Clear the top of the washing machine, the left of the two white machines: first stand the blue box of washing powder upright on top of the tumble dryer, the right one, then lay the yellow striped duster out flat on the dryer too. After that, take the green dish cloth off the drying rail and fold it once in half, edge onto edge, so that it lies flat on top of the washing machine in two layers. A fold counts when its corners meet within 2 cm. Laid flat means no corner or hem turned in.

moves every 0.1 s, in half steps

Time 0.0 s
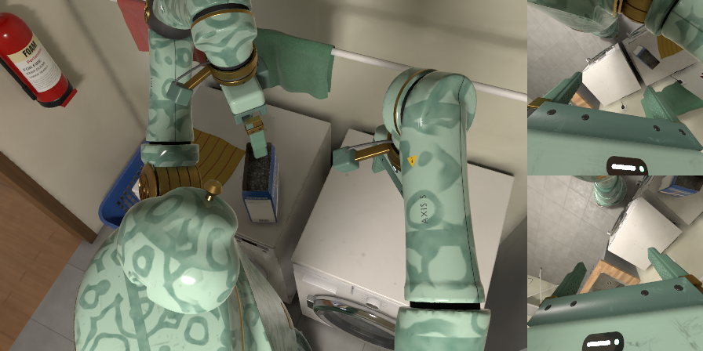C560 R529649320500600500466500594110e521619252 L475644355500600499466501594110e442628408

hold
R499502499 L499502499
R499506499e499506499 L499506499e496506498
R500514500e497514500 L500514500e492512497
R500522500e496522501 L500522500e492520497
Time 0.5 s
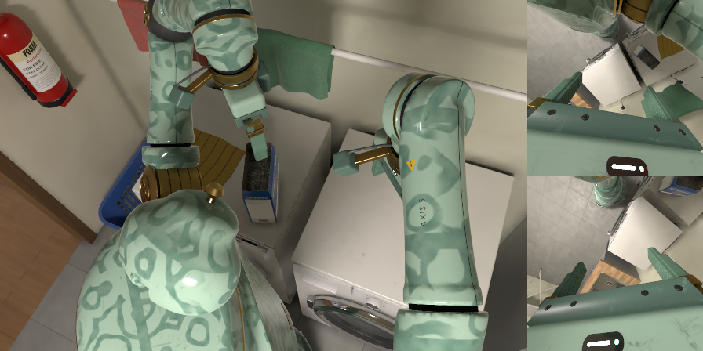C560 R529652320500600500466500594110e521621252 L475647355500600499466501594110e442630407

R500528500e497528500 L500528500e496526498
R500534500e499534499 L500534500e496534498
R499542499e501540499 L499542499e497540500
R499548499e503544497 L499548499e500546503
R500552500e506544497 L500550500e501548504
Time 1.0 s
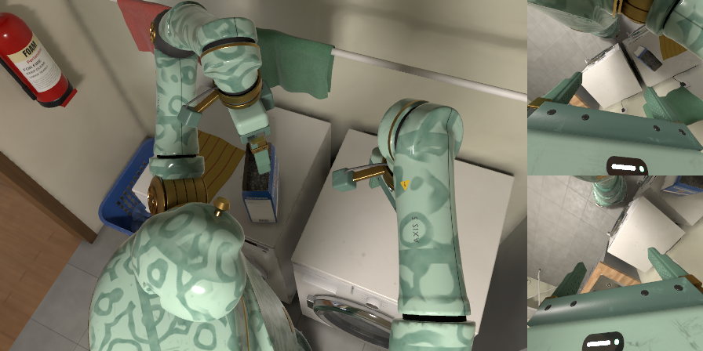C560 R529663320500600500466500594110e521631252 L475658355500600499466501594110e441640408

R500548500e504542499 L500548500e501544504
R500542500e501540499 L500542500e500540500
R499538499e500540500 L499540499e500540500
R499540499e500542500 L499540499e500540500
R500542500e500542500 L499540499e500542500
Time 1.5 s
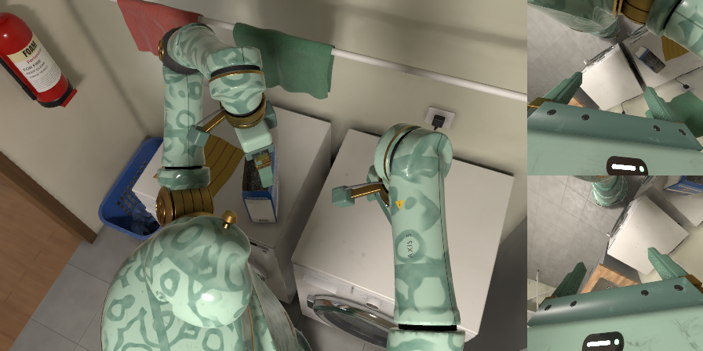C560 R529675320500600500466500594110e522642252 L475670355500600499466501594110e441651408

R500544500e503544500 L500542500e501544501
R500540500e501542501 L500540500e500542500
R500542500e503542500 L500542500e501542501
R499540499e503540500 L501542499e503540500
R499538499e501538499 L501538499e503540500
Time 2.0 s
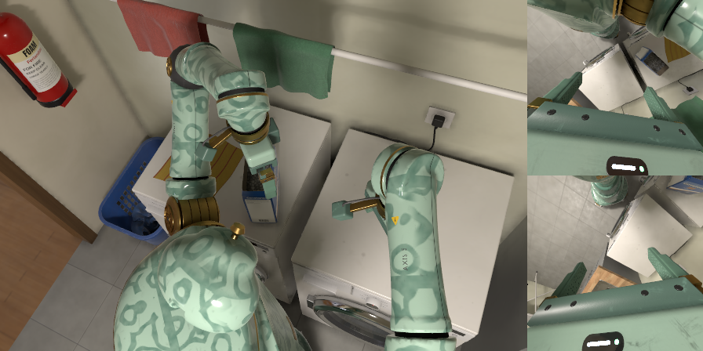C560 R529686320500600500466500594110e522653252 L476681355500600499466501594110e441663408

R500542500e503542500 L499542499e504542502
R500542500e503542500 L499542499e501542501
R500542500e504542499 L500544500e503544503
R499542499e504542499 L500542500e504544502
R499542499e506544500 L500542500e504544502
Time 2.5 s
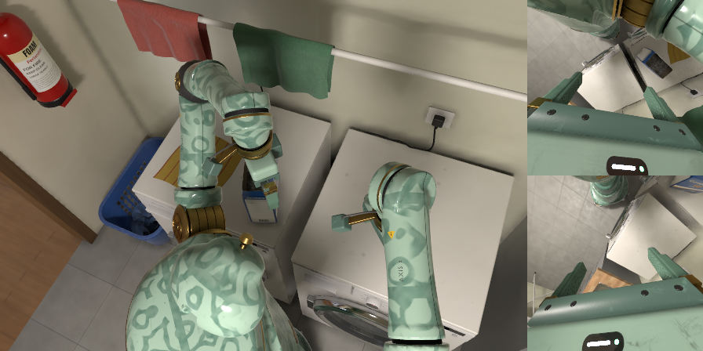C560 R529698320500600500466500594110e523665251 L476693355500600499466501594110e442674409

R500540500e506542500 L500540500e504542502
R501540499e506540500 L500540500e504540502
R500542500e506540500 L500542500e506542503
R500540500e506540500 L499540499e504540502
R500540500e506540500 L499540499e506542503
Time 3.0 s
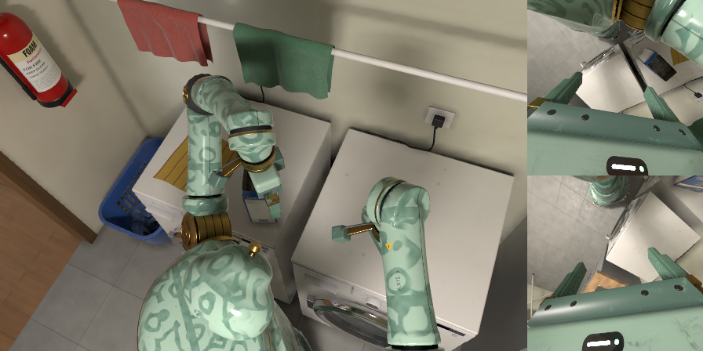C560 R529709320500600500466500594110e525676251 L476704355500600499466501594110e443686409

R499540499e507540499 L500540500e508542503
R499538499e506540500 L500538500e507540502
R500540500e506540500 L500540500e507540502
R500540500e507540502 L499540499e507540502
R499540499e508542500 L499540499e508542503
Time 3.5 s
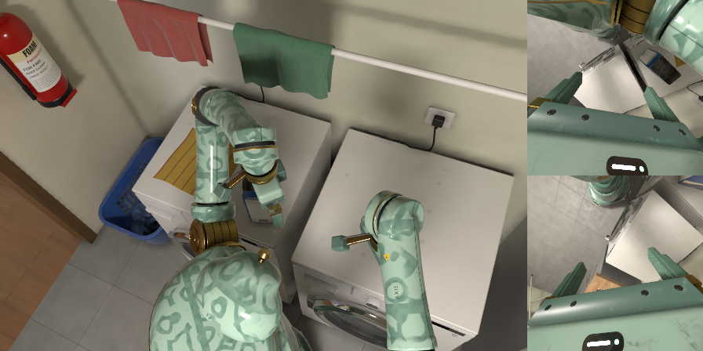C560 R529720320500600500466500594110e527687251 L476715355500600499466501594110e445697410

R499540499e508542500 L500540500e508542503
R500542500e508542500 L500542500e508542503
R500540500e508542500 L499540499e510542505
R499538499e508540500 L499538499e511542503
R499536499e507540502 L499536499e510540502
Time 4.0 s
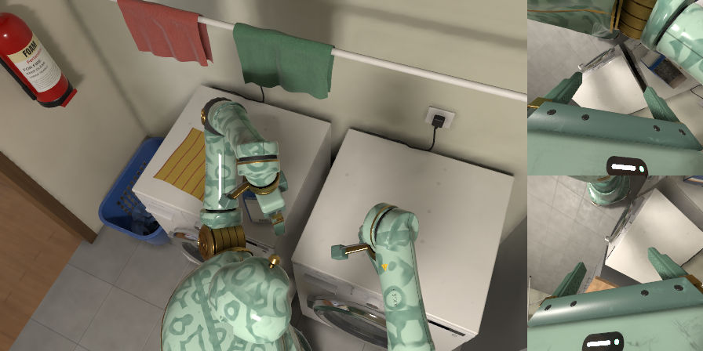C560 R529731320500600500466500594110e529698251 L476726355500600499466501594110e448708411

R497530500e503536503 L499530499e504536499
R497520500e501526501 L497522500e504526499
R496512498e503516500 L497514500e504516502
Re501506499 L499506499e504508502
L497502497
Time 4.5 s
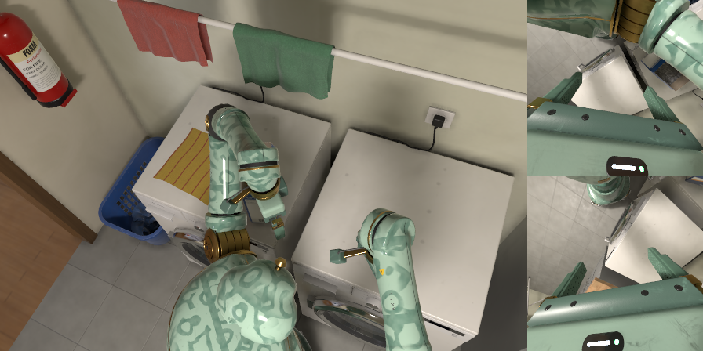C560 R529735320500600500466500594110e530704251 L475730355500600499466501594110e449715411

hold
R500502500
hold
hold
L498504504499498499500
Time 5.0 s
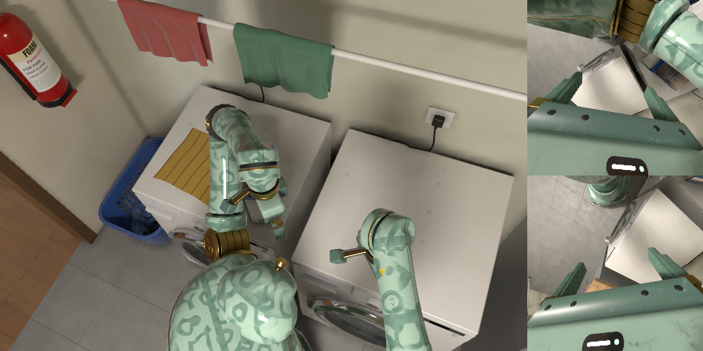C560 R529735320500600500466500594110e530704251 L475730355500600499466501594110e449715411

L498508507496494496500
L498516515492488491500
L496526525488482487500
L496532534485478484500
L494536538484474482500
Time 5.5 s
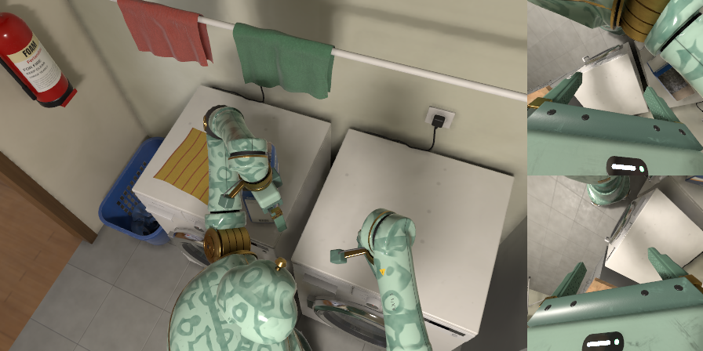C560 R529735320500600500466500594110e530704251 L475737362512599489453515587110e445725419

L493538539482472484500
L493540542481472485500
L493542545481472485500
L492544548482472487500
L489548553479470489500
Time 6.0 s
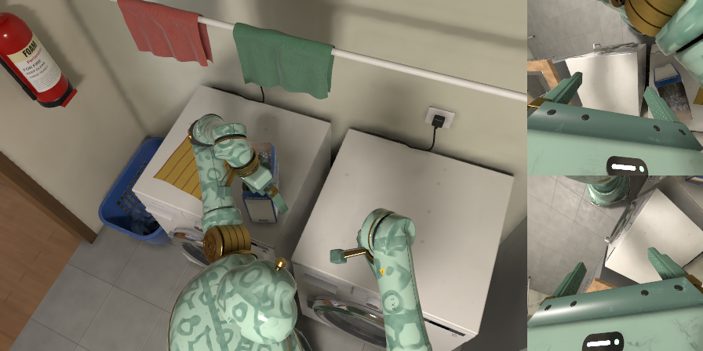C560 R529735320500600500466500594110e530704251 L473748374530593478436537567110e428747427

L488550558479470492500
L486554562480470496500
L483558567482470501500
L483562573481470506500
L480566578483470511500
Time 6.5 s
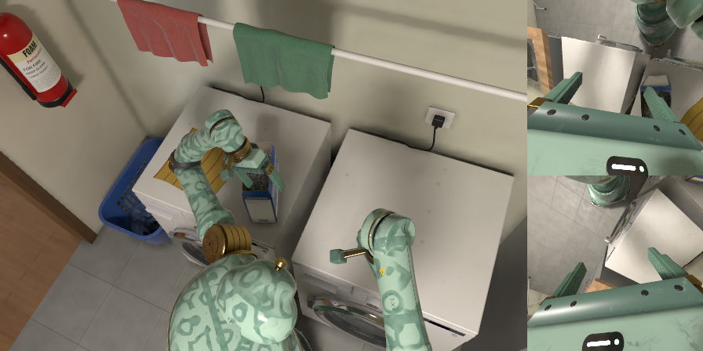C560 R529735320500600500466500594110e530704251 L469764393537588470420547538110e407772421

L479566580488472517500e427526453
L477564581493474522500e432492456
Re501500501 L476564583499474528500e442462461
L477560578502478531500e457444471
L477556576506480533500e477436484
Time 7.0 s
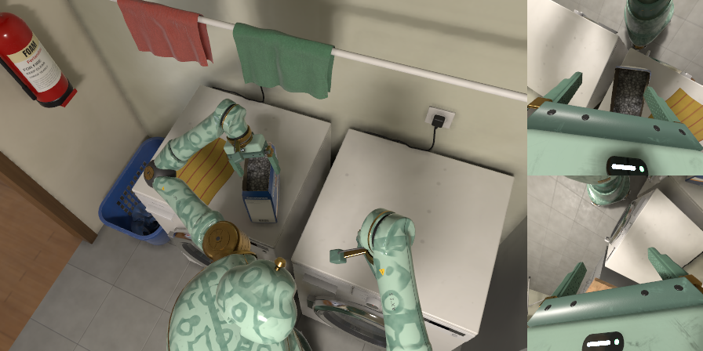C560 R529735320500600500466500594110e530704251 L462782415523593472405528515110e390769410

L477552570509484533500e497442497
L482546563510486532500e508454506
L484540556512488530500e514458509
L487530542510492523500e512468508
L492518527507494513500
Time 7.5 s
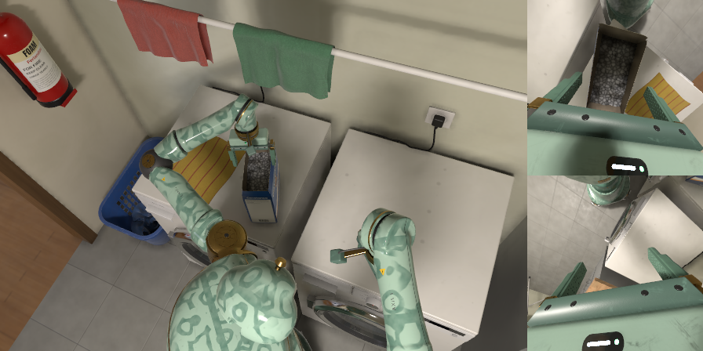C560 R529735320500600500466500594110e530704251 L457793429501598481400502505110e391757411

L497508514504496507500
hold
hold
hold
hold
L507506505500502500500
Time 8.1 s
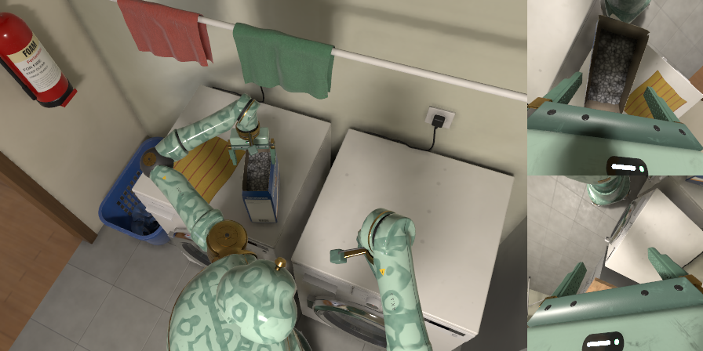C560 R529735320500600500466500594110e530704251 L457794430499598483400500504110e392756411

L512516508501504499500
L510538499
L503558489
L499568484499500499500
L499566482
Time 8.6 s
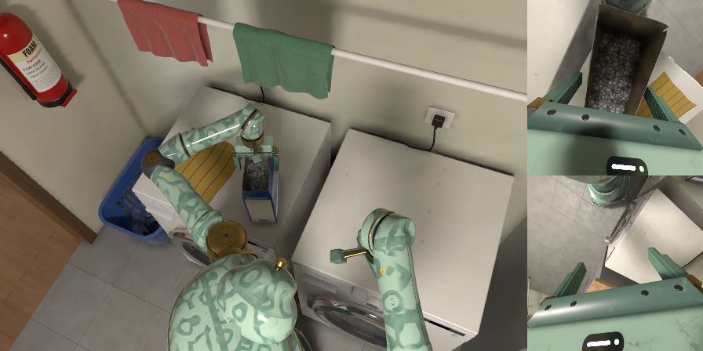C560 R529735320500600500466500594110e530704251 L459805429499599483400500506110e392759411

L499552484e492516494
L499534490e494516497
L499518496
hold
hold
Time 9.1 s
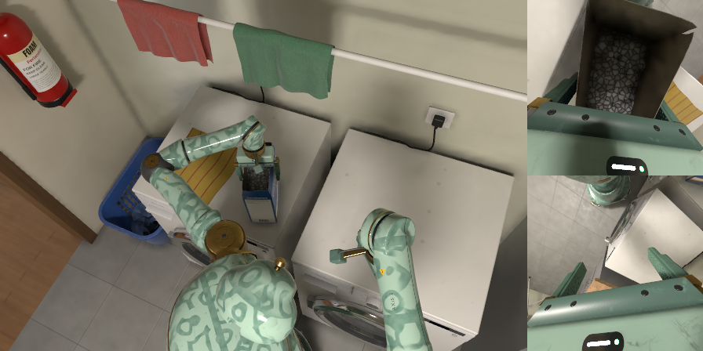C560 R529735320500600500466500594110e530704251 L458814427499598483400500506110e391762411

L500498500500500500493
hold
L499498499500500500493
hold
L499500499500500500493
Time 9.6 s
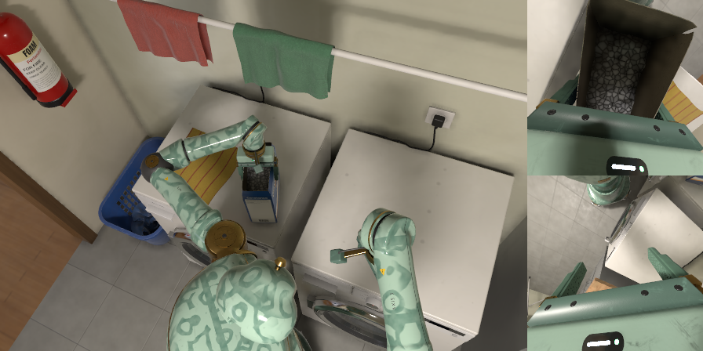C560 R529735320500600500466500594110e530704251 L459814427499598483400500506098e391762411

hold
L499498499
L499488499
L499478499500500500493
L500468497500500500504
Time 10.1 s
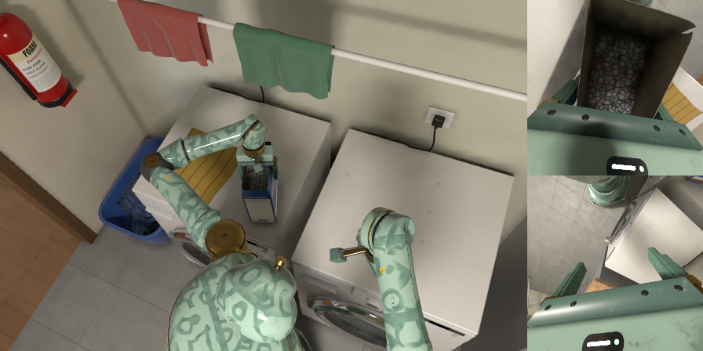C560 R529735320500600500466500594110e530704251 L458812428499598482400500506097e391761411

L501464499
L501466499
hold
hold
hold
hold
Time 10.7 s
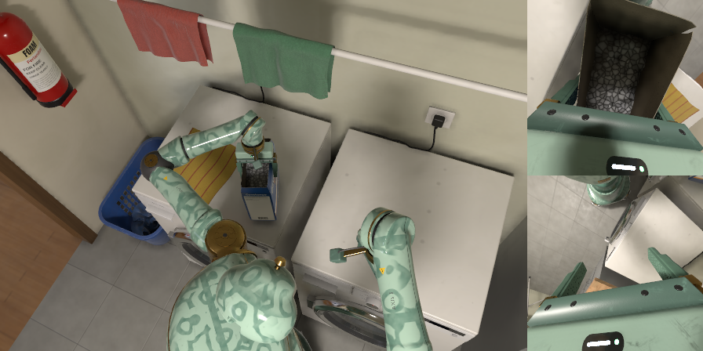C560 R529735320500600500466500594110e530704251 L458809427499598482400500506097e391760411

hold
hold
hold
L499490496
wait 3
L508490500501496499500
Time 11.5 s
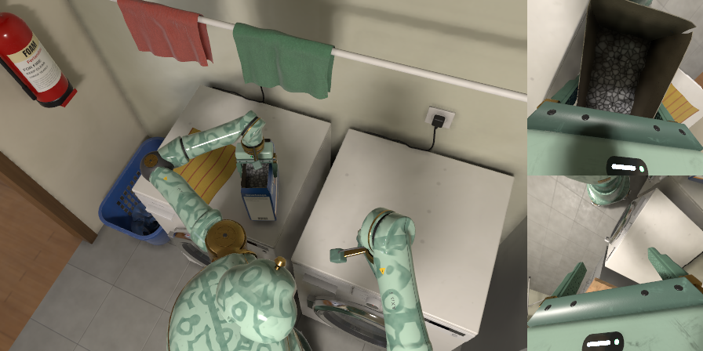C560 R529735320500600500466500594110e530704251 L458808427499598482400500506097e391760411

L520490504501492499500
L537490507500488500500
L553490511501482501500e543516534
L572490516503474500500e556516540
L588490519501468499500e570510544
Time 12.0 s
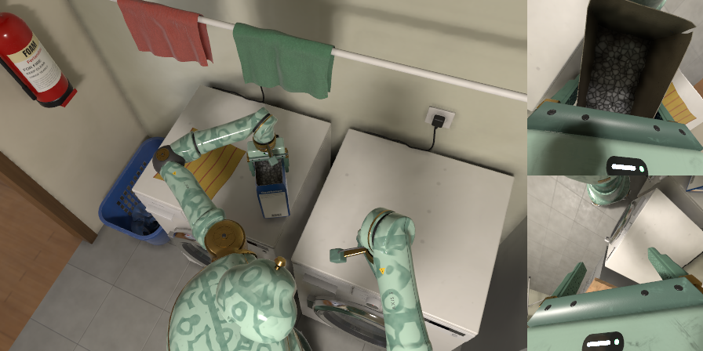C560 R529735320500600500466500594110e530704251 L470808430501599483401500490097e400763418

L598488521500466497500
L601488521501466499500
L601488521503466500500
L601490521501466499500
L600490522501466499500
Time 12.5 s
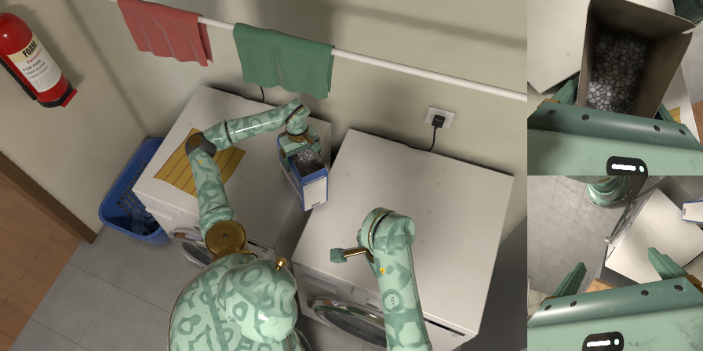C560 R529735320500600500466500594110e530704251 L497809436508598484410500457097e423764428

L600488522501464499500
L600488522501464499500e592500511
L600488522501464499500e590498504
L601486524504464499500e596496498
L600488522503466500500e597500490
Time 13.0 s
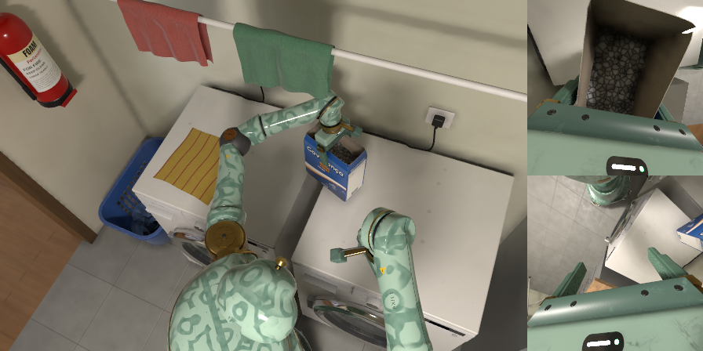C560 R529735320500600500466500594110e530704251 L525809442512598487431500428097e448765430

L600486522501466499500e605496484
L598486521501464499500e606494476
L593486521504466499500e602488469
L580488519503472497500e592488464
L555500512501482499500e568496467
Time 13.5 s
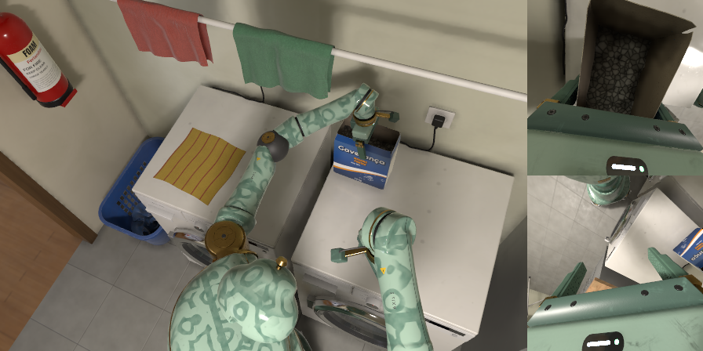C560 R529735320500600500466500594110e530704251 L550809448516598492457500410097e475765423

L531512507503490500500e542504478
L511514503503494500500e519506491
L501516501500498500513e504504496
L496506498
hold
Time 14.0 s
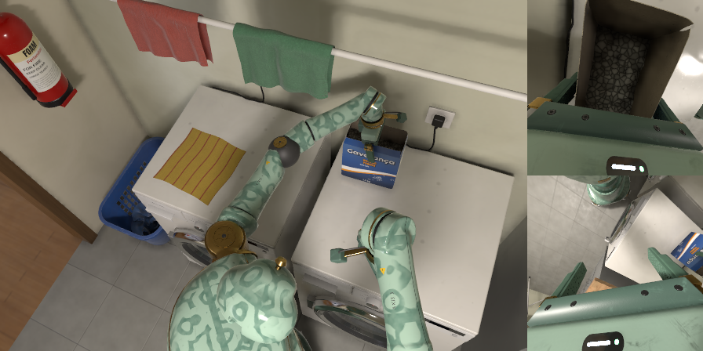C560 R529735320500600500466500594110e530704251 L555814449517598493462500408110e481766420

L496500498501500501500
hold
hold
hold
hold
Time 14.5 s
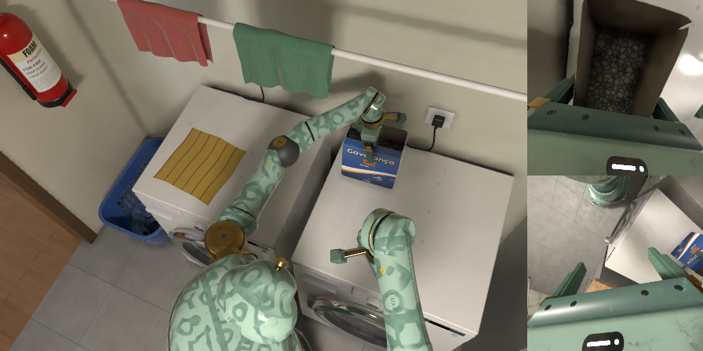C560 R529735320500600500466500594110e530704251 L555814449516598494462500408110e481766420

hold
L499492501
L496484501
L493470501
L489456502
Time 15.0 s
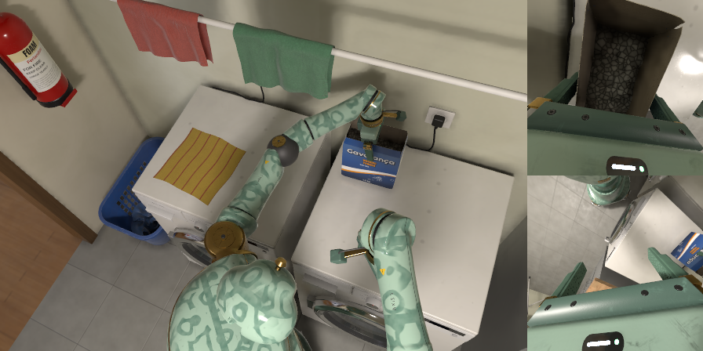C560 R529735320500600500466500594110e530704251 L554811450516598494462500408110e480765420

L486442505
L486436505
L486440505
L487450504
L491466502
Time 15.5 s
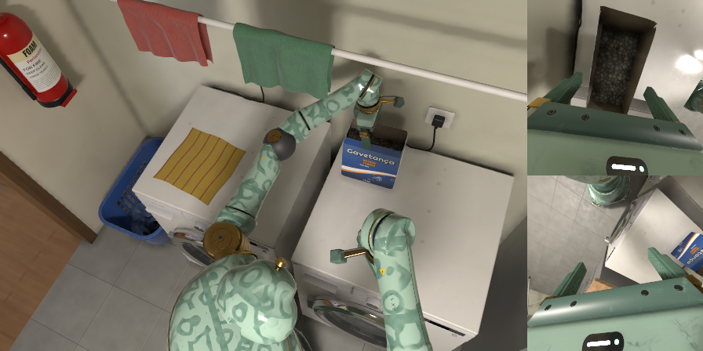C560 R529735320500600500466500594110e530704251 L551796451516598494462500408110e479757421

L496478501
L497490500
L499496499
hold
hold
R493508504501504501492 L490496507500500500492
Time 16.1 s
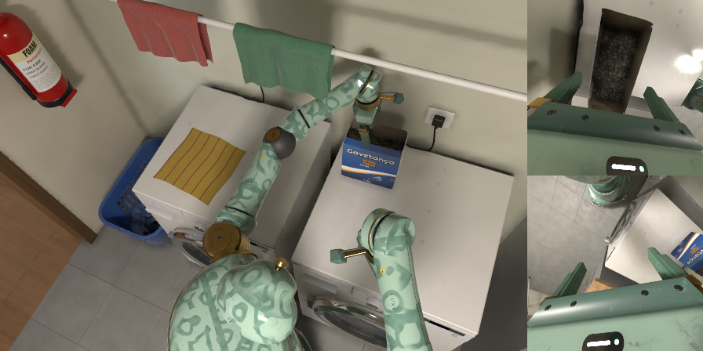C560 R529735320500600500466500594110e530704251 L550793451516598494462500408110e479755421

R484522512503508506468 L477494516500500500469
R474542524504512513500 L455488534500498500500
R462560535506518519472 L437486547499498499476
R453572543508524520500 L424490557499498499500
R447578546509526522500 L416500559499496499500
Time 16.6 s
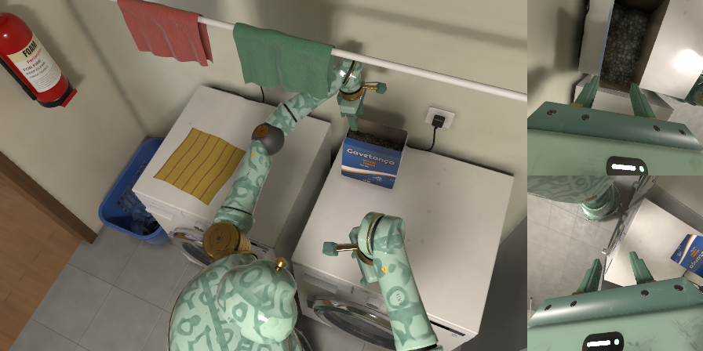C560 R521748327488599505480492598050e539713255 L537791461517598493463500407055e470754425

R446582547509526524500 L410516556
R446582550510526526500 L407530550500496500500
R446582550510528526500 L411540545500496500500
R447582549509528524500 L411544539499496499500
R449580548510526523500 L410546532499496499500
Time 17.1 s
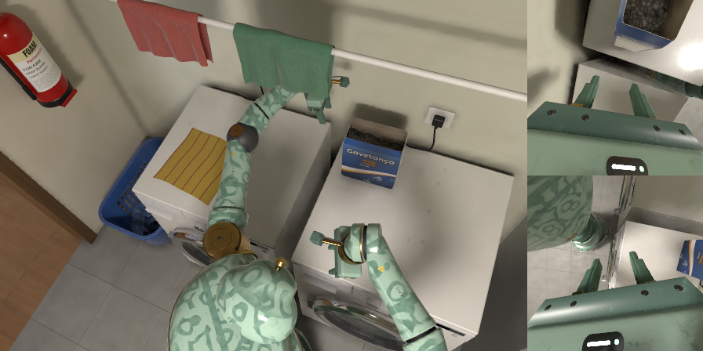C560 R507770340469593518508484598050e549732264 L513799475518598494466500406055e450760430

R449582550510528523500 L407548529497494500500
R449582550509528524500 L406550525497494500500
R449582550509528524500 L406550522499494499500
R449584550510528523500 L404548518499494499500
R450582549510526523500e500576527 L403546513499492499500
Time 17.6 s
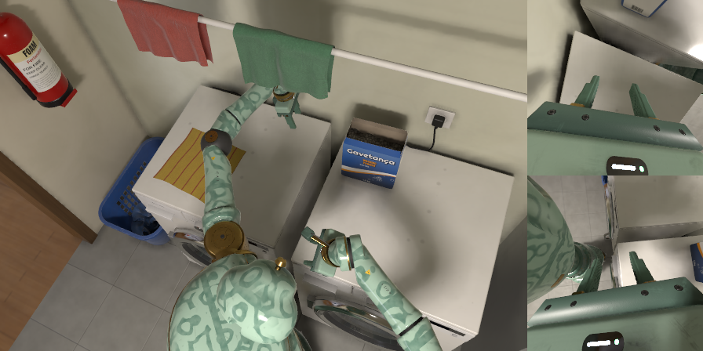C560 R493792354456583535537481591050e553753272 L488813481520598493472499404055e430765429

R451580548510526523500e495574527 L403546508499492499500
R453580549510528523500 L402548503499492499500
R453580549510528523500 L404546499499492499500
R453582549510526523500 L404544496499492499500
R453582549510528523500 L403544492500492497500
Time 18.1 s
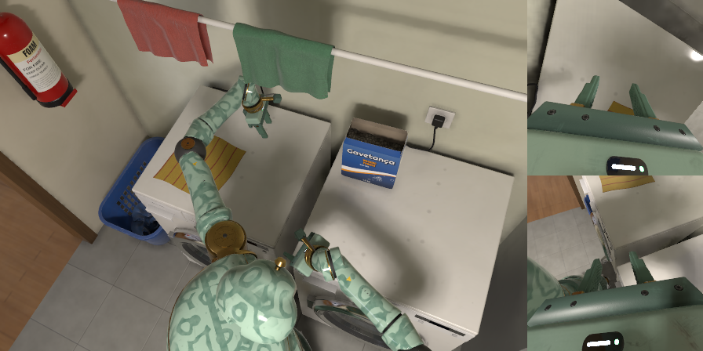C560 R480814368450568553562486577050e549774279 L461826483522597494479499402055e411765424

R454580551510528523500 L403544489500490497500
R453580549510528523500 L402542485500490497500
R454582548509528522500 L402540482500490497500e443504465
R459576547509526519500 L410536480500490497500e448508464
R463568540508522517500 L422532480500490497500e457506469
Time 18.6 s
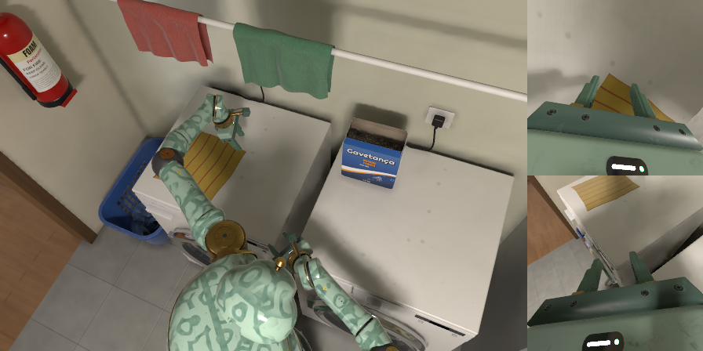C560 R468834381452553570581496558050e536801283 L435837479525597497488500401055e396765415

R473548527507516513500 L443524485499492499500e473508479
R485530516504510507500 L464514490e485504487
R494516508503506503500 L485506495500498500500
hold
hold
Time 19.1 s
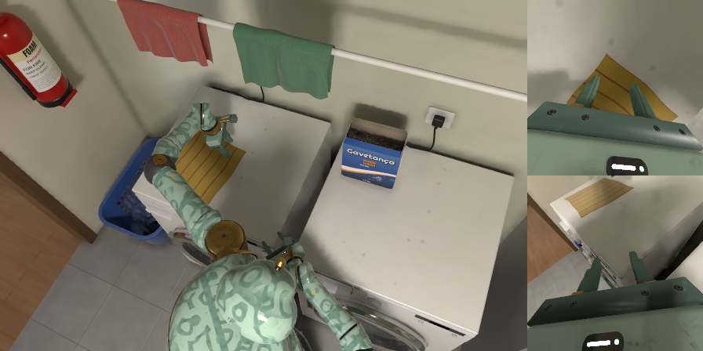C560 R464842386455547576586501551050e527813283 L426841477526597498492500400055e391766411

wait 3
L500498500
hold
L500498500
hold
hold
L500502500500504500500
L499504499500508500500
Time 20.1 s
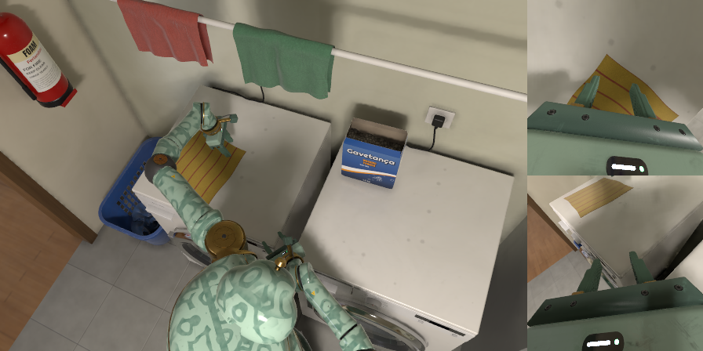C560 R464842385455547576586500551050e527813283 L426841477526597497490500400055e392766412

L500510497500514497500
L499514496499522496500
L499518496499528496500
L499522496500528497500
L500532494500524497500
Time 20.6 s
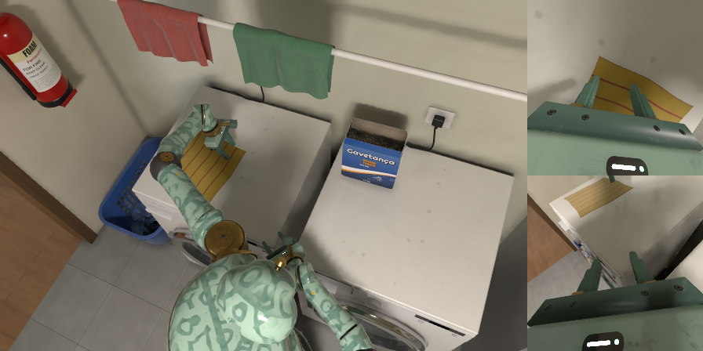C560 R464842386455547576586500551050e527813283 L426846476527596491469500405055e395767414

L499542496500516497500
L500540497499508499500
L499532499
L499520499
L499512499
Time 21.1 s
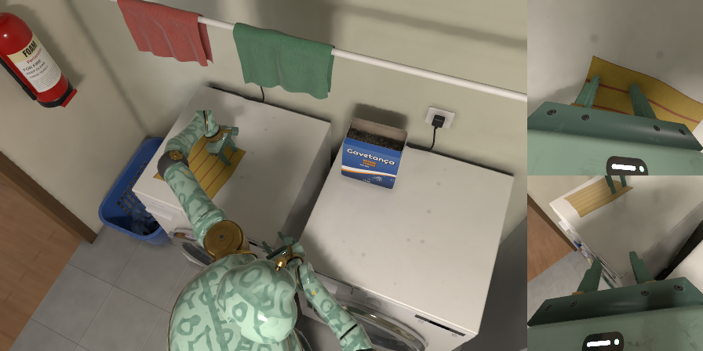C560 R464842386455547576586500551050e527813283 L426855476527596489464500407055e399771417

hold
hold
hold
L500508500
L500514500
hold
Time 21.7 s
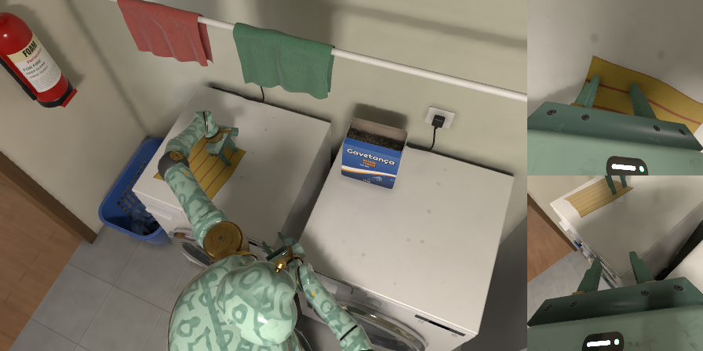C560 R464841385455547576586500551050e527812283 L426855476528595490464501407055e399771417

hold
hold
hold
L509512492499498501500
L521510481500496500500e482504487
L540506463499494499500e471502480
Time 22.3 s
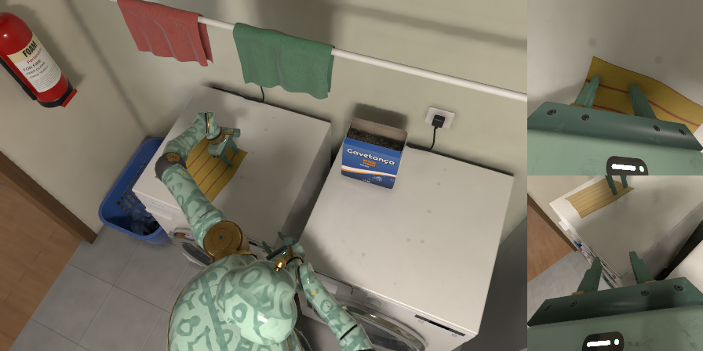C560 R464842385455547576586500551050e527812283 L429855473528596491466501406055e397771416

Re499502499 L557504450497492497500
L566502445497488494500
L569502442497488494500
L572502439497488494500
L569502439497488494500
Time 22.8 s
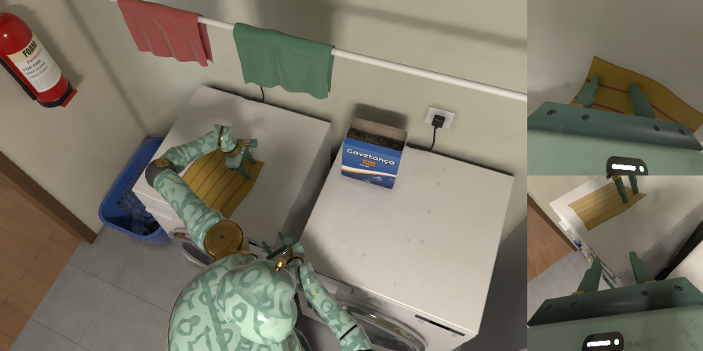C560 R464842385455547576586500551050e527813282 L446855459533594492475501403055e391770411

L569502439497488494500
L570500440497488494500
L570500440497488494500e499504499
L570500440497488494500
L569500442500488494500
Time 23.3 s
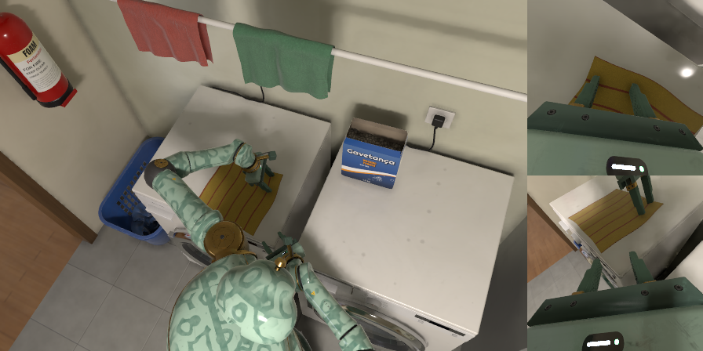C560 R464842385455547576586500551050e527813282 L465855444538592495486501401055e390770410

L569500442500488494500
L564500443497488494500e515504513
L560500447497490494500e519510515
R500500500 L545498461499492496500
L531498474
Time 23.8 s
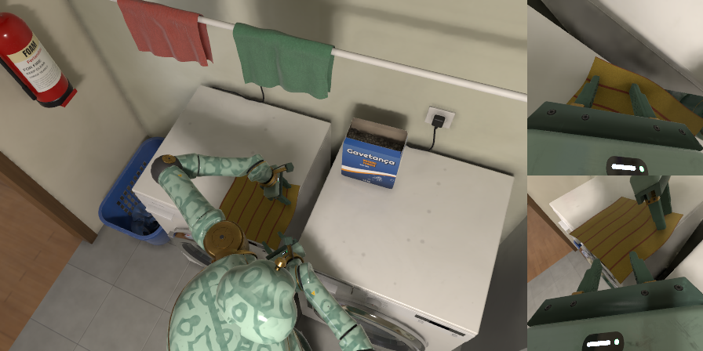C560 R464842386455547576586500551050e527813282 L480855431542591498495500400055e395770414

L515500486499498499500
hold
hold
hold
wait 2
Re506492503
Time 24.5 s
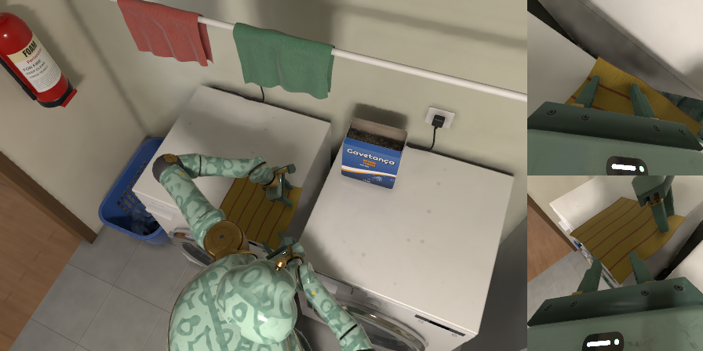C560 R464842386455547576586500551050e527813282 L481855430542591498496500400055e396770414

Re514476512
Re518464516
R501500499e518462516
R500504506500502500500e508476514
R495512513503504500500e491498511
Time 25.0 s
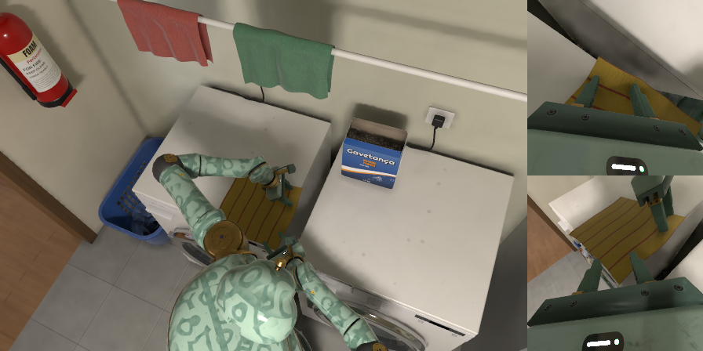C560 R464842386455547576586500551050e530805286 L481855430542591498496500400055e396771414

R489524524506506503500
R486538535508510503500
R487546533508508503500
R492544521
R497536508
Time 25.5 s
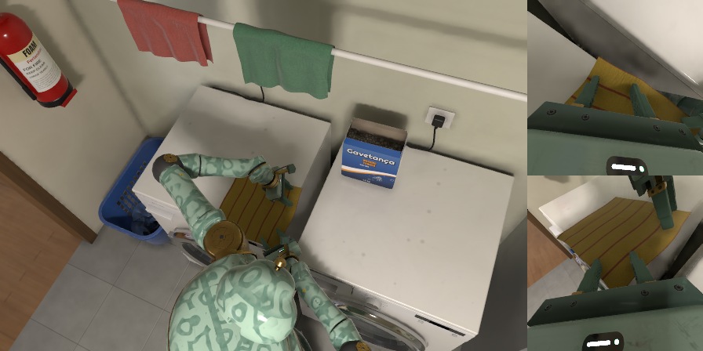C560 R461852393458542581589500546050e520814288 L481855430542591498496500400055e396770414

R499524501500502500500e487508501
R501520499e494504500 L500500500
Re496502501
hold
hold
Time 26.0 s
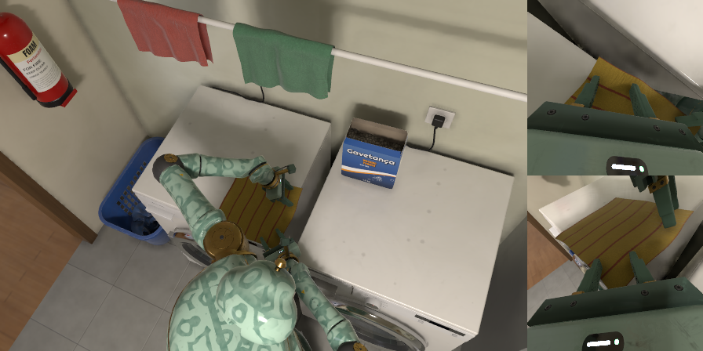C560 R461853394458539582589500545050e519815287 L481855430542591498496500400055e396770415

R501518499496500498490 L499502499
R501516499497500497490 L497502497
R501514499497502497490 L496502496
R503514500496502498490 L496502493
R504514502497500497490 L496502493
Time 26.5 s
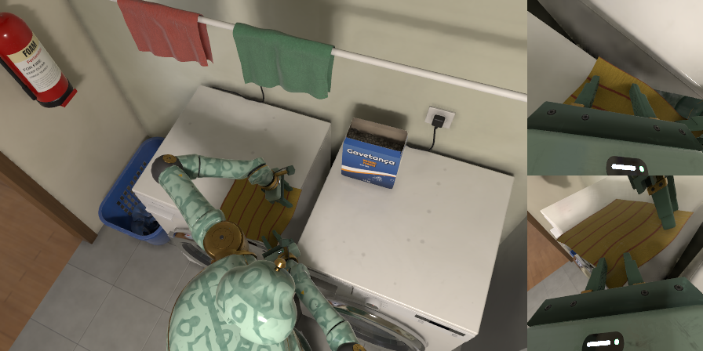C560 R460853394458538582589500546026e518816287 L480855428543590498496500400055e395770414

R506514500499500499490 L497502494
R506514500499502499490 L497502494
R506514500497502500490 L497502494
R504514499497502500492 L497502494
R504514499499502499494 L497502494
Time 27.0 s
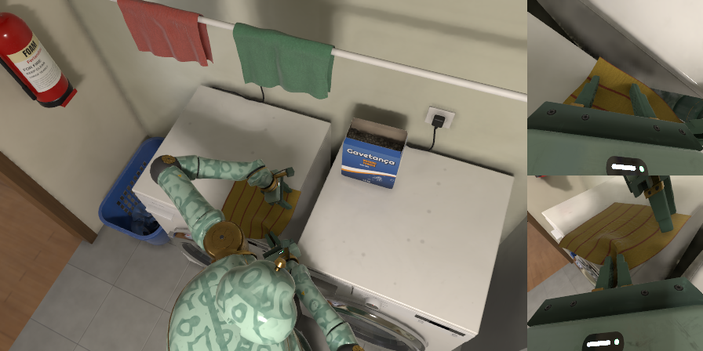C560 R461853394458536583589500545003e518817286 L480855427542591498496500400055e394770414

L496502493
L496502496
R504516499496500498500 L497502497
R504512499
R504500499
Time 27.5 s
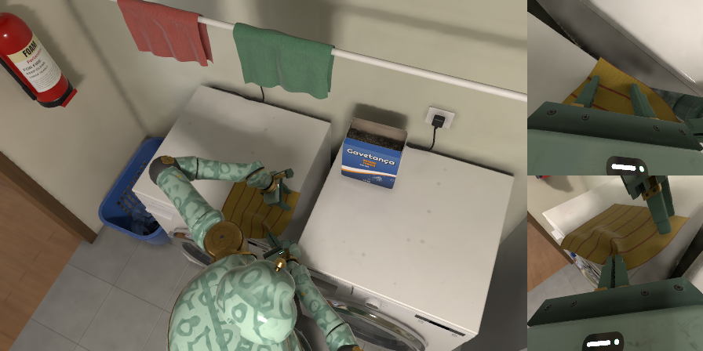C560 R461853394458535583589500545003e517817286 L479855426543590498496500400055e394770413

R503484500e507498499
R501472501e506498497
R499472499
R499482499
hold
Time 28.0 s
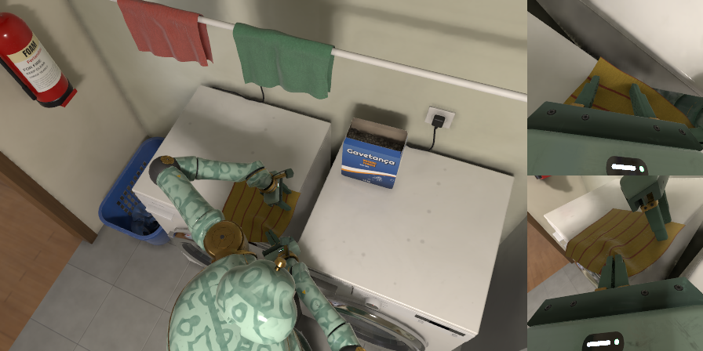C560 R461848393458537583589500545002e519817285 L479855426543590498496500400055e393770413

hold
R500500500
hold
R503500500 L500504500500500500490
R508500503 L500508500
R513500505 L500512500499498499490
R514500506e501500499 L500512500497498497490
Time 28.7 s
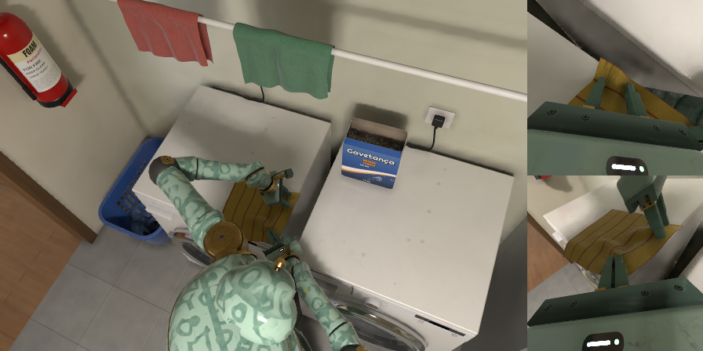C560 R462847394458537583589500545002e520816286 L479855426543590499496501400035e393770413

R515500508 L499512499497500497490
R515500508 L499512499499500499490
R514500506 L499512499499500499490
R514500506e501500499 L500512500499500499500
R517500506 L500512500499500499491
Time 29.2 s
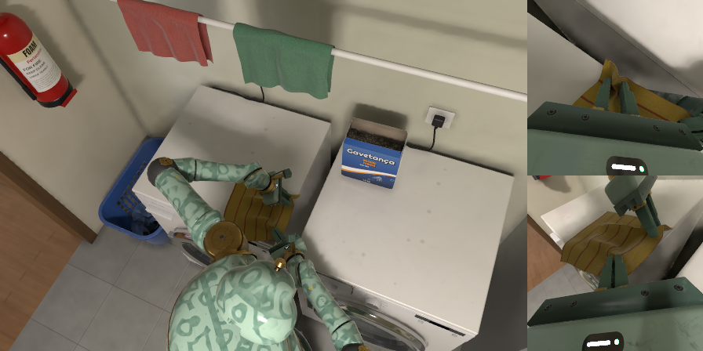C560 R466847396458537583589500545002e521815286 L479855426546589499496501400018e392770412

R517502506 L500512500497500497500
R515500508 L499512499497500497495
R514500506
R513500505 L499514499499500499500
R508500503
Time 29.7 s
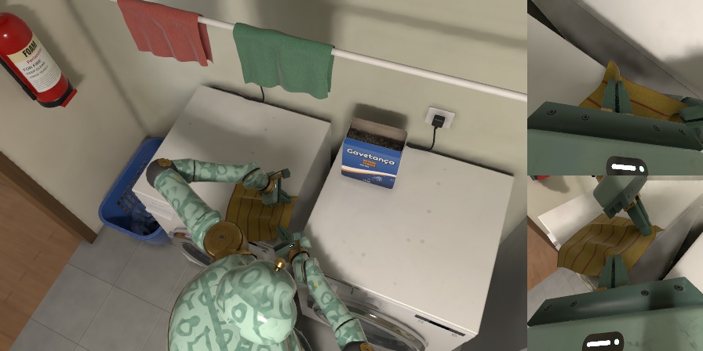C560 R470848397458537583589500545002e523812287 L479855426549587499496501400003e391771411

L497508500
L497492500
L500476500e493500493
L500468500e492498491
L499472499e493496493
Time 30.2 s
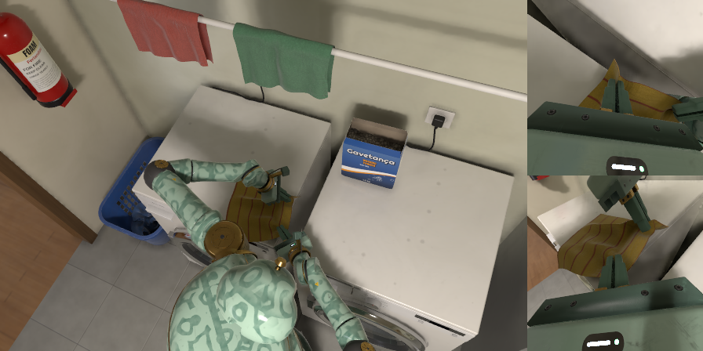C560 R470848397458537583589500545002e523812287 L479851426549587498496500400003e389770409

Le496500496
L500496500
hold
hold
hold
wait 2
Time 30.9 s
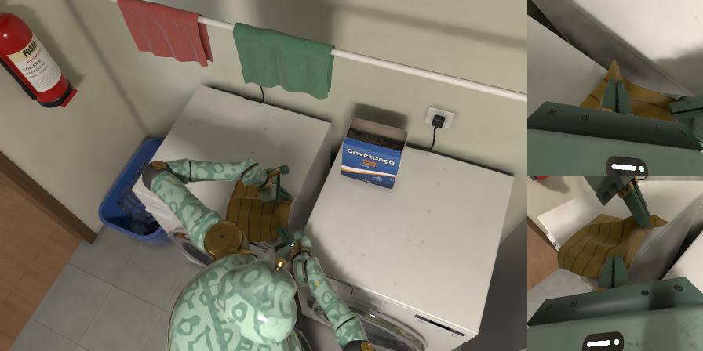C560 R470848397458537583589500545002e523812287 L479849426549587498496500400003e389770409

R508496500 L513496499
R517492501497502500500 L527492500501502501500
R532486503494502497500 L550488498501504501500
R546480506493504495500 L568484497500504500500
R561482507490506495500 L582482498500506500500
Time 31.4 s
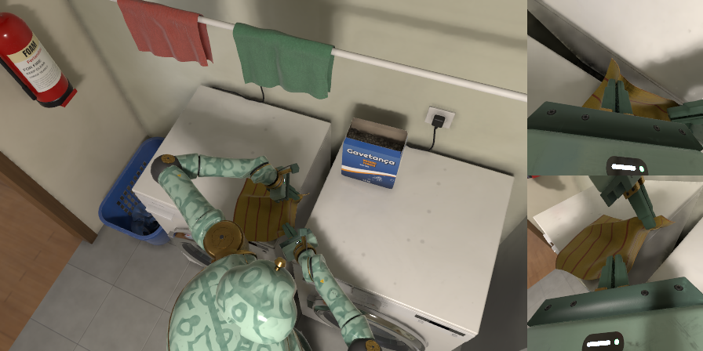C560 R477845398460540582590500544002e527807288 L489847426549587497494500400003e396770415

R569486504487506495500e536440510 L586486496500508500500
R578490502486508494500e538434509 L591490492501510499500
R582494498485510492500 L595492491500508497500
R588496489485508492500 L597496484500506497500
R593496480486504494500 L599496477500504497500
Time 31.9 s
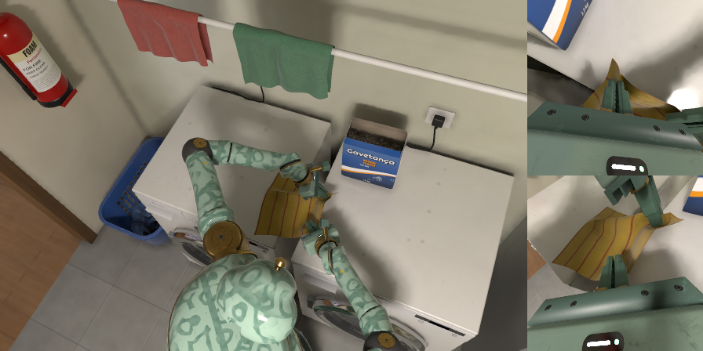C560 R497843398468553579593500537002e537791289 L514845423549587493486500401003e420769427

R596498471487502495500 L596498468
R599500463489500497500 L595498464
R598502456489498497500 L595500461500498497500e602490507
R595502453492496497500 L594500457500496497500
R593502450493494498500 L591498454500496497500
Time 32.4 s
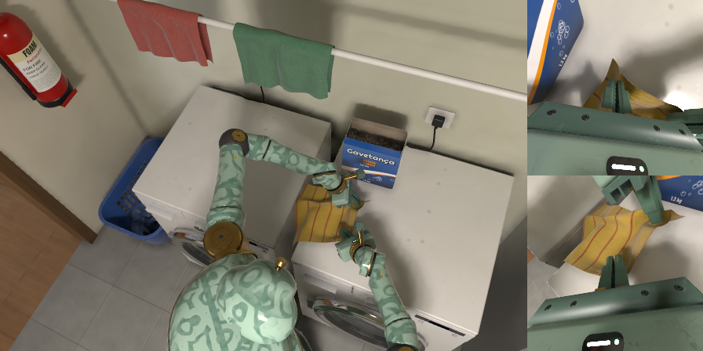C560 R524843388470562573593500538002e546787279 L541845413551586493487500401003e448767430

R593502447494496497500 L588502451501496499500
R590502447494496497500 L587502450501496499500
R590504444496496498500 L587502447501496499500
R590504444496496498500 L587500447500496497500e593504465
R590504444497496497500 L586502448500496497500
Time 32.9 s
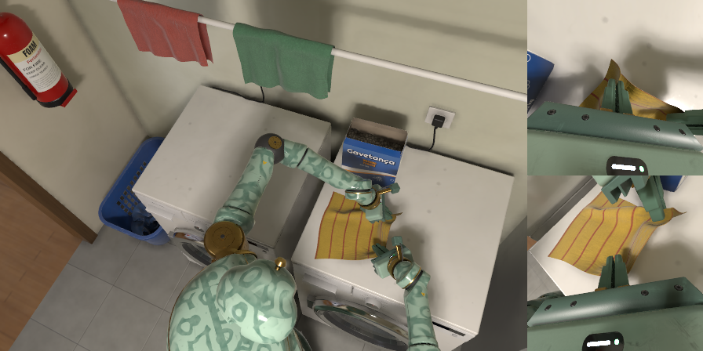C560 R549844374469565569591500541002e552789267 L565846399552585495490500400003e474768424

R586506445497496497500 L583504451
R581512447 L578510452501498499500
R573520455497498500500 L571520456501498499500
R564528460 L562528461
R551532469 L552532471
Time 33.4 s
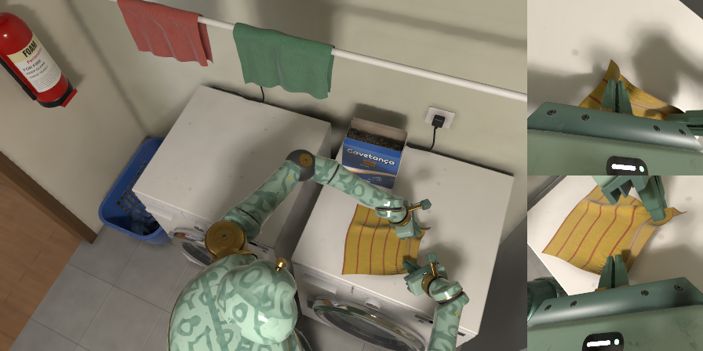C560 R570848361467567567590500544002e552791264 L586850386552585496492500400003e494773411

R542532475 L540532479
R526528484 L525528485
R513520491 L512520495
R504512496 L503514500
hold
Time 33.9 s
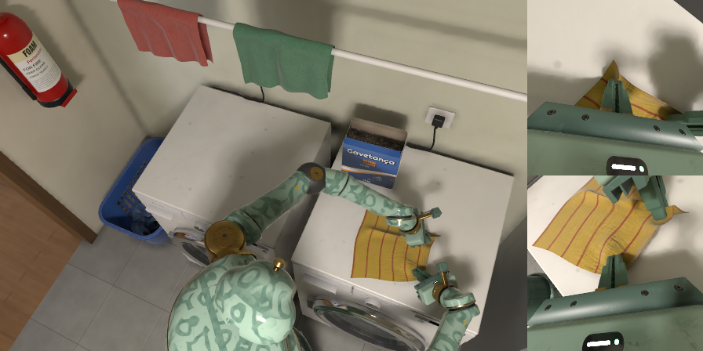C560 R576854357467566567590500544002e549793269 L592855382553584496492500400003e500778404

hold
R503510497497500497513 L500514503500500503513
R503510492 L505514506
R505512485494500497528 L514514512501500504527
R505510482493500498500 L516512515500500506500
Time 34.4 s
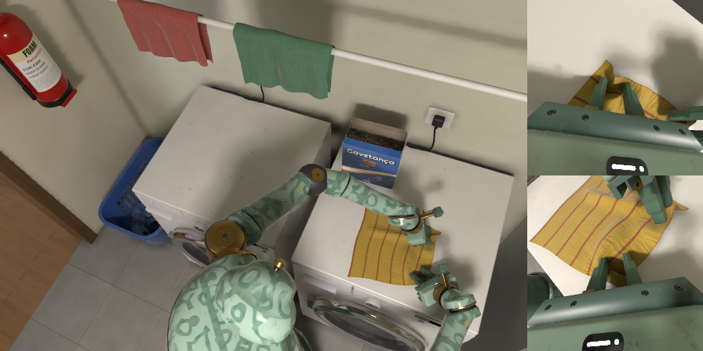C560 R577854355468567567590499544030e551793266 L594855383552585496492500400032e501779402

R504510480492500497515 L516512515501500507516
R506510480492500497500 L518512516501500507500
R504510480494500497515 L516512515501500507516
R504510480494500497500 L518512519
R502508482492500497500 L516510518501500504500
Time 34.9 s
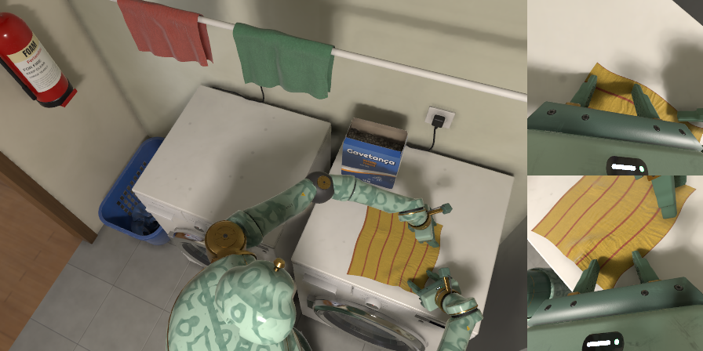C560 R578854351469570565590500543059e553792261 L598855386548587496492500400063e505780397

R503496486 L511498515
R502480493 L504482510
R501454499 L500456506
R497432500 L496432501
R496422498 L496422501
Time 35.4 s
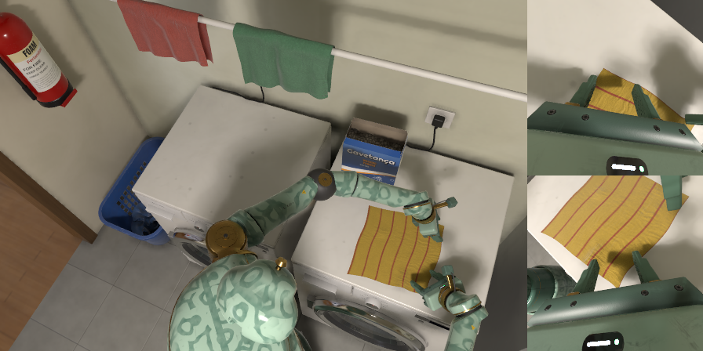C560 R579845349470572563590500543060e556786257 L600847388547588496492500400064e505775398

R499426499 L497426500
R500454500 L500454500
L500484500501500501500
hold
L499500499
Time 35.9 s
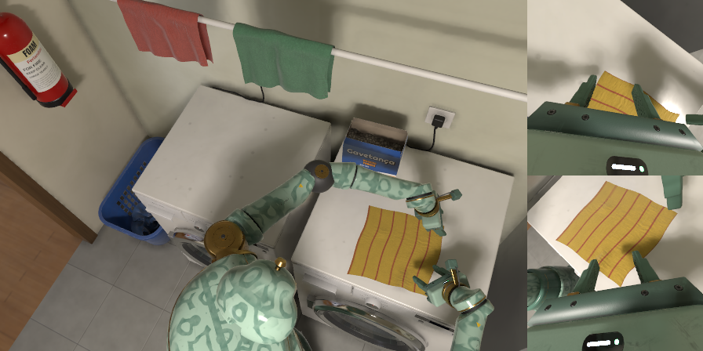C560 R579835349470572562590500543060e558780254 L600837388547588497492500400064e504769400

R497498500
R497498500
L500498500499500499500
L499496499496498496500
L493490495492498494496
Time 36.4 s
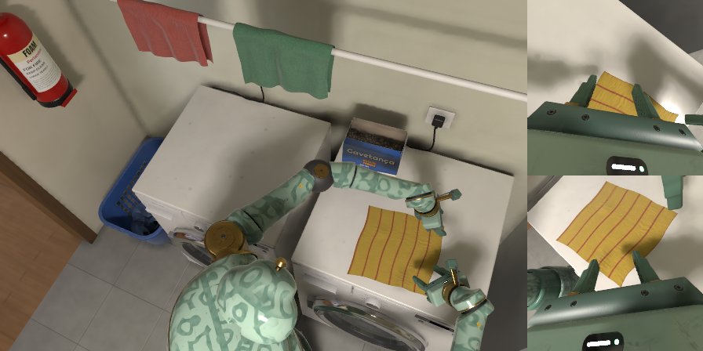C560 R578835349470572562590500543060e558780254 L600836387548588496493499400064e503769401

L489482494486496488500
R497498500 L486472491481494482492e460494542
R494494503501500504500 L482466489474494478500e453496549
R490486504504500510500 L481462488473494476488e449504548
R481474509506502519500 L481460488471494475500
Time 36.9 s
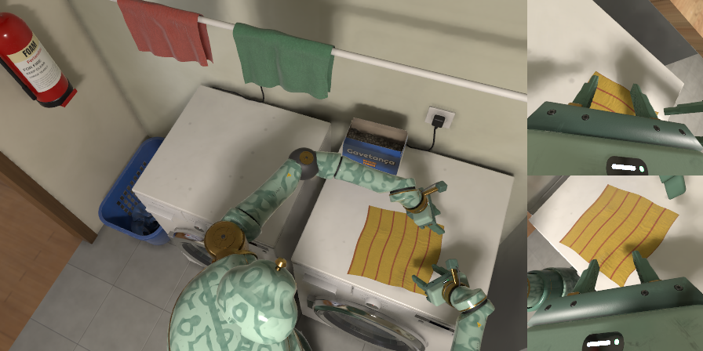C560 R577834350467570563590503543060e558781254 L596829385562577483496481402052e493769412

R474464513510502526496 L479458486471494475496
R468456516513502532500 L479458489471494475500
R465452516513504534500 L478456491473494473500
R465450516513504537500 L476454495471492475500
R464448517513504537500 L473452495471492475500
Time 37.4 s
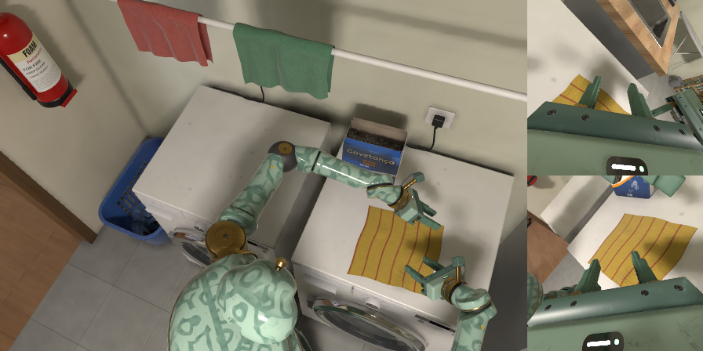C560 R570822354452551571587525542056e558783254 L590817383579554471496457410048e478773421

R464446517513504537500 L473452498473492476500
R463446516511506539500 L472448499473492476500
R464446514510506537500 L469444502473492476500
R463444516511508536500 L466442504471492475500
R464440517511508536500 L461438511471490475500
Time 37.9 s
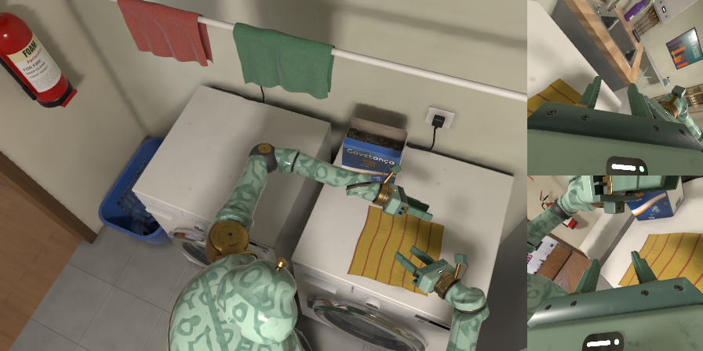C560 R560807358442525578577549541056e557788252 L582803384591526467491437423048e464783425

R464440517509508536500 L458432517473490476500
R462438518509510536500e498514486 L451426524473490476500
R460436518510512537500 L445420529473488476500
R458432517507512537500 L439416534477486478500e435554486
R458428517507512537500 L436416540480486481500e437552482
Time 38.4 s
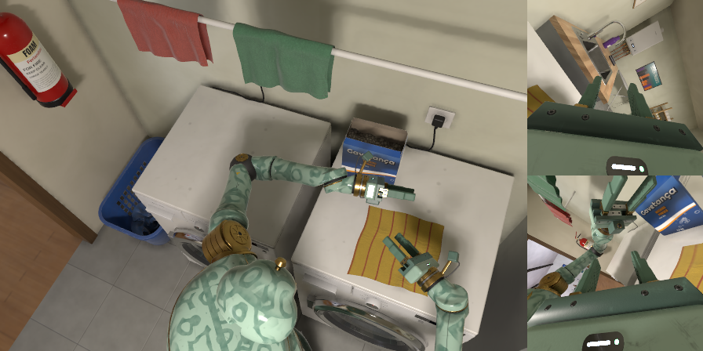C560 R550790363446500584560570539056e556792248 L568783391597499475483423439048e446795424

R457424518506514536500 L433420546484486482500
R454420521506516536500 L432424547487486482500
R450414522506518536500 L429426547489486485500e442514488
R450410522506518533500 L427428548492486488500
R447406522503516530500 L425432548492486488500
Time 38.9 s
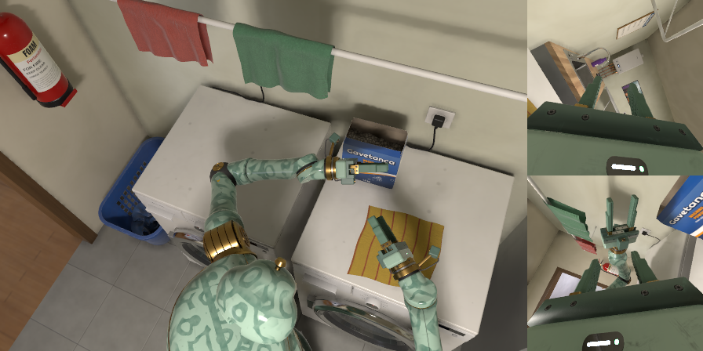C560 R537768368462480590540585535056e556793248 L549762403598483488480419445048e430799422

R445404523503516527500 L423434549493484487500
R445402523502516523500 L420434549496484487500
R450404522502516520500 L419438548496484487500
R448404521502512517500 L416440545496484487500
R448404521501510513500 L413440545498482486500e454516471
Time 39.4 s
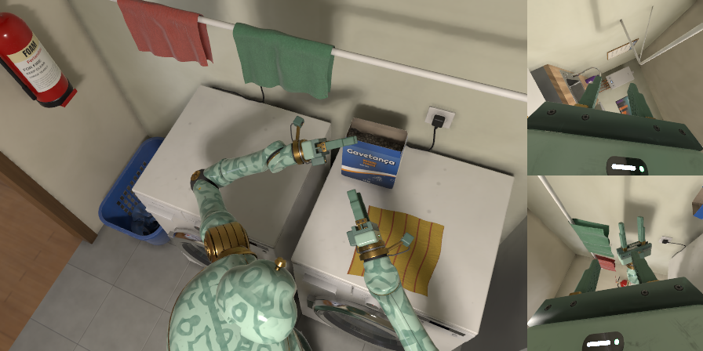C560 R523742375479473594525591532056e559773257 L527745416596472502478419446048e415800417

R450404522500508511500 L412442543496482484500e460520469
R448404523501506510500 L408442542496480481500e467528468
R450404522500502508500 L406444540496480481500e476532468
R448404521500500506500 L406448540496480481500e484532468
R451406518500498506500 L409450535495480480500e490530471
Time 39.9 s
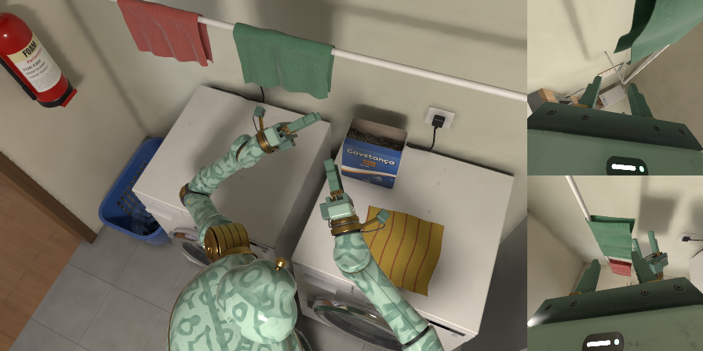C560 R509716381484472595518593531056e553747268 L503729426589458519475422443048e406806409

R455418517500496506500 L417456531495482483500e495524477
R468438513 L440468523496488487500e498518486
R481462506 L463480516498492491500
R493484501 L483490508499496496500
R497494500
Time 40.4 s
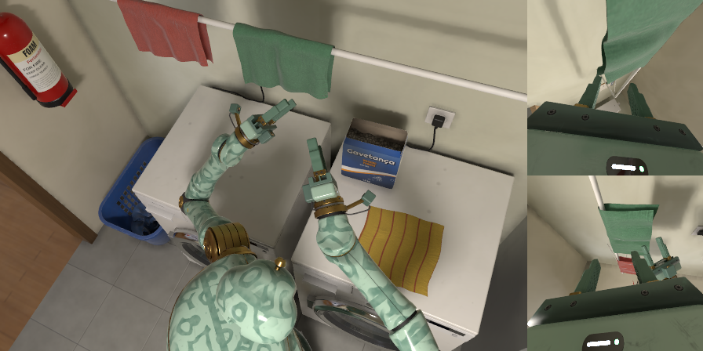C560 R501703384483472594515594531056e547735272 L489722431581450529473423442048e406809405

hold
hold
L501500501503500497500
L503500503506500495500
L507500507512498492500
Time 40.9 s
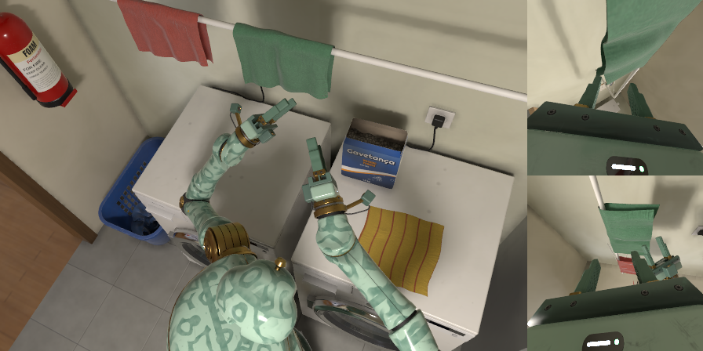C560 R501703384483472594515594531056e547735272 L489722431580447528471425441048e406810405

L510498510519496488497
L512496513522498485500
L514496515523498484500
L518488513519498488500
L522478509510498493500
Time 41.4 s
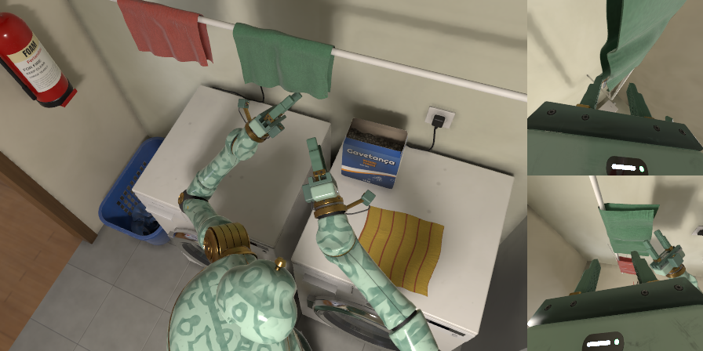C560 R501703384483472594515594531056e547735272 L493721435573434519465441427045e405808407

L527472505504498496500
L525472504
L520476504
R499498499 L513482502500500500485
L506490500
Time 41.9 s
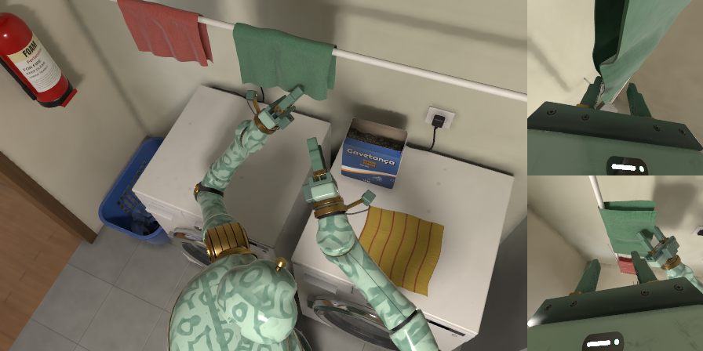C560 R501703384483472594515594531056e547735272 L499714436572432518465443426043e418808413

L503496500501502501472
L501500499501502504500
L499498499501502504493
L499500499500502503493
L500500500501502501495
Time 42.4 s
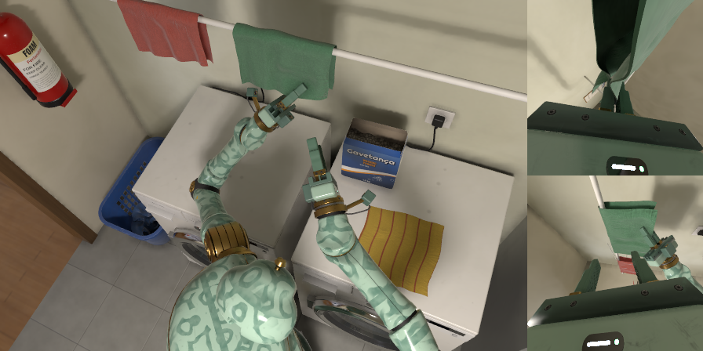C560 R501703384483472594515594531056e547735272 L500714436574434516465443426005e415805414

hold
L499498499500500500500
L499498496497500503500
L497500494496500504500
L495500488491502505500e507506499
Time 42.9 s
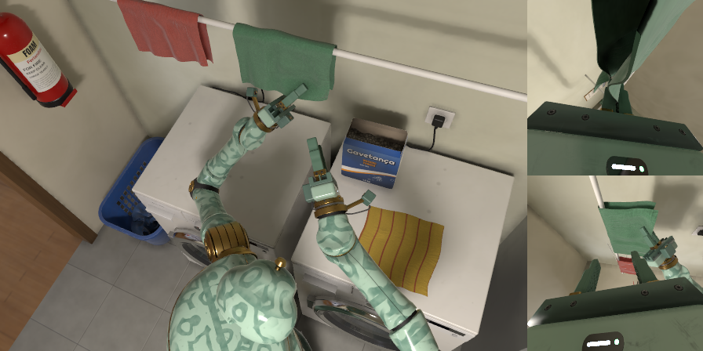C560 R501703384483472594515594531056e547735272 L499714436575436517466441427002e414805414

L494498484487504509500
L492498477481504515500
L493498471477504519500
L491498470474504519500
L490494466472506520500
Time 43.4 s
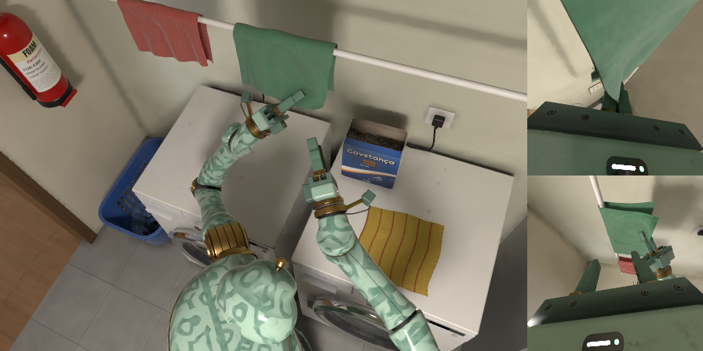C560 R501703384483472594515594531056e547735272 L498714430583450524471425441002e416803415

L487488460471506522500
L485482454472508520500
L484474450472508520500
L484468447474508519500
L482460446477506516500
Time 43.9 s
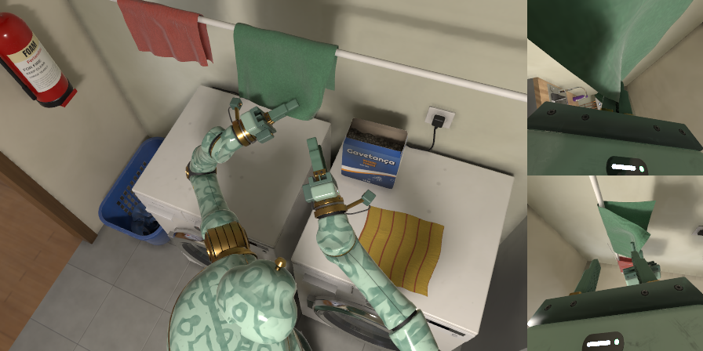C560 R501703384483472594515594531056e547735272 L494707417592472527483408464002e416786423

L482454448480504513500
L486454456484502509500
L489460464488500505500
L491470476
L493480487496500501500
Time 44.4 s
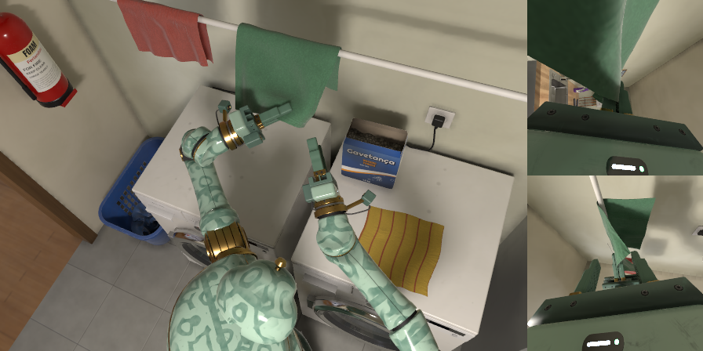C560 R501703384483471594515594531056e547735272 L490697406594482528489403477002e417765426

L497490494
hold
hold
hold
hold
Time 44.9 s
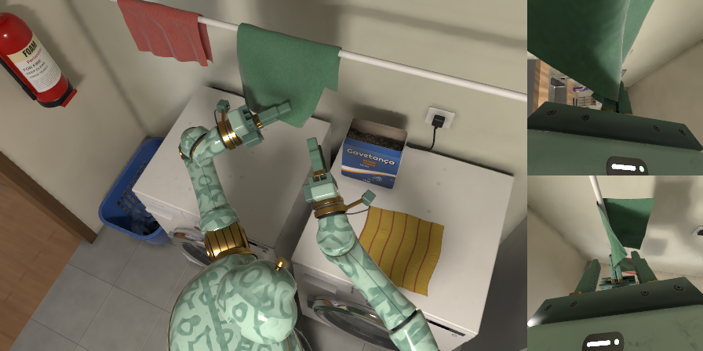C560 R501703384483472594515594531056e547735272 L490695405594483528489403478002e417763426

L499500499
hold
hold
hold
hold
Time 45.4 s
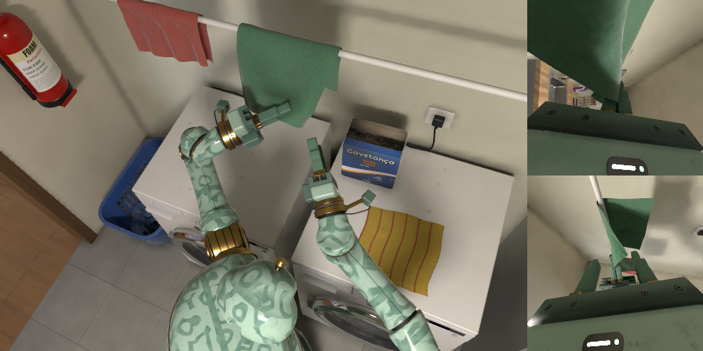C560 R501703384483472594515594531056e547735272 L490695405594483528489403478002e417763426

hold
hold
hold
hold
hold
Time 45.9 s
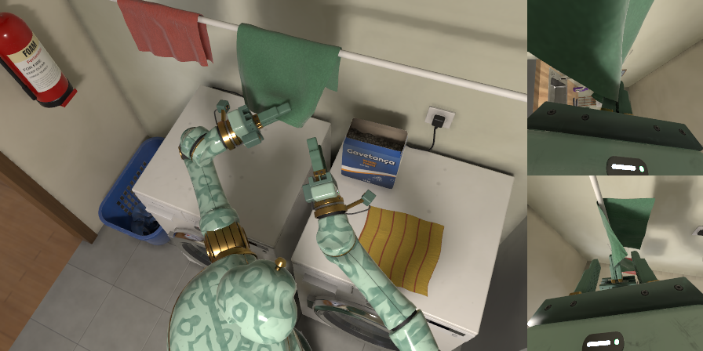C560 R501703384483472594515594531056e547735272 L490695405594483528489403478002e417763426

hold
R497500500501498504500
R497500503501496507500
R496500504502492514500
R493500507503488521504
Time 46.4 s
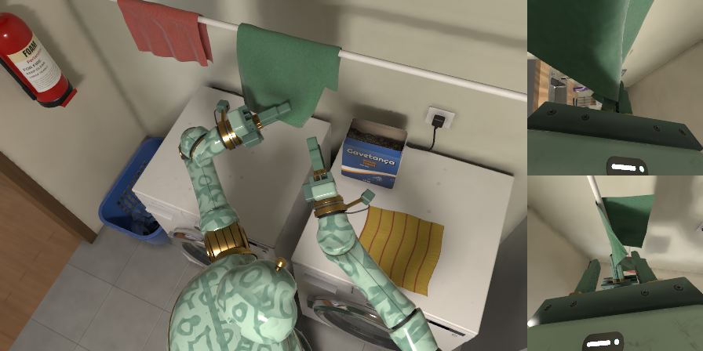C560 R501703385482470594509594532056e547738274 L490695405594483528489403478002e417763426

R491502511503486527500
R491502511505484528503
R488502511505484528500
R491502511505484528503
R491500511506484530500
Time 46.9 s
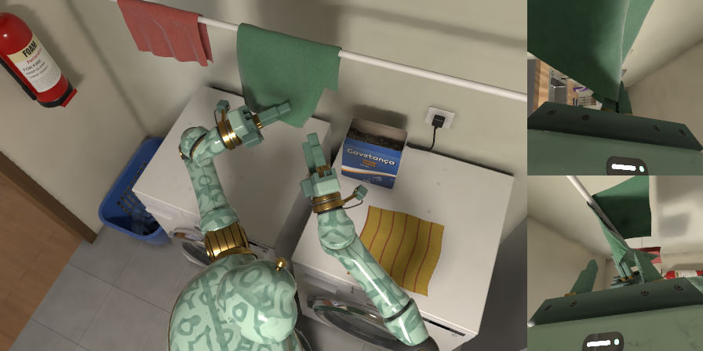C560 R499703388478461590479592534066e547753282 L490695405594483528489403478002e417763426

R490500512506484530500
R489498518503486527500
R488492522503488521500
R489484526504492513500
R490482531501498504503
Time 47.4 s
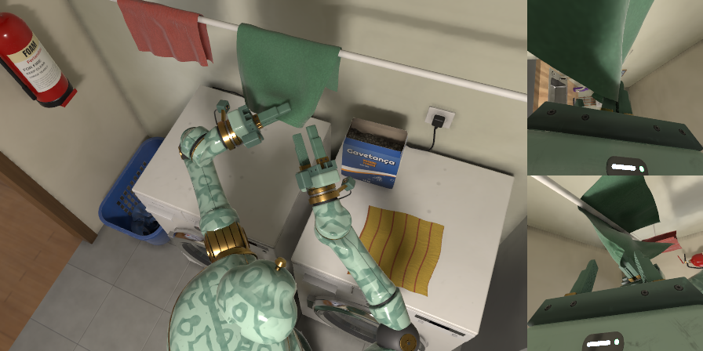C560 R496702393477453585456583534066e540763292 L490695405594483529489403478002e417763426

R492478532
R490478531500500500500
R492482527e484462509
R496486520500500500482e493458498
Re499472496
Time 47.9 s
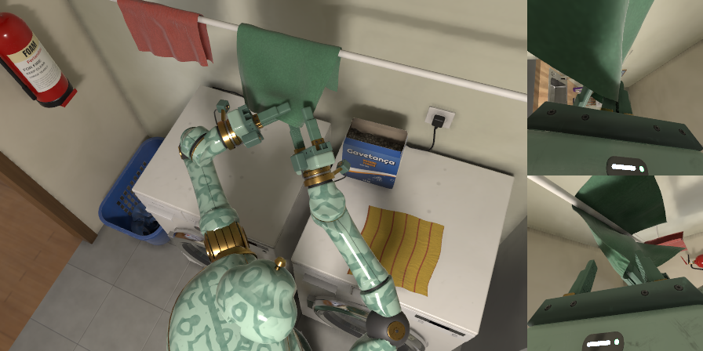C560 R494697401477453585456583533069e535755296 L490695405594483528489403478002e417763426

R500500497500500500465
R500502494
R500502494500502500483
R500500494
R500500494500500500492
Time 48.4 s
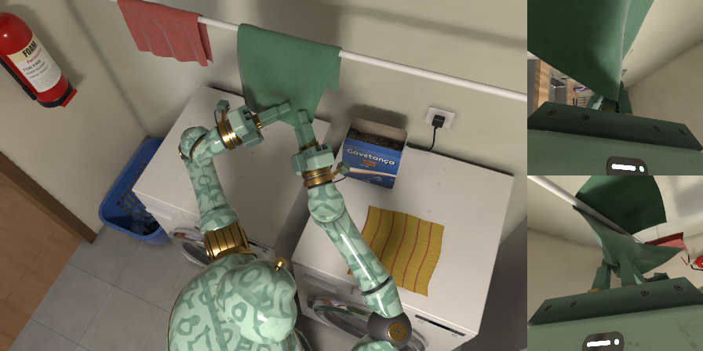C560 R494697401477453585456583534017e536754295 L490695405594483528489403478002e417763426

R502502493500500500492
R502504496500500500495
hold
hold
hold
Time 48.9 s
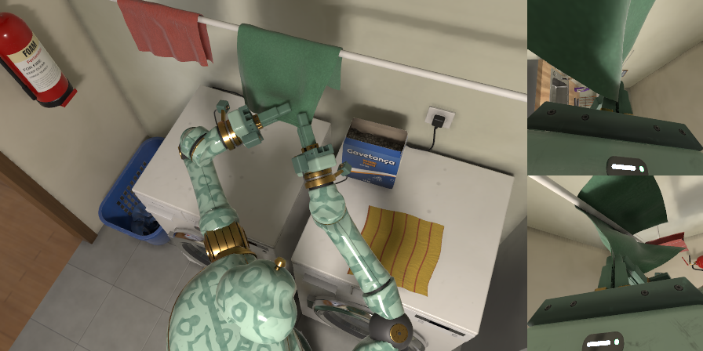C560 R495697400478453585456583534003e536755295 L490696405594484529490403478002e417763426

hold
hold
L500496497500500497510
hold
hold
hold
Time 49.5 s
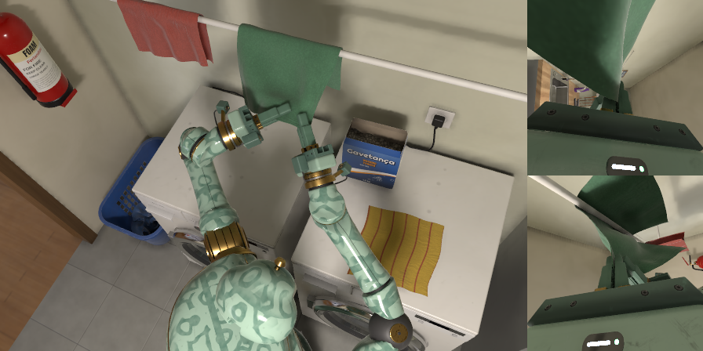C560 R495697400478452585456583535003e536755295 L490696405594484529490403478002e417763426

hold
L500498500
R500498497 L500498500500500500512
hold
L497500497
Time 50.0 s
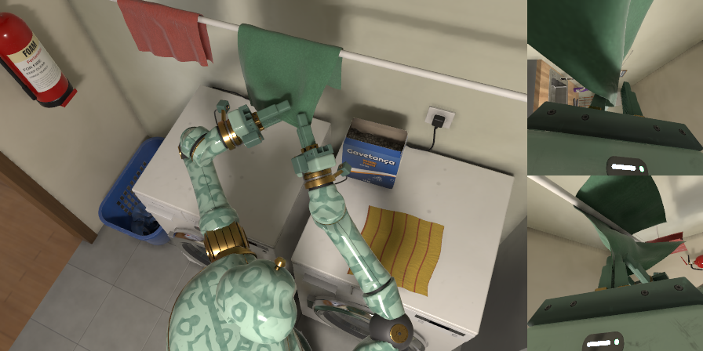C560 R495698400477453585456583534002e536755294 L490695405594483529490403478024e417762426

L490502493500502500500
L482502487500504500500
L466504475501506501500
L448508464500510503507
L432520470504512502500
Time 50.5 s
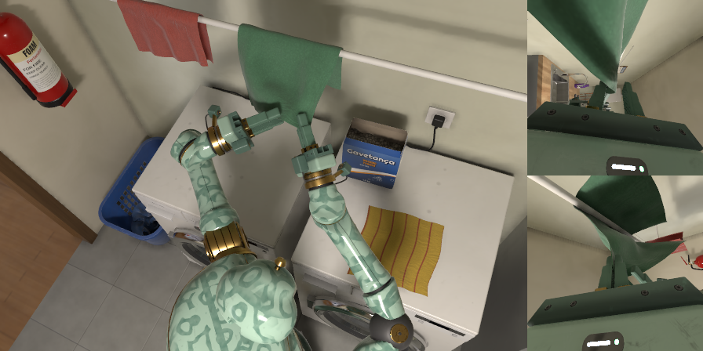C560 R495698400477453585456583534002e536755294 L483697400596484524489403479031e416764426

L423534490508512500505
L423546517513512499500e498592491
L426554538519512496505e503612483
L433556551521508494500e515614478
L438554560523504490504
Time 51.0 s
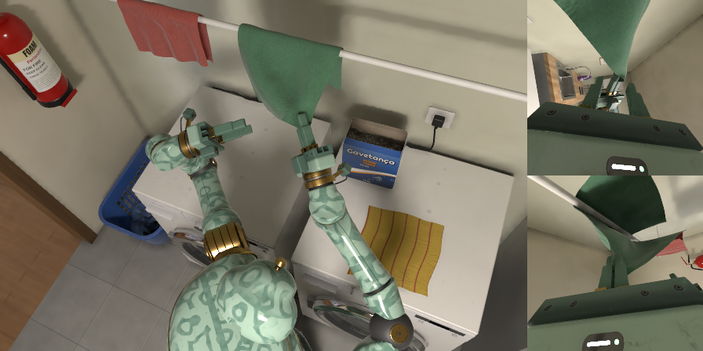C560 R495698400477453585456583534002e536755294 L462710405597478512483407467041e417789422

L448550567525498485500
L458546572528492483500
L468538568525488483500
L475530558520490484503
L484518539515492489500
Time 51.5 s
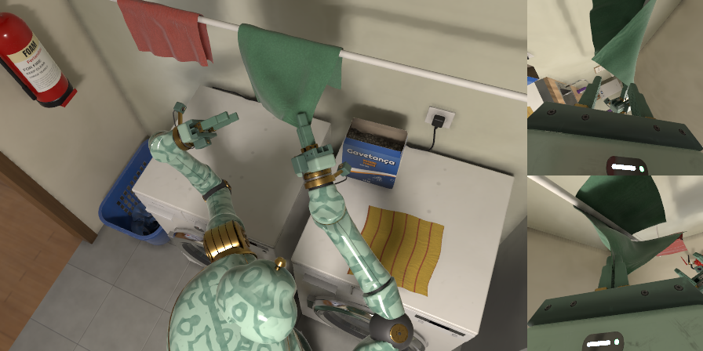C560 R495698400477453585456583534002e536755294 L451722423591461511473421446048e424811413

L491512522509494495500
L494504511504498496500
L497500503
hold
hold
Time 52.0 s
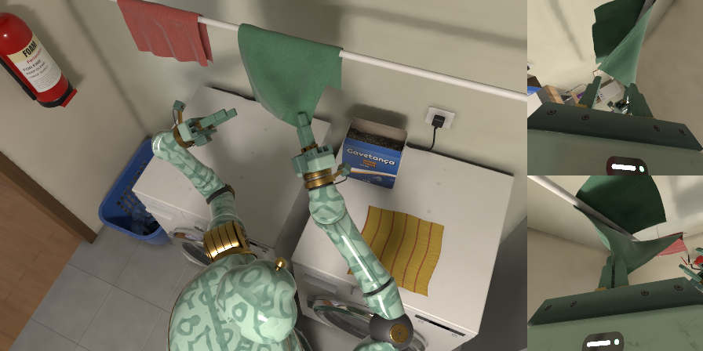C560 R495698400477453585456583534002e536755294 L450723427590457511471424442048e426813412

hold
hold
hold
hold
hold
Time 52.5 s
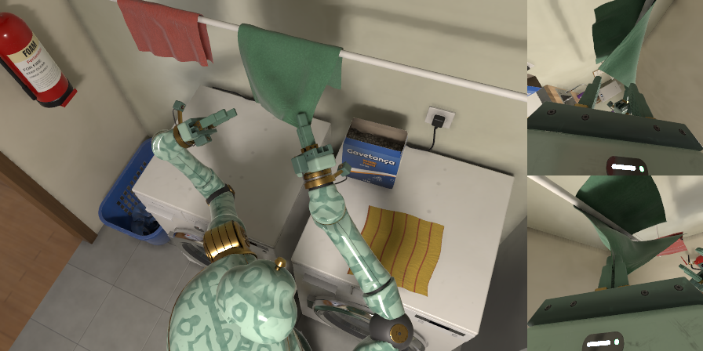C560 R495698400477453585456583534002e536755294 L450723427590458511471424442048e426813412

hold
hold
hold
hold
L501500499496500498500
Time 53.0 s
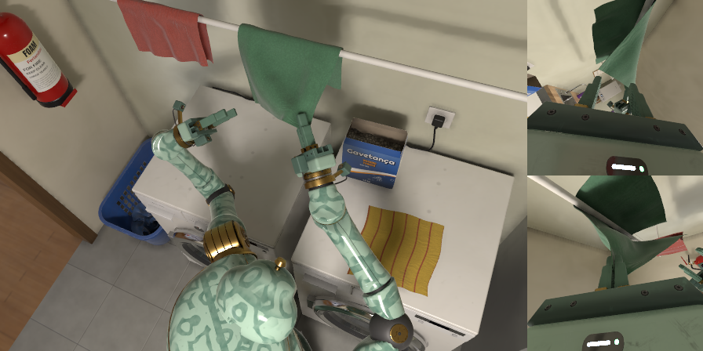C560 R495698400477453585456583534002e536755294 L450723427590458511471424442048e426813412

L503498500493502495503
L508498500488504490500
L511498500481506485500
L514498501477506481500
L515498502473508479504
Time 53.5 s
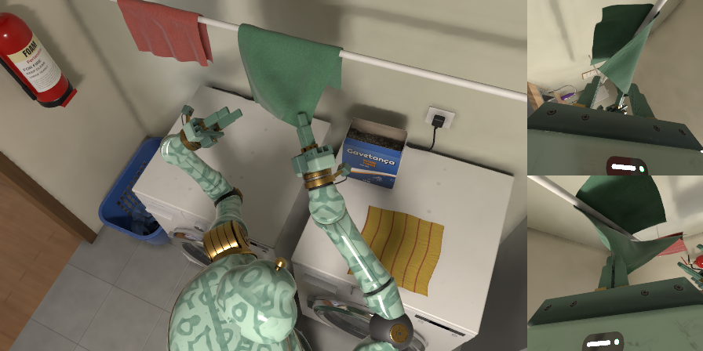C560 R495698400477453585456583534002e536755294 L453723427584449515459420457055e432817410

L517498503473508479500
L517498503473508479500
L517500503473508479500
L515500502473508479505
L515500502473508479500e550514484
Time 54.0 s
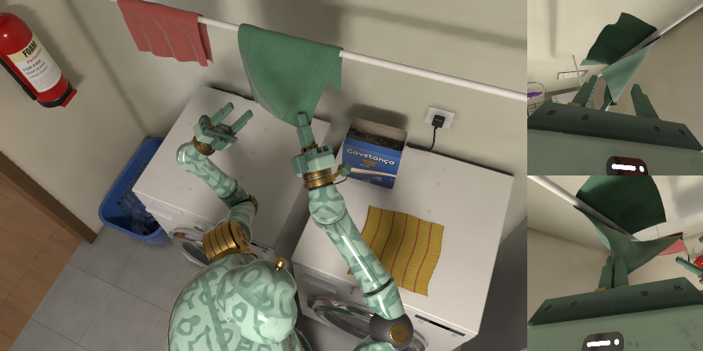C560 R495698400477453585456583534002e536755294 L458723429574438524441422482060e443822406

L515496505477506481500
L522486509485504487500
L529474511490502493500
L529470511
L525470509
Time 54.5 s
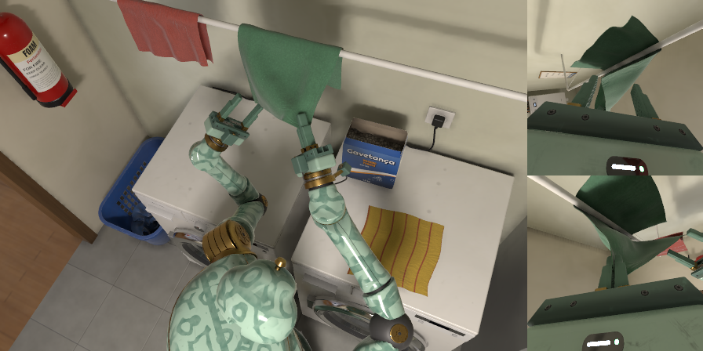C560 R495698400477453585456583534002e536755294 L465718431570435529434426492060e451822406

L522476509
L517482506500500500485
hold
L499498499500500500485
L494502497
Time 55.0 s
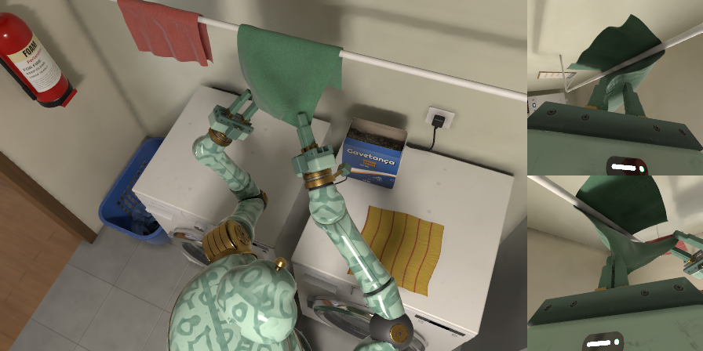C560 R495698400477453585456583534002e536755294 L468715433570435529434426492030e452819408

L494502497500500500485
L497502497
L497502497500500500485
L496504498
L494504497
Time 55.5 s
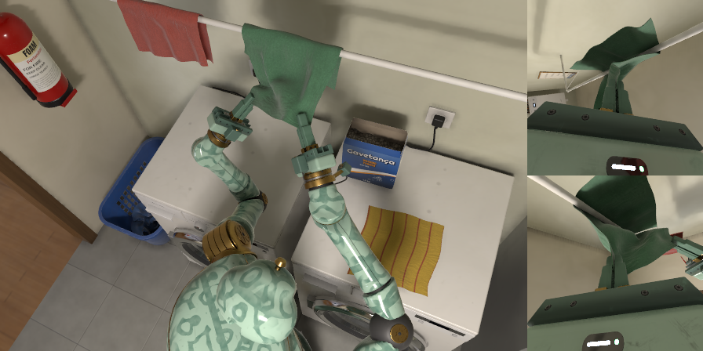C560 R495698400477453585456583534002e536755294 L467716432570435529434426492002e451820408

hold
hold
hold
hold
hold
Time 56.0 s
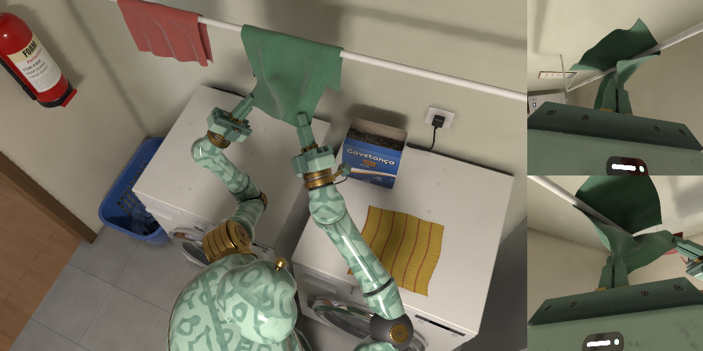C560 R495698400477453585456583534002e536755294 L467717432570435529434426492002e451820408

hold
hold
hold
hold
hold
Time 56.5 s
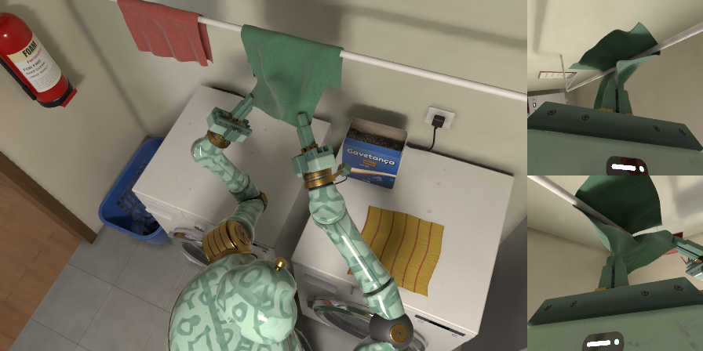C560 R495698400477453585456583534002e536755294 L467717432570435529434426492002e451820408

hold
hold
hold
hold
hold
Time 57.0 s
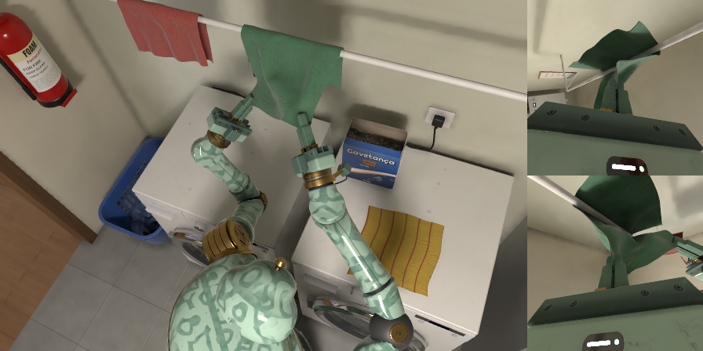C560 R495698400477453585456583534002e536755294 L467717432570435529434426492002e451820408

hold
hold
hold
hold
hold
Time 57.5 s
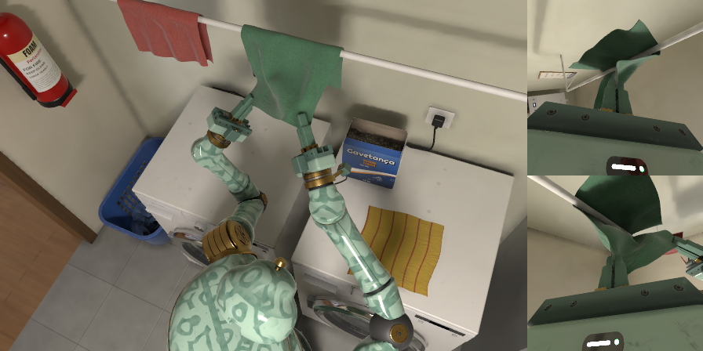C560 R495698400477453585456583534002e536755294 L467717432570435529434426492002e451820408

hold
hold
hold
hold
R500504497500500497500 L500500497501500501500
R502508496499502496500 L499502496500502506500
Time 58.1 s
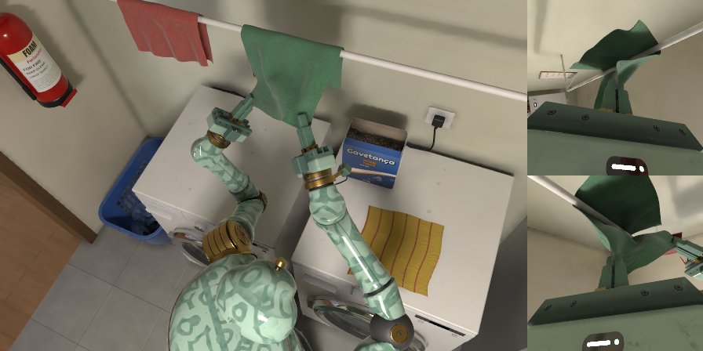C560 R495698399477453585457584534002e537755294 L467717432571435529434425492002e451820408

R505516493499506493500 L500508492501502513500
R507524490499510487500 L500512489502502517500
R510534488499512482500 L501516483502504523500
R515542486498514480500 L501520480502506528500
R518548484497516476500 L499524479503508533500
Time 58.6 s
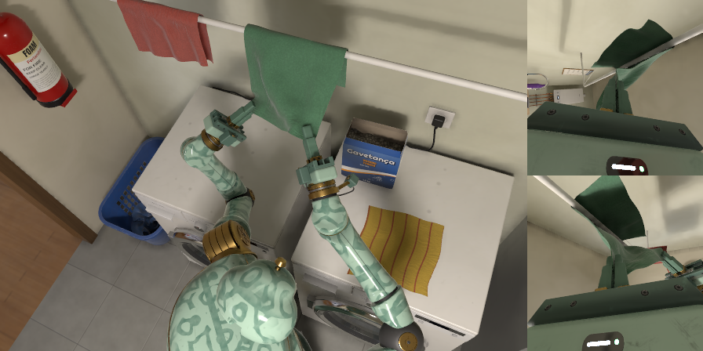C560 R498707397480458588473589537002e541756290 L467721428583450525450413493002e441818410

R515554481495518474500 L498526477503508535500
R511562479494516476500 L495534474502508534500
R505570476492512480500 L490542471502510531500
R497576473489506485500e522506468 L481548471500512527500
R488580473486500491500e521506470 L477554469499512523500
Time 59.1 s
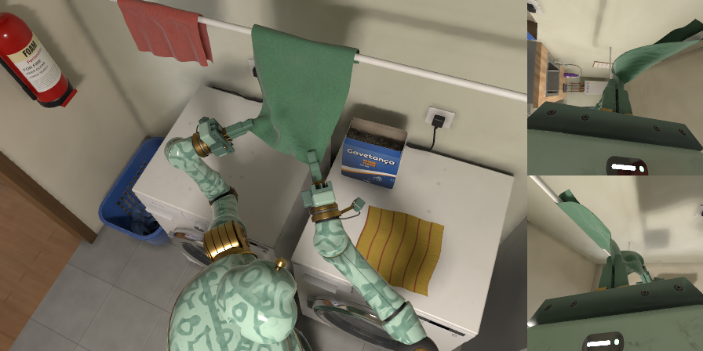C560 R499726390483467593494595532002e548757281 L464732421595475516475403496002e428815411

R483580472485498495500e518506472 L474558469498510518500
R480582470483496497500 L471560469498510518500
R477578467485494498500 L470560468498512515500
R473576462486494497500 L469560463498510513500
R469572461486492497500 L468560459500508511500
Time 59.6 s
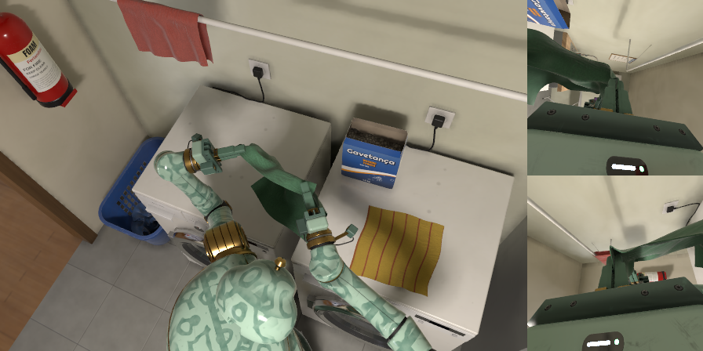C560 R493747381478481596496598518002e552762275 L455748412599488508488401499002e423823401

R468564459487492495500 L468556459498508510500
R470554462489492497500 L470550462498506507500e490526460
R474544469490492498500 L477540469500506506500e494522467
R484530480 L485528481e494514476
R488518487497496500500 L489516488500502503500e495508483
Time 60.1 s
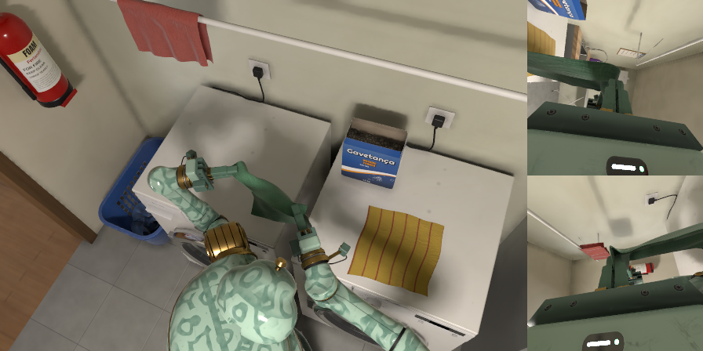C560 R487759373472489595497599511002e554765271 L449759403600492503492400500002e420830391

L495508494
hold
hold
hold
hold
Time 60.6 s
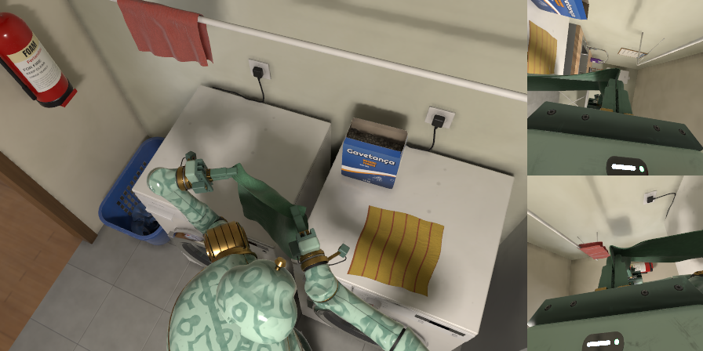C560 R486760373471489595496599510002e554766271 L449760403600493503493400500002e420830390

L499498499
hold
hold
hold
hold
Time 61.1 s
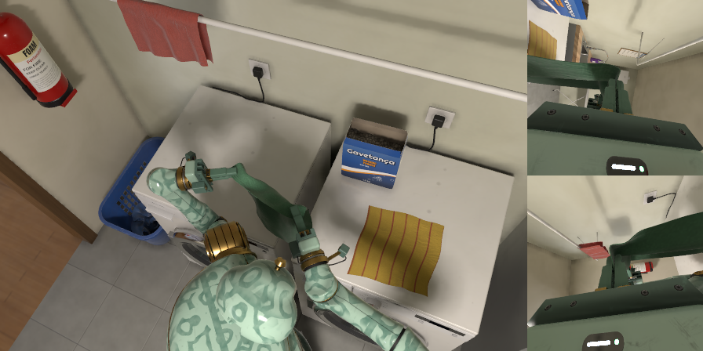C560 R486760373471489595496599510002e554766271 L449760403600493503493400500002e420830390

hold
hold
hold
hold
hold
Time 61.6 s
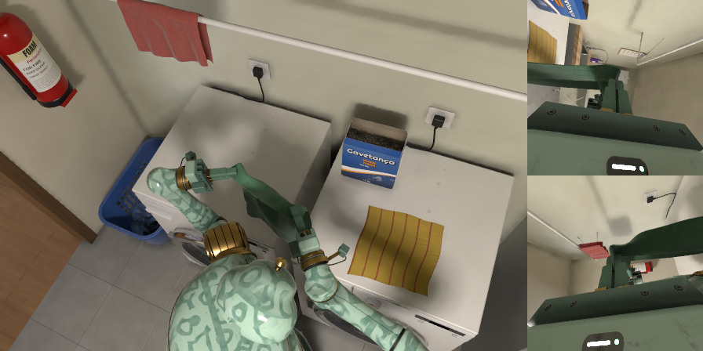C560 R486760373471489595496599510002e554766271 L449760403600493503493400500002e420830390

hold
hold
hold
hold
hold
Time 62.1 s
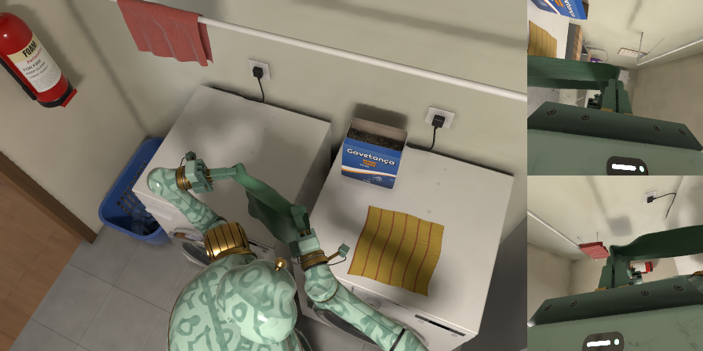C560 R486760373471489595496599510002e554766271 L449760403600493503493400500002e420830390

hold
hold
hold
hold
hold
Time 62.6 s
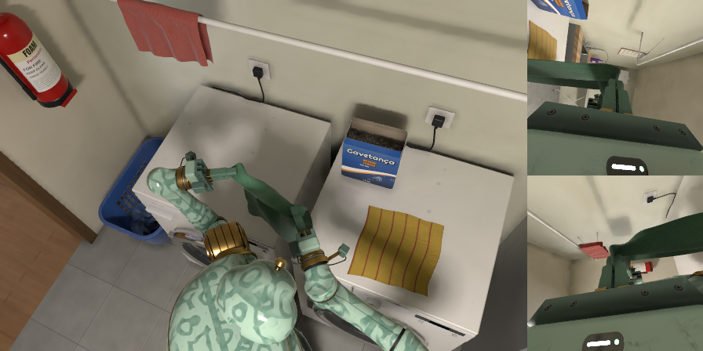C560 R486760373471489595496599510002e554766271 L449760403600493503493400500002e420830390

hold
hold
hold
hold
hold
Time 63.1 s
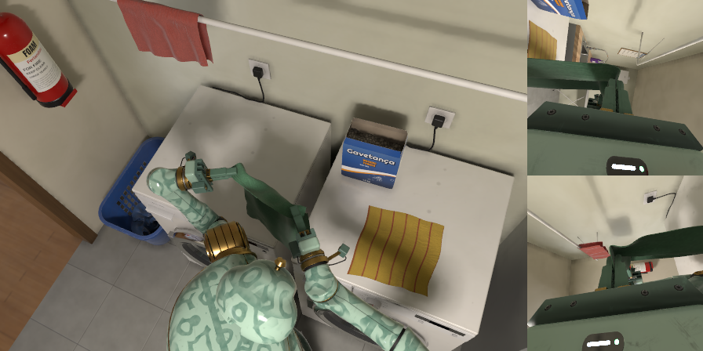C560 R486760373471489595496599510002e554766271 L449760403600493503493400500002e420830390

hold
hold
hold
hold
hold
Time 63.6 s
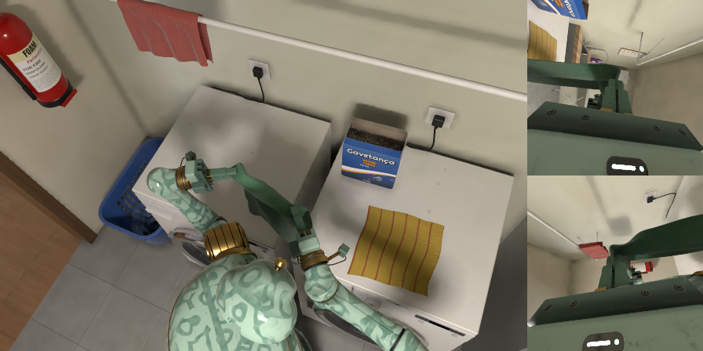C560 R486760373471489595496599510002e554766271 L449760403600493503493400500002e420830390

hold
hold
hold
hold
hold
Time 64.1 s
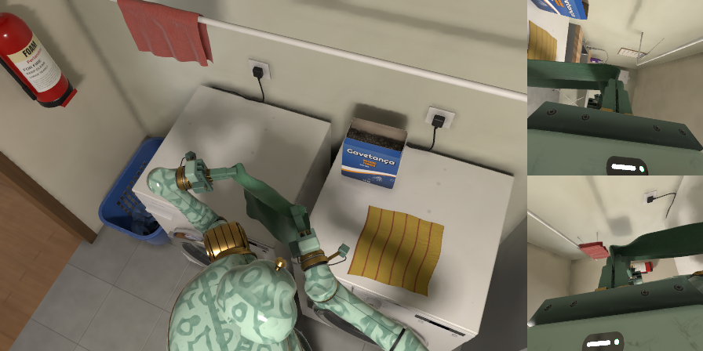C560 R486760373471489595496599510002e554766271 L449760403600493503493400500002e420830390

hold
hold
hold
hold
hold
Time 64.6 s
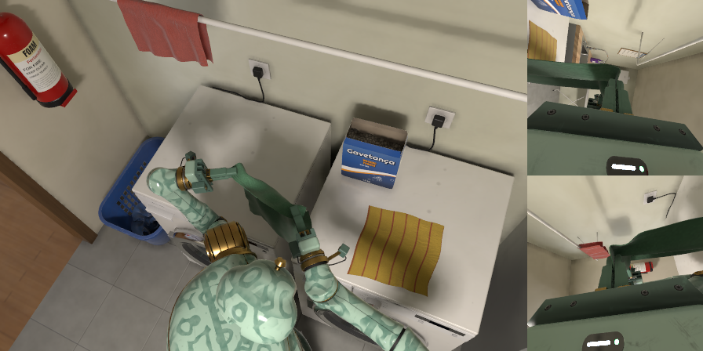C560 R486760373471489595496599510002e554766271 L449760403600493503493400500002e420830390

hold
hold
hold
hold
hold
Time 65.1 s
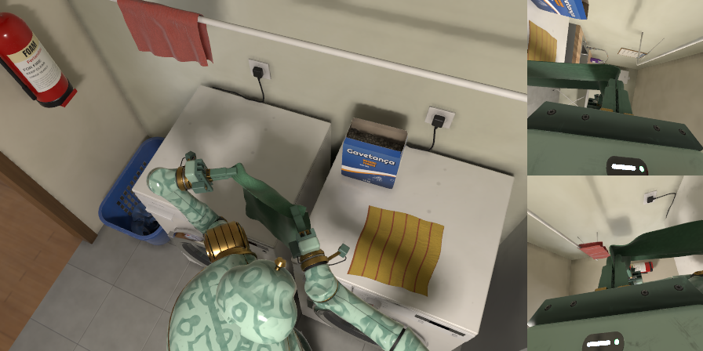C560 R486760373471489595496599510002e554766271 L449760403600493503493400500002e420830390

hold
hold
hold
hold
hold
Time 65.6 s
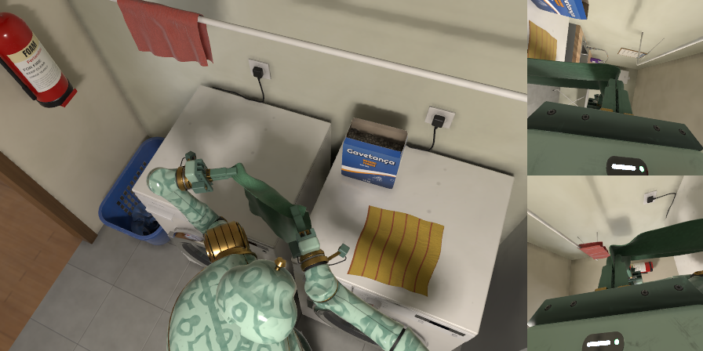C560 R486760373471489595496599510002e554766271 L449760403600493503493400500002e420830390

hold
hold
hold
hold
hold
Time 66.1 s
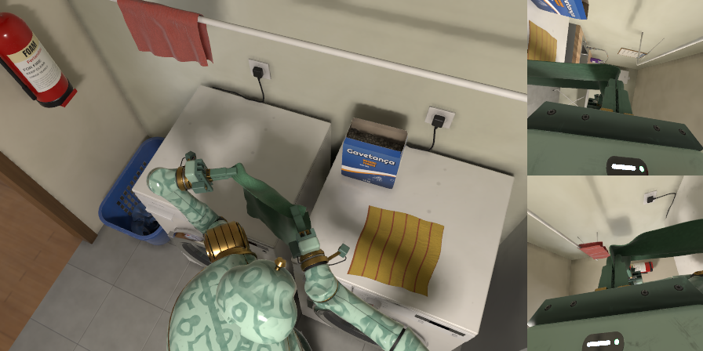C560 R486760373471489595496599510002e554766271 L449760403600493503493400500002e420830390

hold
hold
hold
R501508501499502499500 L501508501
R504518504 L504518504500498500500
R510534510499506499500 L510532510500496500500
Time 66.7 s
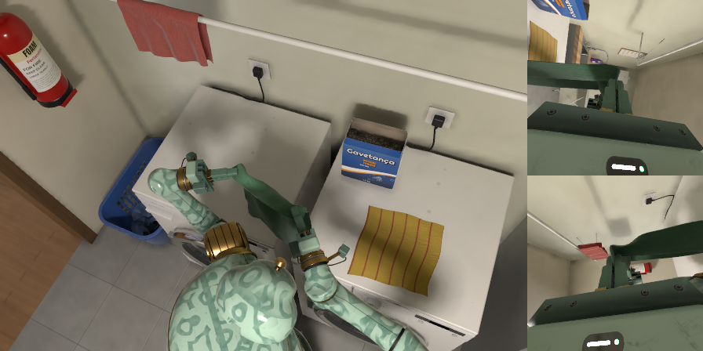C560 R487762374472490595497599510002e554767271 L449762403600492504492400500002e421831388

R514546515497508500500 L512544516500492503500
R520552522496510498500e493530510 L517550525500490503500
R526554531494512497500e491522514 L523552531500488503500
R531554537493516498500e489522518 L530552538498488504500
R535554541493516498500e486524521 L534552542498486504500
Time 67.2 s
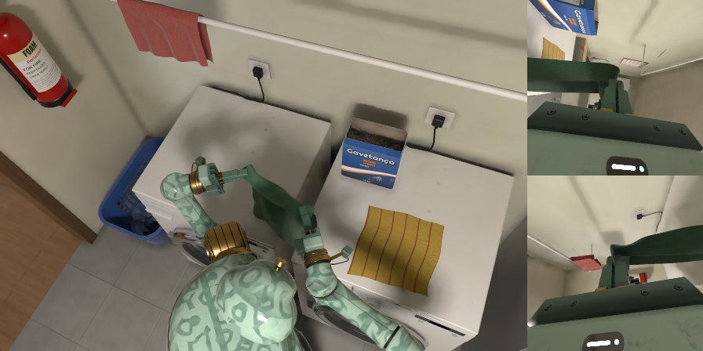C560 R493775381482494598499600506002e552775274 L455775411599494513495400499002e425839373

R535554541493516498500e484524521 L532552544500484506500
R535558541493516498500e482528522 L532556544500482506500
R534562542492516500500e481530523 L532558544498482504500
R536564545493514501500e478532523 L535562547498484504500
R539564545494512500500 L536562551500486506500
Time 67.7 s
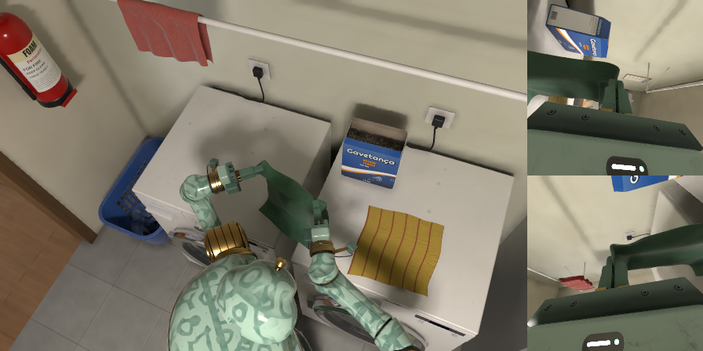C560 R502792393496500600500600500002e547783280 L464791423596499527499400500002e433843362

R539562545493508498500 L536562551500488506500
R539562548493504498500 L538560552497490506500e532504487
R541560550494502500500 L540558553497492506500e533502497
R542560551494500500500 L539558554497492506500e527502502
R539558548494498500500 L538556552497494506500e522502507
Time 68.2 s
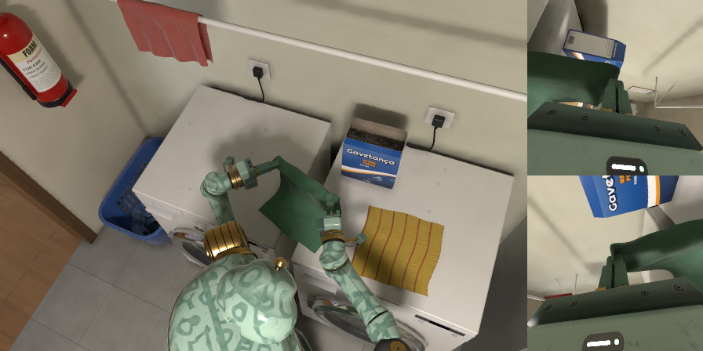C560 R513808407500505600501600495002e540791286 L475808436594504534503400501002e440843359

R535550544494498500500 L535550547498496504500e521500511
R530540535496500501500 L528540539500496506500
R520528525496500501500 L517526528
R512516513 L509516516
R505508506
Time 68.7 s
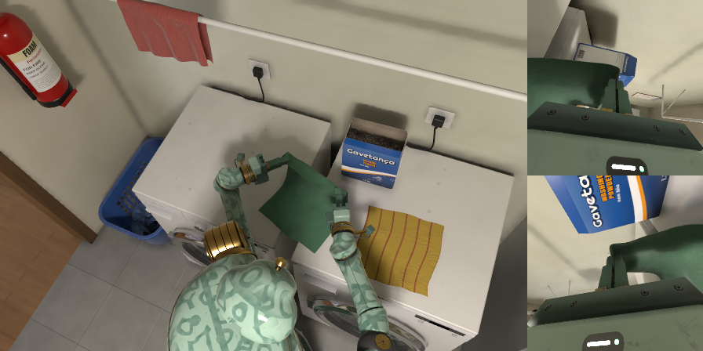C560 R520818415499509600500600491002e532798290 L482818445593507536506400502002e444843361

L501500501
hold
R499498499
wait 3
L499500499
hold
hold
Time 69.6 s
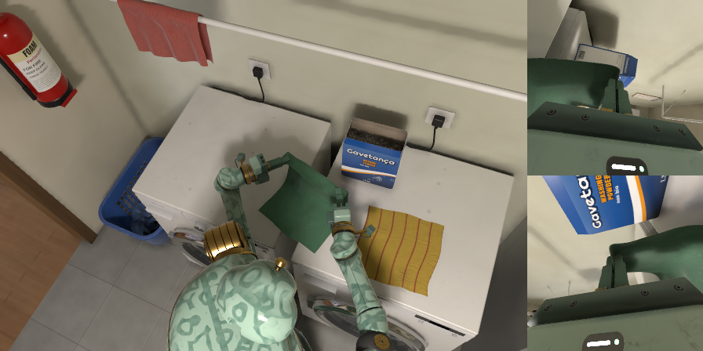C560 R520819415499509600500600491002e531798291 L482819445593507536506400502002e444843361

hold
R497502497497502500500 L497502497498500504500
R495506491494504500500 L496508493497498506500
R489512483489506500500 L492516486495498510500
R485520475484508501500 L487524480494500517500
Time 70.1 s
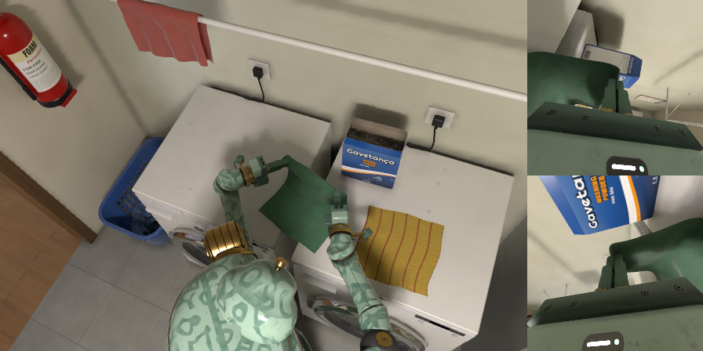C560 R518821413502515599500599485002e534794291 L481821443592513537512401505002e442843359

R480530467477512502500 L480532472491502525500
R473536459472516502500 L477540467489500529500
R469544455466514502500e507456510 L473544462487500531500e456496473
R465548453462510503500e501476507 L470546459487500533500e451494474
R464548455463506504500e498494504 L468548459486500535500e446492474
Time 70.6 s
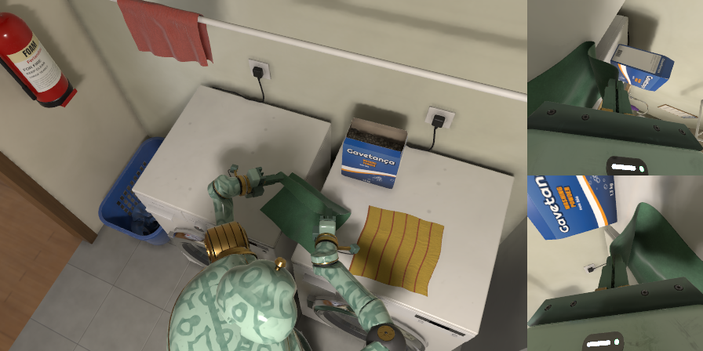C560 R511832401512542590495591458002e537784292 L473833434584542534539409515002e430843352

R463544460466502504500e497504503 L466548460486500532500e437486474
R467538468470500503500e496510501 L469540466489502526500e436482478
R473530473476500503500e494514500 L476530474492502521500e448484482
R482520481484500504500e496514498 L484520482495500515500e464488490
R489512488490500501500e499510499 L491512487495500510500e475492493
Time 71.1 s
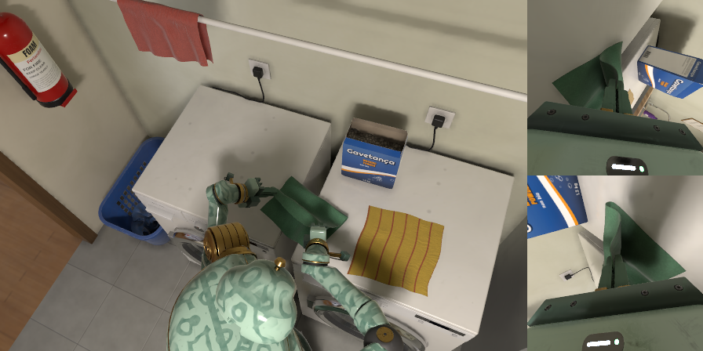C560 R504840394511561579492580440002e536787292 L467841426574561529557421522002e417839347

R495506494496500501500 L495506494498500504500e485496498
Le494498500
hold
L501498499
R499500499
R496504496497502500500e496508498 L497502497499502501500
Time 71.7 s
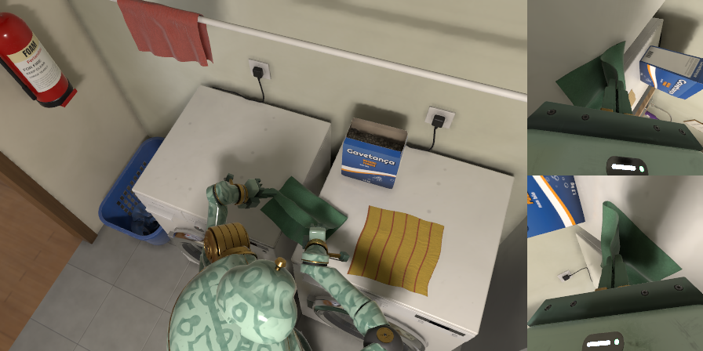C560 R503841394511561578492579439002e536788292 L466842426573562529557421522002e415839346

R490508490496504501500e494520497 L495508494498504504500
R481516482494506503500e490532495 L490518490498506507500
R477526478491506502500e487532498 L488526487497508508500
R482536481489506502500e483524502 L489534488495506510500
R489540488487504501500e481526504 L490540493495502513500e482490495
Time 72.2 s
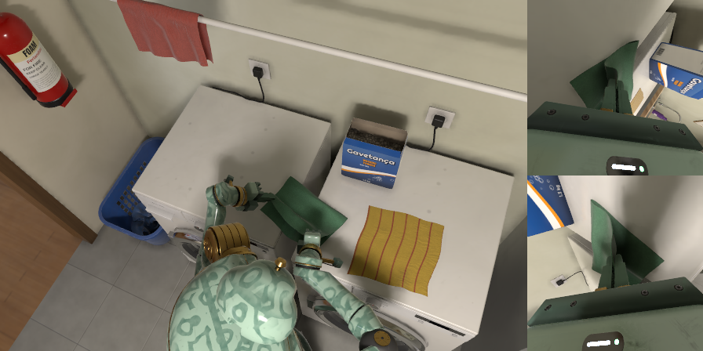C560 R499847389513567573488574434002e533795291 L464847423571567524563425521002e412837345

R495534494490502501500e483526499 L496534496497500511500e479490498
R497522497493500501500e487522498 L497524497498500507500e482492501
R499510499
hold
L500500500
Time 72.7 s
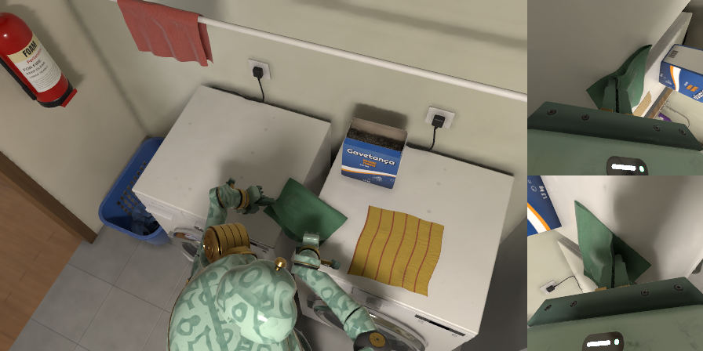C560 R499852389513571569487571430002e530799291 L463853423567571522567429522002e408836345

hold
hold
R496500496 L502498496
R493498493500500500510 L502498490500500500510
R495496494500500500507 L500498492500500500507
R497496497 L500496497500500500507
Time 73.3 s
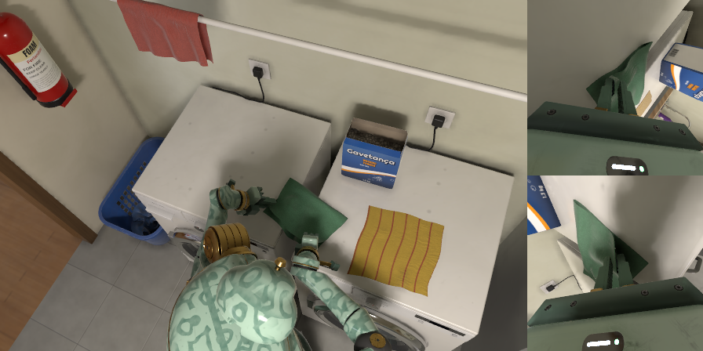C560 R498852388513571570487571431008e530800290 L464852421567571522567429522010e408835343

R497496500500500500507
R500496500500500500514 L500498500500500500508
R500496500 L499496499
R499496499
R495496491 L492498494
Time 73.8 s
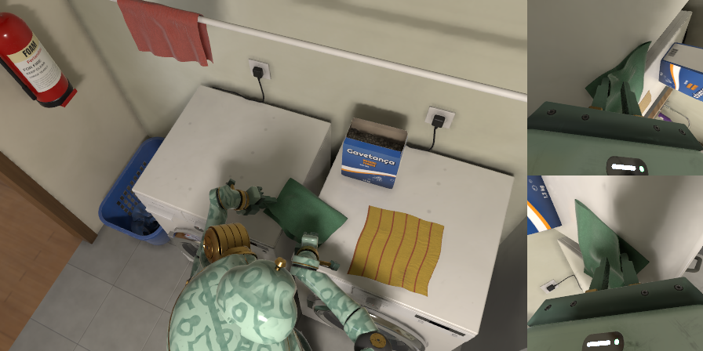C560 R498851388513571569487571431022e530799291 L464852421567571522567429522023e408835344

R488498481 L482498489
R481498468 L470496482
R479494460 L460492477
R489474459 L461474479
R500452462 L470452482499500501507
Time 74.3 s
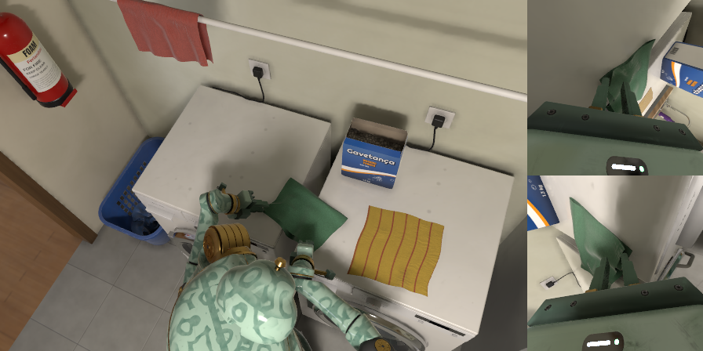C560 R494848379513571570487571431022e534801287 L455849417567571523567429522023e403832338

R515436469 L483442491491498505500
R526430476499500501504 L500444500483496511512e466486564
R529442484 L514466509477492516500e473488585
R527460491500500500503 L523490516472490517512e471482595
R529468493 L525500518471488519500e471472601
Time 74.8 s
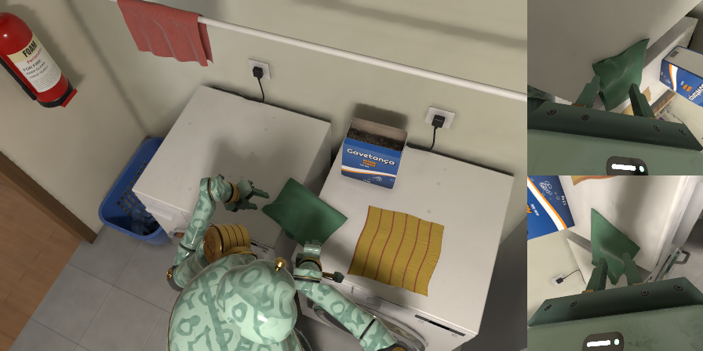C560 R500833373513571569487571430029e542793282 L456838418558580514572441537054e395828354

R527468494500500500503 L525500518472488520512e475462602
R527468494 L525500515472488520500e482458601
R526470493500500500503 L525500515471488519512e492456600
R526470493 L526498517471490519500e500456598
R526470493 L525498518471490519512e511454594
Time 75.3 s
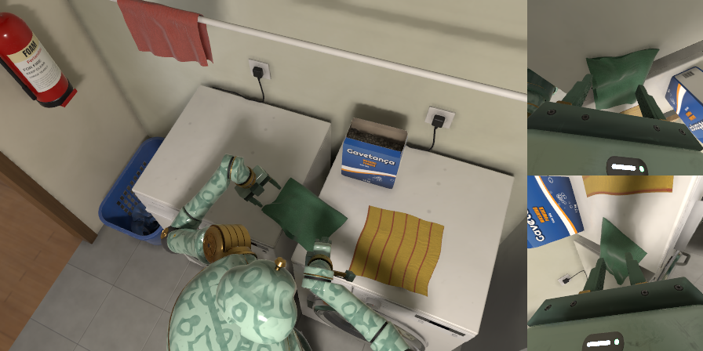C560 R507825371513571570487571430035e547788278 L463838423542591496575468558078e391817381

R526470493 L523498516471488519500e522460586
R526470493500502500504 L525496515472488520508
R523474492 L522496515477490516500
R519478494 L517496512480492513500
R512484495 L511496506487494509500
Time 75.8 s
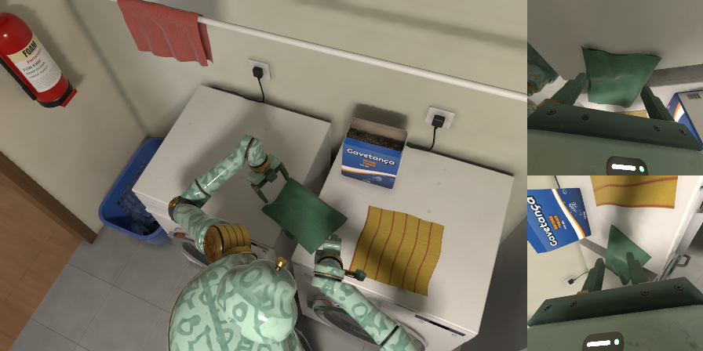C560 R513818370513571569487571431039e550782274 L469838427528593476572496569098e398808400

R507490496 L507496505493496507500
hold
L501500501499500499503
L500500500
hold
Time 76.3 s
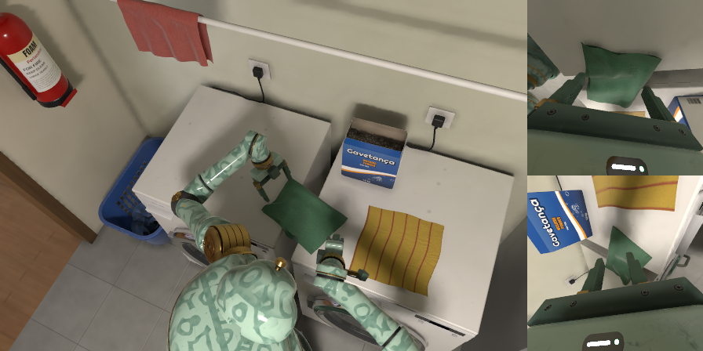C560 R514817369513571569487571431039e551782274 L471838428526593473571500570101e400807403

hold
R500498500
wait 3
L503508500500498500500
L506520500500496500500
L508538500500492500500e500510492
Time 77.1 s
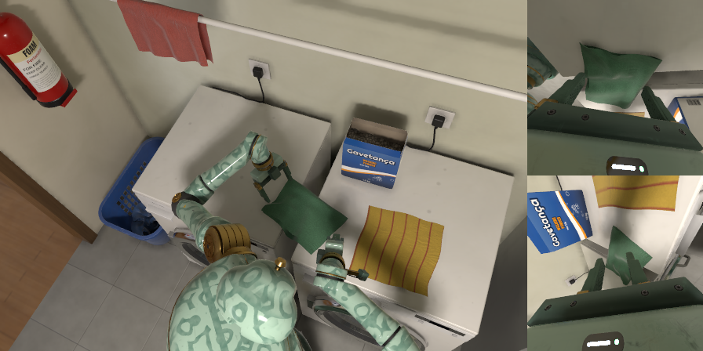C560 R514817369513571569487571431039e551781274 L471840428527593473570500571101e400808402

L511552500501490501500e502516487
L508556500501492501500e505520485
L504550502
L500536500
L500524500
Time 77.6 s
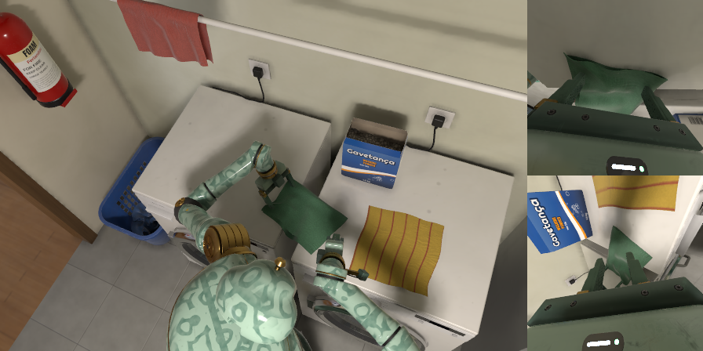C560 R514817369513571569487571431039e551781274 L473853428527593475566501575101e401812399

L500514500
L500510500
L500506500
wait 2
L499504499
L499508499
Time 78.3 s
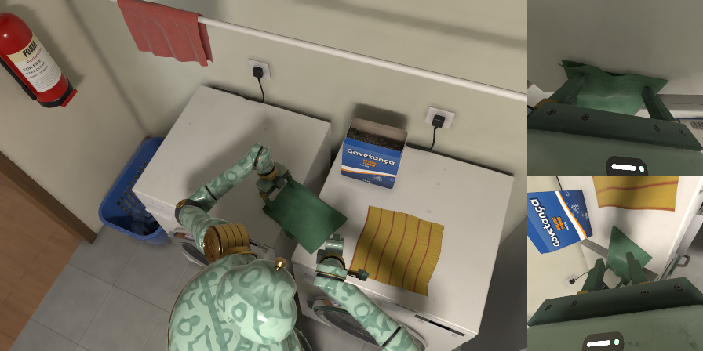C560 R514817369513571569487571431039e551781274 L473856428527593475566501575101e401813398

L494508503
L488506508
L482506513501500499500
L480506516
L481508515
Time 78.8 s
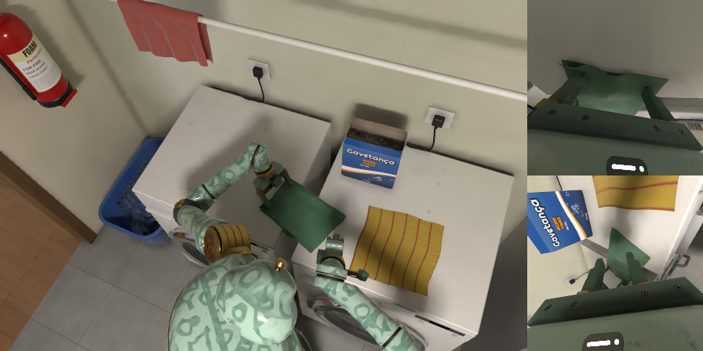C560 R514817369513571569487571431039e551781274 L470856430528593475566501575101e400812398

L484508512
hold
hold
hold
L493508507
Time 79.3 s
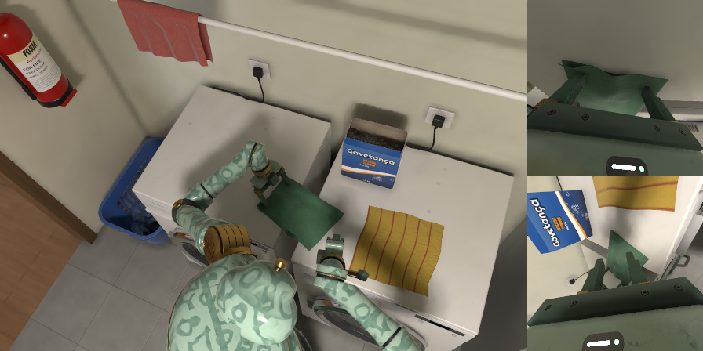C560 R514817369513571569487571431039e551781274 L468856431528593475566501575101e399811398

L487508512
L475508520
L465508527
L458508531
L453508535
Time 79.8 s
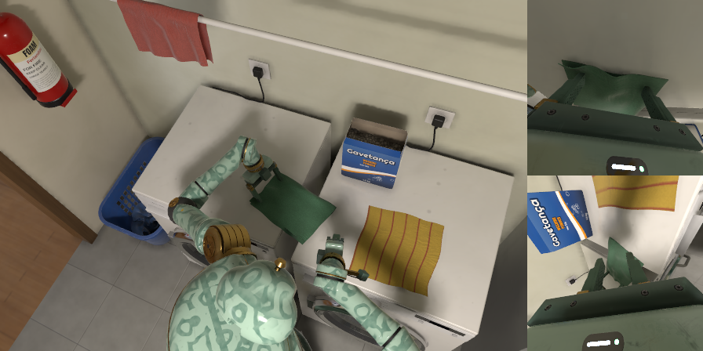C560 R514817369513571569487571431039e551781274 L460856437528593475566501575101e397809399

L450508538
L450508541
L452508539
L450508538
L450508538e496492504
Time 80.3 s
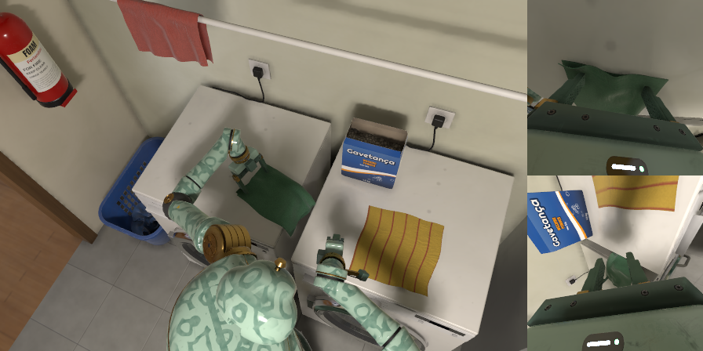C560 R514817369513571569487571431039e551781274 L447856447528593475566501575101e394804400

L449508539
L450508538
L450508538
L449508539
L449508539
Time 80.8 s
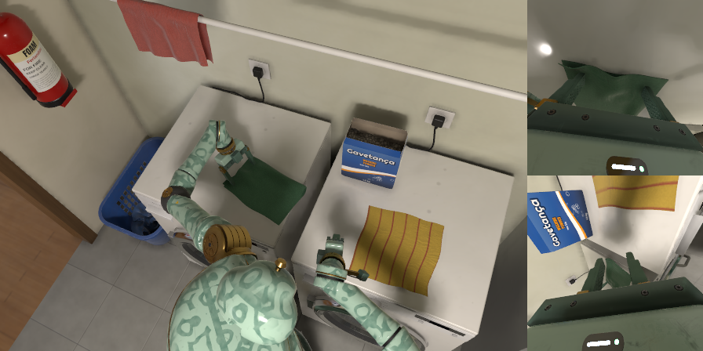C560 R514817369513571570487571431039e551782274 L434856457528593475566501575101e394799403

L450508541
L450508538
L453508535
L458508531
L469508523
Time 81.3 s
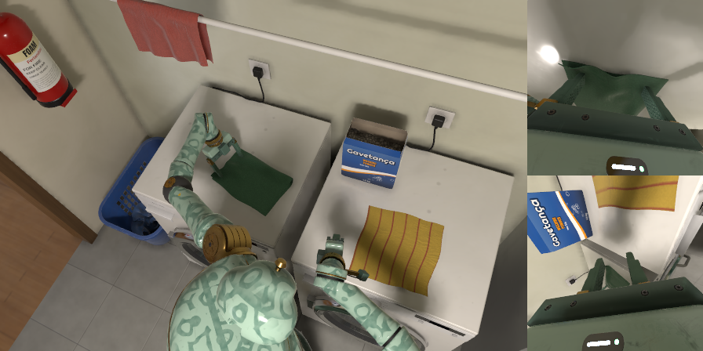C560 R514817369513571569487571431039e551782274 L423855466528593475566500575101e397794409

L481508515
hold
L494508503
hold
hold
L496500501500500500500
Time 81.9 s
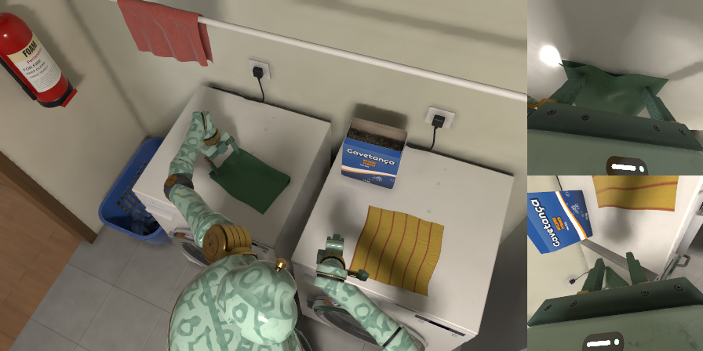C560 R514817369513571569487571431039e551782274 L422855467528593475566501575101e398793410

L497488500
L500470497
L502454493
L503438483
L505428470e467486476
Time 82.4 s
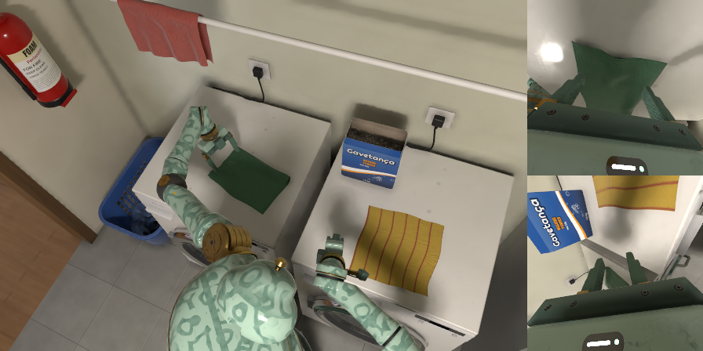C560 R514817369513571569487571431039e551782274 L422844465528593476566500575101e393789408

L506422465
R499500499 L506420462
L506424462
L507432466
L505450476
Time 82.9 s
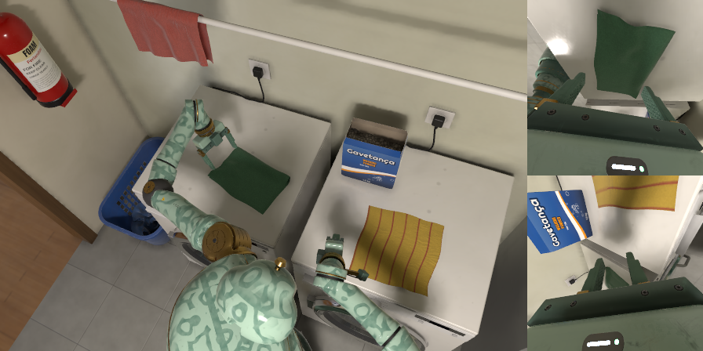C560 R514817369513571569487571431039e551782274 L424824456528593476566500575101e385783402

L502470485
L500486492
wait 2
L500500500
hold
L506500497500500500494
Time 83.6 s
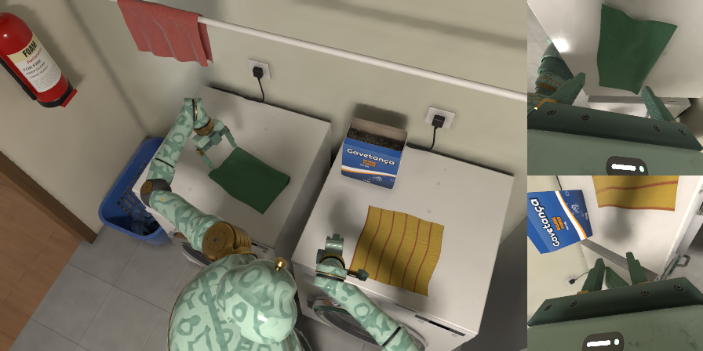C560 R514817369513571569487571431039e551782274 L424822455528593475566500575101e384782401

L516504496501500501500
L533510494504500504478
L557516491505500506500
L575522487507500507479
L587524485508500509500
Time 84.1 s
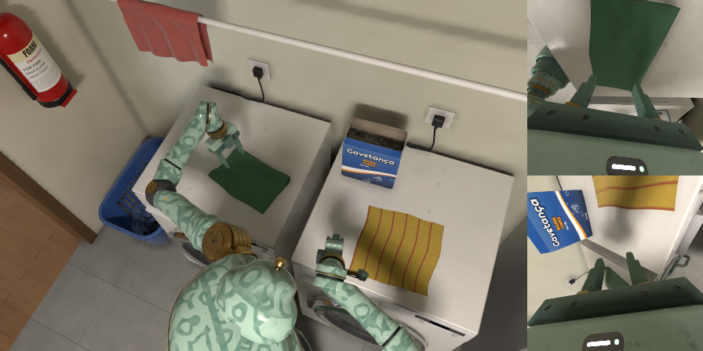C560 R514817369513571569487571431039e551781274 L436826453524595479566501575058e387786403

L593526485510500507479
L594528484510500507500e543532526
L594528484508500509475e547524530
L594526484508500509500
L588532486510500507489
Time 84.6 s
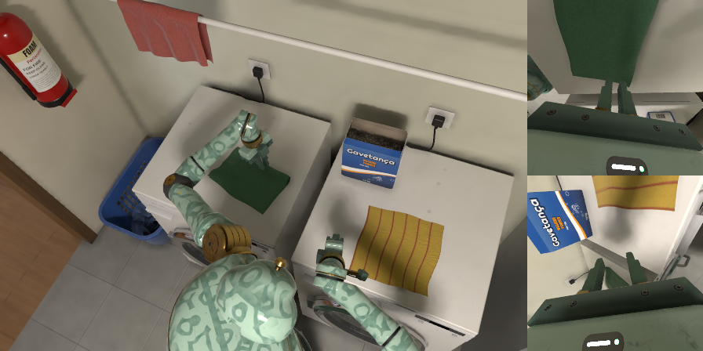C560 R514817369513571569487571431039e551782274 L461834449515598486566501575012e399792411

L577538492508500506500
L560548497
L540556502503498500500
L522554507
L511546506
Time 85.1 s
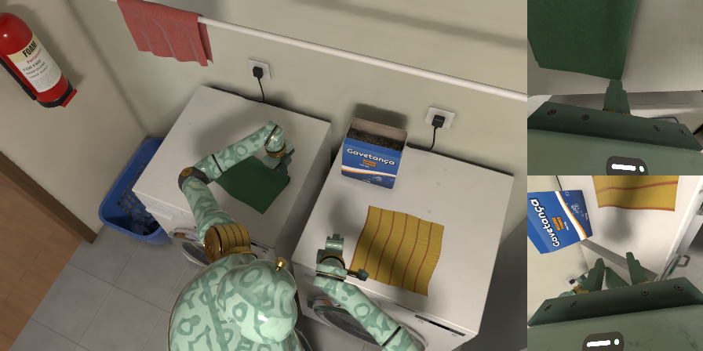C560 R514817369513571569487571431039e551782274 L476847448511599490566500575000e408794416

L507536505
L506526503
L506520503
L503518503
L501514501
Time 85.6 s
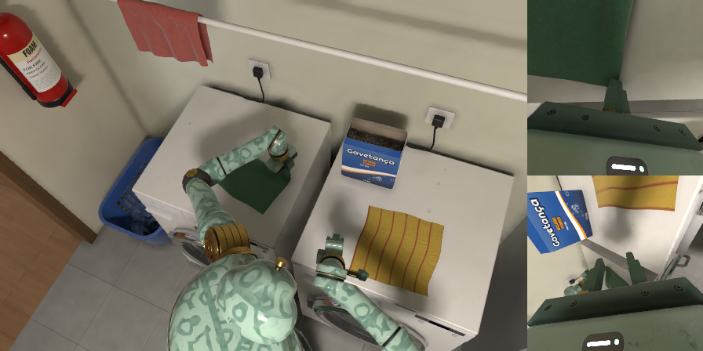C560 R514817369513571569487571431039e551782274 L477855449511599490566500575000e411797416

L500512500
L500508500
hold
hold
L499488499
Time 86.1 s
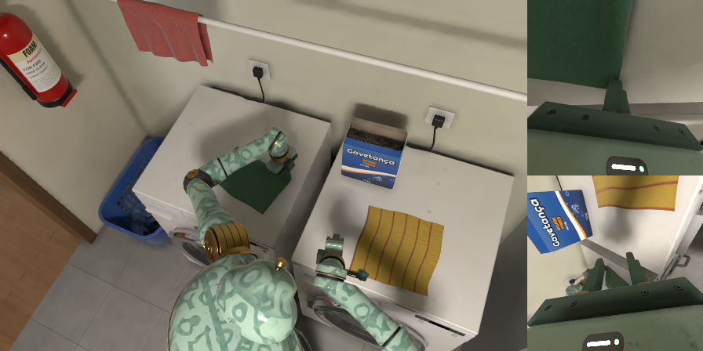C560 R514817369513571569487571431039e551782274 L478856450512599490566500575000e411798416

L499474499
L496460498
L489448500
L470434503
L449424504499502501500
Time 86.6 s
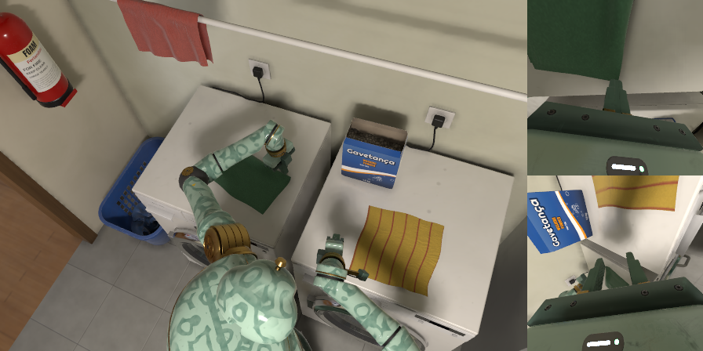C560 R514817369513571569487571431039e551782274 L475845450512599490566499576000e407793416

L429426506
L419434507501500504535
L408444509503500506500
L401454510503500506540
L396462512504500507526
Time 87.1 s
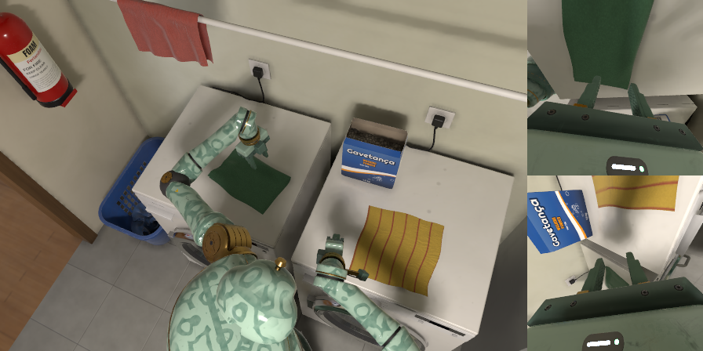C560 R514817369513571569487571431039e551782274 L452828452510599492566500575056e394787410

L395464513505500509527
L400468513504500507500
L412472511505500506507
L436480507
L460488504501500504500
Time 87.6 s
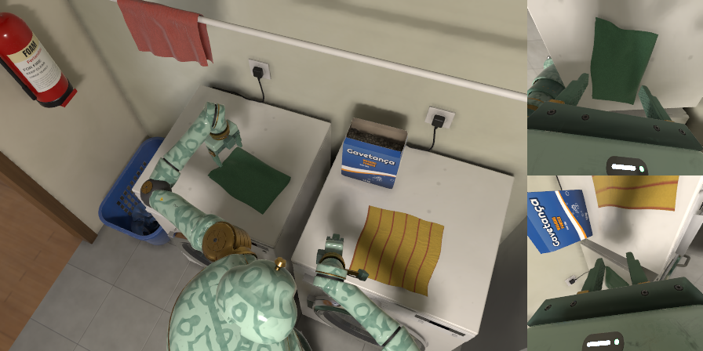C560 R514817369513571569487571431039e551782274 L428819455505600497566499575090e384781401

L480494502
hold
hold
hold
hold
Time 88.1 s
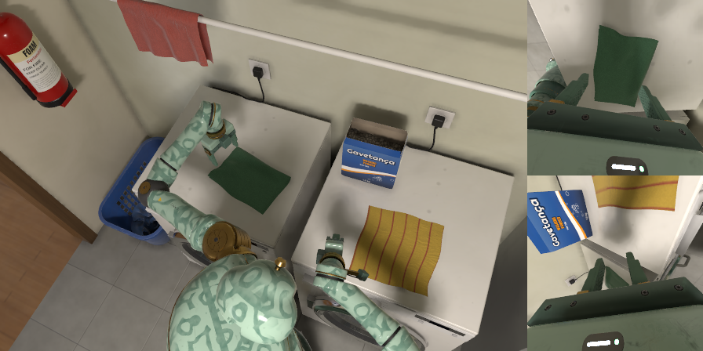C560 R514817369513571569487571431039e551782274 L426819455503600497566500575090e383780401

hold
hold
hold
hold
hold
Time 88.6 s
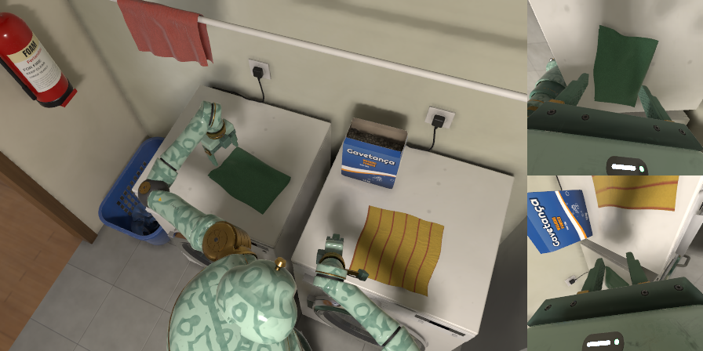C560 R514817369513571569487571431039e551782274 L426819455503600497566500575090e383780401

done
